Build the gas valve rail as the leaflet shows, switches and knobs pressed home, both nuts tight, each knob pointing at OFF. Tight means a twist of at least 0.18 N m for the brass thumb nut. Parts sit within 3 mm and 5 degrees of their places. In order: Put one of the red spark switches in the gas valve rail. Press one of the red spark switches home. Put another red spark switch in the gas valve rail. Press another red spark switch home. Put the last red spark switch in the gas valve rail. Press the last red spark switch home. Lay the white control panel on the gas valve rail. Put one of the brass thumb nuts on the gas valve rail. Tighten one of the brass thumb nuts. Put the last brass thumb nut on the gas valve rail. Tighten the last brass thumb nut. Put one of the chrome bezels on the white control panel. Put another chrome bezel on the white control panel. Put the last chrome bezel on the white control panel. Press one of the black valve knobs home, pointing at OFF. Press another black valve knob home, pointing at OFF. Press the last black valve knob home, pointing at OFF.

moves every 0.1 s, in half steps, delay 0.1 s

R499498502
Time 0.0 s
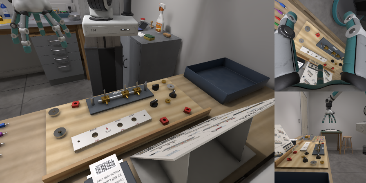C538 R422545378500600500597500522158t500410647i585472647m553573647r447573647l415472647e444437466

R502506501500508500500t500504500i496501500m498497500r502497500l504501500
R507516496500522500500t500507500i493502500m496494500r504494500l507502500
R510524493500534500500t500510500i491503500m494492500r506492500l509503500
R513528491500540500500t500510500i491503500m494492500r506492500l509503500
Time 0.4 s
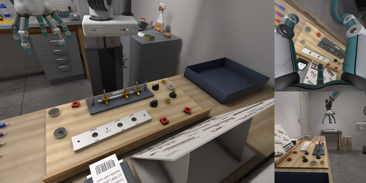C538 R423547377500600500599500512152t500416647i580474647m549568647r451568647l420474647e444437465

R515530492500542500500t500508500i490503500m494492500r506492500l510503500
R515532492500542500500t500506500i490503500m494492500r506492500l510503500
R514532494498542499500t500505500i490504500m494491500r506491500l510504500
R515532492498542499500t500506500i490504500m494491500r506491500l510504500
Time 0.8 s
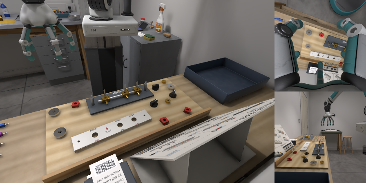C538 R426554375500600501598500481128t500426647i568478647m542558647r458558647l432478647e444439461

R513530491500542500500t500507500i490504500m494491500r506491500l510504500
R513530491500542500500t500508500i489503500m493491500r507491500l511503500
R515530492500542500500t500508500i489503500m493491500r507491500l511503500
R515530492498542499500t500508500i489503500m493491500r507491500l511503500
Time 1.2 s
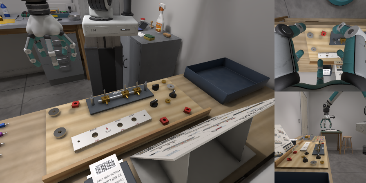C538 R429561372500600500587500451105t500435647i555482647m534547647r466547647l445482647e444441456

R513530491498542499500t500508500i489504500m493491500r507491500l511504500
R512530493500542500500t500508500i489504500m493491500r507491500l511504500
R515530492500544500500t500509500i489504500m493490500r507490500l511504500
R515530492500544500500t500510500i489504500m493490500r507490500l511504500
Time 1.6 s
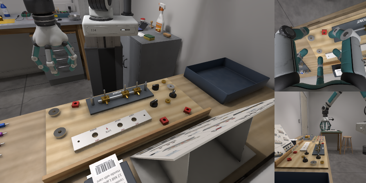C538 R432568370500600500567500426080t500446647i542486647m526536647r474536647l458486647e444443451

R515532492500542500500t500511500i489503500m493490500r507490500l511503500
R513536491498542499500t500511499i494502499m497495499r504495499l506502499
R513542491498542499500t500511499i495501499m497496499r503496499l505501499
R512550493500540500500t500511500
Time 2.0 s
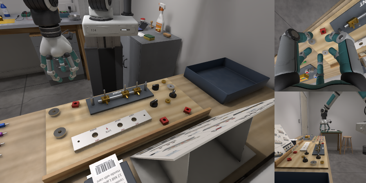C538 R436576368500600500540500408055t500459647i531490647m519526647r481526647l469490647e445446445

R512558493500534500500t500501499i497501499m498498499r502498499l503501499
R510566495498528499500t500503499i492503498m495493498r505493498l508503498
R505570497498520499500t500502500i500500501m500500501r500500501l500500501
R502574499500514500500m501501501r499501501
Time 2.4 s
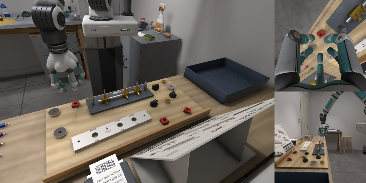C538 R438589366500600500517500401043t500465646i526492645m516522645r484522645l474492645e445452437

R502564501t500503501i503499501l497499501
R501546502t500501500i497501499m498498499r501498499l503501499
R499524502498500499500t500502500i501500500m501501500r499501500l499500500
Rt500501500i501500500m501501500l499500500
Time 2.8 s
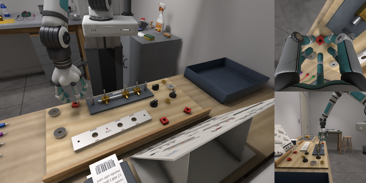C538 R439602366500600501513501401043t500469646i527491646m517523646r483523646l473491646e445459429

hold
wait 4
R499496504
hold
hold
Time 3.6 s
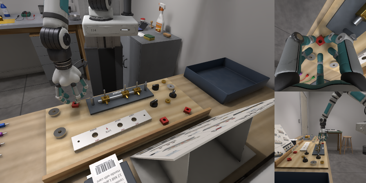C538 R439602366500600500513500401045t500469647i529491647m518525646r482525646l471491647e445459428

R498502501
R498512499
R498524499500498500500
R500532500
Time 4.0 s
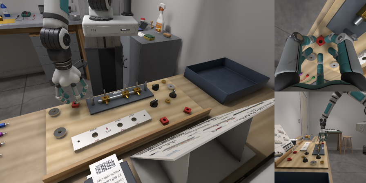C538 R438603366500600500513500401045t500469647i529491647m518525646r482525646l471491647e444460428

R500534500
R499530502
R499522502
R499512502
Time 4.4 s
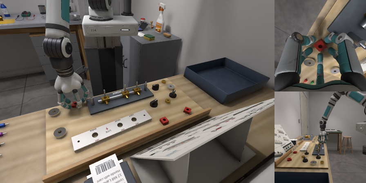C538 R438610366500600500514500401045t500469647i529491647m518525646r482525646l471491647e444464424

R499502502
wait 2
Rt500503500i497501500m498498500r502498500l503501500
Rt500505500i496501500m497496500r503496500l505501500
Rt500505500i495501500
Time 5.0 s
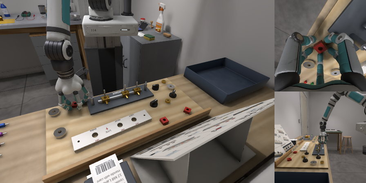C538 R438612366500600500514500401044t500470647i529491646m518524646r482525646l472491647e444465423

Rt500505500i495501500m497496500r503496500l505501500
Rt500505500i495501500m497496500r503496500l505502500
Rt500505500i495502500m497496500r503496500l505502500
Rt500505500i495502500m497496500r503496500l505502500
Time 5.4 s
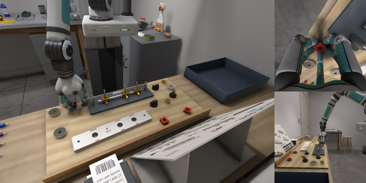C538 R438612366500600500514500401032t500477647i523492647m514520647r486520647l477492647e444465423

Rt500500499i495502500m500500499r500500499l506502500
Rt500502499i498501499m498498499r501497499l502501499
Rt500506497i494502496m496493496r504493496l506502496
Rt500509496i490504494m493489494r507489494l511504494
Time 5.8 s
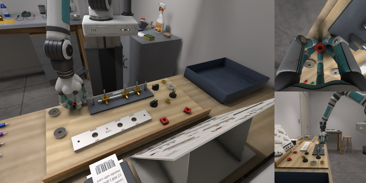C538 R438612366500600500514500401031t500478647i521493647m514520647r486520647l479493648e444465423

Rt500510495i487504493m492487493r508487493l513505493
Ri488504494m493488494r508488494
Rt500509496r507489494
hold
hold
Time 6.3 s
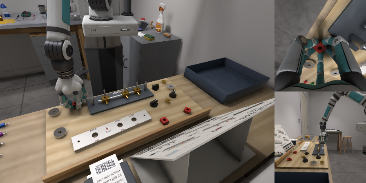C538 R438612366500600500514500401027t500479646i520493646m512518646r488518646l480493646e444465423

R499476502
R501448502500502500500
R512418503500512500500
R525404507500528500500
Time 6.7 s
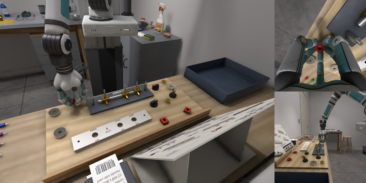C538 R439605366500600500512500401027t500479647i520493646m512518646r488518646l480493646e444462426

R547422509500552500500m494489494r506488494l512504494
R566452515500574500500
R577478514500584500500
R579492514500588500500
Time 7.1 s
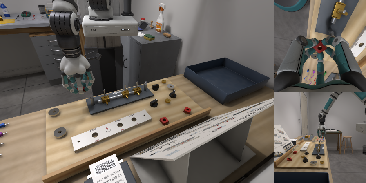C538 R450590368499600500469500405027t500479647i520493646m512518646r488518646l480493646e450452436

R576500518501586498500
R572498517501582498500
R559498513501570498500
R541498510498550499500
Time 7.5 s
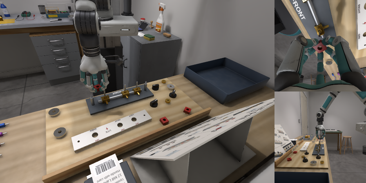C538 R467590371500600500420500440027t500479647i520493646m512518646r488518646l480493646e457451437

R521498506498528499500
R507498504m495488495r505488495
R499500502501502498500
hold
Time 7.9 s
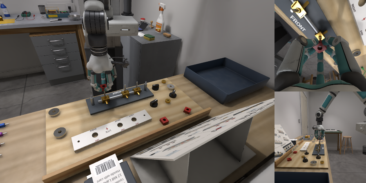C538 R471590372500600500411500455027t500479647i520493646m512518647r487518647l480493647e460451438

hold
hold
R499518502
R500540500
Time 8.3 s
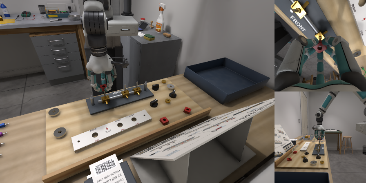C538 R471591371500600500411500455027t500479647i520493646m512518647r487518647l480493647e460451438

R500548500
R498540499
R498530501
R497520503
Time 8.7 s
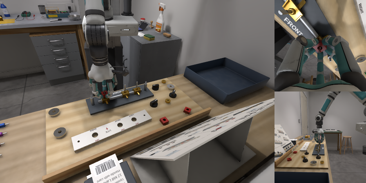C538 R471600371500600500411500455027t500479647i520493646m512518647r487518647l480493647e461456432

R498510501
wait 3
R499498502t500505498i494502497m498494497r502494497l506503497
Rt500501500i499500500m500499500r500499500l501500500
Rt500499500i501500500m500501500r500501500l499500500
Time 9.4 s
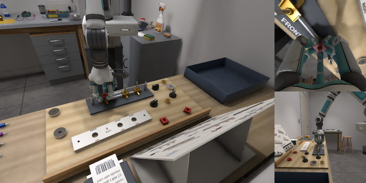C538 R471603371500600500411500455028t500478647i520493646m513518647r487518647l480493647e461457431

Rm500501500
Rt500499499i501500499m501500499r499500499l499500499
Rm501501500r499501500
Rt500496500i504498500m503503500r497503500l496498500
Rt500496500m503503500r497503500
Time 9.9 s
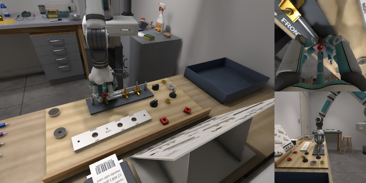C538 R471603371500600500411500455032t500476647i522492646m513520647r487520647l478493647e461457431

Ri503499500l497499500
Rt500499500r499501500
R498496501
R498490501r500499500
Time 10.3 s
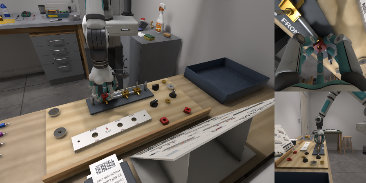C538 R471603371500600500411500455039t500473647i525491646m516522647r484523647l475491646e461457431

R498484501m500499500
R498480501
R499482502
R499490502
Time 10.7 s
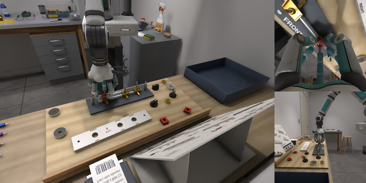C538 R471599371500600500411500455039t500473647i525491646m516522647r484522647l475491646e461456432

hold
hold
hold
R499496502t500502500i499501500m498498500r502498500l501501500
Rt500506500i496502501m496496500r504495500l505502500
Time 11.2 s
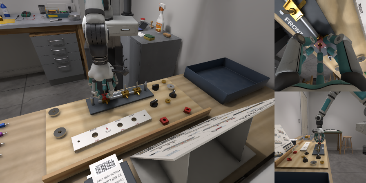C538 R471599371500600500411500455038t500473647i525491646m516522647r484522647l475491646e461455433

Rt500509500i493503501m495493500r506493500l508503500
Rt500510500i490503500m495494500r504495500l510504500
R499500502t500506500i494502500m497495500r504495500l505502500
Rt500504499i494502499m497495499r503496499l505502499
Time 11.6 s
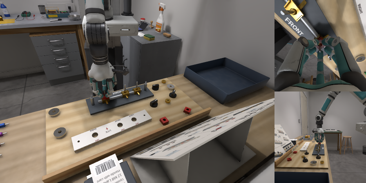C538 R472599371500600500411500455021t500483647i518494647m511515647r489516647l483494647e461455433

R499500502t500504498i494502497m496494497r504494497l505502497
R498502501t500502500i498501500m499498500r501498500l501500500
R498506501t500502499i497501498m498498498r502497498l503501498
R498512501t500506497i491503495m495493495r505492495l509503496
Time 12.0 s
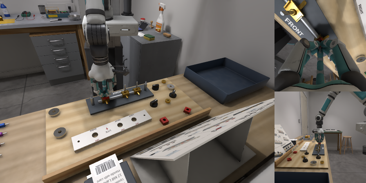C538 R472599371500600500411500455011t500486646i513496646m508511646r492511646l486496646e461456433

R498522501t500499500i501500500m500501500r500501500l499499500
R498530501t500499500i502500501m501502501r499502501l498499501
R497532503t500504498i495501498m497497498r503497498l503501498
R497526503t500509495i489504494m494491494r507492494l510503494
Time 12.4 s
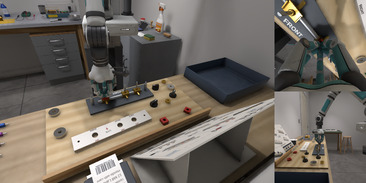C538 R472601371500600499411500455007t500487645i511496644m506509644r493508644l489497644e461457431

R497514503t500511494i486504492m492489492r509489492l512504492
R496502505
R497498503i488504493l511503494
hold
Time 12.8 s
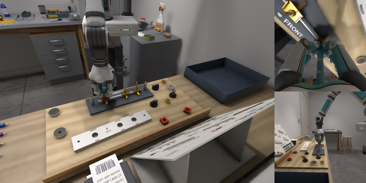C538 R472601371501600500411501455005t500488645i508497643m505508643r494508643l491498643e461457432

hold
R497478503t500505498i495502497m497495497r504495497l505501497
R499454502t500500499i499500500m499500500r500499500l500500499
R510422501499504502500t500498501i500499500m500501500r499500500l499499500
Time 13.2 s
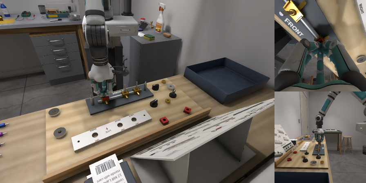C538 R471598371500600500411500455003t500490644i508498643m505508643r495508644l491498643e461456432

R529408500500508500500t500497501i501499500r499501500
R566432496500516500500t500495501i505499501m503503501r498504500l496499501
R600466491500524500500t500491501i510497502m506507502r495508501l491497502
R617490490502530501500t500489501i513496502m508510502r493510502l487496502
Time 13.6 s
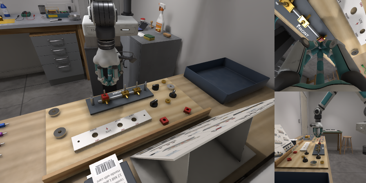C538 R482583371500600500407500463011t500485645i511496644m507511644r492511644l488496644e462449441

R621496491500530500500t500488501i514496502m509512502r491512502l486495502
R621500491501530498500t500488500i514496501m509511501r492511501l486495501
R619498493501530498500t500488501i513496501m508511501r492511501l487495501
R619498491499530498500t500490501i511496501m507509501r494509501l490497501
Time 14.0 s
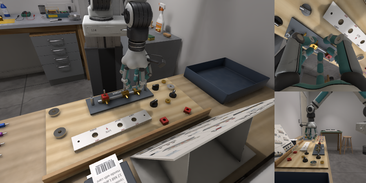C538 R508583368499600501401500485043t500470646i527491646m517524646r483523646l472491646e474454439

R619498491498532499500t500494500i507498500m504506500
R619498491500532500500r498503500l497499500
R619498491501530498500
R619498491499530498500
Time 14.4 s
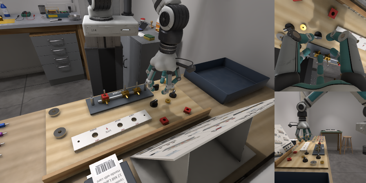C538 R534583365499600501400499508060t500462646i536489646m522531647r478531647l464489647e486462436

R615502491499530498500
R602524494499526498500
R580548496499520498500
R544566498500512500500
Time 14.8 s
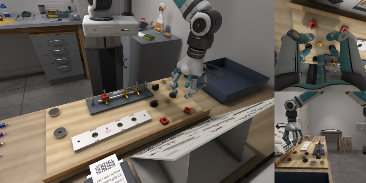C538 R558586363500600500404500528060t500462646i536489646m522531646r478531647l464488646e498474433

R513572499
R498560499499500498500
R496540501
R498518501
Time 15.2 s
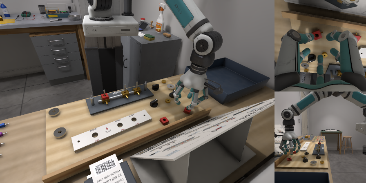C538 R562600363500600500405500532060t500462646i536489646m522531646r478531647l464488646e504486430

R498504501
hold
hold
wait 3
R495496503
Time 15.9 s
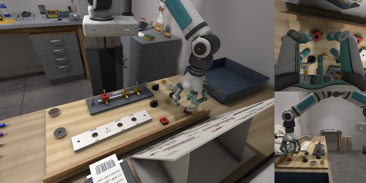C538 R562602363500600500405500532060t500462646i536489646m522531646r478531647l464488646e504487429

hold
hold
hold
R491516504
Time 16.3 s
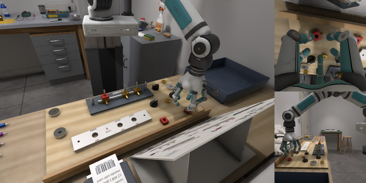C538 R562602363500600500405500532060t500462646i536489646m522531646r478531647l464488646e504486429

R484532506
R486534506
R494524505
R498512501
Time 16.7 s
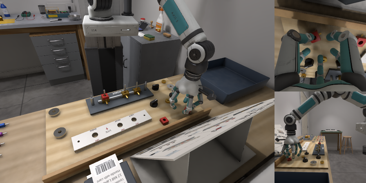C538 R560608364500600500405500532060t500462646i536489646m522531646r478531647l464488646e504488428

hold
R486502504t500499501
R477502508
R472502511
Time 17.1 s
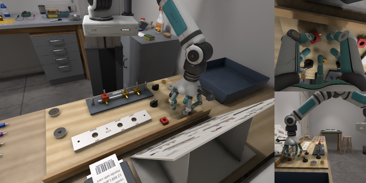C538 R559609364501600500405501532061t500461646i536489646m522531646r478531647l464488646e504488428

R474502511
hold
R490502505t500502500
hold
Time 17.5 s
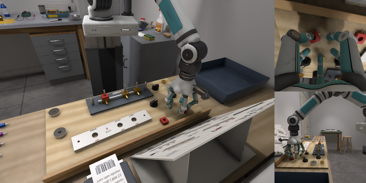C538 R556608365501600499405501532061t500460647i536489646m522531646r478531647l464488646e502485429

Rt500503500
R497500503i499500500m500499500r500499500l501500500
R498488501501502502500t500504499i496501499m498496499r503496499l504501499
R504472499501508502500t500501500i499500500m500499500r500499500l501500500
R520464495500522500500
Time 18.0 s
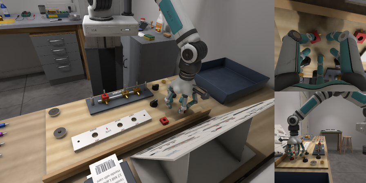C538 R555608365500600500405500532058t500463647i535489646m522530646r478530647l465488646e502485429

R531468492500534500500
R529480492500532500500
R521492493500522500500
R509496496500512500500
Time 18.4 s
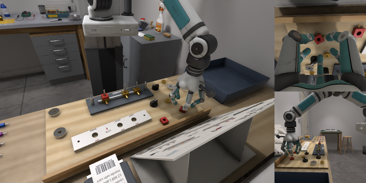C538 R561602363500600500414500550058t500463647i535489646m522530646r478530647l465488646e504486429

hold
hold
hold
R495528503500498500500t500504500i497501500m498498500r502497500l503501500
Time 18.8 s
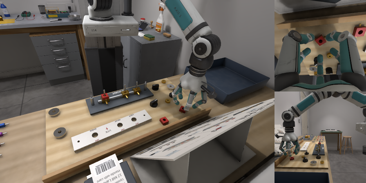C538 R562602363500600500416500555058t500463647i535489646m522530646r478530647l465488646e504487429

R495554503t500506500i496501500m497497500r503496500l504502500
R495550503500498500500t500506500m497496500r503496500
R498526501t500506500i496501500m497496500r503496500l504502500
R498508501t500506500i496501500m497496500r503496500l504501500
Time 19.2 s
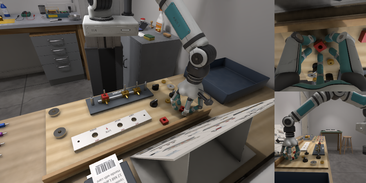C538 R562611363500600500416499554048t500469647i531490646m519527646r481526647l469490646e506492428

Rt500506500i496501500m497496500r503496500l504501500
R498498501t500506500i496501500m497496500r503496500l504501500
Rt500506500i496502500m497496500r503496500l504501500
Rt500506500i496502500m497496500r503496500l504501500
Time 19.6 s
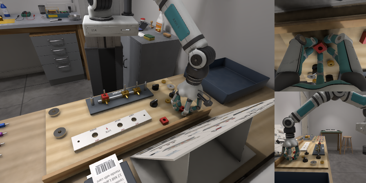C538 R562612363500600500416500554036t500476647i527491646m516522647r484521647l473491646e506493427

Rt500506500i496502500m497496500r503496500l504501500
Rt500501499i496501500m500499500r501499500l504501500
Ri496501500m500500499l504502500
R498496501i496501500m500500499l504502500
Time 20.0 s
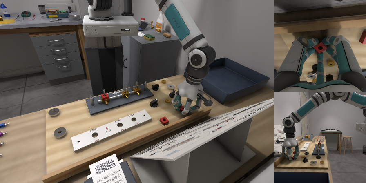C538 R562612363500600500416500554032t500479648i522493647m515520647r486520648l478493647e506493427

R498474501i500499500r500500499l505502500
R496448501i501500500l505501500
R491416504500496500500t500504498i495502497m497496498r504494497l504501497
R479400508500492500500t500507497i489504495m495492496r507490495l507502495
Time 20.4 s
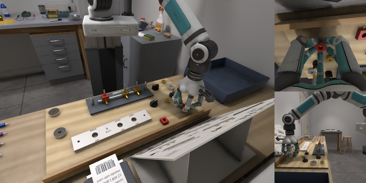C538 R562605363500600500416500554032t500478647i523493647m515521647r486520647l481494647e505489428

R443418517500476500500t500507497i488503495m494492496l508502495
R403452526500460500500m496493497
R380480534500450500500r505492496
R373492536500446500500t500508496i488503494m496493496r506491495l509503495
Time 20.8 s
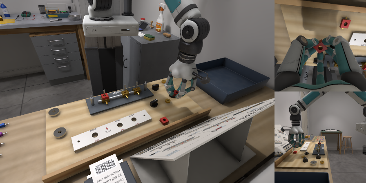C538 R547590367500600500406500534029t500479647i521493647m513519646r487519646l481494646e497472433

R373498536502446501500t500509496i487504494m495492496r506490495l511503495
R373498536502446501500i486504493m495491495l511503494
R373498536499446502500r506489495
R375498537499446502500i487504494
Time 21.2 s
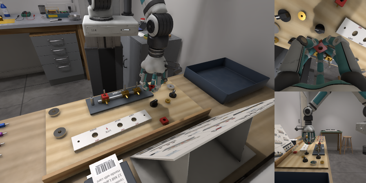C538 R520590375501600500400501494028t500479646i521493646m513519646r487519646l481494646e483458438

R384498533502450501500m496491496
R398498529502456501500
R426498520499468502500
R452498515499480502500
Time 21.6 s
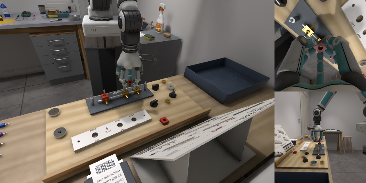C538 R497590382501600500408501461028t500479647i521493647m513519646r487518646l481494646e472451442

R477500508499490502500
hold
hold
Ri486503493m497491496
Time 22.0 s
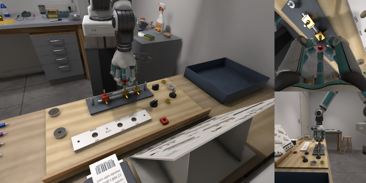C538 R493590383500600500411500455028t500479647i521493647m513519646r487518646l481494646e469449444

R498500501
R498520501
R499540502
R500546500
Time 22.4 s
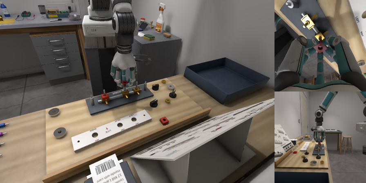C538 R493593383500600500411500455028t500479647i521493647m513518646r487518646l481494646e470450442

R499540502
R498530501
R498520501
R498510501r505489495
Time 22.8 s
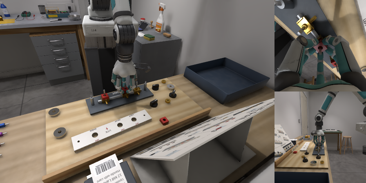C538 R493602383499600500411499455028t500479647i521493647m513518646r487518646l481494646e472455437

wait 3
Rt500505498i493502497m498495498r502495498l506502497
Rt500499500i499500500m500499500r500499500l501500500
Ri501500500m500501500r500501500l499500500
Rm501501500
Rt500500499i501500499r499501499l499500499
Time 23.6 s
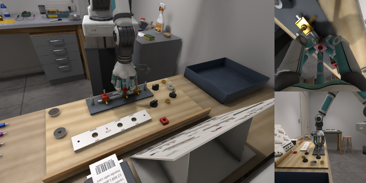C538 R493603383500600500411499455031t500478647i522493647m514519646r486519647l480494647e472455436

Rt500499500m501501500l499499500
Rt500496500i504498500m502503500r497503500l496499500
Ri503499500
Rt500497500r499501500l496499500
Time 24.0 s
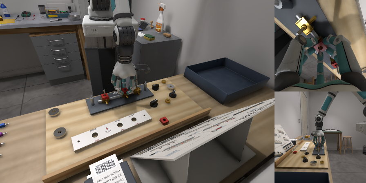C538 R494603383500600500411499455034t500476647i524492646m515521646r485521646l479493646e472455436

Rm501500500
R498494501m500499500
R498490501
R498484501
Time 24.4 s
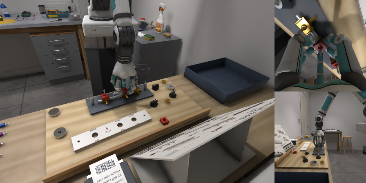C538 R494602383500600500411499455039t500473647i526492647m516522646r484522646l475492646e472455436

R498480501
R498482501
hold
hold
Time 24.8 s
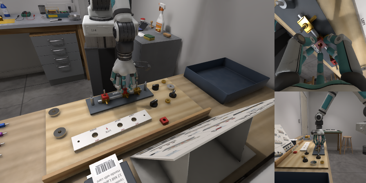C538 R493599383500600500411499455038t500473647i526492647m516522646r484522646l475492646e471453438

hold
hold
R500496500t500502500i498501500r500499500l501500500
R500494500t500506500i495502500m497497500r503496500l504501500
R500496500t500509500i492503500m495494500r505494500l508502500
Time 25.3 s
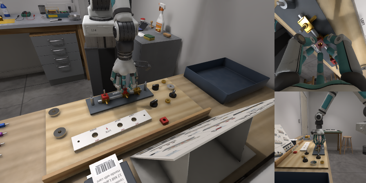C538 R494599383500600500411499455037t500474647i525492647m516522646r484522646l475492646e471453438

Rt500508500i490503500m494491500r506492500l510503500
R498500501t500506500i495501500m496494500r503496500l505502500
R498500501t500504500i495502500m497496500r503496500l505502500
R498502501t500502499i497501499m499498499r501498499l503501499
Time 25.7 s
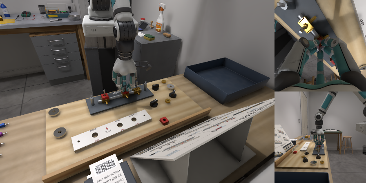C538 R494599383500600500411499455019t500484647i517495647m510514647r489515647l483495647e472453438

R498502501t500506497i491503496m495493496r505493496l509503496
R498506501t500501500i498500500m499498500r501498500l502500500
R498512501t500502499i496501498m498497498r502497498l503501498
R498522501t500502499r501498499l502501499
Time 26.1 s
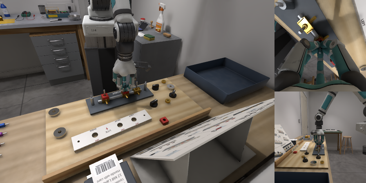C538 R494600383500600500411499455011t500487646i512496646m508511645r492511645l488496645e472454438

R498532501t500498501i502499501m501501501r500500501l498499501
R498530501i502499501r498502501l498499501
R496528501t500502499i495501498m497496498r502496498l505501498
R496516501t500507497i489503494m494491494r506491494l511503494
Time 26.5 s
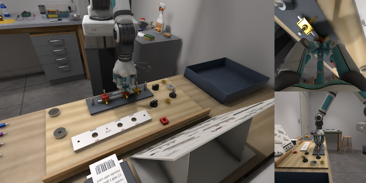C538 R494600383500600499411500455009t500488644i511497644m507510644r493511644l489497644e472455437

R496504501502500501500t500509495i486504491m492488491r508488492l514504491
R496500501m493489492r507490493l513503492
R498498501i489503493
Rm494491494
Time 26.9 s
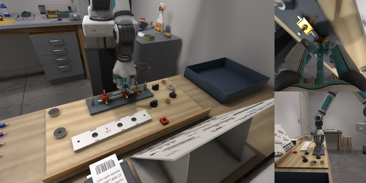C538 R494601382500600500411500455002t500492643i508497643m505508643r494507643l491498643e472455437

hold
R498494501t500504497i492503495m495494495r505494495l509503494
R498476501t500501499i497501498m498498498r502498498l503501498
R500450500t500500499i501500500m500500499r500501500l499500500
R509418492498504499500t500499500m500501500
R524408480500510500500m501500500r499500500
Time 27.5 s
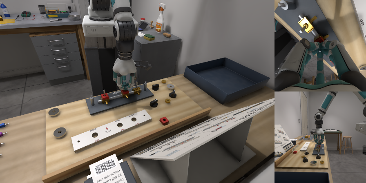C538 R494596382500600500411500455004t500490643i508497643m505508643r494509643l490497644e471452440

R554434455500522500500t500495501i505498501m503504501r497503501l496498501
R581470434500532500500t500490502i510497502m506508502r494508502l491497502
R595494423502538501500t500487502i513496502m509511502r492511502l488496502
R597498422500538500500t500486502i514495502m509512502r491512502l486495502
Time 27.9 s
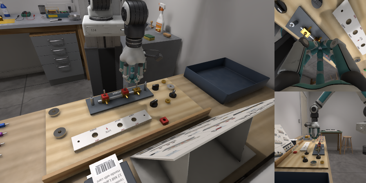C538 R505583373500600500405500469014t500485644i513496644m508512644r491512644l486496645e473451442

R597498424499538498500t500488501i512496501m508510501r493511501l488496501
R594500425499538498500t500492501i508497501m505506501r496507501
R584520433498534499500
R570544445498528499500i502499500l498499500
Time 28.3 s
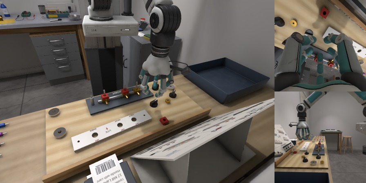C538 R526583356500600501400500497045t500469646i528491646m518524646r482525646l472491646e484465431

R540566468499518498500
R514576487i501500500r499500500
R499562498l499500500
R496542501
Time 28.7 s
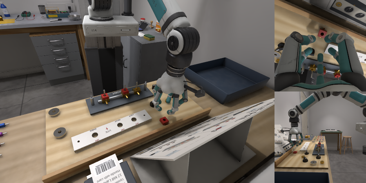C538 R537596348500600501401500511047t500468647i530490646m518525646r482526646l470490646e491481423

R497520503
hold
hold
hold
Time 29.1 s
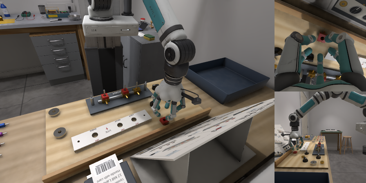C538 R537602348500600500401500511047t500468647i530490646m518525646r481526646l470490646e492484422

R495514509
R493530519
R496534515
R496526505
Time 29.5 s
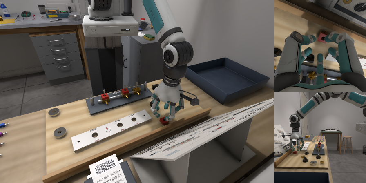C538 R536605350500600500401500511047t500468647i530490646m518525646r481526646l470490646e492484422

R498514501
R497502503
R494500513
R491500523
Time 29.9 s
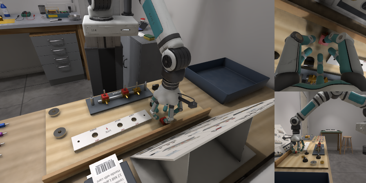C538 R536609350500600500401500511048t500468647i529490646m518525646r481526646l469490646e493486421

R491502531i501500501
R491502533
R492502529
R493502525i499500501
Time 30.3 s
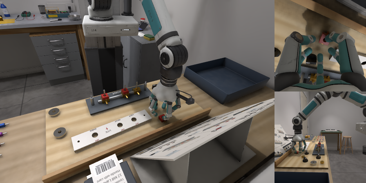C538 R535608355500600499401501511048t500468647i532490647m518525646r481526646l469490646e492482423

R493502517
hold
Ri499500500
hold
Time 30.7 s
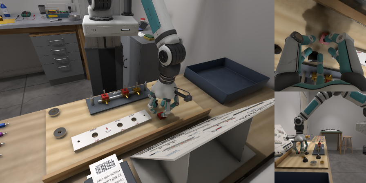C538 R534608358500600499401501511048t500468647i530490647m518525646r481526646l469490646e492480425

R497498503t500498500i502499500m502502500r499502500l498499500
R498482499502488501500t500495500i506498501m503505500r497504500l495498500
R500462494502472501500i506498501
R503460482500446500500i504499500
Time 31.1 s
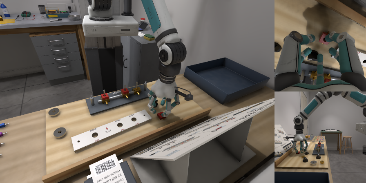C538 R535606358500600500400500505054t500465647i533489647m520528646r479528646l467489646e492479425

R503474474500426500500
R502488478500434500500i500500499
R500496485500456500500
R498498493500478500500
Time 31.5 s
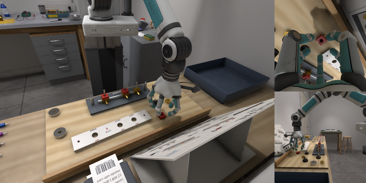C538 R536602353500600500408500460058t500463647i536488646m521530646r478530646l465488646e492480424

R498498499
hold
hold
R498526501500504500500t500502500i499500500m500499500r501499500l501501500
R498552501500506500500t500505500i496501500m498496500r503496500l504502500
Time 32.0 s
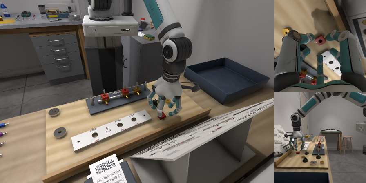C538 R536602353500600500411500455058t500463647i535488646m521530646r478530646l465488646e492480424

R498550501
R498528501t500505500i496501500m497496500r503496500l505501500
Rt500505500i496502500m497496500r503496500l505501500
R498500501t500505500i496502500r503496500l505501500
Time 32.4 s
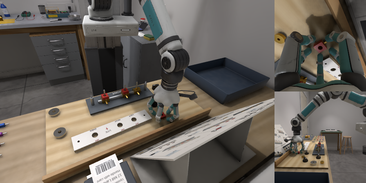C538 R536611352500600500410500457049t500468647i532489646m519526646r481526646l468490646e493486421

Rt500505500i496502500m497496500r503496500l505501500
Rt500505500i496501500m497496500r503496500l505502500
Rt500505500i496501500m497496500r503496500l505502500
Rt500505500i496501500m497496500r503496500l505502500
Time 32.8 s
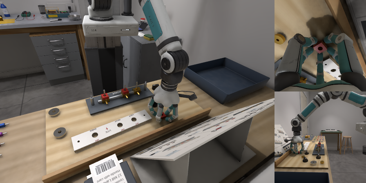C538 R536612352500600500410500457037t500475647i527491646m516522647r484521647l474491647e493486421

Rt500505500i496501500m497496500r503496500l505502500
Rt500499500i496501500m497496500r501500500l505502500
R498494501t500499499i496501500m500500499l505502500
R498474501i495502500r500500499l505502500
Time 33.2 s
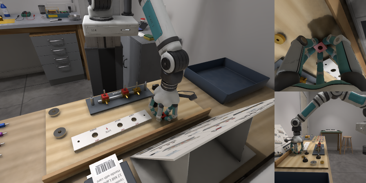C538 R536611352500600500410500457031t500478647i523492647m514519647r486519647l480494647e493486421

R494450505t500505499i497501499m497496498r503495498l504501498
R487420517t500508497i493502496m494491496r506491496l508502495
R474406534t500510496i488504493m491488494r508488494l512503492
R452420559l513504493
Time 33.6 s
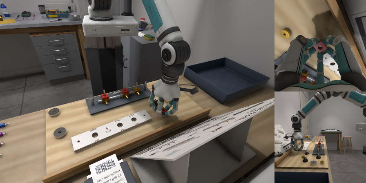C538 R535602354500600500410500457029t500478647i522493647m513518646r487518647l481494647e491479424

R434448583
R424474597500498500500m494490495l512504494
R421492600500496500500t500510496
R425500595
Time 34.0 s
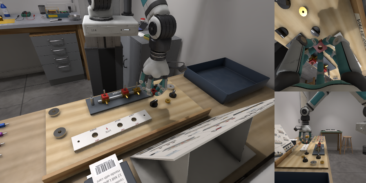C538 R523590370500600499410500457027t500478647i521493647m512518646r488518646l481494647e483460436

R434498585502498501500
R451498563
R468498539
R484500518t500510495i489503494m494489494r505489494
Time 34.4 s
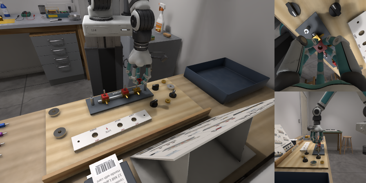C538 R509590387500600499411500455027t500479647i521493646m512518646r488518646l481494647e476450446

hold
hold
hold
R498520501m495489495l511504494
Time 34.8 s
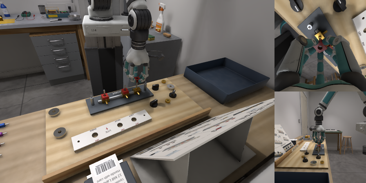C538 R507590389500600500411500455027t500479647i521493646m512517646r488518646l481494647e475449447

R499542504500498500500
R499548502
R498540501
R498530501
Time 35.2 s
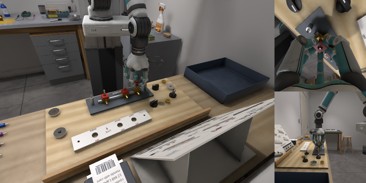C538 R508597390500600500411500454027t500478647i521493646m512517646r488517646l481494647e478453442

R497522503i490503495m496488495r504489495
R498512501
hold
hold
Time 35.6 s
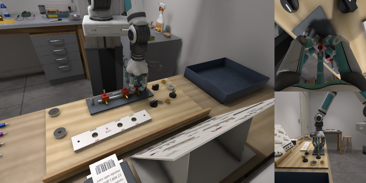C538 R507603390500600500411500454027t500478647i521492646m512517646r488518646l481494647e479455439

Rt500508496i492503496m497491496r503491496l508503495
Rt500503499i497501499m499497499r501497499l503501499
Rt500499500i501500500m500501500r500501500l499500500
hold
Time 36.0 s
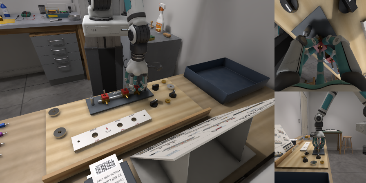C538 R507603390500600500411500454028t500478647i522492647m513518647r488518647l481494647e479455439

Rt500499500m501500500r499500500l499500500
Ri501499500m501500500r499500500l499499500
Rt500497500i503499500m502502500r498502500l497499500
Rt500496500i504498500m503503500r497503500l495498500
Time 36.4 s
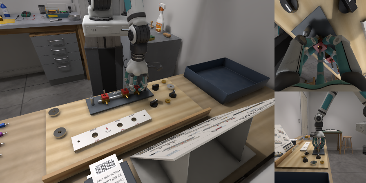C538 R507603390500600500411500454031t500476647i523492647m513519647r487519647l479493647e479455439

Ri502499500l496499500
Rr499501500l497499500
R498496501t500499500
R499492502t500499500
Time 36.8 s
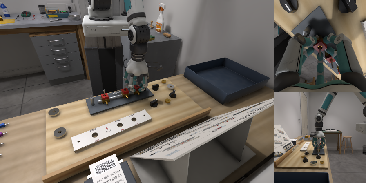C538 R507603390500600500411500454038t500473647i526491647m516522647r485522647l475492647e479455439

R499486502i500501500
R498482501
R496480501
R498486501
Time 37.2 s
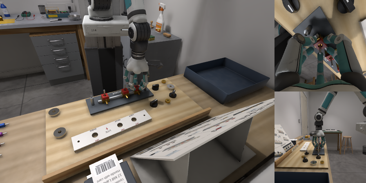C538 R508600390500600500411500454038t500473647i526492647m516522647r485522647l475492647e479454441

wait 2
R498498501
Rt500502500i498501500m499498500r501498500l503501500
R499496502t500506500i495502500m497495500r503495500l506502500
R502496501t500509500i492503500m495493500r505493500l509503500
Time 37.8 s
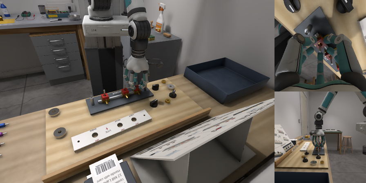C538 R508599390500600500411500454038t500473647i525492647m516522647r485522647l475492647e478453442

Rt500511500i490503500m494491500r505493500l506502499
Rt500506500i495501500m496495500l507502499
R498500501t500504499i495501499m497496499r503496499
Rt500504498i494502497m496495497r504495497l507502497
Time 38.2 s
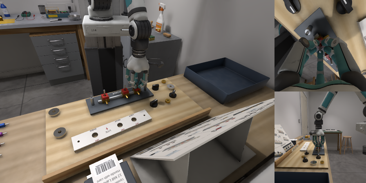C538 R508599390500600500411500454018t500484647i517495647m510514647r490514647l483495647e478453442

R498500501t500501500i498501500m499499500r501498500l501500500
R498502501t500502499i497501498m498497498r502497498l503501498
R498506501t500506497i492503495m495493495r505493495l508503495
R498512501t500500501i500500501m500501501r500501501l499500501
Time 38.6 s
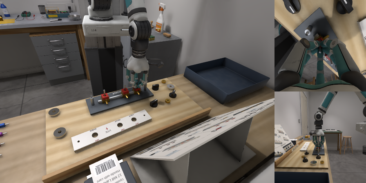C538 R508599390500600500411500454011t500486646i513496646m508511646r492511646l487496646e478454441

R498522501
R498530501t500498502i503499502m502502502r498503502l498498502
R498532501t500501499i497501498m499497498r502498498l504500498
R496528501t500503498i494501496m497494496r504494496l507501496
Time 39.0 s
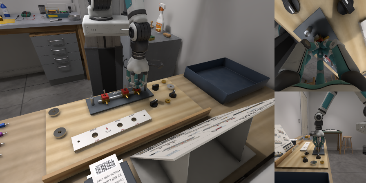C538 R508600390500600500411500454006t500490645i511497645m505510645r494509645l489498645e479454440

R496516501t500502499i496501498m498495498r502496498l505500498
R496502501t500504498i492502496m496492496r504493496l508501496
R496500501t500508496i489502493m493489493r507489493l512502493
hold
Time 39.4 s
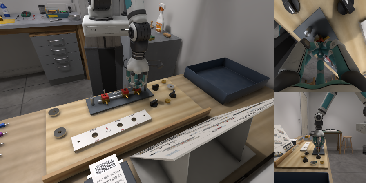C538 R508601390500600500411500455004t500490644i509498643m505508644r494508644l491498644e479455441

Rt500505497i492503495m495493494r506493494l509503494
Rt500504498i495502497m496495496r504495496l507503496
R498496501t500502499i497501498m498497497r503497497l504502497
R498484501t500501500i498501499m498497498r502498498l503502498
R498468501t500499500i500500499m499499499r501500499l501501499
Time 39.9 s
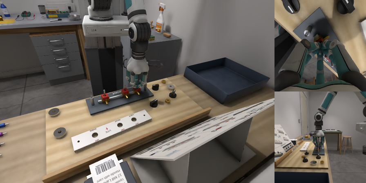C538 R508600390500600500411500455003t500490644i509497643m505508644r495508644l491498644e479454441

R498450501i499500500
R499442502t500501499m500499500r500499500l502499499
R499452502t500503499i497501499m498496498r502497499l504500498
R498470501t500496503i504499503m503503503r497503503l496498503
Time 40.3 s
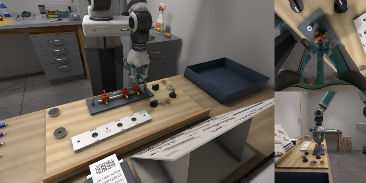C538 R508590390500600500411500454005t500489644i509497644m506508644r494508644l491497644e476450446

R498486501
R498494499
Rm501501500
hold
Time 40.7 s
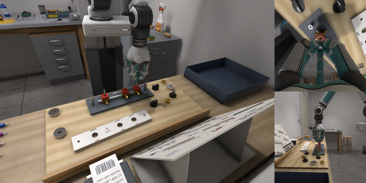C538 R508588389500600500411500454012t500486647i513496647m508511647r492511646l487496646e475448448

Ri501500500r500501500l499500500
Rt500489503i516495505m507509504r494509504l487496505
Rt500470507i543486507m519526508r482525508l455485508
Rt500442503i577475496m534547504r465548504l426476497
Rt500442498i577475483m535548498r465548498l419473480
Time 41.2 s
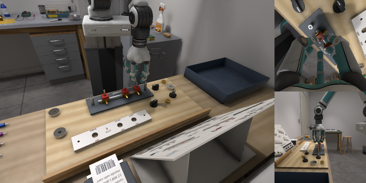C538 R508588390500600500411500454052t500465653i540487654m520527653r481527653l460487655e475448448

Rt500463495i553483480r475534494l447483480
Rt500479494i525492485m515520493r485520493
Rt500489496i511496492l492497494
Ri508497493l493498494
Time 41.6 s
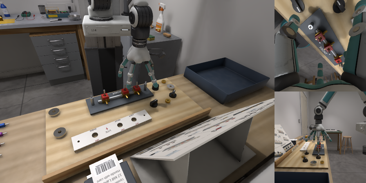C538 R508588390500600500411500454156t500413648i605466636m551569648r449570648l395466636e475448448

Rt500497499i506498494m501502499l494498495
R496498499500498500500t500505500m499500500r501499500l495499495
R490498483500484500500t500510500m497496500r503496500l497499497
R482498460500466500500t500512500m495494500r505494500
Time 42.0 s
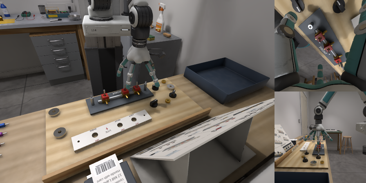C538 R508588389500600500412500453158t500412647i612464630m552572647r448571647l389464631e475448448

R472500430500442500500t500510500m494492500r506492500
R464500407500424500500t500508500m494492500r506492500
R459498397500414500500t500506500m494492500r506492500
R458498394500412500500t500504499m494492499r506492499
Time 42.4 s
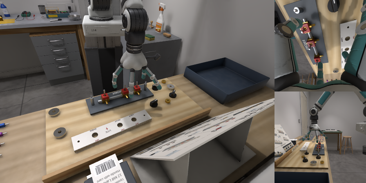C538 R502588372500600501442500418135t500426647i612464629m545562647r455562647l387464629e473453440

R458498394498412499500t500504499m494492499r506492499
R460500395498410499500t500506500m494491500r506492500
R459504397498412499500t500507500m494491500r506491500
R462514402500416500500t500508500m494491500r507491500
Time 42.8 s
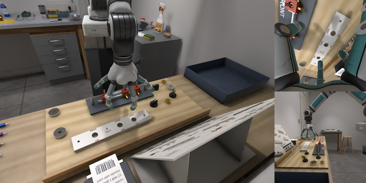C538 R493588349500600500505500400114t500432646i612464629m537552647r463552647l387464629e470462428

R469538420500434500500t500508500m497496500r503496500
R478560446498454499500t500508500m497496500r503496500
R489560474498474499500t500507500
R495542494t500500501i500500501m497496500r503495500l501500501
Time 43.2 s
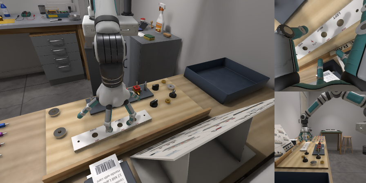C538 R487598334500600501547501412097t500442646i612464629m533545647r467545647l387464629e468476417

R498520501t500501500m499499500r500499500l500500499
Rt500501500r500499500l500500499
Rt500506499i498501502m498498499r502498499l501500501
R499498502t500502500i500500499m500501500r500501500l499500500
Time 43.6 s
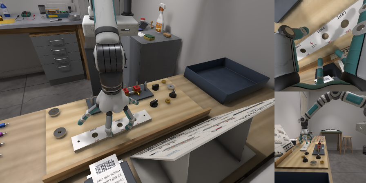C538 R487602334500600501548501412092t500444647i613463629m531543647r469543647l388464629e468480414

Ri501500499m501501500l499500500
hold
Rr499501500
R499498502
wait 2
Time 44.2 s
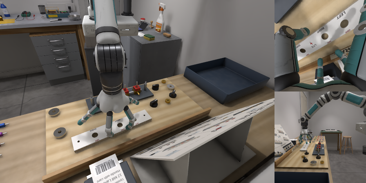C538 R487602334500600501548500412092t500446647i613463629m532543646r468544647l387463629e468480414

hold
R498528501t500503500m498497500r502497500
R497554503t500505500m497496500r503496500
R497550503t500505500r503496500
R498526501498500499500t500505500m497496500r503496500
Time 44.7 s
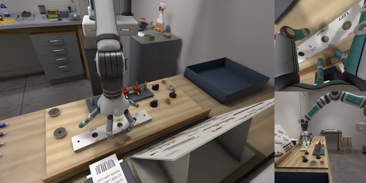C538 R487608334500600501548501412087t500448647i613463629m530541646r470542647l387463629e469484413

R498510501t500505500m497496500r503496500
Rt500505500m497496500r503496500
Rt500505500m497496500r503496500
Rt500505500m497496500r503496500
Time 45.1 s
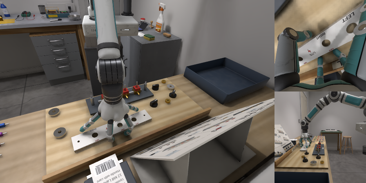C538 R487612334500600500548500412076t500455647i613463629m527537646r473538647l387463629e469486412

Rt500505500m497496500r503496500
Rt500505500m497496500r503496500
Rt500502500m497496500r503496500
Rt500499500m500500501r503496500
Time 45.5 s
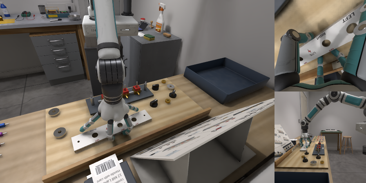C538 R487612334500600500548500412065t500460647i613463629m524533646r476533647l387463629e469486412

Rt500504499i499500501m499498499r501498499
Rt500513496i496501504m494492497r505493497l502501502
Rt500521492i494502505m490486494r509488495l505502505
R498498501t500523490i494502505m489484493r510484493l507502506
Ri494502505m490483493l507502506
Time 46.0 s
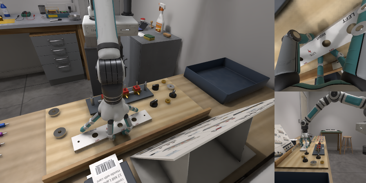C538 R487612334500600500548500412060t500463646i610464632m522532646r478532646l389464631e469486412

Rt500522491i504499496l496498496
Ri504499496l496499496
Rr508484494l496499496
Ri503499497l496499496
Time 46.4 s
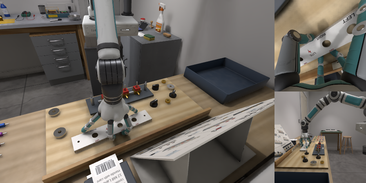C538 R487612334500600500548500412059t500463646i609465632m521531646r479531646l390464632e469486412

Rl498499497
hold
Rl501500500
hold
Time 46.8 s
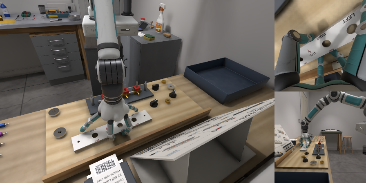C538 R487612334500600500548500412059t500463646i612464630m521531646r479531646l389464629e469486412

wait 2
R498478501
R498456501
R498426506
R499410518
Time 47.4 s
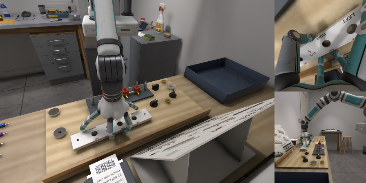C538 R487608333500600500548500412059t500463646i612464630m521531646r479531646l389464630e469483413

R500408542
R501424569
R503450592500502500500
R504474609502504501500
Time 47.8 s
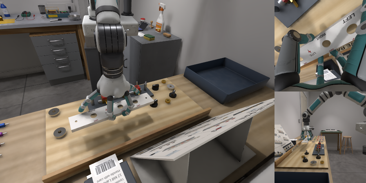C538 R488590342500600499548499412059t500463646i612464630m521531646r479531646l389464630e468467423

R504490616
R503498613502502501500
R502502602500502500500
R502506586500502500500
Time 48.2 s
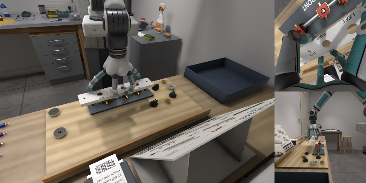C538 R489587365500600500546500411059t500463646i612464630m521531646r479531646l389464630e467454436

R500510558
R499512533
R498508514
hold
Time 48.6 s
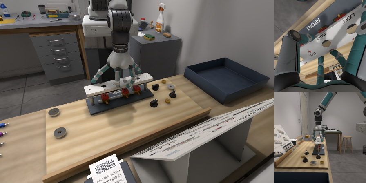C538 R490590379500600499546500411059t500463646i612464630m521531646r479531646l389464630e468450442

hold
hold
R496512501
R495526503501502498500
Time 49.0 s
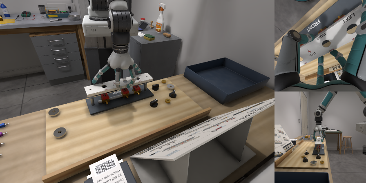C538 R490590379500600500546500411059t500463646i612464630m521531646r479531646l389464630e468450442

R497530503
R498524501
R498520501
R497518503
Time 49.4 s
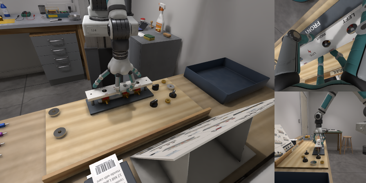C538 R490597379500600500545500411059t500463646i612464630m521531646r479531646l389464630e469453438

R498516501
R498516501
R498508501
hold
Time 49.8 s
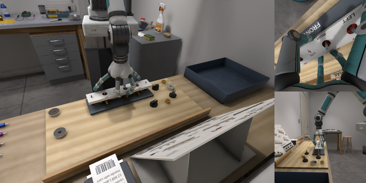C538 R490601379500600500545500411059t500463646i612464630m520531646r479531646l389464630e470455436

hold
R498500501t500517494m493487495r506488496
Rt500506498m498496499r502496499
R498498501t500499500m501500500r500501500
Rm501500500
Rm501500500r499500500
Rt500500499m501501500r499500500
Rt500498500m502502500r498502500
Rt500493500m505505500r495505500l499500500
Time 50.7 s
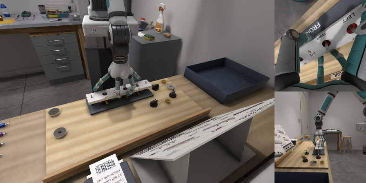C538 R490601379500600500545500411063t500460646i612464630m522533646r478533646l389464630e470455435

Rt500493500r495505500
Rt500496500i501499500m503502500r496502500
Rl499500500
R498490501m501500500
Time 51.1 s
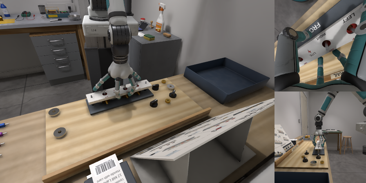C538 R490601379500600500545500411076t500454646i613463629m526537646r473537646l388464630e470455435

R498478501
R498456501
R498442501
R498446501
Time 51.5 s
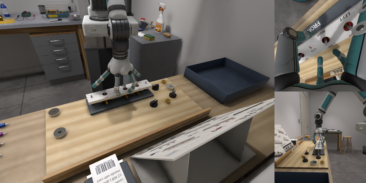C538 R490595379500600500545500411076t500454646i613463629m527537646r473537646l387464629e469453438

R498460501
R498478501
hold
hold
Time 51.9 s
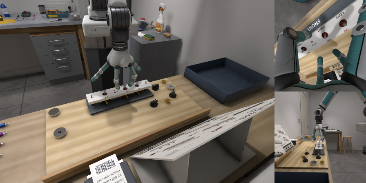C538 R489588380500600500545500411076t500454646i613463629m527537646r473537646l387464629e467449443

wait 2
Rt500498501i499501501m502502501r499502501l501500501
Rt500487503i493503506m508510503r493511503l508502506
Rt500473504i483506512m517523503r483523503l517505512
Rt500467501i477507514m522530500r478530500l523507514
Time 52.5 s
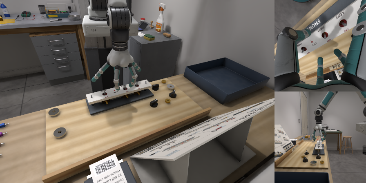C538 R489588380500600500545500411092t500446649i608465633m532543649r469543649l392465634e467449443

Rt500472498i480506511m518525497r482525497l519506511
Rt500481496
hold
Rt500497499
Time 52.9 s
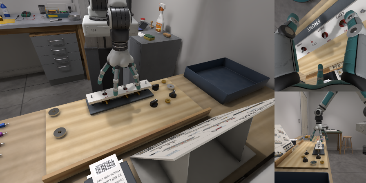C538 R489588380500600500545500411158t500411647i587472646m552571647r448571647l413472646e467449443

Rr499501500
R506498500500492500500t500509500i496501500m498498500r502497500l504501500
R521498500500480500500t500512500i493503500m496495500r504494500l507502500
R534498499500468500500t500511500i491503500m494492500r506492500l509503500
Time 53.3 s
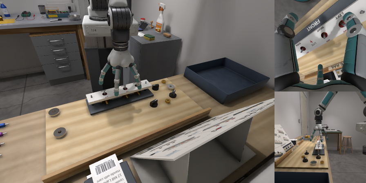C538 R491588379500600500548500413157t500415647i583473647m551571647r449570647l417473647e467449443

R539498501500462500500t500508500i490503500m494492500r506492500l509503500
R542498500500460500500t500505500i490503500m494492500r506492500l510503500
R544498500500458500500t500504500i490503500m494492500r506491500l510503500
R544498500500458500500t500504500i490503500m494491500r506491500l510504500
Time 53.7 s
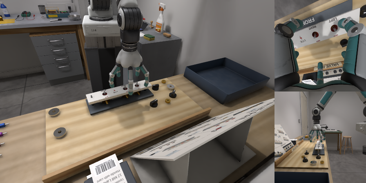C538 R500588379500600500571500430133t500426647i571477647m544560647r456560647l429477647e471450443

R544498498500458500500t500505500i489504500m494491500r506491500l510504500
R544498498499458498500t500506500i489504500m494491500r507491500l510504500
R542498500499458498500t500507500i489504500m494491500r507491500l510503500
R542498500500458500500t500508500i489503500m493491500r507491500l511503500
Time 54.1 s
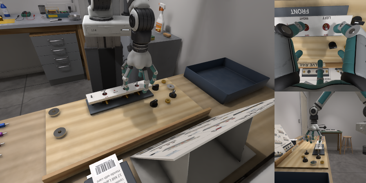C538 R510588378500600500589500455111t500433647i558481647m536550647r464549647l441481647e476452442

R544498498500460500500t500508500i489503500m493491500r507491500l511503500
R544498498500460500500t500509500i489504500m493491500r507491500l511504500
R542498500500458500500t500508500i489504500m493491500r507491500l511504500
R544498500501458498500t500509500i489504500m493490500r507490500l511504500
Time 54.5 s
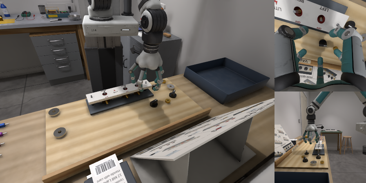C538 R520588378499600500599501485086t500443647i545485647m528539647r472538647l454485647e480455441

R542498500501458498500t500510500i489504500m493490500r507490500l511503500
R542498500500458500500t500511500i495501500m496495500r503495500
R544496498498460499500t500511500i495501500m496495500r503495500l506502500
R544498500501460498500t500511500i496501500m497496500l505502500
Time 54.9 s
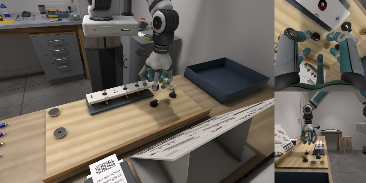C538 R529588377499600500599501517062t500456647i534489647m521529647r479529647l465489647e485458440

R544500500501458498500t500507500
R544506498500456500500t500507499m499498499l502501499
R546514499498456499500i495502498m497496498r503496498l505501498
R544528500498460499500i499500500m500500499r501499500l500500499
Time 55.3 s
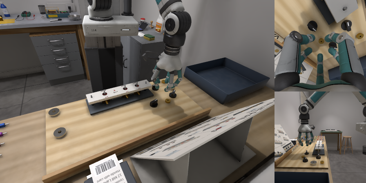C538 R540589376499600500588500547050t500466647i531490647m519526647r481526647l470490647e490461439

R535548500501466498500t500501500m501501500l499500500
R521556500501476498500
R508546500i501500500
R501526502498498499500
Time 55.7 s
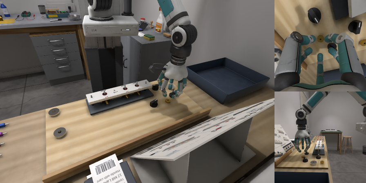C538 R547599376500600500576500565048t500468647i530490647m519526646r481525647l470490646e496469436

R497510503
R497500503500500500500
R498498501
hold
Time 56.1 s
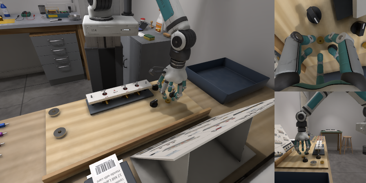C538 R547602376500600500576500565048t500468647i530490646m519526646r481525647l470490646e497471435

R498514501t500503500i497501500m498498500r503496499l502500500
R498540501t500505500i496501500m498497500r504495499l504501500
R498552501t500505500i496501500m498497500
R498538501t500505500i496502500m498497500r503496500l504501500
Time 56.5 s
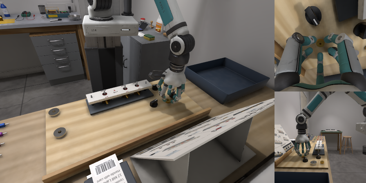C538 R547608376500600500576500565041t500472647i527491646m517524646r484522646l472491646e499474433

R498518501t500505500i496502500m498497500r502497500l504501500
Rt500505500i496502500m498497500r502497500l504501500
Rt500505500i495501500m497497500r503496500l504501500
Rt500505500i495501500m497497500l504501500
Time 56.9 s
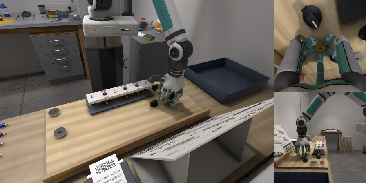C538 R547612376500600500576500565031t500478647i523493647m515521646r487518646l476492646e500477432

Rt500505500i495501500m497496500r503496500l504501500
Rt500505500i495502500m498496500r503496500l504502500
Rt500500499i499500500m498496500r500499500l504502500
Rt500499499m500499500r500500499l504502500
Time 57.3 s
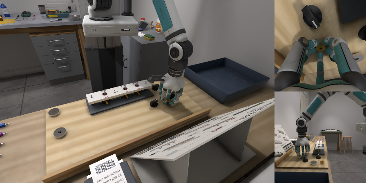C538 R547612376500600500576500565023t500482647i519494647m512517647r489516647l481494646e500477432

Ri500500499l505501500
Rt500502499i497501499m499498499r502498499l501500499
R497494503t500506498i491503496m495493496r505493496l506502496
R497474503500498500500t500509496i486505493m491489493r508488493l511504493
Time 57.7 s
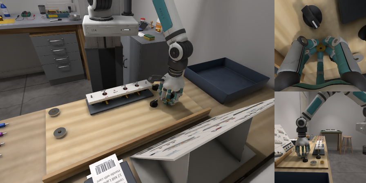C538 R547612376500600500576500565024t500481646i519494647m512517647r489516647l483494647e500477432

R497446503500496500500t500511495i484505491m490487492r510486492l514505492
R490414507500486500500i484505491r510488492
R477400516500470500500
R454418530500442500500
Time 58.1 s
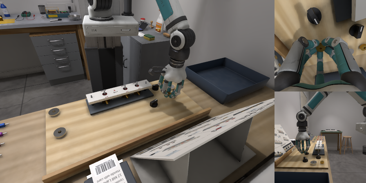C538 R545599377500600500571500571020t500483646i518494647m511515646r489514646l484495646e497470435

R435450544500416500500l513504493
R428478548500402500500
R427492550500400500500
R430498549502406501500
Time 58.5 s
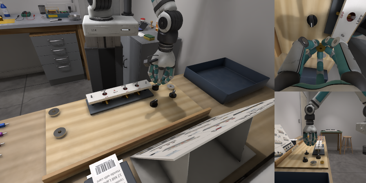C538 R532590386500600499516501599020t500483646i518494647m511515646r489514646l484495646e488457444

R437498544502414501500
R453498532500434500500
R469498522500458500500
R482500512501478502500
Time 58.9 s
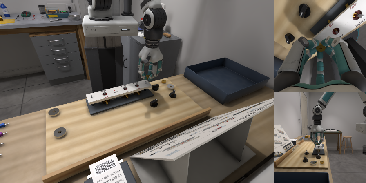C538 R521589394501600500461500592020t500483646i518494647m511515646r489514646l484495646e481450449

hold
R498498499500500500500
R499496502
R498498501t500510494i484503491r511488491l512504493
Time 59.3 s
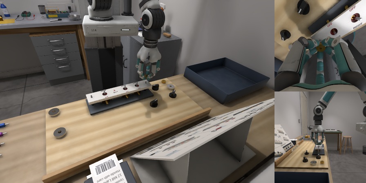C538 R520590395500600500456500590020t500483646i518494647m511515646r489514646l484495646e481450449

R498508501
R498520501
R499524502
R499522502
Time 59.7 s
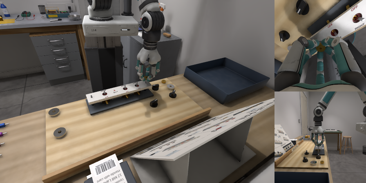C538 R520593395500600500456500590020t500483646i518494647m512515646r489514646l484495646e482451448

R497518503
R497514503
R498508501
hold
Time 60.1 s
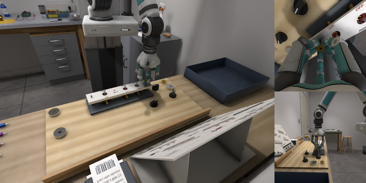C538 R520597395500600500456500590020t500483646i518494646m512515646r490514646l484495646e483453446

hold
R498498501498542499500t500510495i484504492m490489492r510489492l511503494
R498498499498584499500t500509495i485504492m490490493l510502495
R498498499500602500500r509489492
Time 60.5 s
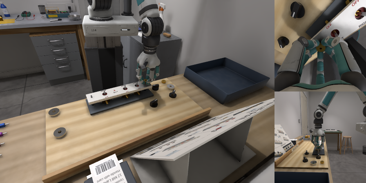C538 R520597395500600500476500597020t500482646i518493647m512515646r490514646l484495646e483453446

R498498499501604498500i486504492m491490493r509490493l509502495
R498498499501604498500t500509496i486504493l509502496
R498498501500604500500m491491494
R498500501500604500500
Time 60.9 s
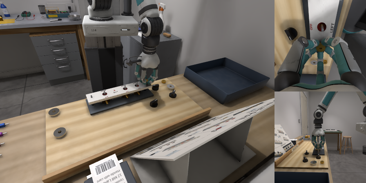C538 R520597395500600500550500587021t500482646i518493647m512515646r490514646l484495646e483453445

R498500501500604500500
R496500501500604500500r508490494
R498500501500604500500
R498500501500606500500
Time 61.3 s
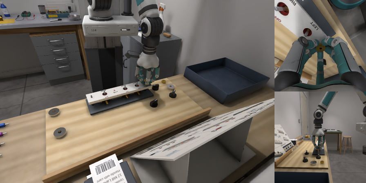C538 R519597395500600500596500528021t500482646i518493647m512515646r490514646l484495646e483453445

R498500501500606500500
R497500503500604500500
R497500503500604500500
R497500503500604500500
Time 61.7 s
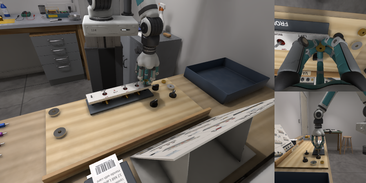C538 R519597395500600500588500452021t500482646i518493647m512515646r489514646l484494646e483453445

R497500503500604500500
R497500503498604499500
R499500504498604499500
R499500504500604500500
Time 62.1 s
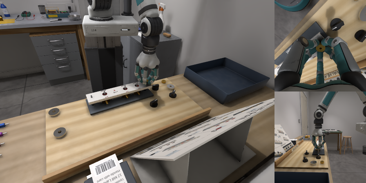C538 R519597395500600500530500405021t500482646i518494647m511515646r489514647l484495646e483453446

R499500502501604498500
R499500502501604498500
R499500502500604500500
R499500502500604500500
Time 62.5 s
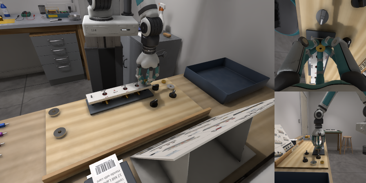C538 R519597396500600500455500411021t500482646i518494647m511515646r489514647l484495646e483453446

R499500502500604500500
R499500502500604500500
R499500502500604500500i487504493m492491494r509489492l509502495
R499500502498604499500
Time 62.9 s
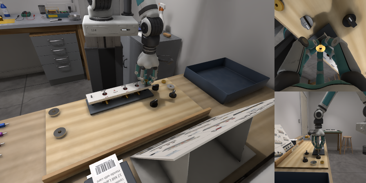C538 R519597396500600500405500467021t500483646i518494647m511516646r489514647l484495646e483453445

R499500502498604499500
R499500502500604500500
R500500500500604500500
R500500500500592500500
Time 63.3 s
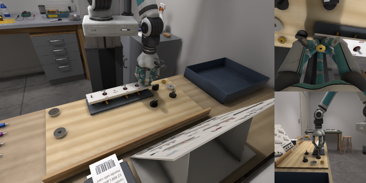C538 R520597396500600500409500542021t500483646i518494647m511516646r489514646l484495646e483453446

R499498502500554500500
hold
Rt499509495i487503493r510490492l508501496
hold
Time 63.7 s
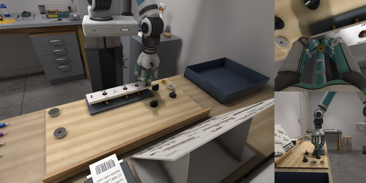C538 R520597395500600500429500570021t500483646i518494647m511516646r489514646l484495646e483453445

Rt500506497i491502496m495494497r506493496l505501498
R498500501501492498500t500501499i498500499m499498499r501498499l501500499
R498500501501488498500t500499500i501500500m500501500r499500500l499500500
R498500501500486500500
R499500502500478500500t500499500m500501500r500501500l499500500
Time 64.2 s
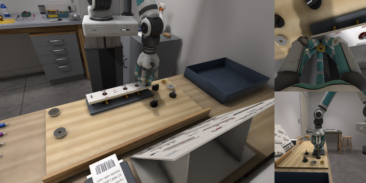C538 R520597395500600500425500566024t500481646i520494647m512517647r488515647l483494646e483453445

R499500502500462500500t500499500i501499500m501500500r500501500
R497498503500444500500t500497500i502499500m502502500r499503500l497499500
R495494503500420500500i502499499m502501499r499503499
R496492501501402498500m502501499r499502500
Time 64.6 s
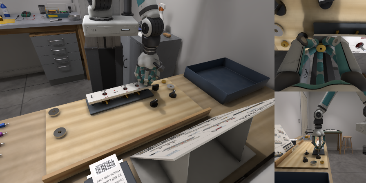C538 R520597396500600500407499538028t500479646i521494647m513519647r487517647l481494646e484453445

R496492501501396498500t500499500m501500500
R496492501498394499500t500499500m499499500l499500500
R498494501498394499500l499500500
R498496501500394500500
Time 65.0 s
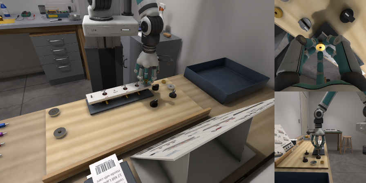C538 R519596396500600500407500462030t500478646i522493646m514519646r486519647l479493646e483452446

R498498499500394500500
R498498499500394500500
R498498501500394500500l499500500
R498498501500394500500
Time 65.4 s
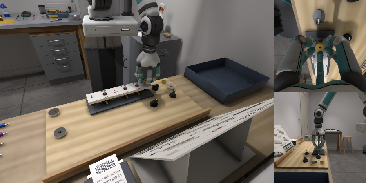C538 R520595395500600500461500408030t500477646i522493646m513518646r486519647l479493646e483452446

R498498501500394500500
R498498501500394500500
R498498501500394500500
R498498501500394500500
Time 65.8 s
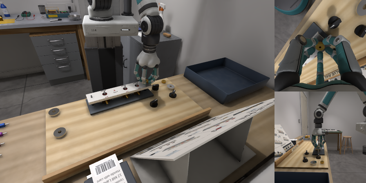C538 R519595395500600500538500407030t500477646i522493646m513518646r486519647l478493646e483452446

R498498501500394500500
R498498501500394500500
R498498501500394500500
R498498501500394500500
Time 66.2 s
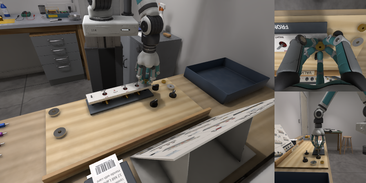C538 R519595395500600500592500461030t500477646i522493646m513518646r486519647l478493646e483452446

R498498501500394500500
R498498501500394500500
R498498501500394500500
R498498501500394500500
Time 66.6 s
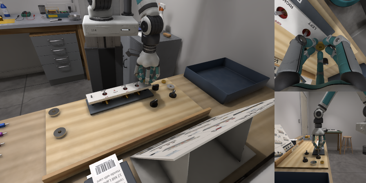C538 R519595395500600500592500538030t500477646i522493646m513518646r486519647l478493646e483452446

R498498501500394500500
R498500501500396500500
R498502501498396499500
R499502502499394498500
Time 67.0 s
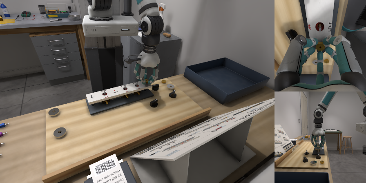C538 R519596395500600500539500592030t500477646i522493646m513518646r486519647l478493646e483452446

R499502504500394500500
R498504501500394500500
R498504501500420500500
R498500501500464500500
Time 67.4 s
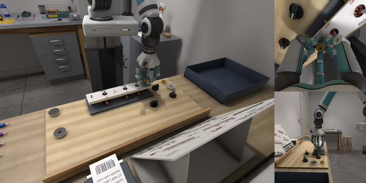C538 R520597395500600500464500593030t500477646i522493646m513518646r486519647l478493646e483453446

R498498501
hold
hold
hold
R498498501500504500500t500502500i499500500m499499500r502498499l501500500
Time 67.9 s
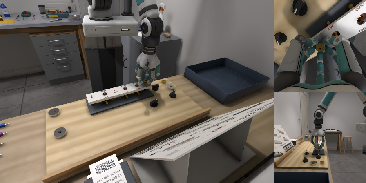C538 R519597395500600500457500590030t500477646i522493646m513518646r486519647l478493646e483453445

R498498501500510500500t500504500i496501500m498497500r503496499l504501500
R498498501500512500500t500504500r503496500
R498498501500514500500t500504500i496501500m497496500l504501500
R498498501500524500500t500499500i496501500m500500501r500501500l504501500
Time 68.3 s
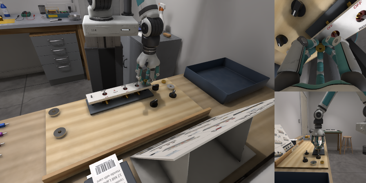C538 R519597395500600500463500593024t500481647i520494646m512516647r488516647l481494646e483453445

R498498501500540500500t500499500i501500500l505501500
R498498501498568499500t500504498i496501498m497496497r503495497l504501498
R498500501498592499500t500508497i492503496m494492495r506491496l508502495
R498498501501604498500t500510496i488504494m491489493r508488494l512503493
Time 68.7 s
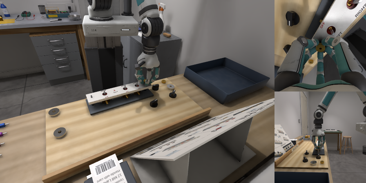C538 R519597395500600500501500600023t500481646i519494646m512515647r489516646l482495647e483453445

R498498501501608498500r507490494
R498498501500608500500i489504494
R498498501500606500500t500509495m491491494
R498498501500606500500l511502494
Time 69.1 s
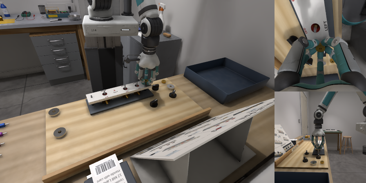C538 R519597395500600500572500569021t500482647i517494646m512514646r490515646l483495646e483453445

R498498501500608500500
R499498502500608500500
R499498502500608500500
R499498502500608500500
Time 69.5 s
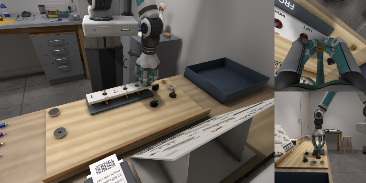C538 R519597395500600500600500497021t500482646i517494646m512514646r489515646l483495646e483453445

R498498501500608500500
R498498501500608500500
R498498501500606500500
R499498502500606500500
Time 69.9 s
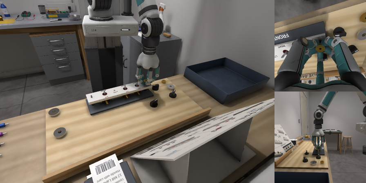C538 R519597395500600500568500426021t500482646i517494646m512514646r489515646l483495646e483453445

R499498502500608500500
R498498501498608499500
R498498501498608499500
R498498501501608498500
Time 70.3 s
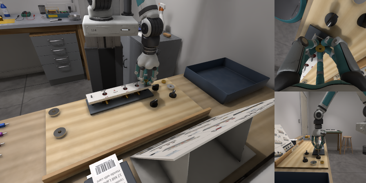C538 R519597395499600500495500400021t500482646i517494646m511514646r489515646l482495646e483453445

R498498501501608498500m491492494r508490493l512501494
R498498501500606500500
R499498502500606500500
R499498502500608500500
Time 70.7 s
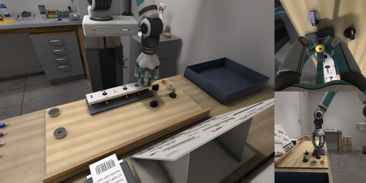C538 R519597395500600500425500433021t500482646i517494646m511515646r489515646l483495646e483453445

R498498501500608500500
R498498501500608500500
R498498501498608499500
R498498501498608499500
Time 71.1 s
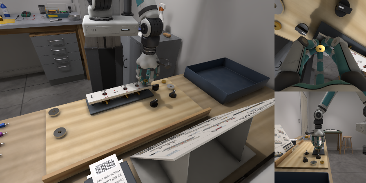C538 R519597395500600500400500507021t500482646i517494646m511515646r489515646l483495646e483453445

R498498501500606500500
R498498501500586500500
R498498501500546500500
Rm492492494r509490493l511502494
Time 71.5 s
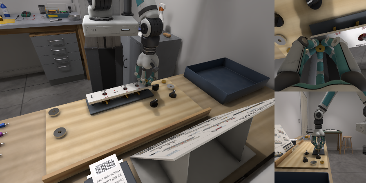C538 R519597395500600500427500568021t500482646i517494646m511515646r489515646l483495646e483453445

hold
R498498501500500500500
hold
Ri490502495l510502495
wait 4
R496496501500494500500t500505497i494501497m496495497r505495496l506501497
R496496501500490500500t500501500i499500500m500499500r501499500l501500500
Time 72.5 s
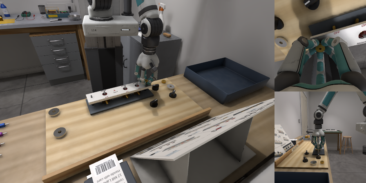C538 R519597395500600500428500570021t500482646i517494646m511515646r489515646l483495646e483453445

R498498501500486500500t500499500i501500500m500501500r500501500l499500500
R498498501500482500500m501501500r500501500
R498498501500468500500t500499499i501500499
R498498501500450500500i501499500m501501500r500501500l499500500
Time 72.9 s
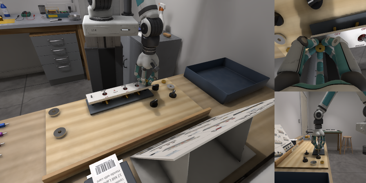C538 R519597395500600500422500562024t500480647i519494646m512516647r488516647l481494647e483453445

R498496501500424500500t500498500i502499500m501502500r500502500l498500500
R497492503500404500500r499502499l498500499
R497492503501396498500i501500500r500501499l499500499
R498492501501394498500m501501500r499501500l499499500
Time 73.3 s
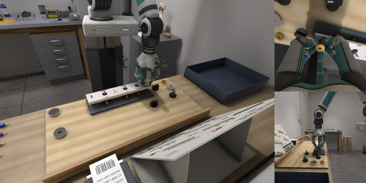C538 R519597395499600500401499514027t500478646i520493646m513518647r487517646l479494647e483453446

R498494499500394500500i501500500
R498496501500394500500t500499500
R498498501500394500500
R498498501500394500500
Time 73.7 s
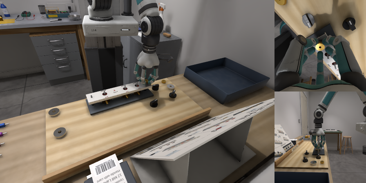C538 R519596395500600500420500440029t500478646i521493646m513518647r487518646l479493646e483452446

R498498501500394500500
R498498501500394500500
R498498501500394500500
R498498501501394498500
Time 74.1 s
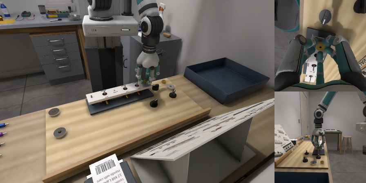C538 R519596395500600500486500401030t500477646i521493646m514519647r487518646l479493646e483452446

R498498501501396498500
R498498501500396500500
R498498501500394500500
R498498501500394500500
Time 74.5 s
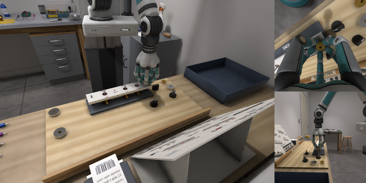C538 R519596395500600500560500420030t500477646i521493646m514519647r487518646l479493646e483452446

R498498501500394500500
R498498501500394500500
R498498501500394500500
R498498501500394500500
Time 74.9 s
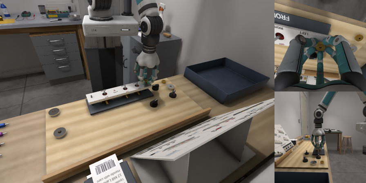C538 R519596395500600500599500486030t500477646i521493646m514519647r487518646l479493646e483452446

R498498501500394500500
R498498501500394500500
R498498501498394499500
R498498501499394498500
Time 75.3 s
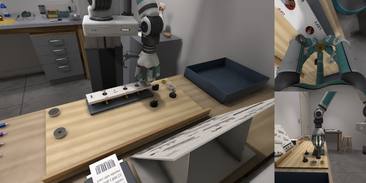C538 R519596395500600500580500560030t500477646i521493646m514519647r487518646l479493646e483452446

R497500503500394500500
R498502501500394500500
R499504502500394500500
R498504501500394500500
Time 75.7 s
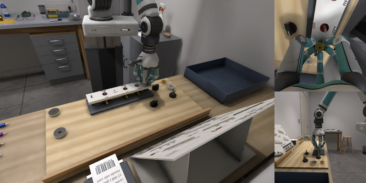C538 R519596395500600500514500599030t500477646i521493646m514519647r487518646l479493646e483452446

R498502501500414500500
R498500501500456500500
hold
hold
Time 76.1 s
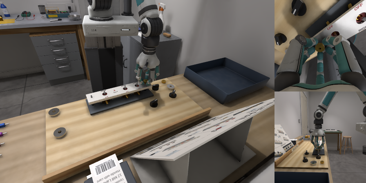C538 R519597395500600500457500590030t500477646i521493646m514519647r487518646l479493646e483453445

R498498501501504498500t500501500m499499500l501500500
R498498501501510498500t500505500i496501500m497496500r502497500l504501500
R498498501500512500500
R498498501500514500500t500505500m497496500r503497500l505502500
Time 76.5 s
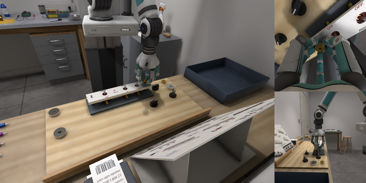C538 R519597396500600500460500591028t500479646i521493646m513517647r487518646l480493647e483453445

R498498501500524500500t500499500i496501501m497495500r503497501l500500499
R498498501500540500500t500502498i498501499m498497498r501498499l503501498
R498500501500568500500t500506497i494503496m495494495r503494496l508502496
R498500501498594499500t500508497i493503495m494494495r504493495l510502496
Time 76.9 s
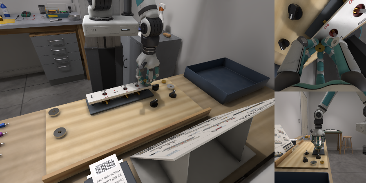C538 R519597396500600501477499597023t500479647i518494647m511514648r489516647l481494647e483453445

R498498501498604499500t500508497i493503496l510502496
R498498501500606500500i492503496m492493495r505491495l511501495
R498498501500608500500t500508496i491504495m491492494r506490494l512501494
R498498501500608500500t500509496m491491494l513502494
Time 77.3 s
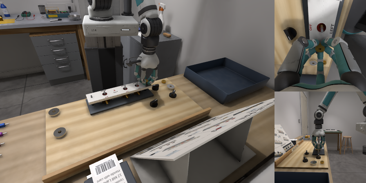C538 R519597396500600500548500588021t500481647i517494646m511514646r489516646l482495646e483453445

R498496501500608500500
R498496501500608500500l513501494
R498498501500608500500
R498498501500606500500
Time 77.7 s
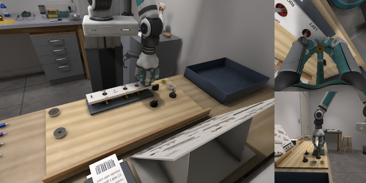C538 R519597396500600500596500526021t500482647i517495646m511514647r489515646l482495646e483453445

R498498501500606500500
R496498501500608500500
R496496501500608500500
R496498501501608498500
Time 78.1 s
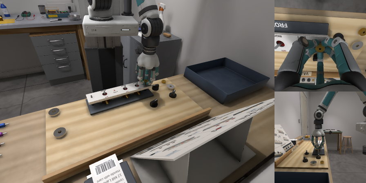C538 R519597396500600500587500450021t500482647i517495646m511514647r489515646l482495646e483453445

R496498501501608498500
R496496501500608500500i490502495m490491493
R496498501500608500500
R496498501500606500500
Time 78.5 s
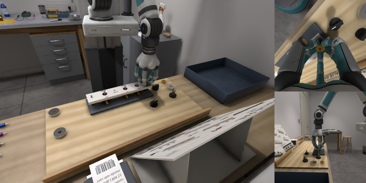C538 R519597395500600500524500403021t500482647i517495646m511515647r489515646l483495646e483453445

R496496501500606500500
R496498501500608500500
R495498503500608500500
R495496503500608500500
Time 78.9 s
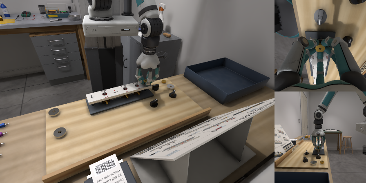C538 R519597395500600500448500414021t500481647i517494646m511514647r489515646l482494646e483453445

R495496503500608500500
R497498503500608500500
R497498503500608500500
R497496503500608500500
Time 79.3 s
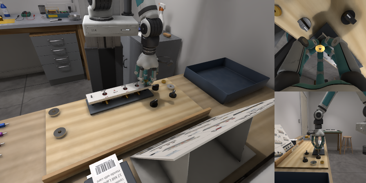C538 R519597395500600500403500477021t500481647i517494646m511514647r489515646l482494646e483453445

R497496503499606502500
R498498501499606502500
R498498501500588500500
R497496503500546500500
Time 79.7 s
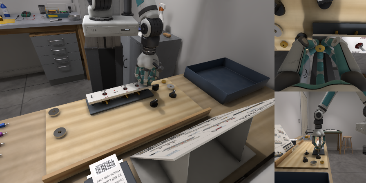C538 R519597395500600500415500553021t500482647i517494646m511514647r489515646l482494646e483453445

R498496501500514500500
hold
hold
hold
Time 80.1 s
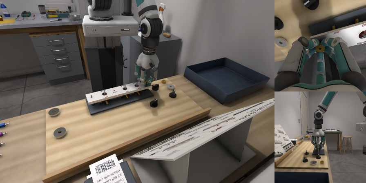C538 R519597395500600500429500570021t500481647i517494646m511514647r489515646l482494647e483453445

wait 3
R498496501500494500500t500505497i495502497m494496497r503494497l507501497
R498496501500490500500t500501500i499500500m499500500r500499500l501500500
R498496501500486500500t500499500i501500500m501500500r500501500l499500500
R498496501500482500500i501499500m501500500
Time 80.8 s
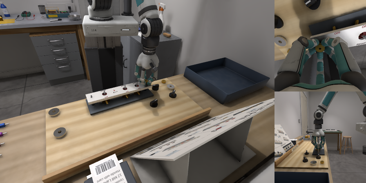C538 R519597395500600500426500567022t500481647i518494646m511515647r488515646l482494647e483453445

R498496501500468500500t500499499m501500499r500501499l500500499
R498496501500450500500i501499499m501501499l499500499
R498496501500424500500t500497500i503499500m502503500r498502500l497499500
R499494502500404500500i502499500m501502500l497499500
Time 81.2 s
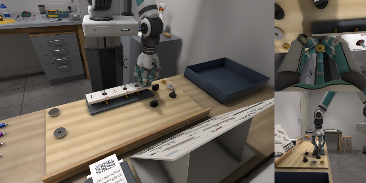C538 R519597395500600500412500547025t500479647i519494646m512516646r488517646l480493647e483453445

R499492502500396500500m501502500r499501500l498500500
R498492501501394498500
R498494501501394498500
R498496501500394500500
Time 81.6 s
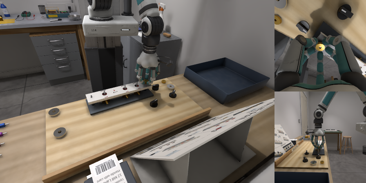C538 R519596395500600500403500475030t500477647i521493646m513518646r486518646l478493647e483452446

R498498501500394500500i501500500l501500500
R498498501500394500500r500501501
R498498501500396500500
R498498501500394500500
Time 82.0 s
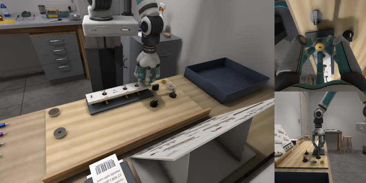C538 R519596395500600500449500414030t500477647i522493646m514518646r486518646l478493647e483452446

R498498501500394500500
R498498501500394500500
R498498501500394500500
R498498501500394500500
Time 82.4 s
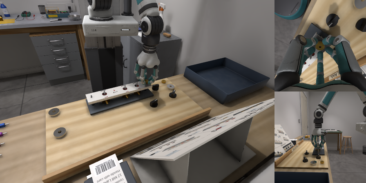C538 R519596395500600500525500403031t500477647i522493646m514518646r486519647l478493647e483452446

R498498501500394500500
R498498501500394500500
R498498501500394500500
R498498501500394500500
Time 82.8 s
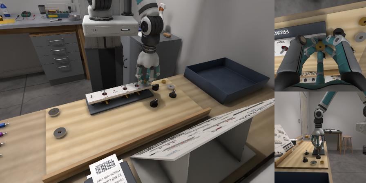C538 R519596395500600500586500449031t500477647i522493646m514518646r486519647l478493647e483452446

R498498501500394500500
R498498501500394500500
R499498502500394500500
R499498502500396500500
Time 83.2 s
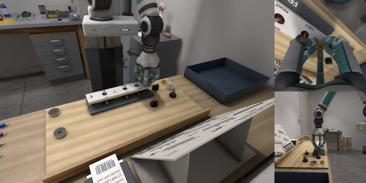C538 R519596395500600500597500525031t500477647i522493646m514518646r486519647l478493647e483452446

R498498501500396500500
R497498503500394500500
R497500503500394500500
R498502501500394500500
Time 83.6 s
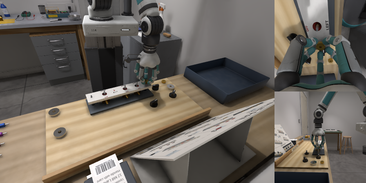C538 R519596395500600500551500586031t500477647i522493646m514518646r486519647l478493647e483452446

R498504501500394500500
R498504501500394500500
R498502501501414498500
R498500501501454498500
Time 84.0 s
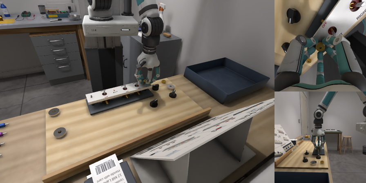C538 R519597395499600500475500597031t500477647i522493646m514518646r486519647l478493647e483453445

hold
hold
hold
hold
R498498501500506500500t500503500m499499500r501498500l501500500
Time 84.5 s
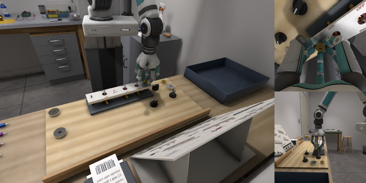C538 R519597395500600500456500590031t500477647i522493646m514518646r486519647l478493647e483453445

R498498501500510500500t500506500i496501501m497496500r503495500l505501500
R498498501500512500500t500506499
R498498501498514499500t500506499i496502500m497496500r504495499l505502500
R498498501498524499500t500501500i494502500m499500500r501499500l503501500
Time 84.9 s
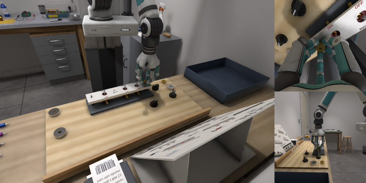C538 R519597395500600500462500592024t500481647i520493647m512516647r488516647l481494647e483453445

R498498501500540500500t500503498i497501498m498497498r502496498l503501498
R498498501500568500500t500506497i492503496m495493496r505492496l508502496
R498500501500592500500t500508496i491503495m494492495r506491495l510503495
R498498501500604500500t500509496i490504495m493492495r507490494l510503495
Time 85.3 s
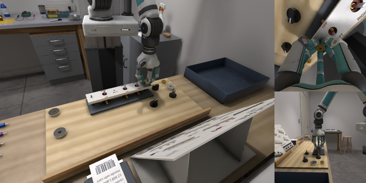C538 R519597395500600500492500600022t500481647i518494647m512515647r489516647l482495647e483453445

R498498501500608500500t500509495i489504494m492491494r507490493l511503494
R498498501500608500500t500510495i488504493m491490493r508489493l512503493
R498498501500608500500
R498498501500608500500
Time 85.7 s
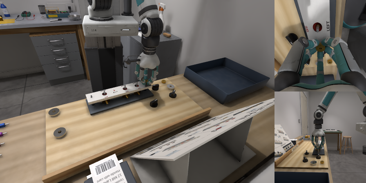C538 R519597395500600500565500576021t500482647i518494647m512515646r489515647l483495646e483453445

R498496501500606500500
R498496501500606500500
R499496502500608500500
R499496502500608500500
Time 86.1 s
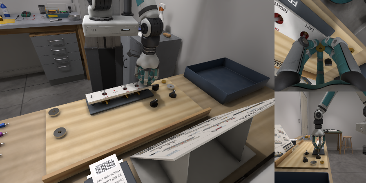C538 R519597395500600500600500507021t500482647i518494647m512515646r489515647l483495646e483453445

R499496502500608500500
R499496502498608499500
R499496502498608499500
R499496502500606500500
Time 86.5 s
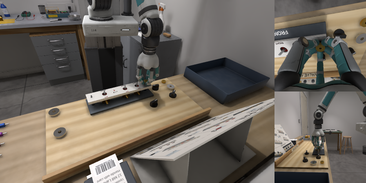C538 R519597395500600500575500433021t500482647i518494647m511515646r489514647l483494646e483453445

R499496502501606498500
R498496501500608500500
R498496499500608500500
R500496500498608499500
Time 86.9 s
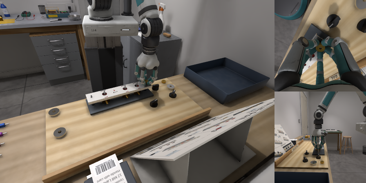C538 R519597395500600500505500400021t500482647i518494646m511515646r489515647l483494646e483453445

R500496500498608499500
R500496500500606500500
R498496499500606500500
R498496499498608499500
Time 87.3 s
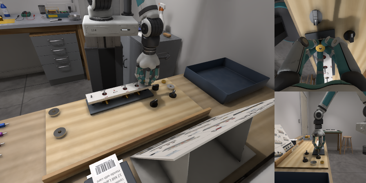C538 R519597395499600500432500426021t500482647i518494646m511515646r489515647l483494646e484453445

R498496499498608499500
R498496499498608499500
R498496499498608499500
R498496501500608500500
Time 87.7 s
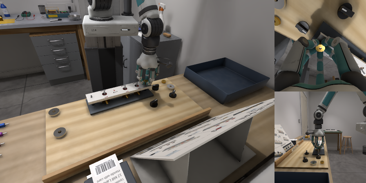C538 R519597395499600500400499497021t500482647i518494646m511515646r489515647l483494646e483453445

R498496501501606498500
R498496501498586499500
R498496501498546499500i488502494m491491494r509490493l512503494
R498496501500514500500
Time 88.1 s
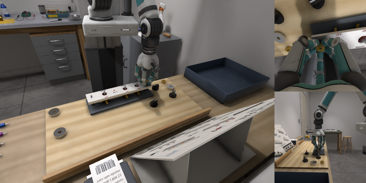C538 R519597395500600500424500565021t500482647i518494646m511515646r489515647l483494646e483453445

Rt500508496i490502495m492492495r508491494l510502495
Rt500507496i492502496m493494496r507493495l508502496
R498496501500498500500t500504498i495501498m496497498r504496498l505501498
R498496501500492500500t500501500i499500500m500499500r500499500l501500500
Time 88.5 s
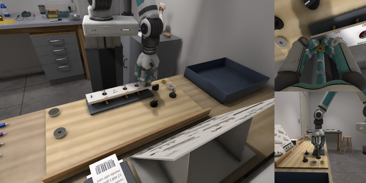C538 R519597395500600500428500570021t500482647i518494647m511515647r489515647l483494646e483453445

R498496501500488500500t500499500i500500499m500500499r499500500l499500500
R498496501500486500500i500500499m500500499r500500499
R498498501500476500500t500499499i500499499m500501499r500501499l499500499
R498498501500460500500i501499500m501501500
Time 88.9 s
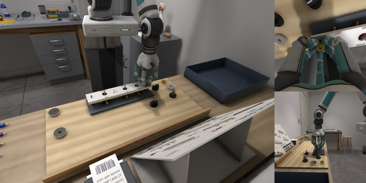C538 R519597395500600500423500564024t500480647i519494647m512516647r488516648l481494647e483453445

R498496501500440500500t500497500i503498500m503503500r499503500l497499500
R498494501500418500500i503499500m502502500l497499500
R498492501501402498500i502500500
R498492501501396498500l499500500
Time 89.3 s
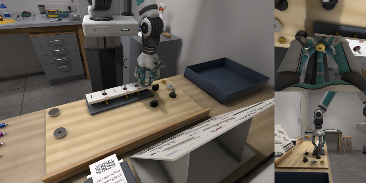C538 R519597395499600500403499526029t500478647i521492646m514518646r487518647l479493647e483453445

R498494501500394500500
R497496503500394500500r500500499
R498496501500396500500
R498496501500396500500
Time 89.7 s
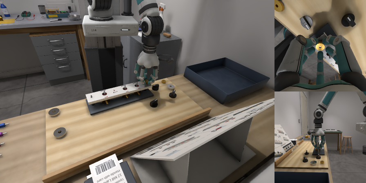C538 R519596395500600500413500451030t500477647i522493646m514519646r487519647l478493647e483452446

R498498501500396500500
R498498501501396498500
R498498501501394498500
R498498501500394500500
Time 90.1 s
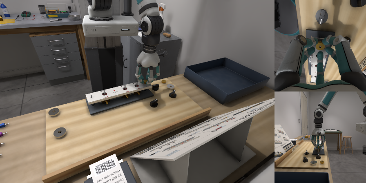C538 R519596395500600500472500404030t500477647i522493646m514519646r487519646l478493647e483452446

R498498501500396500500
R499498502500396500500
R498498501500396500500
R498498501500394500500
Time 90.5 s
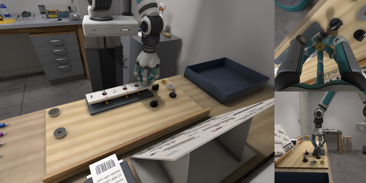C538 R520596395500600500548500412030t500477647i522493646m514519646r487519646l478493647e483452446

R498498501500394500500
R498498501500396500500
R498498501500396500500
R498498501500396500500
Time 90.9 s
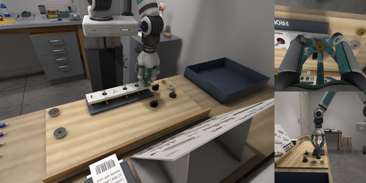C538 R519596395500600500596500471030t500477647i522493646m514519646r487519646l478493647e483452446

R498498501500396500500
R498500501500394500500
R498502501500394500500
R498504501501396498500
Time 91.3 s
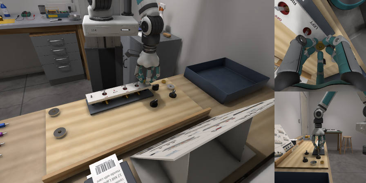C538 R519596395500600500589500546030t500477647i522493646m514519646r487519646l478493647e483452446

R498504501501396498500
R498504501500408500500
R498502501498446499500
hold
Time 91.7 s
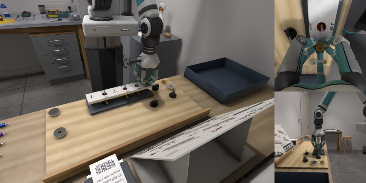C538 R519597395500600500534500594030t500477647i522493646m514519646r487519646l478493647e483453445

hold
hold
R498498501500506500500t500503500i498501500m499499500r501498500l502501500
R499498502500510500500t500506500i496502500m497496500r502496500l505502500
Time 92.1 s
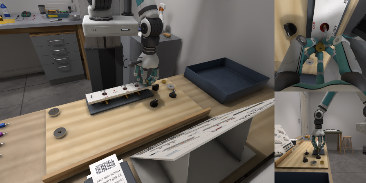C538 R519597395500600500527500596030t500477647i522493646m514519646r487519646l478493647e483453445

R499498502500512500500i495502500
R498498501500514500500t500502500i495501500m497496500r503496500l505502500
R498498501500524500500t500500499i499500500m499500500r503496500l505501500
R498498501500540500500t500505498i496501498m497497498r502497498l505501498
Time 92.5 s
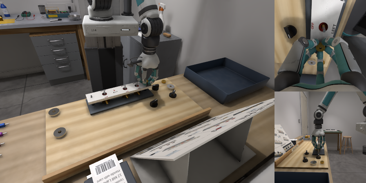C538 R519597395500600500535500594024t500481648i519494647m512516647r488516647l482495647e483453445

R498498501500568500500t500512494i487505493m492489493r507490493l513503492
R498498501500592500500t500515493i483507490m489486491r509487491l517504490
R497498503500602500500i483507490m489485490r509486491l517504490
R497496503500606500500t500516492i480508488m488483488r510484489l520504488
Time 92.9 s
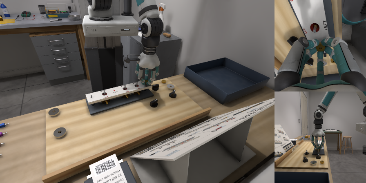C538 R519597395500600500574500568021t500482647i518494647m511515647r490515646l483496647e483453445

R499496504500606500500t500517490i479509486m487481486r512482487l522504486
R499496502500606500500
R499496502500606500500m487482487
R499496502498608499500l523504486
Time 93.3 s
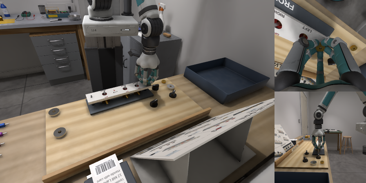C538 R519597395499600500600501496020t500482647i517494646m511515646r490514646l483496647e483453445

R499496502498608499500
R499496502501606498500
R499496502501606498500
R499496502500606500500
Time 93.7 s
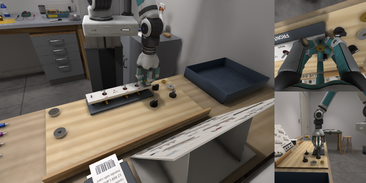C538 R519597395500600500567500426020t500483647i517494646m511515646r490514646l483496647e483453445

R499496502500606500500
R499496502500606500500
R500496500498606499500i480509487l523503486
R500496500498608499500
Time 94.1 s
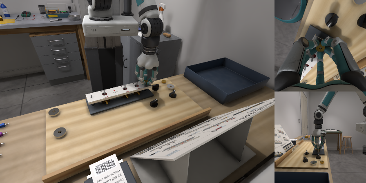C538 R519597396499600500496500400020t500483647i517494646m511515646r490515646l483496647e483453445

R500496500499600498500t500516491i480511487r511481487l524501486
R500496500501578498500
R500496500500552500500i481513486r508479486l524498485
R500496500500526500500i481515486m484484486
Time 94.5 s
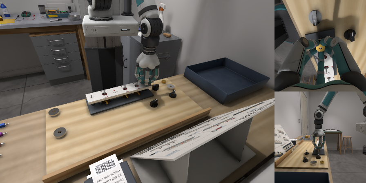C538 R519597396500600500433500426020t500483647i516492646m513513646r493516646l483498646e483453445

Ri482516486m482485486r505477486
Rl522503486
Ri483517486r504476486
R498496499498514499500
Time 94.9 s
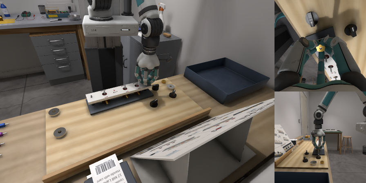C538 R519597396500600501425500434020t500483646i516492646m513513646r492517646l485494646e483453445

R498496499498548499500
R498496499500568500500i483517487r505476486l522505486
R498496499500548500500
Ri484518487m482485486r503475486
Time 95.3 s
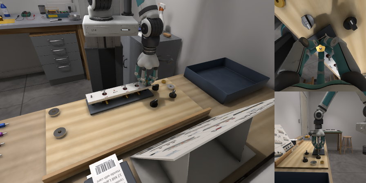C538 R520597396500600500410500457020t500483646i516492646m513513646r492517646l484494646e483453445

hold
Ri484519486m481486486r502473485
Rt500510495i488511492m488489492r503482491l515502492
R496494501500496500500t500502499i497503499m497498499r500495499l504501499
R496494501500492500500t500499500i501500500m500501500r499500500l500499500
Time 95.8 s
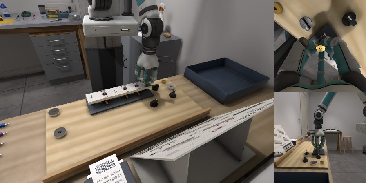C538 R520597396500600500407500464020t500483647i516492646m513513646r492517646l484495646e483453445

Rm500501500r499500500
Rt500500499i501501499r499500499l500500499
Rt500500499i501501499m500501499r499501499l500500499
Rt500497499i503500499m502503499r498503499l497499499
R498496501t500492499i508500500m503507500r494505500l493498499
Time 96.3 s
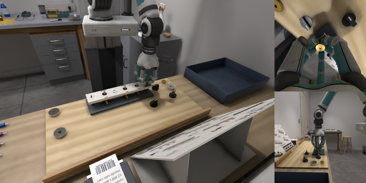C538 R519597395500600500408500460025t500480647i518491646m514515647r491519646l481494647e483453445

R499492502t500489500i511499501m504509501r492507501l489497500
R503478505500498500500t500490500i510499501m504509501r492506501l490497501
R511462513500492500500t500495500m502505500
R534456533498476499500m501503500r498501500
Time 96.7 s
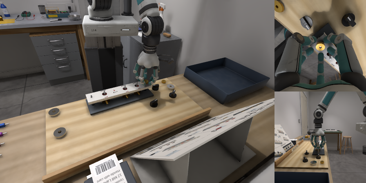C538 R520595396499600500408500460044t500470646i528490647m518523647r484525646l472491646e483452446

R560462553501464498500r499500500
R577478566500454500500
R580496569500452500500
R576514568500452500500
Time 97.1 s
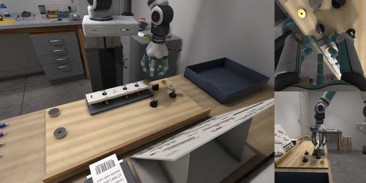C538 R532588405500600500421500439048t500468646i530490647m519526647r482526647l470490647e485449454

R566528561502458499500
R547546545502470499500
R528556527501482498500
R509546511
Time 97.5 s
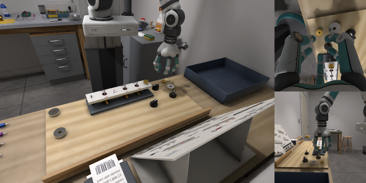C538 R546594418499600500442500418048t500468646i531490647m519526647r481526647l469490647e495453457

R501528504
R498512501
hold
hold
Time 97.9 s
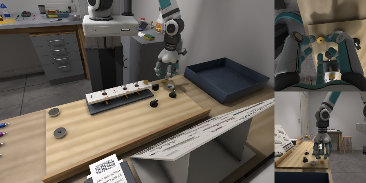C538 R548602419500600500445500416048t500468646i531490647m519526647r481526647l469490647e499457455

R498528499i499501500m499499500r500499500l501500500
R498556499500498500500t500503500i496502500m497497500r502497500l504501500
R498552499t500504500i495502500m497496500r503496500l505501500
R498528501t500504500i495501500m497496500r503496500l505502500
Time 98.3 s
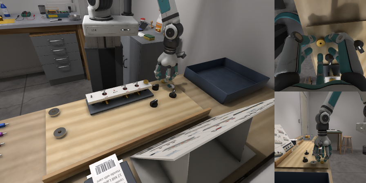C538 R548608419500600500446500416046t500469646i529491647m518525647r482525647l470491647e502460452

R498510501t500504501i495501500m497496500r503496500l505502500
R498500501t500504501i495502500m497496500r503496500l505502500
Rt500505500i495502500m497496500r503496500l506502500
Rt500506500i495502500m497495500r503496500l506502500
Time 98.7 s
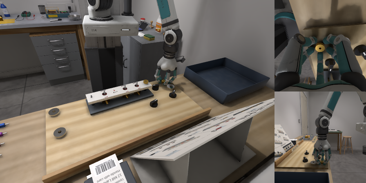C538 R548612419500600500446500416035t500474647i524492647m515520647r485520647l476493647e504463451

Rt500506500i495502500m497495500r503496500l506502500
Rt500505500i494502500m497495500r503496500l506502500
Rt500506500i494502500m498497500r503495500l502500500
Rt500502499i497501498m498497498r501498499l504501498
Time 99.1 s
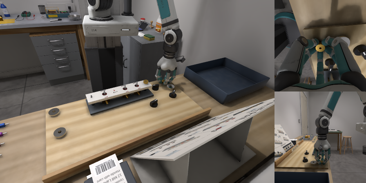C538 R548612419500600500446500416024t500480647i519494648m512516648r488516647l482494648e504463451

R498496501t500506497i492502495m494492495r505493496l510503495
R498478501t500510494i486504492m491488492r509489492l516505491
R496452501t500512493i484505490m489486490r510487490l518506489
R488422497500490500500i484505491l517505490
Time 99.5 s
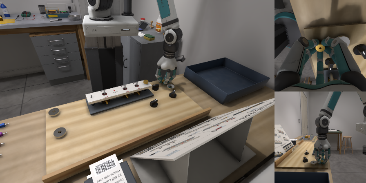C538 R548610419500600500446500416021t500482647i517495647m511515647r489515647l483495647e503462452

R478404490500476500500r509488491
R457416475500452500500
R436444463500430500500
R425472456500418500500
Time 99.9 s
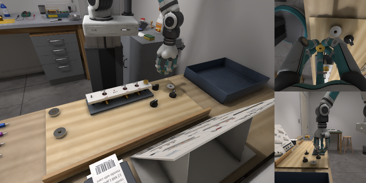C538 R543593416500600500463500407020t500482646i517495647m511515647r489515646l483495647e492451457

R425490456500414500500
R427498458499414502500
R427500458499414502500
R427498458499416502500
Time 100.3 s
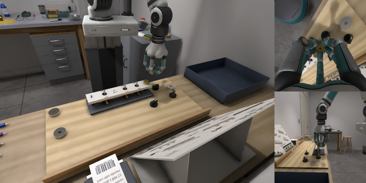C538 R528589406500600500523500403020t500482646i517495647m511515647r489515646l483495647e484448454

R427498458500416500500
R427498458500416500500
R427498458498416499500
R429498459498416501500
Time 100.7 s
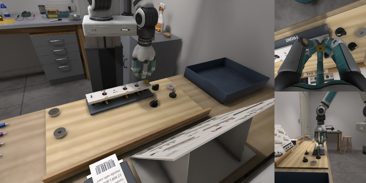C538 R512590397500600501576500435020t500482646i517495647m511515647r489515646l483495647e477447450

R429498459499418502500
R429498459500418500500i484504491r510489492
R427498456500416500500
R427498458498416501500
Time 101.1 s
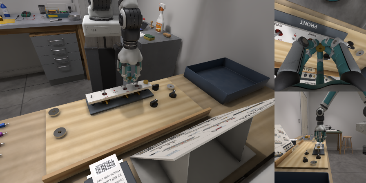C538 R497590388500600501600500490020t500482646i517495647m511515647r489515646l483495647e470448446

R427498458498416501500
R427498458500414500500
R425498456500414500500
R425498456500414500500
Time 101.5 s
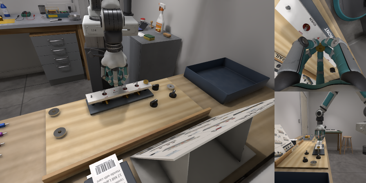C538 R482589378500600500586500550020t500482646i517495647m511515647r489515646l483495647e464449442

R425498458498414501500
R428498461498418501500
R436498463500424500500
R452498472500442500500
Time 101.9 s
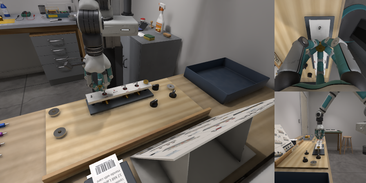C538 R466590369500600500540500591020t500482646i517495647m511515647r489515646l483495647e457451437

R468498482500464500500
R483498493498482501500
hold
Rl517503490
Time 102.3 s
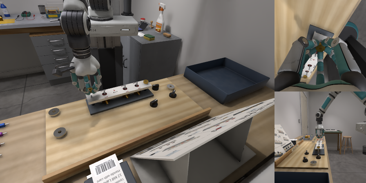C538 R458590364500600500511500599020t500482646i517495647m511515647r489515646l483495647e454453435

hold
hold
hold
R499498502
hold
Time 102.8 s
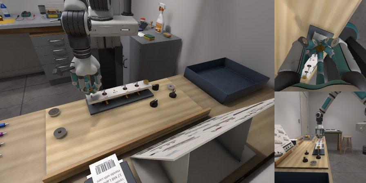C538 R459590364500600500511500599020t500482646i517495647m511515647r489515646l483495647e454453435

hold
R499512504
R501524504
R501526504
R499522502
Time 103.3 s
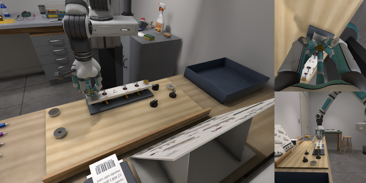C538 R459593365500600500511500599020t500482646i517495647m511515647r489515646l483495647e454454433

R498518501
R498514501i484505491m488487491l517504491
hold
hold
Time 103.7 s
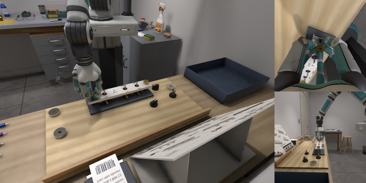C538 R459597365500600500511500599020t500482646i517495647m511515647r489515646l483495647e454456431

R499502502
hold
R499502502500506500500
R499502502500542500500t500509495i485504492m489488491r508490493l515504492
R499502502500582500500i486504492l515503492
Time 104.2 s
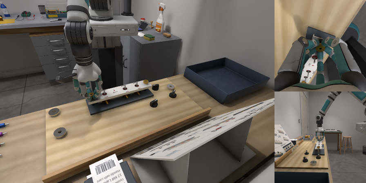C538 R459597365500600500516500599021t500482646i517495647m511515647r489515646l483495647e455456431

R499502502501600498500t500509496m489489492r508491494
R499502502501604498500l514503492
R499502502500606500500i487504493l514503493
R499502502500606500500
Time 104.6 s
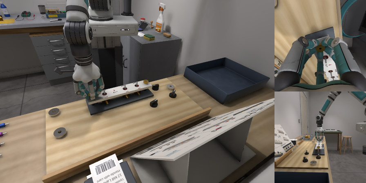C538 R459597365500600500577500563021t500482647i517495647m511515647r489515646l483495647e454457431

R499502502500606500500
R499502502500606500500
R499502502500606500500
R499502502500604500500
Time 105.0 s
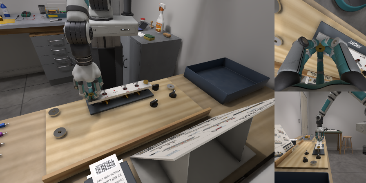C538 R459597365500600500600500491021t500482647i517495647m511515647r489515646l483495647e454457431

R499502502500604500500r507491495
R499502502500606500500
R499502502500606500500
R499502502500606500500
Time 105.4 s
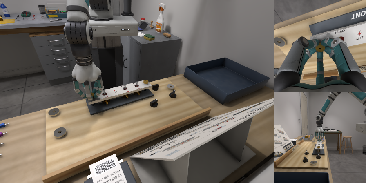C538 R459597365500600500565500424021t500482647i517495647m511515647r489515646l483495647e454457431

R499502502500606500500
R499502502498604499500
R499502504498604499500
R499502504500606500500
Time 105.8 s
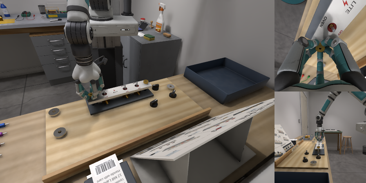C538 R459597365500600500495500400021t500482647i517495646m511515647r489515646l483495647e455456431

R499502502501606498500
R499502502501604498500
R499502502500606500500
R499502502500606500500
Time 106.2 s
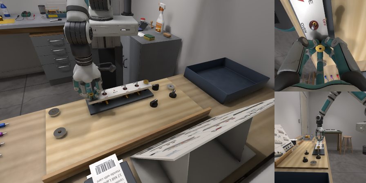C538 R459597365500600500427500432021t500482647i517495646m511515647r489515647l483495647e454457431

R499502502500606500500i488504494m491489493r508491494
R499502502500606500500
R499502502500604500500
R499502502498604499500
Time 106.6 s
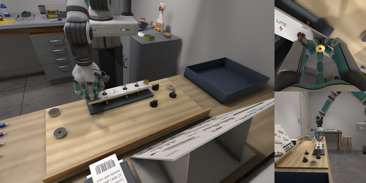C538 R459597365500600500400500503021t500482647i517495647m511515647r489515647l483495647e454457431

R499502502500606500500
R499502502500606500500
R499502502500606500500
R499502502500606500500
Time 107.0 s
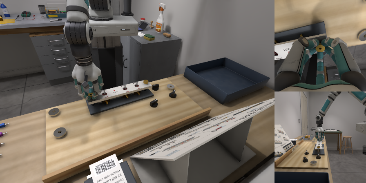C538 R459597365500600500430500572021t500482647i517495647m511515647r489515647l483495647e454457431

R499502502500592500500
R499502502500554500500
hold
hold
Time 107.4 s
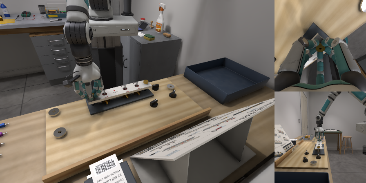C538 R459597365500600500476500597021t500482647i517495647m511515647r489515647l483495647e454457431

R499502502500496500500t500508496i489503494m491490493r507492494l512503493
R499502502500490500500t500503498i495501497m496495497r503496497l506501497
R499502502500486500500t500499500i500499500m501500500r500500501l500500501
R499502502500482500500r500501500l499500500
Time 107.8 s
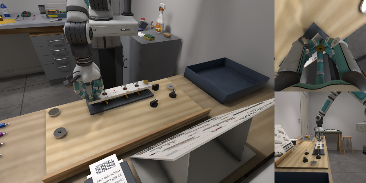C538 R459597365500600500471500596022t500482647i518495647m511516647r488515646l483495647e454457431

R499502502500468500500t500499500i500499500m501500500r500501500
R499500502500448500500t500499500i501500500m500501500l499500500
R499496502498424499500t500498500i502499500m501501500r499502500l498500500
R499494502498404499500t500497500i503499499m502503499r498503499l496499499
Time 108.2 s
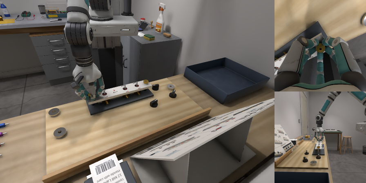C538 R459597365500600500444500583025t500480647i520495647m512517648r488517647l481494647e455457430

R499492502500396500500
R497492503500394500500i502499500r500501500l497499500
R498492501500394500500m501500500l499499500
R498496501500394500500i500499500m500499500
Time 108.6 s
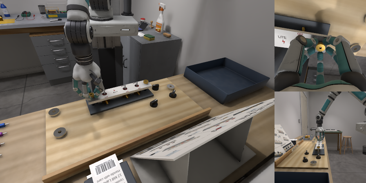C538 R459596365500600500402500521031t500477647i522494646m514519647r486519646l478493647e455456431

R499498502500394500500
R499500502500394500500
R499498502500394500500
R498498501500394500500
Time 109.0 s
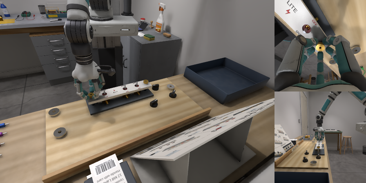C538 R459596365500600500416500445030t500477647i522493646m514518647r487519647l478493646e455456432

R498498501500394500500
R498500501502394501500
R499500502502394501500
R499498502500394500500
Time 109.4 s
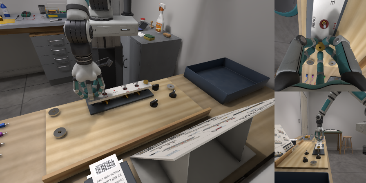C538 R459596365500600500479500402030t500477647i522493646m514518647r487519647l478493646e454456431

R499498502500394500500
R498498501500396500500
R498498501500394500500
R498498501500394500500
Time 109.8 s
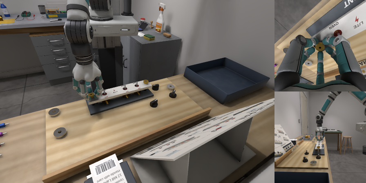C538 R459596365500600500554500416030t500477647i522493646m514518647r487519647l478493646e455456431

R499498502500394500500
R499498502500394500500
R499498502500394500500
R499498502500394500500
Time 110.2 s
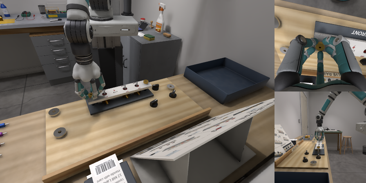C538 R459596365500600500598500479030t500477647i522493646m514518647r487519647l478493646e454456432

R499498502500394500500
R498500501500394500500
R498500501500394500500
R498502501500394500500
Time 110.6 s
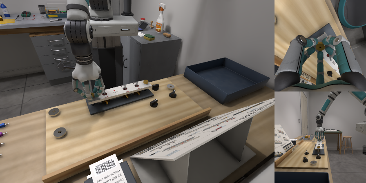C538 R459596365500600500584500555030t500477647i522493646m514518647r487519647l478493646e454456432

R499504502500394500500
R499506502500394500500
R499504502500414500500
R498500501500456500500
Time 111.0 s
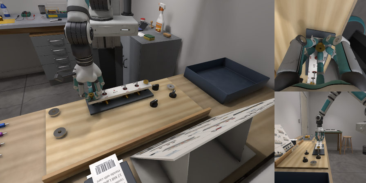C538 R459597365500600500522500598030t500477647i522493646m514518647r487519647l478493646e455457431

hold
hold
hold
R499500502501504498500t500504500i497501500m498498500r501497500l503501500
R499500502501510498500t500505500i496501500m497496500r503496500l504502500
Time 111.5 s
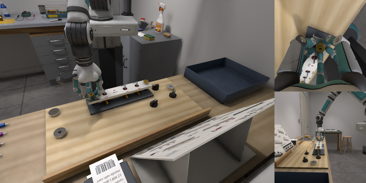C538 R459597365500600500511500599030t500477647i522493646m514518647r487519647l478493646e455457431

R498498501500512500500t500505500i496501500m497496500r503496500l505502500
R498498501500514500500t500501500i495502500m497496500r503496500l505502500
R499498502500524500500i501500500m499500500r500499500l505501500
R499498502500540500500t500504498i497501498m497497498r502497498l503501498
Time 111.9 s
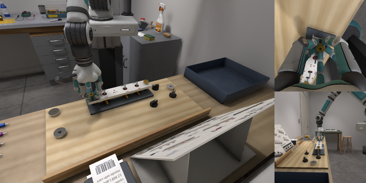C538 R459597365500600500519500598023t500481647i519494647m512516647r489516647l482494647e454457431

R499500502500568500500t500508496i492503495m494493495r505493495l507502495
R499500502500594500500t500509496i490503495m493492495r506492495l508502495
R499498504500604500500
R499498504499606502500t500509496i489504495m492491494r506492495l509502496
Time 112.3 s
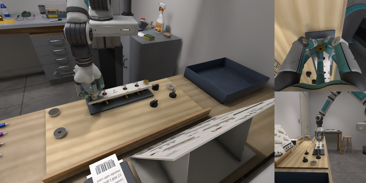C538 R459597365500600500562500578021t500482647i519494646m512515647r489515646l483495646e454457430

R499498504500608500500t500510495i489504494m492490493r507491494l510503494
R499498502500608500500i488504494l511503494
R499498502500608500500
R499498502500608500500
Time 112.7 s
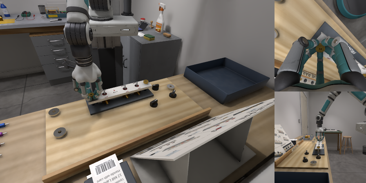C538 R459597365500600500599500511021t500482647i518494646m511515646r489514646l483495646e454457431

R499498502500608500500
R499498502500608500500
R499498502500606500500
R501498502500606500500
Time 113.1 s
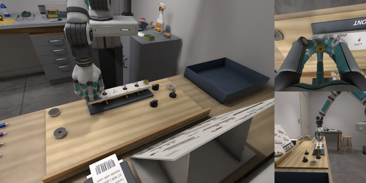C538 R459598365500600500577500436021t500482647i518494646m511515646r489514646l483495646e454457430

R501498502500608500500
R499498502498608499500
R499498502498608499500
R501498502500608500500
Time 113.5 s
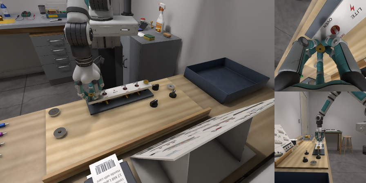C538 R458598365500600500509500400021t500482647i518494646m511515646r489514646l483495646e454457431

R500498500500608500500
R500498500498606499500
R499498502498606499500
R500498500500608500500i489503494r509491494
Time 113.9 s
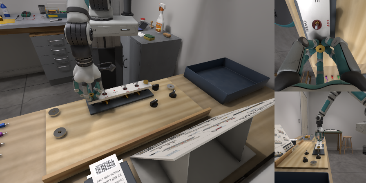C538 R459598365500600500435500424021t500482647i518494646m511515646r489515646l483495646e455457430

R500498500500608500500
R500498500498608499500
R499498502498608499500
R499498502500608500500
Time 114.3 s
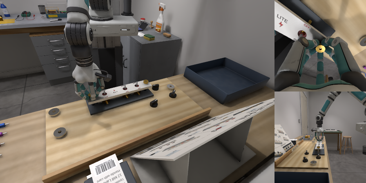C538 R459598365500600500400500493021t500482647i518494646m512515646r489515646l483495646e454457430

R500498500500608500500
R498498501500608500500
R498498501500606500500
R498498501500606500500
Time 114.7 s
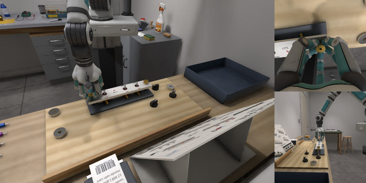C538 R459598365500600500425500567021t500482647i518494646m512515646r490515646l483495646e454457430

R498498501500588500500
R499498502500546500500
R499498502499514502500
Ri488503494m490490494r507490494l511501495
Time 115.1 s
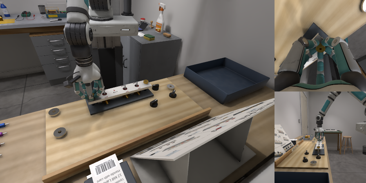C538 R459598365500600500475500597021t500482647i518494646m512515646r490515646l483495646e454457430

hold
hold
hold
hold
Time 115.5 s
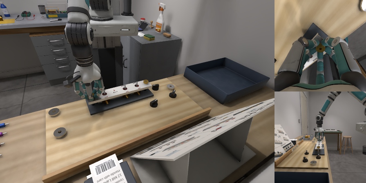C538 R459598365500600500476500597021t500482647i518494646m512515647r489515646l483495646e455457431

R498498501501494498500t500505498i493502497m495494497r505495497l506501497
R498498501501490498500t500501500i499500500m500499500r500499500l501500500
R499498502500486500500t500499500i501500500m501500500r500501500l499500500
R499500502500482500500m501500500
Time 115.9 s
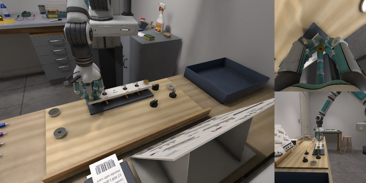C538 R459597365500600500472500596022t500481647i519494647m511515647r489515647l483494647e454457430

R499500502500468500500t500499499i501499499m501500499r500501499l499500499
R498498501500450500500m501501499
R499496502500424500500t500497500i503498500m503503500r498503500l497499500
R499494502500404500500l497499500
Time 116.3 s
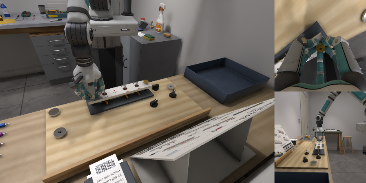C538 R459597365500600500450500587025t500480647i520494646m512517647r488516646l481494646e455457430

R499492504500396500500i501500500r499502500
R497492503501394498500m500500499
R498494501501394498500m499500500
R498496499500394500500
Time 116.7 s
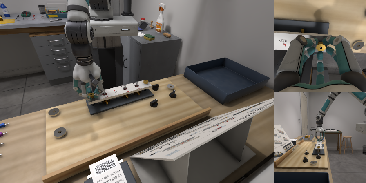C538 R459596365500600500405500530030t500477647i522493646m514519647r487518646l479493646e455456431

R499498502500394500500
R499498502500394500500
R498498501500394500500
R498498501501394498500
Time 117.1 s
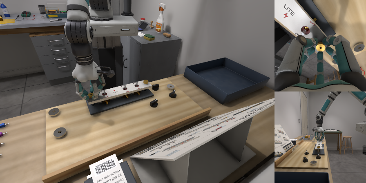C538 R459596365500600500411500454030t500477647i522493646m514519647r487519646l478493646e455456431

R499498502501394498500
R499498502500394500500
R499498502500394500500
R498498501500394500500
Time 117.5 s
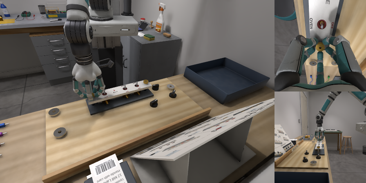C538 R459596365500600500470500405030t500477647i522493646m514519647r487519646l478493646e455456431

R498500501500396500500
R498500501500396500500
R499498502500394500500
R499498502500394500500
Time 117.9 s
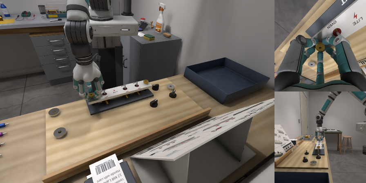C538 R459596365500600500546500411030t500477647i522493646m514519647r487519646l478493646e454456431

R499498502500394500500
R499498502500394500500
R498498501500394500500
R498498501500394500500
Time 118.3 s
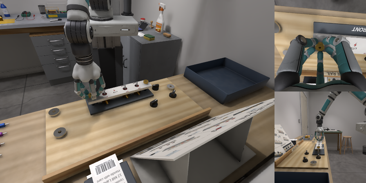C538 R459596365500600500595500470030t500477647i522493646m514519647r487519646l478493646e455456431

R498498501500394500500
R499498502500394500500
R499500502500394500500
R499502502500394500500
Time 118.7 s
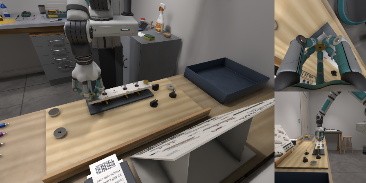C538 R459596365500600500589500546030t500477647i522493646m514519647r487519646l478493646e455456431

R498504501501394498500
R498506501501394498500
R498504501500414500500
R499502502498454499500
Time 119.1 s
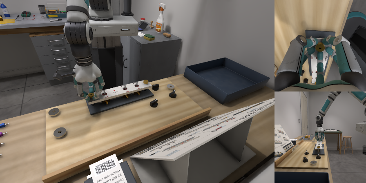C538 R459597365500600501530499595030t500477647i522493646m514519647r487519646l478493646e454457431

hold
R499498502500500500500
hold
hold
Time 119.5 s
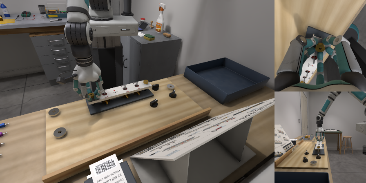C538 R459597365500600500510500599030t500477647i522493646m514519647r487519646l478493646e454457431

R498498501500506500500t500504499i497501500m498497499r502498500l502501500
R498498501500510500500t500506499i496501500m497495499r503496500l504502500
R498500501500512500500t500505500i496501500m497495500
R499500504500514500500t500499500i495501500m497496500r503496500l504501500
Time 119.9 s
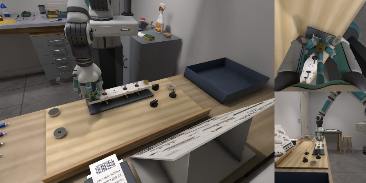C538 R459597365500600500514500599025t500480646i520494647m512517646r488517647l480493646e455457431

R499498504500524500500i500500499m500501500r500499500l505501500
R499500502500540500500t500504498i497501498m498497498r502497498l503501498
R499500502500568500500t500509497i493503496m495494496r504494496l506502496
R498500501500592500500t500509497i491504496m494492496r505493496l508501496
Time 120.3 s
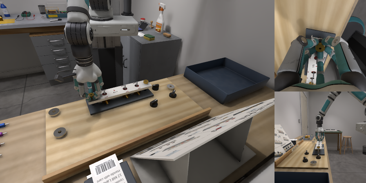C538 R459597365500600500532500595023t500480647i519493647m512515647r489515647l482495647e455457431

R497498503500604500500m493492495l508501496
R499498504500608500500t500508496i490504495m493491494r505492495l509501495
R499500504500608500500t500510495i489504494r507491494l511502494
R499498502500608500500m493490494r507491494
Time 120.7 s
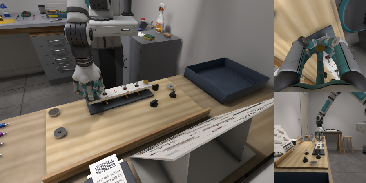C538 R459597365500600500587500549021t500481647i518494646m511515647r489515646l482495646e454457431

R499498504500608500500
R499498504500608500500
R499498504500608500500
R499498502500606500500
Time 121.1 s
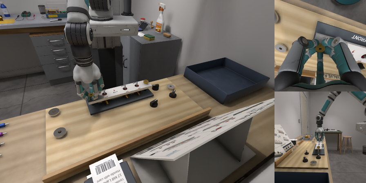C538 R459598365500600500596500471021t500482647i518494646m511515646r489515646l483495646e454457431

R499498502500606500500
R499498504500608500500
R499498504500608500500
R499498502500608500500
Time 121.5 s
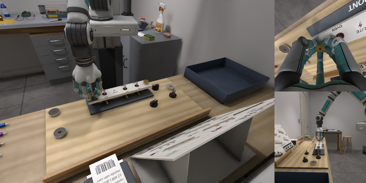C538 R459598365499600500547500412021t500482647i518494646m511515646r489515646l483495646e455457431

R499498502498608499500i489503495m492490494r508491494l512501494
R499498502498608499500
R499498502500606500500
R499498502500606500500
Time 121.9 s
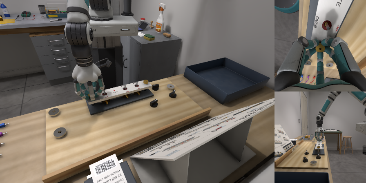C538 R459598365500600500469500405021t500482647i518494646m511515647r489515646l483495646e454457431

R499498502500608500500
R499500502500608500500
R499500502500608500500
R499498502498608499500i489503494l512500494
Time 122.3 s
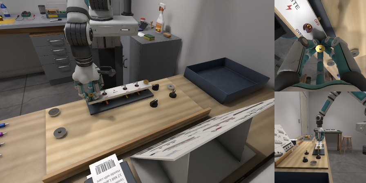C538 R459598365500600500411500455021t500482647i518494646m511514647r490515646l483495646e454457430

R499500502500608500500
R499500502500608500500
R499500502500608500500
R499500502500608500500
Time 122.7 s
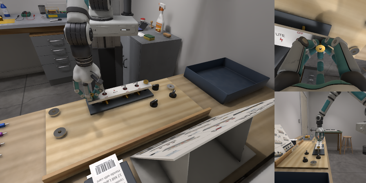C538 R459598365500600500405500532021t500482647i518494646m512514647r490515646l483495646e454457430

R499500502500608500500
R499500502500606500500
R499498502500586500500m490491493r507490494
R499498502500546500500
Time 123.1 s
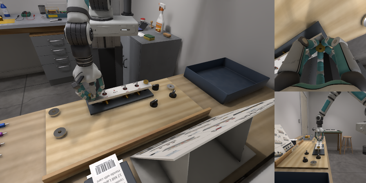C538 R459598365500600500457500590021t500482647i518494647m512514647r490515646l483495646e454457431

R499500502500514500500
hold
hold
R499498502500496500500t500505498i493502497m495494497r504495497l506500497
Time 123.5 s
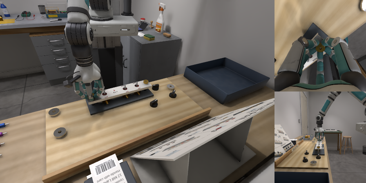C538 R459598365500600500476500597021t500482647i518494647m511515647r489514646l483494646e455457431

R499498502500490500500t500501500i499500500m500499500r501500500l501500500
R499498502500486500500t500499500i501500500m501500500r500501500l499500500
R499500502501482498500i501499500m501500500
R499500502501468498500t500499499m501501499r500501499l499500499
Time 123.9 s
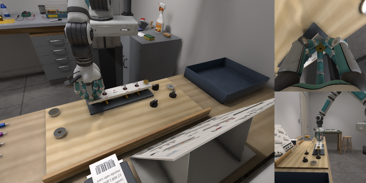C538 R459597365500600500470500595023t500481647i519495647m511516647r488515647l482494647e455457431

R498500501500448500500i500499500
R498498501500424500500t500497500i502498500m502502500r498502500l497499500
R499494502500406500500i503497499
R499492502500396500500
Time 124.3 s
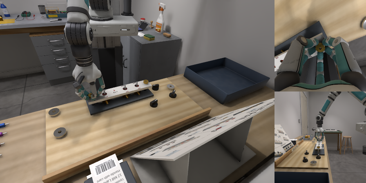C538 R459598365500600500437500578026t500479647i520495647m512517646r488516646l481493646e454457431

R499492502500394500500i501499500
R498494499500394500500r500501500
R498496499500394500500
R498498501500394500500
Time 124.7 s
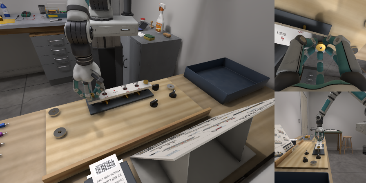C538 R459596365500600500401500511029t500477647i523492646m513518647r487518647l479493646e455456431

R499498502500394500500
R499498502500394500500
R498498501500394500500
R498498501500394500500
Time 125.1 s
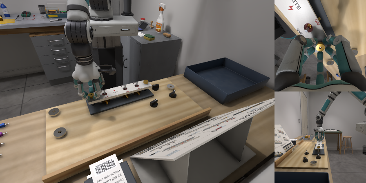C538 R459596365500600500422500438030t500477647i522492647m513518647r487518647l479493646e455456431

R498498501500394500500
R499498502500394500500
R499498502500394500500
R499498502500394500500
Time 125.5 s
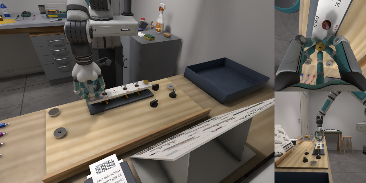C538 R459596365500600500489500401030t500477647i522492647m513518647r487518647l479493646e454456431

R498500501500394500500
R498500501500394500500
R499498502500394500500
R499498502500394500500
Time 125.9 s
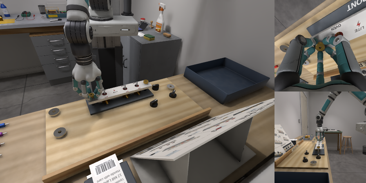C538 R459596365500600500563500422030t500477647i522492647m513518647r487518647l479493646e454456431

R499498502500394500500
R498498501500396500500
R498498501500396500500
R499498502500394500500
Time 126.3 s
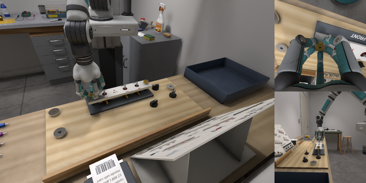C538 R459596365500600500599500489030t500477647i522492647m513518647r487518647l479493646e454456431

R499498502500394500500
R499500502500394500500
R498502501500394500500
R498504501500394500500
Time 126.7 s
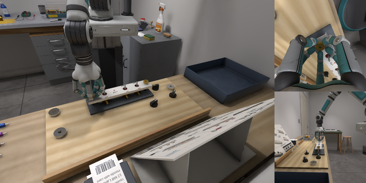C538 R459596365500600500578500562030t500477647i522492647m513518647r487518647l479493646e454456431

R498506501498394499500
R499504502498414499500
R499500502500454500500
R499500502
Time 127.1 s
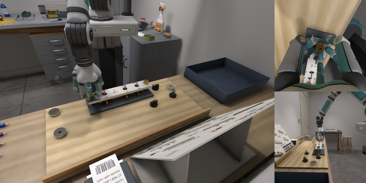C538 R459598365500600500516500599030t500477647i522492647m513518647r487518647l479493646e454457431

hold
hold
R498500501500506500500t500503500i497501500m498497500r502498500l502501500
R498500501500510500500t500505500i495502500m497496500r503496500l504502500
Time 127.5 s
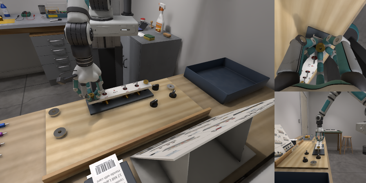C538 R459598365500600500510500599030t500477647i522492647m513518647r487518647l479493646e455457430

R499500502500512500500t500505500m497496500
R499500502500514500500t500505500i495502500m497495500r503496500l504502500
R499500502500524500500t500500499i499500499m500500499r500500499l504501500
R499500502500540500500t500504498i495502497m496496497r503495497l504501498
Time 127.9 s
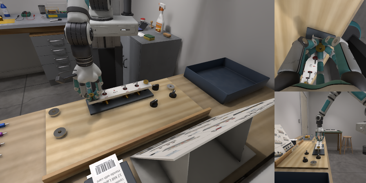C538 R459597365500600500519500598023t500481647i519494647m512515648r489516647l482494647e455457430

R499502502500568500500t500507496i491504495m493492494r505491495l508502495
R497500503498594499500t500510495i487505493m490489493r507489493l511503493
R497500503498606499500
R499498502500608500500
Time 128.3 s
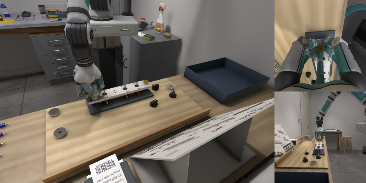C538 R459598365500600500561500579021t500482647i518494646m511515646r490515646l483495646e455457431

R499498502501608498500m492490494r507490494
R499498502500608500500
R499498502500608500500
R499498502500608500500
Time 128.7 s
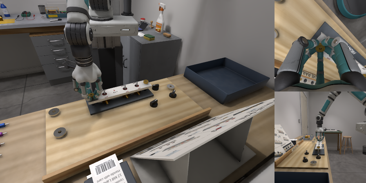C538 R459598365500600500599500511021t500482646i518494646m511514646r490515646l483494646e455457431

R499498502500608500500
R499498502500606500500
R499498502500606500500
R499498502500608500500
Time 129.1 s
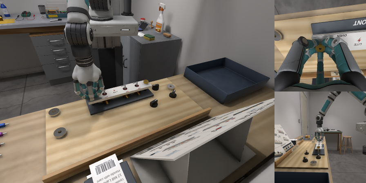C538 R459598365500600500578500437021t500482647i518494646m511514646r490515646l483494646e455457430

R499498502498608499500
R499498502498608499500
R499498502500608500500
R499498502500608500500
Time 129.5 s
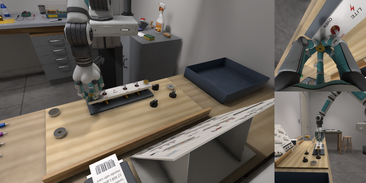C538 R459598365500600500509500400021t500482646i518494646m511514646r489515646l483494646e454457431

R499498502500608500500
R499498502500608500500i489503494m490492494
R499498502500608500500
R499498502500606500500
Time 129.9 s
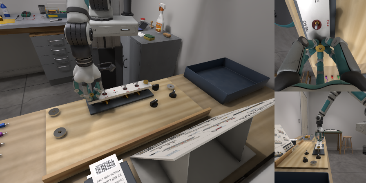C538 R459598365500600500435500424021t500482646i518494646m511514646r490515646l483495646e454457430

R499498502500606500500
R499498502500608500500
R499498502500608500500
R499498502500608500500
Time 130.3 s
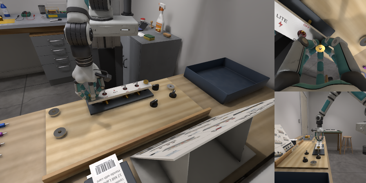C538 R459598365500600500400500493021t500482646i518494646m511514646r489515646l483495646e454457430

R499498502500608500500
R499498502500608500500
R499498502500608500500
R499498502500608500500
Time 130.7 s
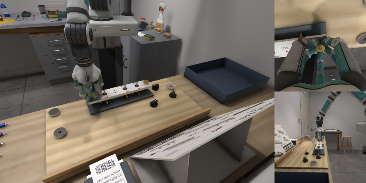C538 R459598365500600500425500566021t500482646i518494646m511514647r490515646l483495646e454457430

R499498502500588500500
R499498502500546500500
hold
hold
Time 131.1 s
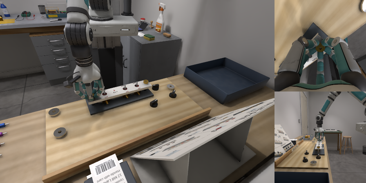C538 R459598365500600500475500597021t500482646i518494646m511514647r490515646l483495646e454457430

R499498502500496500500t500507497i491503495m493493495r505491495l509502495
R499498502500490500500t500503499i496501498m497497498r502497498l504501498
R499498502500486500500t500499500i501500500m501500500r500501500l499500500
R499498502500482500500m501500500
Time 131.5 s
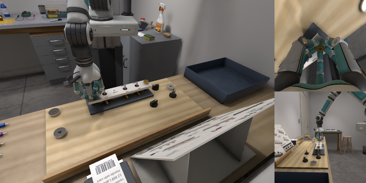C538 R459598365500600500473500596021t500482647i518494646m510515647r489515647l482494646e454457430

R499500502500468500500t500499500m501500500r500501500l499500500
R499500502500448500500t500499500i500499500m501500500
R498496501500424500500t500497500i502498500m502501500r499502500l498500500
R498494501501406498500m503501500
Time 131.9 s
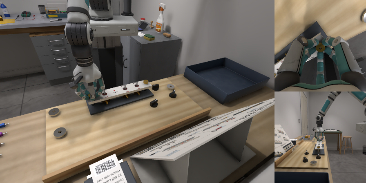C538 R459598365500600500450500587024t500480647i520494647m511517647r489516647l481493646e455457430

R498492501501398498500
R498492501500396500500i501500500m501501500r499501500
R498494501500394500500l499500500
R499496502500394500500
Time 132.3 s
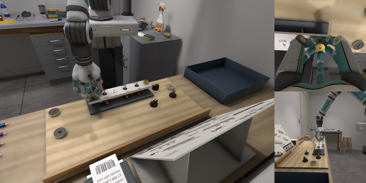C538 R459596365500600500405500531029t500477647i522492647m513518647r488518647l479493646e454456431

R499498502500396500500r499500500
R499498502501396498500
R498498501501394498500
R498498501500394500500
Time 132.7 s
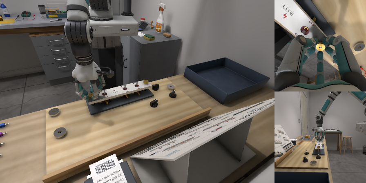C538 R459596365500600500410500456029t500477647i522493647m513518647r487518647l479493646e454456431

R498498501500396500500
R499498502500396500500
R499500502500396500500
R499500502500394500500
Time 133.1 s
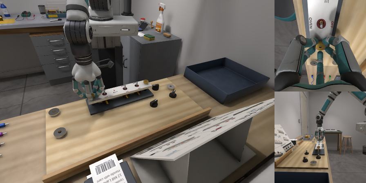C538 R459596365500600500467500405029t500477647i522493647m513518647r486518647l479493646e454456431

R498498501500394500500
R498498501500396500500
R498498501500396500500
R499498502500396500500
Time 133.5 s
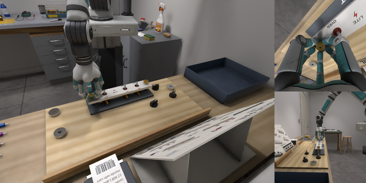C538 R458596365500600500543500410029t500477647i522493647m513518647r486518647l479493646e454456431

R499498502500394500500
R499498502500394500500
R498498501500396500500
R498502501500396500500
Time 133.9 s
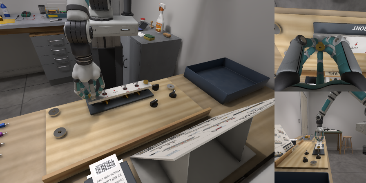C538 R459596365500600500594500467029t500477647i522493647m513518647r486518647l479493646e454456431

R499504502500396500500
R499504502500394500500
R499504502500398500500
R498504501500430500500
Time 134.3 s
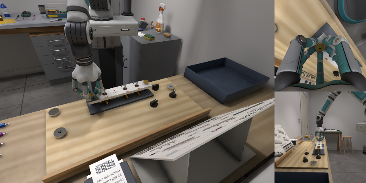C538 R459597365500600500591500542029t500477647i522493647m513518647r486518647l479493646e454456431

hold
R498500501500494500500
Rm501501500
Rr500501500
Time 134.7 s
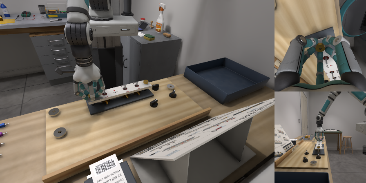C538 R459598365500600500573500568029t500477647i522493647m513518647r486518647l479493646e454457430

Rt500501500i499500500m500499500r501500500l501500500
R499500502500504500500t500505500i496502500m497496500r503497500l504501500
R499498502500510500500t500505500i495502500r503496500
R499500502500512500500t500503500i495502500m497496500r503496500l505501500
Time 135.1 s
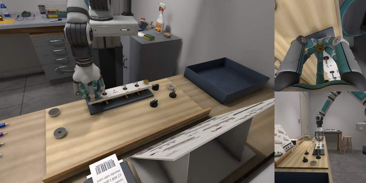C538 R459598365500600500574500567026t500479647i520494647m512517647r488517647l480494647e454457430

R499500502500512500500t500500499i495502500m500499500r500499500l505501500
R499500502500522500500t500506497i493502496m495494496r504494496l506502497
R499500502500536500500t500512494i485505491m490487491r509487491l514504491
R499500502500562500500t500517491i478508485m485482486r513481486l522506485
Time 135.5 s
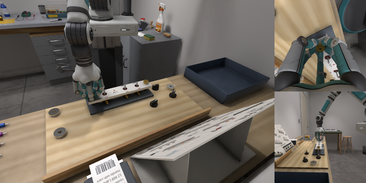C538 R459597365499600500583500556022t500481646i517494647m512515647r489516647l482495647e455457430

R499500502498588499500
R499498502498602499500
R499498502500606500500i480509487m485484487l522504487
R498498501501608498500
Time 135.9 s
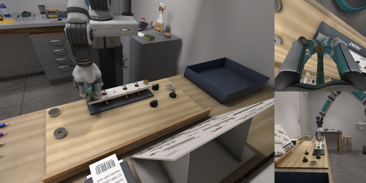C538 R459598365500600500600500494020t500482646i516494646m512513646r490515646l483496646e455457431

R498498501500608500500
R499498502500606500500
R499498502500606500500
R498498501498608499500m484484486l522503486
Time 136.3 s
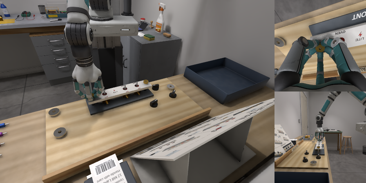C538 R459598365500600500566500425020t500482646i516494646m511514646r489515646l483495646e454457430

R498498501500606500500
R498498501500606500500
R498498501500608500500
R498498501500608500500
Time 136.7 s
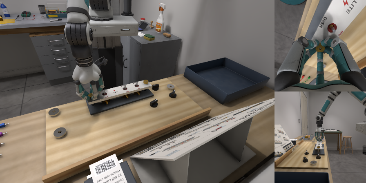C538 R459598365500600500493500400020t500482646i516494646m511514646r489515646l483495646e454457430

R498498501500606500500i480510486m483485487
R498498501500606500500
R498498501500608500500i481512487m481487487l523501487
R498498501500604500500i482513486r509480487l524498486
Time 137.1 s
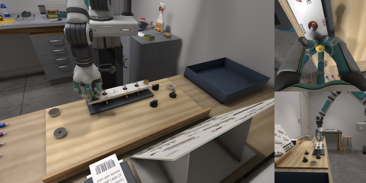C538 R459598365500600501424500434020t500483646i515492646m514512646r492516646l482498646e454457430

R498498501499584502500i482515486m478489486r507479487l524496486
R498498501499558502500i484518487r504478488l524494486
R498498501500530500500t500514492i486520487r501476487l523498486
R497498503498512499500i487521488m478489487r501475488
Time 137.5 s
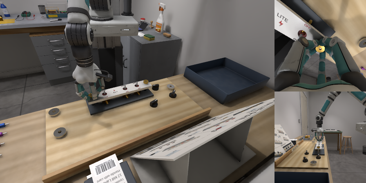C538 R459598365500600500402500482020t500483646i513489645m513512646r495518645l483495646e455457430

Ri487522488r500474488
R497498503500502500500
Rm478489487r499473487l524498486
R496498505i485514488m480490487
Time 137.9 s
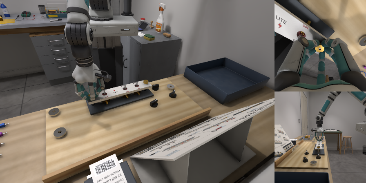C538 R459598364500600500401500484019t500483646i516499645m511512646r493517646l481494646e454457430

R498498506500508500500i486502492m481490488l525500486
R500498506500540500500i487497493m484488488r501476487l525503485
R501500502500568500500t500518491i491489499m492486491r507482489l524505485
R502500501500552500500i488487497m500486494r511490491
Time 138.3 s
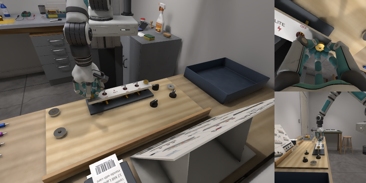C538 R458597365500600500400500503019t500480647i514509641m498515642r485506644l484493646e454457431

R502500499500522500500t500518490i484487495m501486495r511492492l523505485
Rt500519489i480488492m500486494r510492493
Ri479487491
Ri478486490m499486493r510493493l521505485
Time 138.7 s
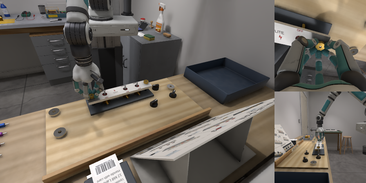C538 R458597365500600500402500520017t500479648i518506644m502514644r488507644l485495645e454457431

Rt500520489i477485490m500486494r510494494
hold
R499500502500498500500t500516492i481491492m500490496r507496496l516504490
R499500502500494500500t500505498i494498498m500496499r502498499l506501497
R499500502500490500500t500499500i500501500m500501500r499500500l499500500
Ri500499500r499500500
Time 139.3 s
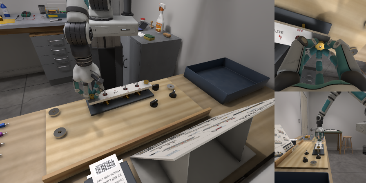C538 R458597365500600500402500518017t500478648i519505645m503514644r489508644l485496645e454457431

R499500502i500498500r499501500l499500500
Rt500499500i501498500m501500500
Rt500497500i503497500m503502500r499502500l498499500
Rt500494499i507494501m509507501r497507501l494498500
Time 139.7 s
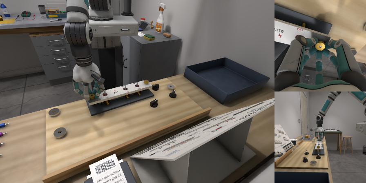C538 R458597365500600500401500515021t500477648i520505645m503516644r487509644l482495646e454457431

R501496502t500490498i512491501m513509501r495512501l490496500
R507476506t500487498i511488501m513510502r494515502l487495501
R519458512500498500500t500490499i510490501m511510501r493514501l487495501
R553454526500494500500t500493500i508492501m508509501r493512501l488496501
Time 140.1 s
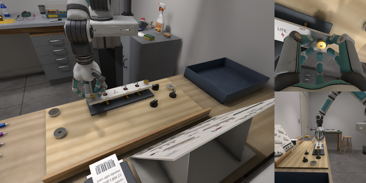C538 R460594365500600500401500515047t500465646i531494646m516525646r482522646l472491646e455456432

R590464542500492500500t500497501
R612480551500492500500
R618494553502492501500m502501500
R618498553502492501500r500501500
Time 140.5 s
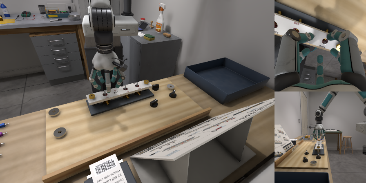C538 R480588374500600500400500510063t500460647i537488646m522532646r476531646l462488647e462450440

R618498553501492498500
R617498555501492498500
R617498555501492498500
R617498555501492498500
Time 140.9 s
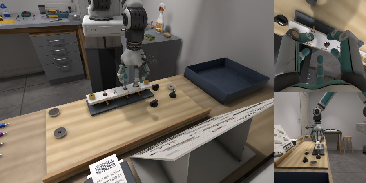C538 R506588385499600500400499504064t500460647i538488646m523532646r477532646l462488647e473449445

R617498555501490498500
R617498555501490498500
R617500555501492498500
R616506552501492498500
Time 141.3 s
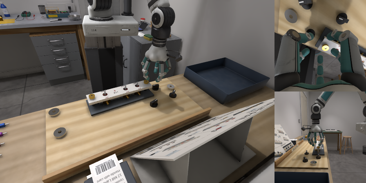C538 R532588396499600500400499497064t500460647i538488647m523532646r477532646l462487647e485451449

R608514550501492498500
R586536539501494498500
R561556528501496498500
R531556515
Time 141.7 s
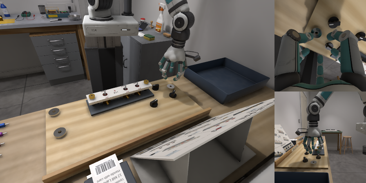C538 R553594406499600500400499492064t500460647i538488647m523532646r477532646l462487647e497457451

R509542507
R498520501
hold
R498498501
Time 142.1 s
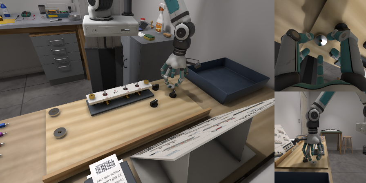C538 R556602407500600500400500491064t500460647i538488647m523532646r477532646l462487647e503463449

hold
R498504501t500502500i498500500m499499500r501499500l502501500
R498526501t500505500i495501500m497497500r503496500l505502500
R496550499t500505500
R496546499t500505500i495501500m498496500r503496500l505502500
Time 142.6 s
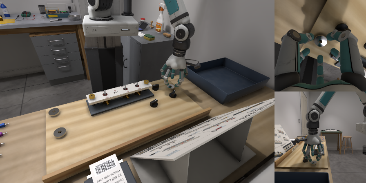C538 R556604407500600500400500491061t500462647i536488647m523531646r478531646l464488647e504465448

R498528501t500505500i495501500m498496500r503496500l505502500
Rt500505500i495502500m498496500l505501500
R498500501t500505500i495502500m497497500r503496500l505501500
Rt500505500i495502500m497497500r503496500l505501500
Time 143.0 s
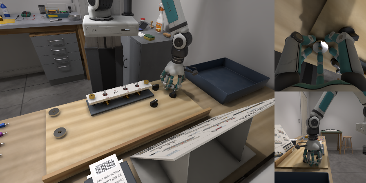C538 R556612407500600500400500491049t500469647i530490647m520527646r481526646l470490647e506469446

Rt500505500i495502500m497497500l505502500
Rt500505500i495502500m498496500r503496500l505502500
Rt500501500i499500500m498496500r501500500l506502500
Rt500502499i497501499m499499500r501498499l503501499
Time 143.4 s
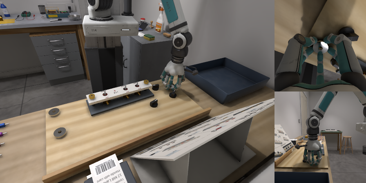C538 R556612407500600500400500491040t500474647i526492647m517524647r483523647l474492647e506469446

Rt500505497i492502496m496495497r504494496l507502496
R498496501t500509496i487504494m493491495r507490495l511504494
R498478501t500510496i486504494m493490495r507489495l513504494
R496456501t500509496i487504494m493491495
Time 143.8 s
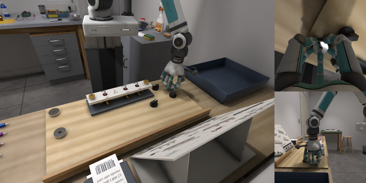C538 R556612407500600500400500491038t500475646i525492647m516523646r484523646l475492647e506469446

R488430499r507489495
R473414492
R447420483500502500500
R420440473500504500500
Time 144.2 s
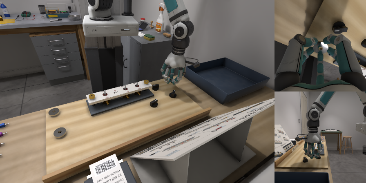C538 R554598406500600500400500491038t500475646i524492646m516523646r484523646l475492647e500460450

R402466465500504500500
R393486461500504500500
R388496462499504502500
R390498462499504502500
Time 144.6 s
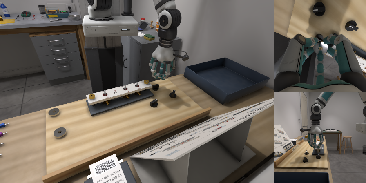C538 R534590399501600500400501494038t500475646i524492646m516523646r484523646l475492647e487452450

R401498467499504502500
R417498472500504500500
R441498481
R462498487499502502500
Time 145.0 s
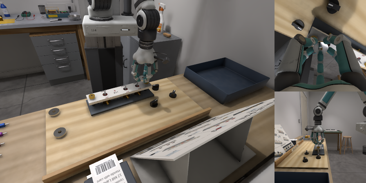C538 R513590391500600500400500497038t500475646i524492646m516523646r484523646l475492647e478450447

R481498494
Ri488504495m493491495r506488495l512505494
hold
hold
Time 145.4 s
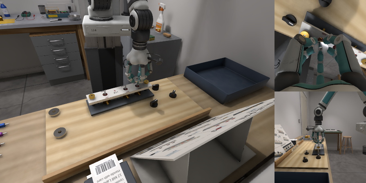C538 R508590389500600500400500498037t500475646i524492646m516523646r484523646l475492647e476449446

R500516500
R502534499
R500536500
R498526499
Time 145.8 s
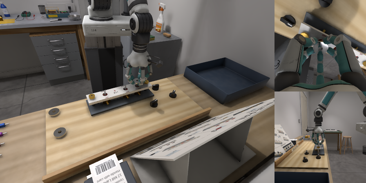C538 R509594389499600500400499498038t500475646i524493646m516523646r484523647l475492647e477451444

R498512501
R498502501
hold
hold
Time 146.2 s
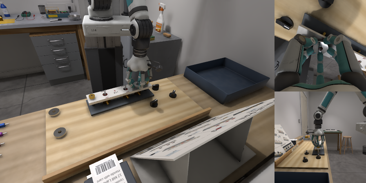C538 R509598389500600500400500498038t500475646i524493646m516523646r484523647l475492647e479453442

R498498501500496500500t500504498i494502497m496495497r504494497l506502497
R498498501500490500500t500499500i499500500m500499500r500499500l500501500
Ri501500500m500501500r500501500l499500500
Rm501501500r500501500
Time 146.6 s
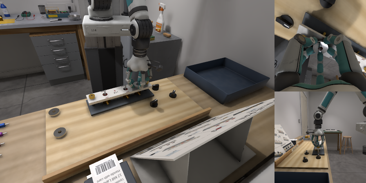C538 R509598389499600500400500494040t500474647i525492647m516523646r483523647l474492647e479453442

Rt500499500i501500500r499501500l499500500
Rm501501500
R498498501t500495500i505498500m503503500r497504500l495498500
R498494501t500491500i510496500m505506500r494507500l491497500
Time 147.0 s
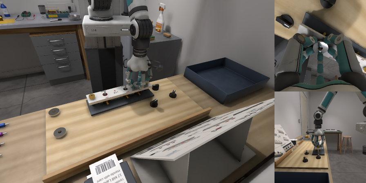C538 R509598389499600500400499494043t500473647i526492647m517525646r482525647l473492647e479453442

R494478498t500489500i513495500m507509500r493509500l488496500
R486462492t500491500i508497500m505507500r496506500l492497500
R459456469m503503500r499502500
R433462445t500498500m501500500
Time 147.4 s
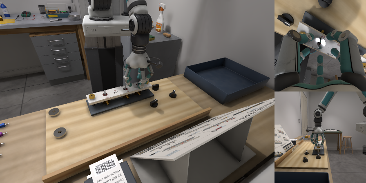C538 R507592387500600500400500494064t500461647i538488647m524533646r476533647l462488647e477451444

R414478430501502498500m500499500
R409492424
R408498423500502500500
R408496423499502502500
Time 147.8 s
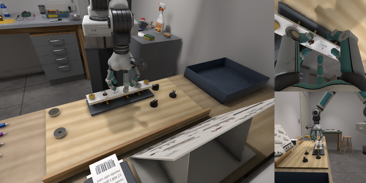C538 R489589372501600501400501495065t500460647i538488647m524532646r476532647l462488647e468451440

R408498423
R408498423
R406498423498502501500
R406498423
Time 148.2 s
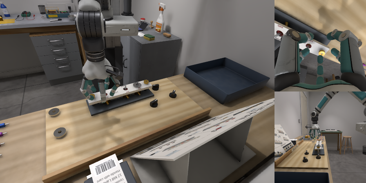C538 R469588355500600501400500496064t500460647i538488647m524532646r476532647l462488647e460457431

R408498423500502500500
R409500424500502500500
R411508426
R417520433498502501500
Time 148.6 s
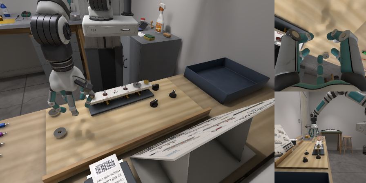C538 R449589338500600501400500497064t500460647i538488647m524532646r476532647l462488647e451465422

R436542448
R458556465
R480552484
R493536496
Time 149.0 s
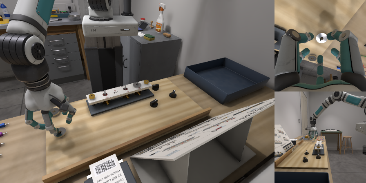C538 R437598328500600501400500498064t500460647i538488647m524532646r476532647l462488647e444478414

R499516502
R501502502
hold
hold
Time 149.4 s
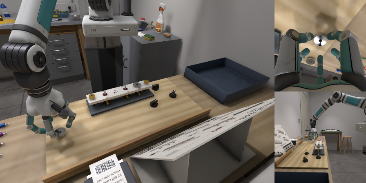C538 R437602328500600500400500498064t500460647i538488647m524532646r476532647l462488647e444481412

R499528502t500502500i498501500m499499500r502498500l502501500
R498554501t500505500i495502500m497497500r503495500l505502500
R498552501t500505500m497497500r503495500l505502500
R499526502t500505500i495501500m497496500r503495500l505502500
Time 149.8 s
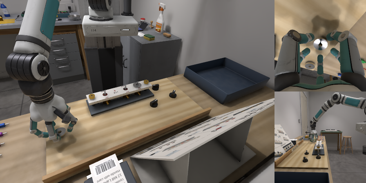C538 R437609328500600500400500498058t500463647i535489647m522531646r478530647l464489647e444485410

R501510504t500505500i495501500m497496500r504495500l505502500
Rt500505500i495501500m497496500r504495500l505501500
R499498502t500505500i495502500m497496500r504495500l506501500
Rt500505500i495502500m497496500r504495500l506501500
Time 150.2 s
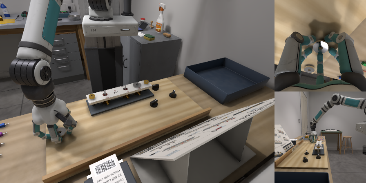C538 R437612328500600500400500498046t500469647i530490647m519526646r482524647l470490647e444487409

Rt500505500i495502500m497496500r504495500l505502500
Rt500505500i495502500m497496500r501499499l506502500
Rt500500499i499500500m497496500l506502500
Rt500503498i495502497m498497498r504494497l504502497
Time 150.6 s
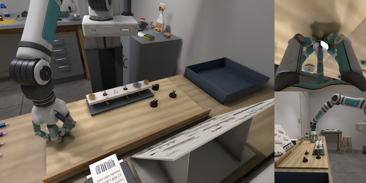C538 R437611328500600500400500498039t500473647i527492648m517523647r484522648l475492648e444487409

R499496502t500507497i490503495m495493496r508489495l509503495
R499478502t500510496i485505493m492490494r510487494l512504493
R501452502r509488494
R506422508
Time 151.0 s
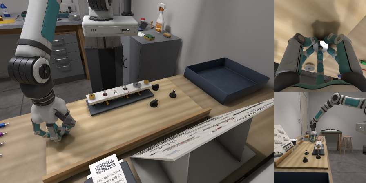C538 R437609328500600500400500498037t500474646i526492647m516522646r485521647l476492646e444486410

R514404517i487504494m493490495
R536408535
R559428556
R578458575
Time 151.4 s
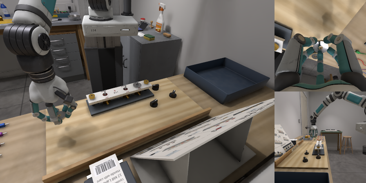C538 R442591333500600499400500498037t500474646i526491647m516522646r485521647l476492646e446473417

R586482585
R589496588
R589498588
R591498589
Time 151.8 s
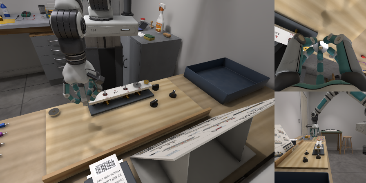C538 R461587351499600499400499498037t500474646i526491647m516522646r485521647l476492646e454460428

R589498588
R589498588i487505494m493490494l511503495
R588500586
R579502579
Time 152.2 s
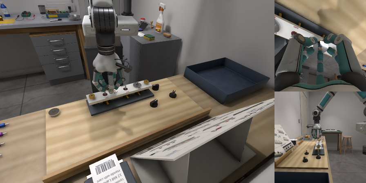C538 R481587369499600499400499498037t500474646i526491647m516522646r485521647l476492646e463452438

R566506567
R545512546
R524514526
R507508510
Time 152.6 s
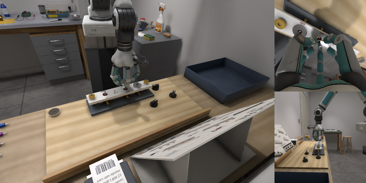C538 R494589382499600499400499498037t500474646i526492647m516522646r485521647l476492646e469449444

R501502502
hold
R498498501
hold
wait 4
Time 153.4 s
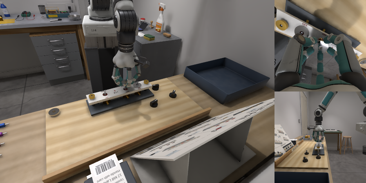C538 R495590382500600500400500498037t500474646i526492647m516522646r485521647l476492646e470450443

R495516503
R493534502
R495536503
R498526501
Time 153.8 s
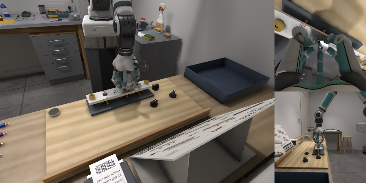C538 R494595382500600500400500498037t500474646i526492647m516522646r485521647l476492646e471451441

R497512503
R498502501
hold
hold
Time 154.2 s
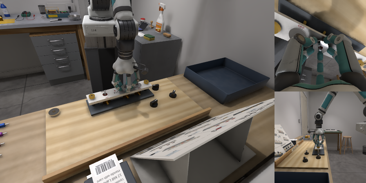C538 R494598382500600500400500498037t500474646i526492647m516522646r485520647l476492646e471453439

R498498501500494500500t500505498i493503497m496495498r505494497l506502498
R498498501500490500500t500499500i499500500m500499500r501500500l501500500
Ri501500500m500501500r500501500l499500500
Rm500501500r500501500
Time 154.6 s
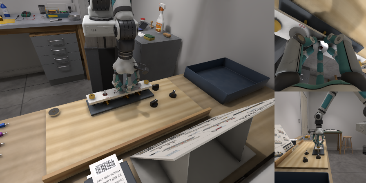C538 R494597382499600500400499494039t500473647i527491647m517523646r484521647l475491647e472453439

R498498501t500499500i501500500m500501500r500501500
Rm501501500r499501500l499500500
Rt500495499i505498499m503504499r497504499l495498499
R498494501t500492500i509497499m505507500r493509499l491497500
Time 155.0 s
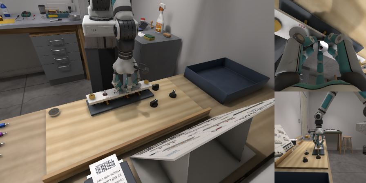C538 R494597382499600500400499494042t500471647i528491647m517524646r484523647l474491647e471453439

R494478500t500490500i511497499m507509500r493510499l489497500
R483462495i507498500r495507500
R453458484501498498500t500496500m502503500
R421462471l498499500
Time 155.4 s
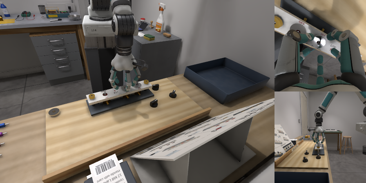C538 R492592381500600500400500493063t500461647i538488646m524533646r477532646l464488647e470451441

R399476461m499499500
R390490456
R387498457
R387498457499498502500
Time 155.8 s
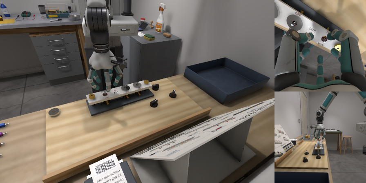C538 R470588373501600500400501493064t500460647i538488646m523532646r477532646l462488647e460449440

R387498457
R389500460
R389498458
R389500458
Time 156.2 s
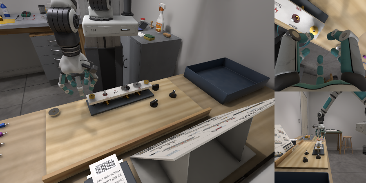C538 R447588364501600500400501492064t500460647i538488646m523532646r477532646l462488647e450452436

R393508459499498502500
R403522462
R425542472
R449556481
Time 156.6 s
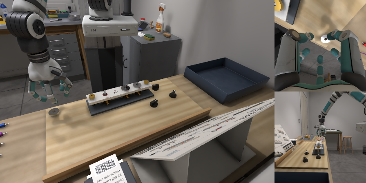C538 R425592355500600501400500491064t500460647i538488646m523532646r477532646l462488647e440459429

R476550491
R494534500
R501516502
hold
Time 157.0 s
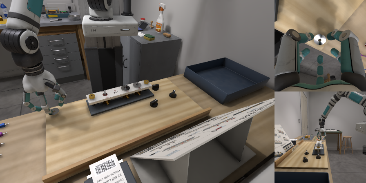C538 R420601353500600500400500491064t500460647i538488646m523532646r477532646l462488647e436466423

hold
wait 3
R503498503
hold
hold
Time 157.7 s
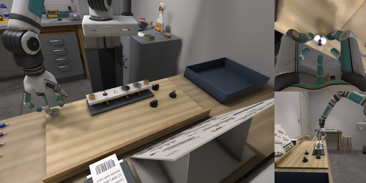C538 R420602353500600500400500491064t500460647i538488646m523532646r477532646l462488647e436466423

hold
R498528501t500503500i497501500m498498500r502498500l503501500
R497554503t500505500i496501500m498496500r503496500l505502500
R499552504t500505500i496501500m498496500
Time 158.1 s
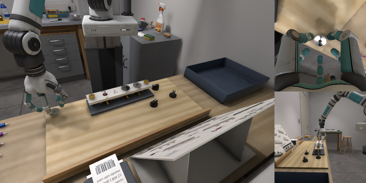C538 R420604353500600500400500491063t500461647i538488646m523532646r477532646l463488647e436468422

R499528502t500505500i496501500m498496500r503496500l505502500
R499510502t500505500i496501500m497497500r503496500l505502500
Rt500505500i496501500m497497500r503496500l505502500
Rt500505500i496501500m497497500r503496500l505502500
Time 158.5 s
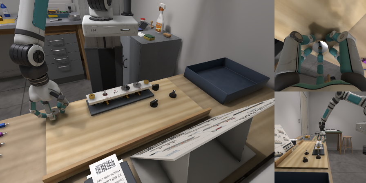C538 R420612353500600500400500491051t500468647i533489646m520527646r480527646l469490647e435472419

Rt500505500i496501500m498497500r503496500l505501500
Rt500505500i496501500m498496500r503496500l505501500
Rt500505500i496502500m498496500r503496500l505501500
Rt500500499i496502500m500501500r500499500l505502500
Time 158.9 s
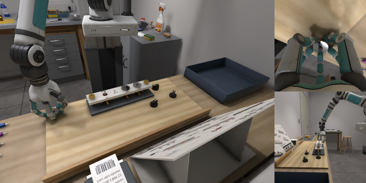C538 R420612353500600500400500491040t500473647i528491646m517524646r484523647l474492647e435472419

Rt500499499i496502500l500500499
R499496502t500504499i497501499m497496498r503495498l505502498
R499478502t500508497i492502496m494491496r506491495l510503495
R501454502t500511496i488503494m491488494r509488493l514505493
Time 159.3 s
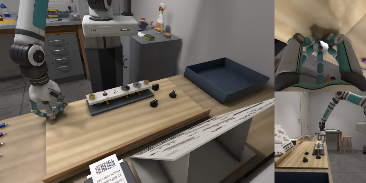C538 R420611353500600500400500491040t500474646i527492647m517524647r484523647l475492647e435472419

R513426506i488504494m492489495r508489494
R532410513
R560420522500498500500l512504494
R587444531501496498500
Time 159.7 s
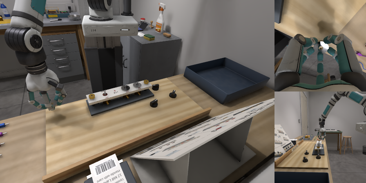C538 R423598354500600500400500491037t500475646i526492646m517523646r485522646l477493646e438463426

R606470537501494498500
R616488539500494500500
R617498542500496500500
R615498541501496498500
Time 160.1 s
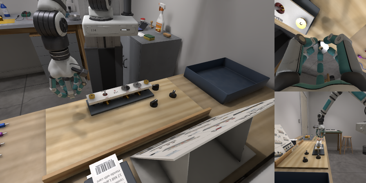C538 R445590361500600500401500487037t500475646i526492646m517523646r485522646l477493646e448455433

R602498538501496498500
R586498533500496500500
R562498524500496500500
R539500515
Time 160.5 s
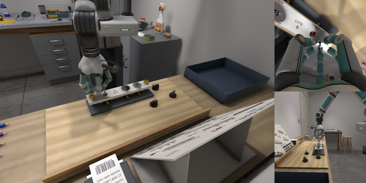C538 R467590369499600500401499484037t500475646i526492646m517523646r485522646l477493646e458452437

R517498507i489504495m491489494l512503495
R503498503501500498500
hold
R498498501501500498500
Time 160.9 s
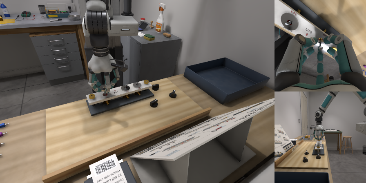C538 R473590371499600500401499483037t500475646i526492646m517523646r484521646l477492646e460451438

hold
hold
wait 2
R496498501
hold
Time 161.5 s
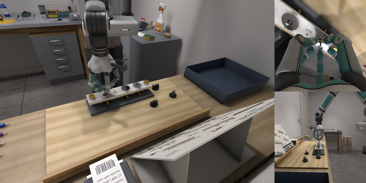C538 R473590371500600500401500483037t500475646i526492646m517523646r484521646l477492647e460451438

R496500501
hold
hold
hold
R499516504t500510495i490504495r508490495l512505494
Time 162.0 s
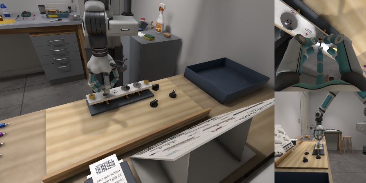C538 R472590371500600500401500483037t500475646i526492646m517523646r484521646l477492647e460452437

R501534504
R501536504
R499526502
hold
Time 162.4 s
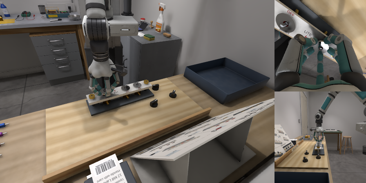C538 R473596371500600500401500483037t500476646i526493646m517523646r484522647l477493647e461454434

R498502501
hold
Ri490502496r509490495
Rt500507497i493502497m493491496r507493496l509503496
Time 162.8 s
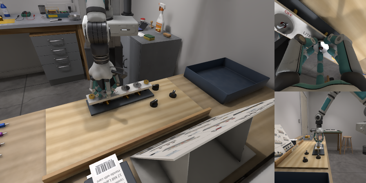C538 R473598371500600500401500483037t500476646i526493646m517523646r484522647l477493647e461455433

R498498501500496500500t500502499i498501499m498497499r502497499l503501499
R498498501500492500500t500499500i500501500m500501500r499500500l499500500
R499498502500492500500i501500500r499500500
Rm500501500r499501500l499500500
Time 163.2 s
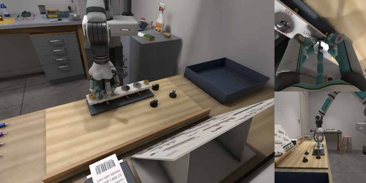C538 R473598371500600500402500480040t500474646i527492646m517524647r483523647l475492647e461455433

Rt500499500i501500500m501500500
R498498501t500497500i502499500m502502500r498502500l497499500
Rt500493500i505498500m504504500r497505500l493498500
R499494502r498504500
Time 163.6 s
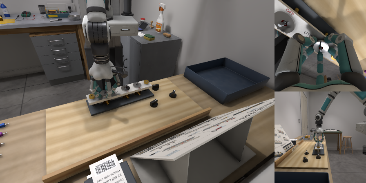C538 R473597371500600500402500479044t500472646i529492646m519526647r482524647l473492647e461455433

R504476501500496500500i502499500m501502500r499502500l496499500
R514458502500484500500t500499500m499499500
R541454501500454500500
R570464501500426500500
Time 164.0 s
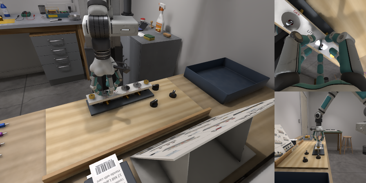C538 R475592371500600500405500470051t500467646i532490646m520528647r481527647l468490647e461453436

R589480501500410500500
R593494502500404500500
R593500502501402498500
R593498502501400498500
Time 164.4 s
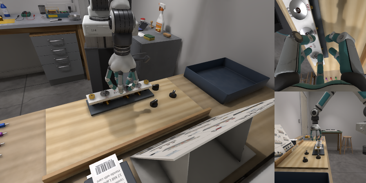C538 R494588371499600500444500417051t500467646i532490646m520527647r481527647l468490647e469453438

R593498502501400498500
R592498499501402498500
R591502501501404498500
R587512500500408500500
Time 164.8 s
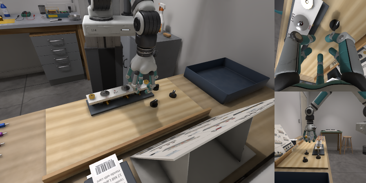C538 R515588370500600500515500401051t500467646i532490646m520527647r481527647l468490647e478457437

R570538501500424500500
R549558502499446498500
R523556500499472498500
R506540502501490498500
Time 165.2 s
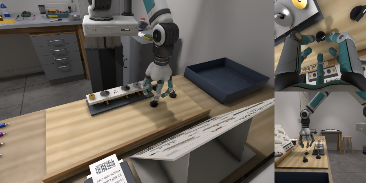C538 R529598370499600500560500420051t500467646i532490646m520527647r481527647l468490647e487465434

R498520501
hold
R498498501498500499500
hold
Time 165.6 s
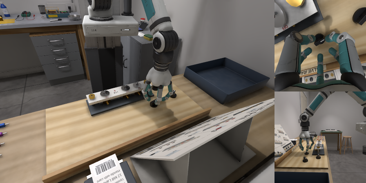C538 R529602370500600500562500421051t500467646i532490646m520527647r481527647l468490647e489468431

hold
R496518501500504500500t500501500i499500500m499498500r501498500l503500500
R495536503500506500500t500505500i496501500m497496500r503495500l506501500
R497536503m497496500r503495500
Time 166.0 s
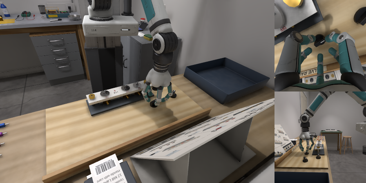C538 R529605370500600500561500421049t500468646i531490646m519526647r481526647l470490647e490469431

R498524501t500505500i496501500m497496499r504495499l506502499
R498510501t500505500i496501500m497495499r504495499l506502499
Rt500505500i496501500m497496500r503496500l505502500
Rt500505500i496501500m498497500r503496500l504502500
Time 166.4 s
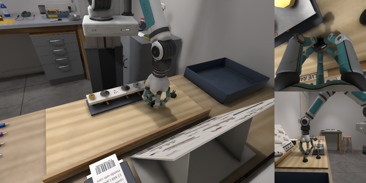C538 R529609370500600500560500420035t500475646i527492647m515521646r485520646l476492647e491472429

Rt500505500i500499500m497497500r503496500l499500500
Rt500505500m497496500r503496500
Rt500505500r503496500
Rt500505500m497496500r503496500
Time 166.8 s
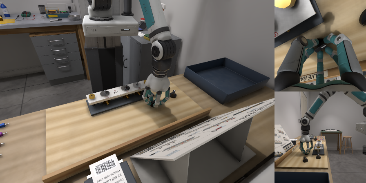C538 R529609370500600500560500420024t500481646i527491647m512517647r489516647l476493647e491472429

Rt500505500m497496500r503496500
Rt500505500m497496500r503496500
Rt500505500m497496500r503495500
Rt500499500m497496500r501499500
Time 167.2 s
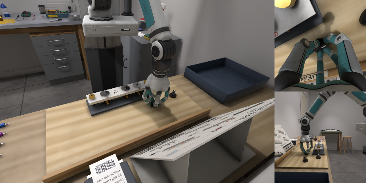C538 R529609370500600500560500420014t500486647i527491647m509513647r491512647l475493647e491472429

Rm497495500r500499499
Rt500505497i496502498m498497497r504494496l505501498
Rt500510496i490504496m496494495r507490494l510503496
R498494501t500513494i486505494m494491492r509488492l514504493
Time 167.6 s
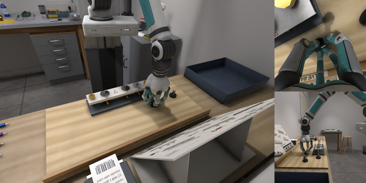C538 R529609371500600500560500420011t500486647i526491646m507510647r492510647l477493646e491472429

R498478501m493490493r508488492
R498456501500502500500i487502494
R497428503500506500500m494490493
R492410506500514500500
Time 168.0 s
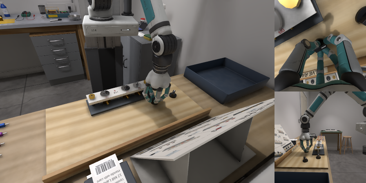C538 R529603370500600500559500419009t500487647i525492646m507510646r493510647l478494646e490469431

R481410515500538500500
R470424525500562500500
R464454531500580500500
R459482534500592500500i487501494r506487492l512501494
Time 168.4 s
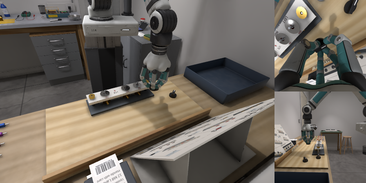C538 R525586374500600500529500404009t500487647i525492646m507510646r494510647l478494646e484458439

R458496538500596500500
R458498538500596500500
R456498537500596500500
R457498535500596500500
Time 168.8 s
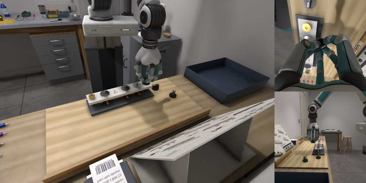C538 R516585382500600500460499408009t500487647i525492646m507510646r493510647l478493646e479452444

R461502533500586500500
R469506529502572501500m495491494r506488493l513502494
R478512519502550501500
R487514511500528500500
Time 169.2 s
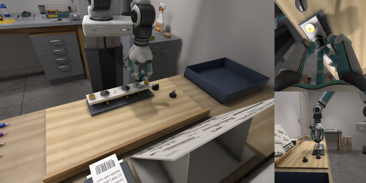C538 R509586388500600500416500446009t500487647i525492646m507510646r493510647l478493646e475448448

R492510506500512500500
hold
hold
hold
R497506503498502499500t500512493i486500494
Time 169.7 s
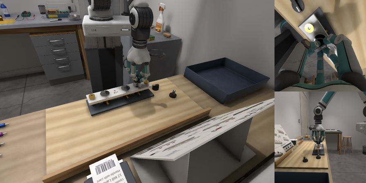C538 R508588389499600501411500454009t500487647i525492646m507510646r493510647l478493646e475449447

R496516505
R496522505
R498520501m496491495r505489493
R498512501
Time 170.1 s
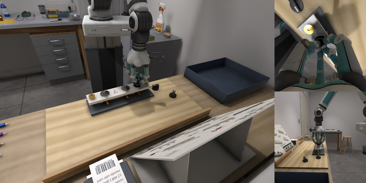C538 R508592390500600500411500455009t500487647i525492646m507510646r493510647l478493646e476450446

hold
hold
R498510501
R498520501
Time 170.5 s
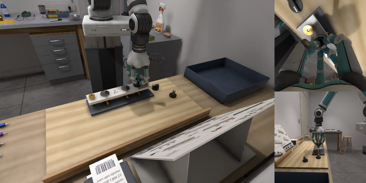C538 R508593390500600500411500455009t500487647i525492646m507510646r493510646l478494646e477451445

R498526501t500511495i488504495m493490493r508488492l513503495
R498532501
hold
hold
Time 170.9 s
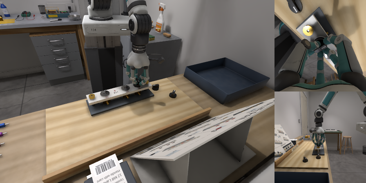C538 R508594390500600499411500455009t500488646i525493645m507510646r493510646l478494646e477451444

R498518501
R498506501
R498498501
R498492501
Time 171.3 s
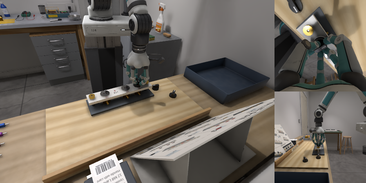C538 R508593390500600500411500455009t500488647i525493646m507510646r494511646l478494646e477451444

R498492501
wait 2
R498496501t500505497i493502497m496494496r504493496l506501497
Rt500501500i499500500m499500500r500499500l500501500
Rt500499500i501500500m500501500r500501500l499500500
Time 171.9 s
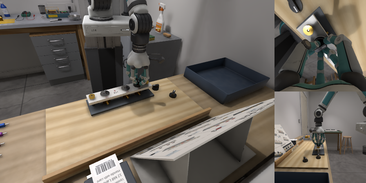C538 R508593390500600500411500455010t500487647i525493646m507511646r493511647l477494646e477451445

R498498501m501500500r500501500
Rt500499499i501500499m501500499r500500499l500499499
Rm501501499r499500499l499499499
R498498501t500495499i504498499m503504499r496504499l495498499
R498494501t500489499i508497500m507508500r491510499l492497500
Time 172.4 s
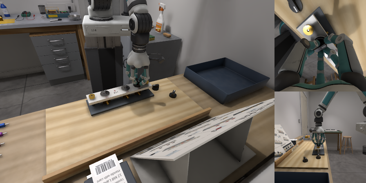C538 R508593390500600500411500455014t500485647i527492646m508513646r492513647l475494646e477451445

R501478502501496498500t500487500i511496501m508510501r491511500l490496501
R508460502501486498500t500487500i512496501m508510501r492510500l490495501
R529456502500458500500m506508501r495507501
R552462500500428500500t500495500i504498500
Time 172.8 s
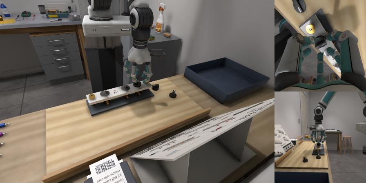C538 R510587390500600500415500447043t500470646i539488646m517523646r483524646l465489647e475449447

R568478501500410500500i500499500l499500500
R571492500500404500500i498500500r499501500l502501500
R571500500500402500500
R570498501500402500500i497501500l503501500
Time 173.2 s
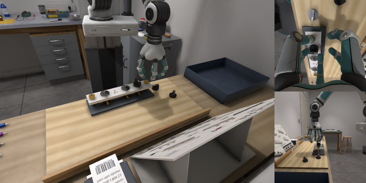C538 R524584389500600500466500406050t500467647i540487647m519527647r481527647l463488647e480450449

R570498501500402500500i497501500l503501500
R570498501501402498500i497501500l503501500
R570498501501402498500i497501500l503501500
R570502501500404500500i497501500
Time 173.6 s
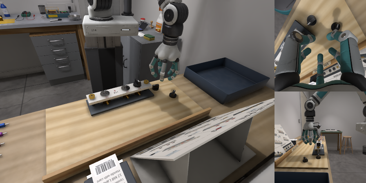C538 R540584389500600500537500407050t500467647i537488646m519527647r481527647l467489647e488454447

R566518500500408500500i497501500
R558538500501418498500i497501500
R539560501501442498500i497501500
R522570502499466498500
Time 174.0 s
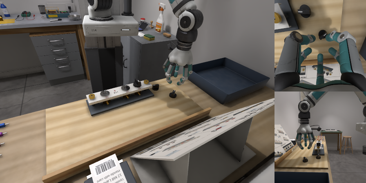C538 R554590389500600500585501448050t500467647i533489646m519527647r481527647l468490647e497462445

R508560500498486499500
R500538500500496500500
R496518501
hold
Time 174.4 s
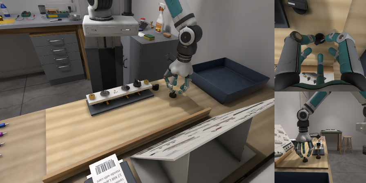C538 R556602389499600500590501457050t500467647i532490646m519527647r481527647l468490647e502469441

hold
hold
R499518502498504499500t500502500i499500500m499498500r501498500l502500500
R499538502498506499500t500505500i496501500m497495500r503496500l505501500
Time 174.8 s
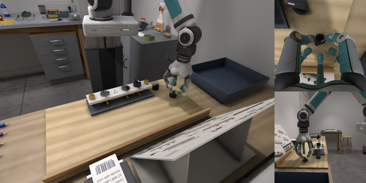C538 R556602389500600500590500456050t500467647i532490646m519527647r481527647l468490647e502470441

R499538504500504500500r503496500
R498522501t500505500i496502500m496495500r503496500l505502500
R498508501t500505500i496502500m496495500r503496500l505502500
Rt500505500i496502500m496495500r503496500l505502500
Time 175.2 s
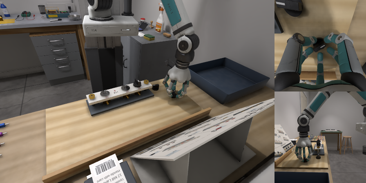C538 R556609389499600500589500454038t500473647i528491646m516521647r484522647l474491647e504474439

R498498501t500505500i495501500m496495500r503495500l505502500
Rt500505500i500499500m496495500r503495500l501500500
Rt500505500i500499500m496495499r503495500
Rt500505500m496495499r504495499
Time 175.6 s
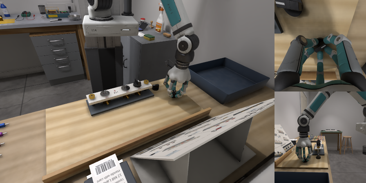C538 R556609389500600500589500454025t500479647i526492647m511516647r487517647l476493647e504474439

Rt500505500m496495499r504495499l501500499
Rt500505500m497496500r503496500
Rt500505500m497496500r503496500
Rt500501500m497496500r503496500
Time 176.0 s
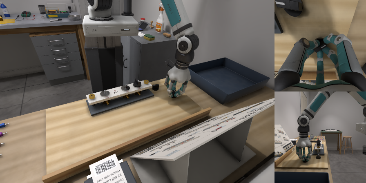C538 R556609389500600500589500454013t500485647i526491647m507511647r491512647l476493647e504474439

Rt500502499i498501499m499499499r501499499
Rt500505497i493502497m497495496r503495496l507502497
Rt500510495i488504495m494491493r506492494l512504495
Rt500511494i486504494m492488491r508489492l515504493
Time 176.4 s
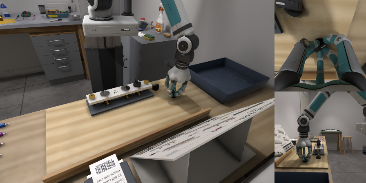C538 R556609389500600500589500454010t500486647i525492646m506509647r492510646l477493646e504474439

R498494501
R498478501l513503494
R498454501
R495426503501502498500
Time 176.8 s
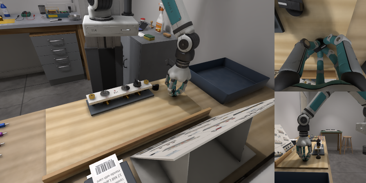C538 R556607389499600500589500454009t500486647i525493646m506509646r493510646l478493646e504473439

R489406501500508500500
R473400499500526500500
R453412497500544500500
R431442493500566500500
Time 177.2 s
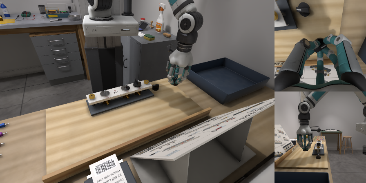C538 R553588389500600500582500443009t500486647i525493646m506509646r493510646l478493646e497462444

R417472491500582500500
R412492489502590501500
R409496491502590501500i486502494
R409498491500592500500
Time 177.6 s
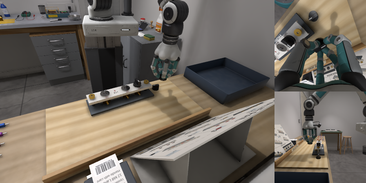C538 R535582386500600500535500406009t500486647i525493646m506509646r493510646l478493646e487454447

R409498492500592500500
R407498492499592502500
R407498490499590502500
R409498491500590500500m493489493r506490494l514502493
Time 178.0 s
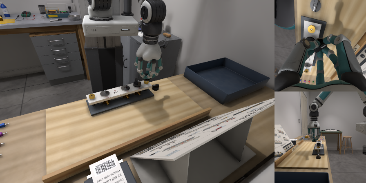C538 R516582384500600500468500405009t500486647i525492646m506509646r493510646l478493646e478450447

R411500491500590500500
R421508492499580502500
R433518493499566502500
R457526496500542500500
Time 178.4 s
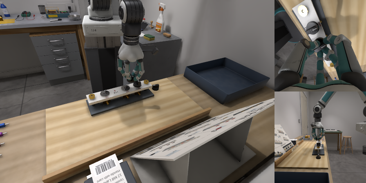C538 R498584382500600500419500442008t500486647i525492646m506509646r493510646l478493646e470447447

R479526500500520500500
R493516502
hold
hold
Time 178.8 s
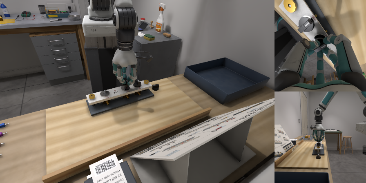C538 R494588382500600500411500454008t500486647i525492646m506509646r493510646l478493646e469449444

hold
R496502501500504500500
R496508501500510500500
R496514501500508500500
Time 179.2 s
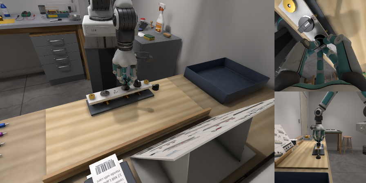C538 R494589382500600500410500456008t500486647i525492646m506509646r493510646l478493646e469449444

R496516501
R498514501
R498512501
R498508501
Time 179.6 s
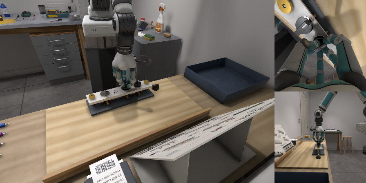C538 R494592382500600500409500458008t500486647i525492646m506509646r493510646l478493646e470450442

hold
Rt500511494i486501494m494489493r506491494
hold
R498502501
R498510501
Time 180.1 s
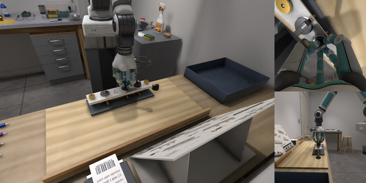C538 R494593382500600500409500458008t500486647i524492646m506509646r493510646l478493646e470451441

R498520501
R498526501
R498530501t500510495i487504494m492489492r508490493l513504494
R498532501
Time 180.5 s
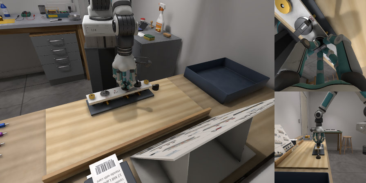C538 R494594382500600500409500458008t500487646i524492646m506509646r493510646l478493646e470451440

R498530501
R498518501
R498506501
R498498501
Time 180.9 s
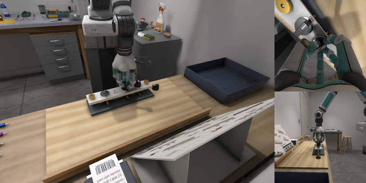C538 R494594382501600500409500458008t500487646i524493646m506509646r493510646l478494646e470451440

R498492501
R498492501
hold
hold
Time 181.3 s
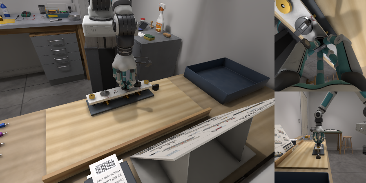C538 R494593382500600500409500458009t500487647i524493646m506509646r493510646l477494646e470451441

R498496501t500505497i493502497m496494496r504494496l507502497
R498498501t500500499i499500500m499500500r500499500l500500501
Rt500499500i501500500m500501500r500501500l499500500
Rm500501500r500501500
Rt500499500i501500499m501500499r500501499l499500499
R498498501m501501499r499501499
Rt500495500i504498500m503504500r497504500l495498500
R499494502t500490499i508497500m508510500r493509500l492497500
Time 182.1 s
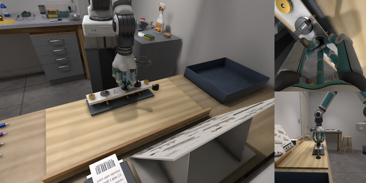C538 R494593382500600500409500458014t500484647i527492646m507511646r492512646l475493646e470451441

R503476503500494500500t500487500i511496501m509512501r492511501l490496501
R510458507500482500500t500487500i511496500m510512500r491511500l489495500
R533456516500452500500t500488500i511496500m509511500r492511500l489495500
R557466525500420500500t500491500i509497500m507508500r494508500l491497500
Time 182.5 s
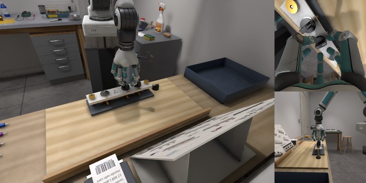C538 R496587383500600500414500449044t500469647i538488646m517524646r483524646l464488647e470449444

R573480529500402500500t500495500i505498500l496499500
R577492530500396500500i501499500m502503500
R576498532501396498500i499500500l501500500
R574500532502396499500i498501500l502500500
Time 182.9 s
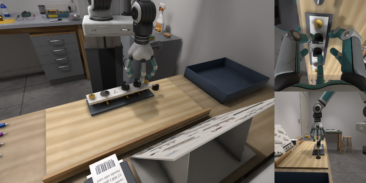C538 R512584389499600500469499405059t500462647i544486646m522530646r478530646l458487647e475447449

R574498532500396500500i497501500l503501500
R577500530501396498500i497501500l503501500
R574506532501398498500i497501500l503501500
R569516528500402500500i497501500l503501500
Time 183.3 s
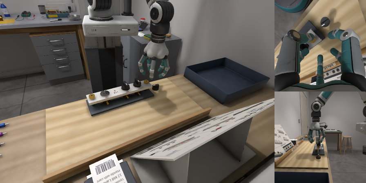C538 R529584395500600500545500410060t500462647i541487646m523531646r478530646l461487647e482449451

R554542524500422500500i497501500
R537566517501446498500i497501500
R518564509501472498500i497501500
R503544505l501500500
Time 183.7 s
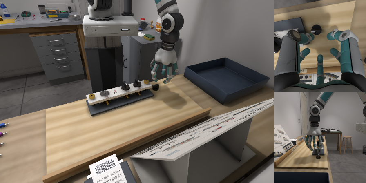C538 R540595399500600500583500444060t500462647i538488646m523531646r478530646l463488647e491455449

R498520501
hold
hold
hold
R505512497
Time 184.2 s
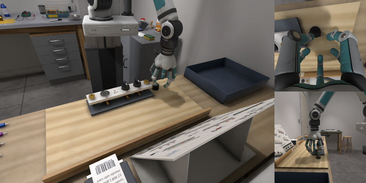C538 R540599399500600500584500445060t500462647i536488646m523531646r478530646l464488646e494458446

R512528493
R510532495
R500524500
R497512503
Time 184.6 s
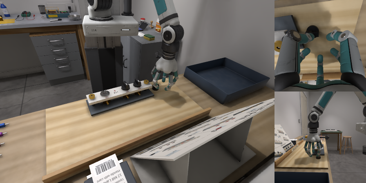C538 R542604398500600500583500445060t500462647i536488646m523531646r478530646l464488646e497462444

R498502501
R508502494
R518502488
R523502486
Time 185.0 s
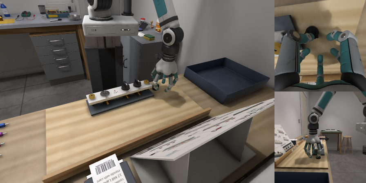C538 R543606398500600500583500445060t500462646i536488646m523531646r478530646l464488646e498464443

R525502484
R525502484
R520502487
R512502493t500502500
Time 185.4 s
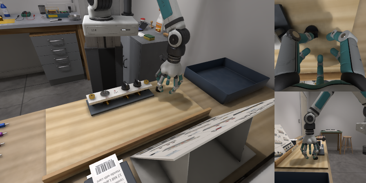C538 R548606394499600501583501445061t500460647i536488646m523531646r478530646l464488646e500467442

Rt500503500
hold
hold
hold
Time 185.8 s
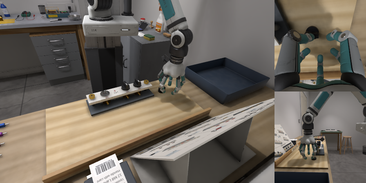C538 R550606393499600500583501445059t500463646i536488646m523531646r478530646l464488646e501468441

hold
R493490504499510498500
R488480507500522500500t500503500i497501500m498497500r502497500l504501500
R478478512500544500500i496501500m497496500l504502500
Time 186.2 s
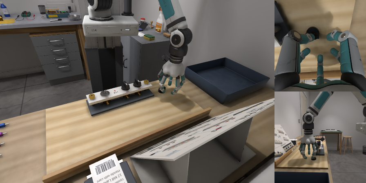C538 R549605393500600500581500441059t500464647i536488646m523531646r478530646l464488646e500467442

R470482516498562499500t500503500r502497500l504502500
R470490518498566499500m498498499r502497499l503501499
R474494518500558500500t500505499i493502498m496494498r505494498l507502498
R480498513500544500500t500500501i499501500m500499500r500500501l501500500
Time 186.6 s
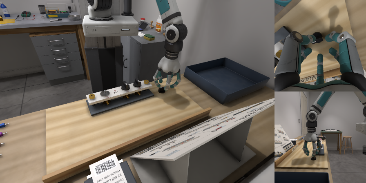C538 R544602397500600500549500413050t500467646i532489646m520527646r481526646l469490646e497462444

R486498506501528498500t500499500i500500501r499501501l499500501
R493498504500512500500l497499501
R496498501500504500500t500499500r499501500
R498498501
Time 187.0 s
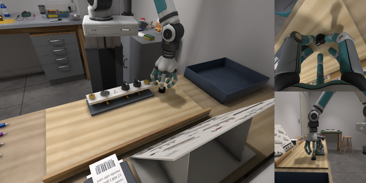C538 R542602398500600500532500405049t500467646i531490647m519526646r481526647l469490646e496461445

hold
R499500502t500502500i498501500m499500501r501499500l501500500
R502518501500498500500t500505500i495502500m497497501r503496500l504501500
R502536501t500505500i495502500m497497500
R500536500500498500500t500505500i495502500m497495500r503496500l504502500
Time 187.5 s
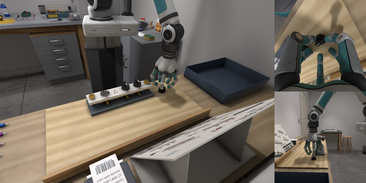C538 R542603398500600500533500405047t500469647i530490647m519526647r482525647l470490646e496462444

R499524502t500505500i495502500m497495500r503496500l504502500
R498510501t500505500i495501500m497496500r503496500l504502500
Rt500505500i494501500m496495500r503496500l505501500
R498498501t500505500i499500500m496495500r503496500l500499500
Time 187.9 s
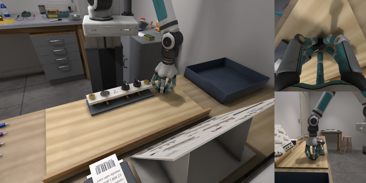C538 R543609398500600500533500406034t500476647i524493647m515520647r485520647l474492647e499466442

Rt500505500m496495500r503496500
Rt500505500i500500499m496495499r503496500
Rt500505500m496495500r503496500
Rt500505500m497495500r503495500l501500500
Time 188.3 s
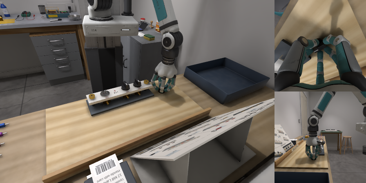C538 R543609398500600500533500406022t500482647i524493647m511515647r488516647l473491647e499466442

Rt500505500m497496500r503495500
Rm496495500r504495500
Rt500500499m499499499r504495499
Rt500503498i497500498m498496497r502497498l503501498
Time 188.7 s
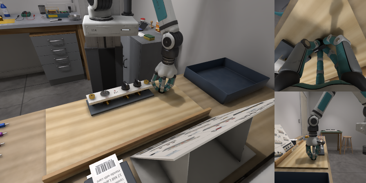C538 R543609398500600500533500406012t500486648i524493647m508511648r492511648l473491647e499466442

Rt500508496i491502496m495492494r504494495l509503496
Rt500512494i487504494m492488492r507491492l513504494
Rt500512494i486504494m491487492r508489492l514504494
R498494501
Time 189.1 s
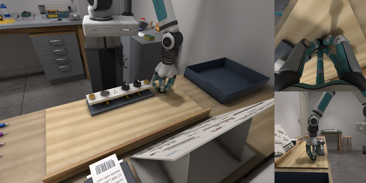C538 R543609398500600500533500406009t500487647i522493646m507510647r493510646l475492646e499466442

R498478501m492488492
R498456501l514502494
R496428501500498500500
R490408499500494500500
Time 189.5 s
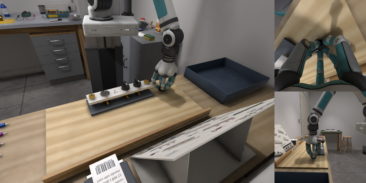C538 R543605398500600500533500406009t500487647i522493646m506510647r493510646l475493646e497463443

R474402490500482500500
R451412482500468500500
R425442472500450500500
R408470465500436500500
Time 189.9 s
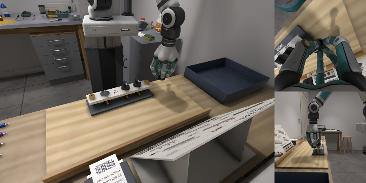C538 R537586396500600500546500411009t500487647i522494646m506510647r493510646l475492646e487452450

R399490461502430501500m493487492r506489493
R396496462499428502500
R395498461499426502500
R396498462499426502500
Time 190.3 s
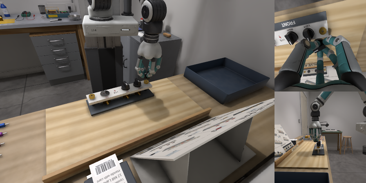C538 R517582387500600500583500444009t500487647i522494646m506510647r493509646l475492646e477448449

R396498462500426500500
R396498462500426500500
R396498462499428502500
R398502462498428501500
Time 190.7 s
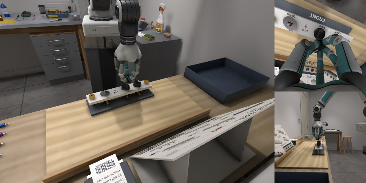C538 R495582379501600501600499495009t500487647i522494646m506510647r493509646l475492646e468447446

R410510466498436499500
R427518473500448500500
R453524484499466502500
R477526493499484502500i486502493m494487491
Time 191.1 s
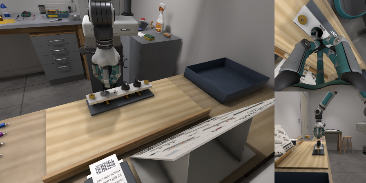C538 R476585372501600500592499540009t500487647i522494646m506510647r493509646l475492646e461449441

R494514498
R499504502
hold
Rm495488492l514502494
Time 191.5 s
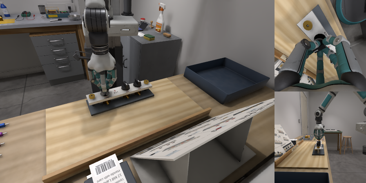C538 R473588371500600500589500547008t500487647i522493646m506509646r493509646l475492646e460451439

R498500501
R497508503500498500500
R496516505
R497522503498498499500t500512493m495488493r505490494
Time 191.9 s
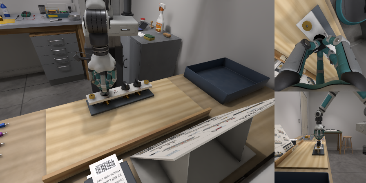C538 R473590371500600501588500547009t500487647i522493646m507509646r493509646l475492646e460451438

R498522501
R497514503500500500500
hold
hold
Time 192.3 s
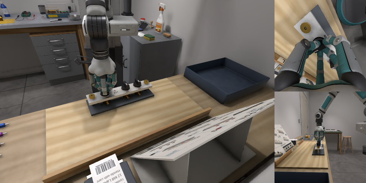C538 R473593371500600500588500548009t500487647i522493646m507510646r493509646l475492646e461453436

R498510501
R499520502
R499528502t500511495i487504494m491488492r508489492l513504494
R498534501
hold
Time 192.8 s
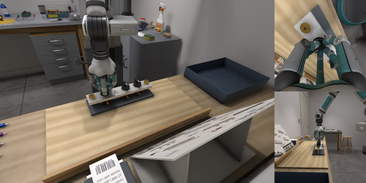C538 R473594371500600499588501548008t500487646i522493646m507509646r493509646l475492646e461453435

hold
R499520502
R499508502
R499500502
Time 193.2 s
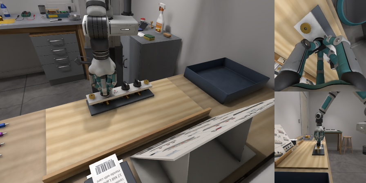C538 R473594371499600499588501548008t500487647i522494646m507510646r493510646l475493646e461453435

R499494502
hold
R498494501
hold
hold
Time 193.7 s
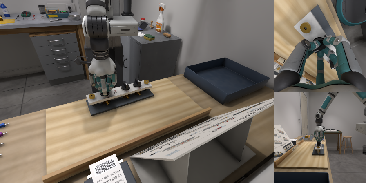C538 R473593371500600500588500548009t500487647i522494646m506510647r493510646l475493646e461453436

R499496502t500506497i493502497m496493496r504494496l507502497
R499498502t500500499i499500500m500499500r500499500l501500500
Rt500499500i501500500m500501500r500501500l499500500
Rm500501500r500501500
Rt500500499i501500499m500501499r500501499l499500499
Rt500499499m501501499r499501499
R498498501t500495500i504498500m503504500r497504500l496498500
R498494501t500488499i507497500m507509500r493508500l492497500
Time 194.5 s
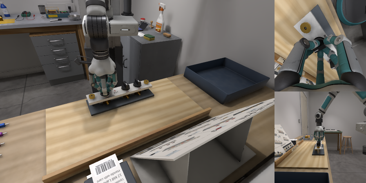C538 R473593371500600500588500548014t500484647i525493646m508512647r492512646l473492646e461453436

R498478501t500487500i510496501m509511500r492510501l489496501
R497456503t500488500i511496501m509511500r492511501l488496501
R497428503t500490500i512496500m508510500r492511500l489496500
R497406503t500493500i508497500
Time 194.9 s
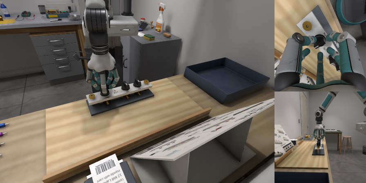C538 R472587371500600500588500548043t500469647i536489647m517524647r483523647l461488647e460450439

R495404509i503498500l497498500
R491416516
R488444521i498500500m501501500l502500500
R488470521i497501500
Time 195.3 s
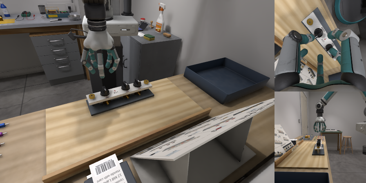C538 R472568373500600499588500548055t500464647i541487647m521529647r479529646l456486647e458443451

R492490514l503501500
Ri497501500l503501500
Ri497501500l503501500
R498498501i497501500l503501500
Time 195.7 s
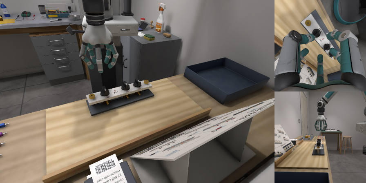C538 R470566376500600500588500548056t500464647i537488647m521529647r479529646l460487646e457441455

Ri497501500l503501500
Rl503501500
Rl503501500
Rl503501500
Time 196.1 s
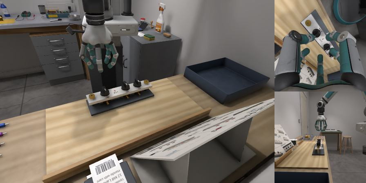C538 R470566376500600500588500548056t500464647i534489647m521529647r479529646l463488646e457441455

hold
hold
hold
hold
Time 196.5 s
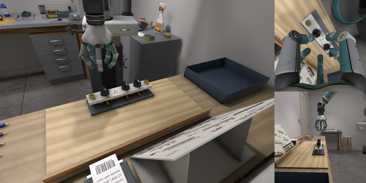C538 R470566376500600500588500548056t500464647i534489647m521529647r479529646l465488646e457441455

hold
hold
hold
hold
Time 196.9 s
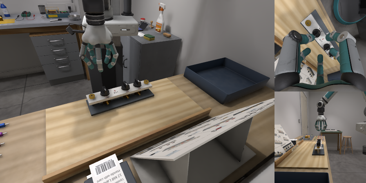C538 R470566376500600500588500548056t500464647i534489647m521529647r479529646l465488646e457441455

done
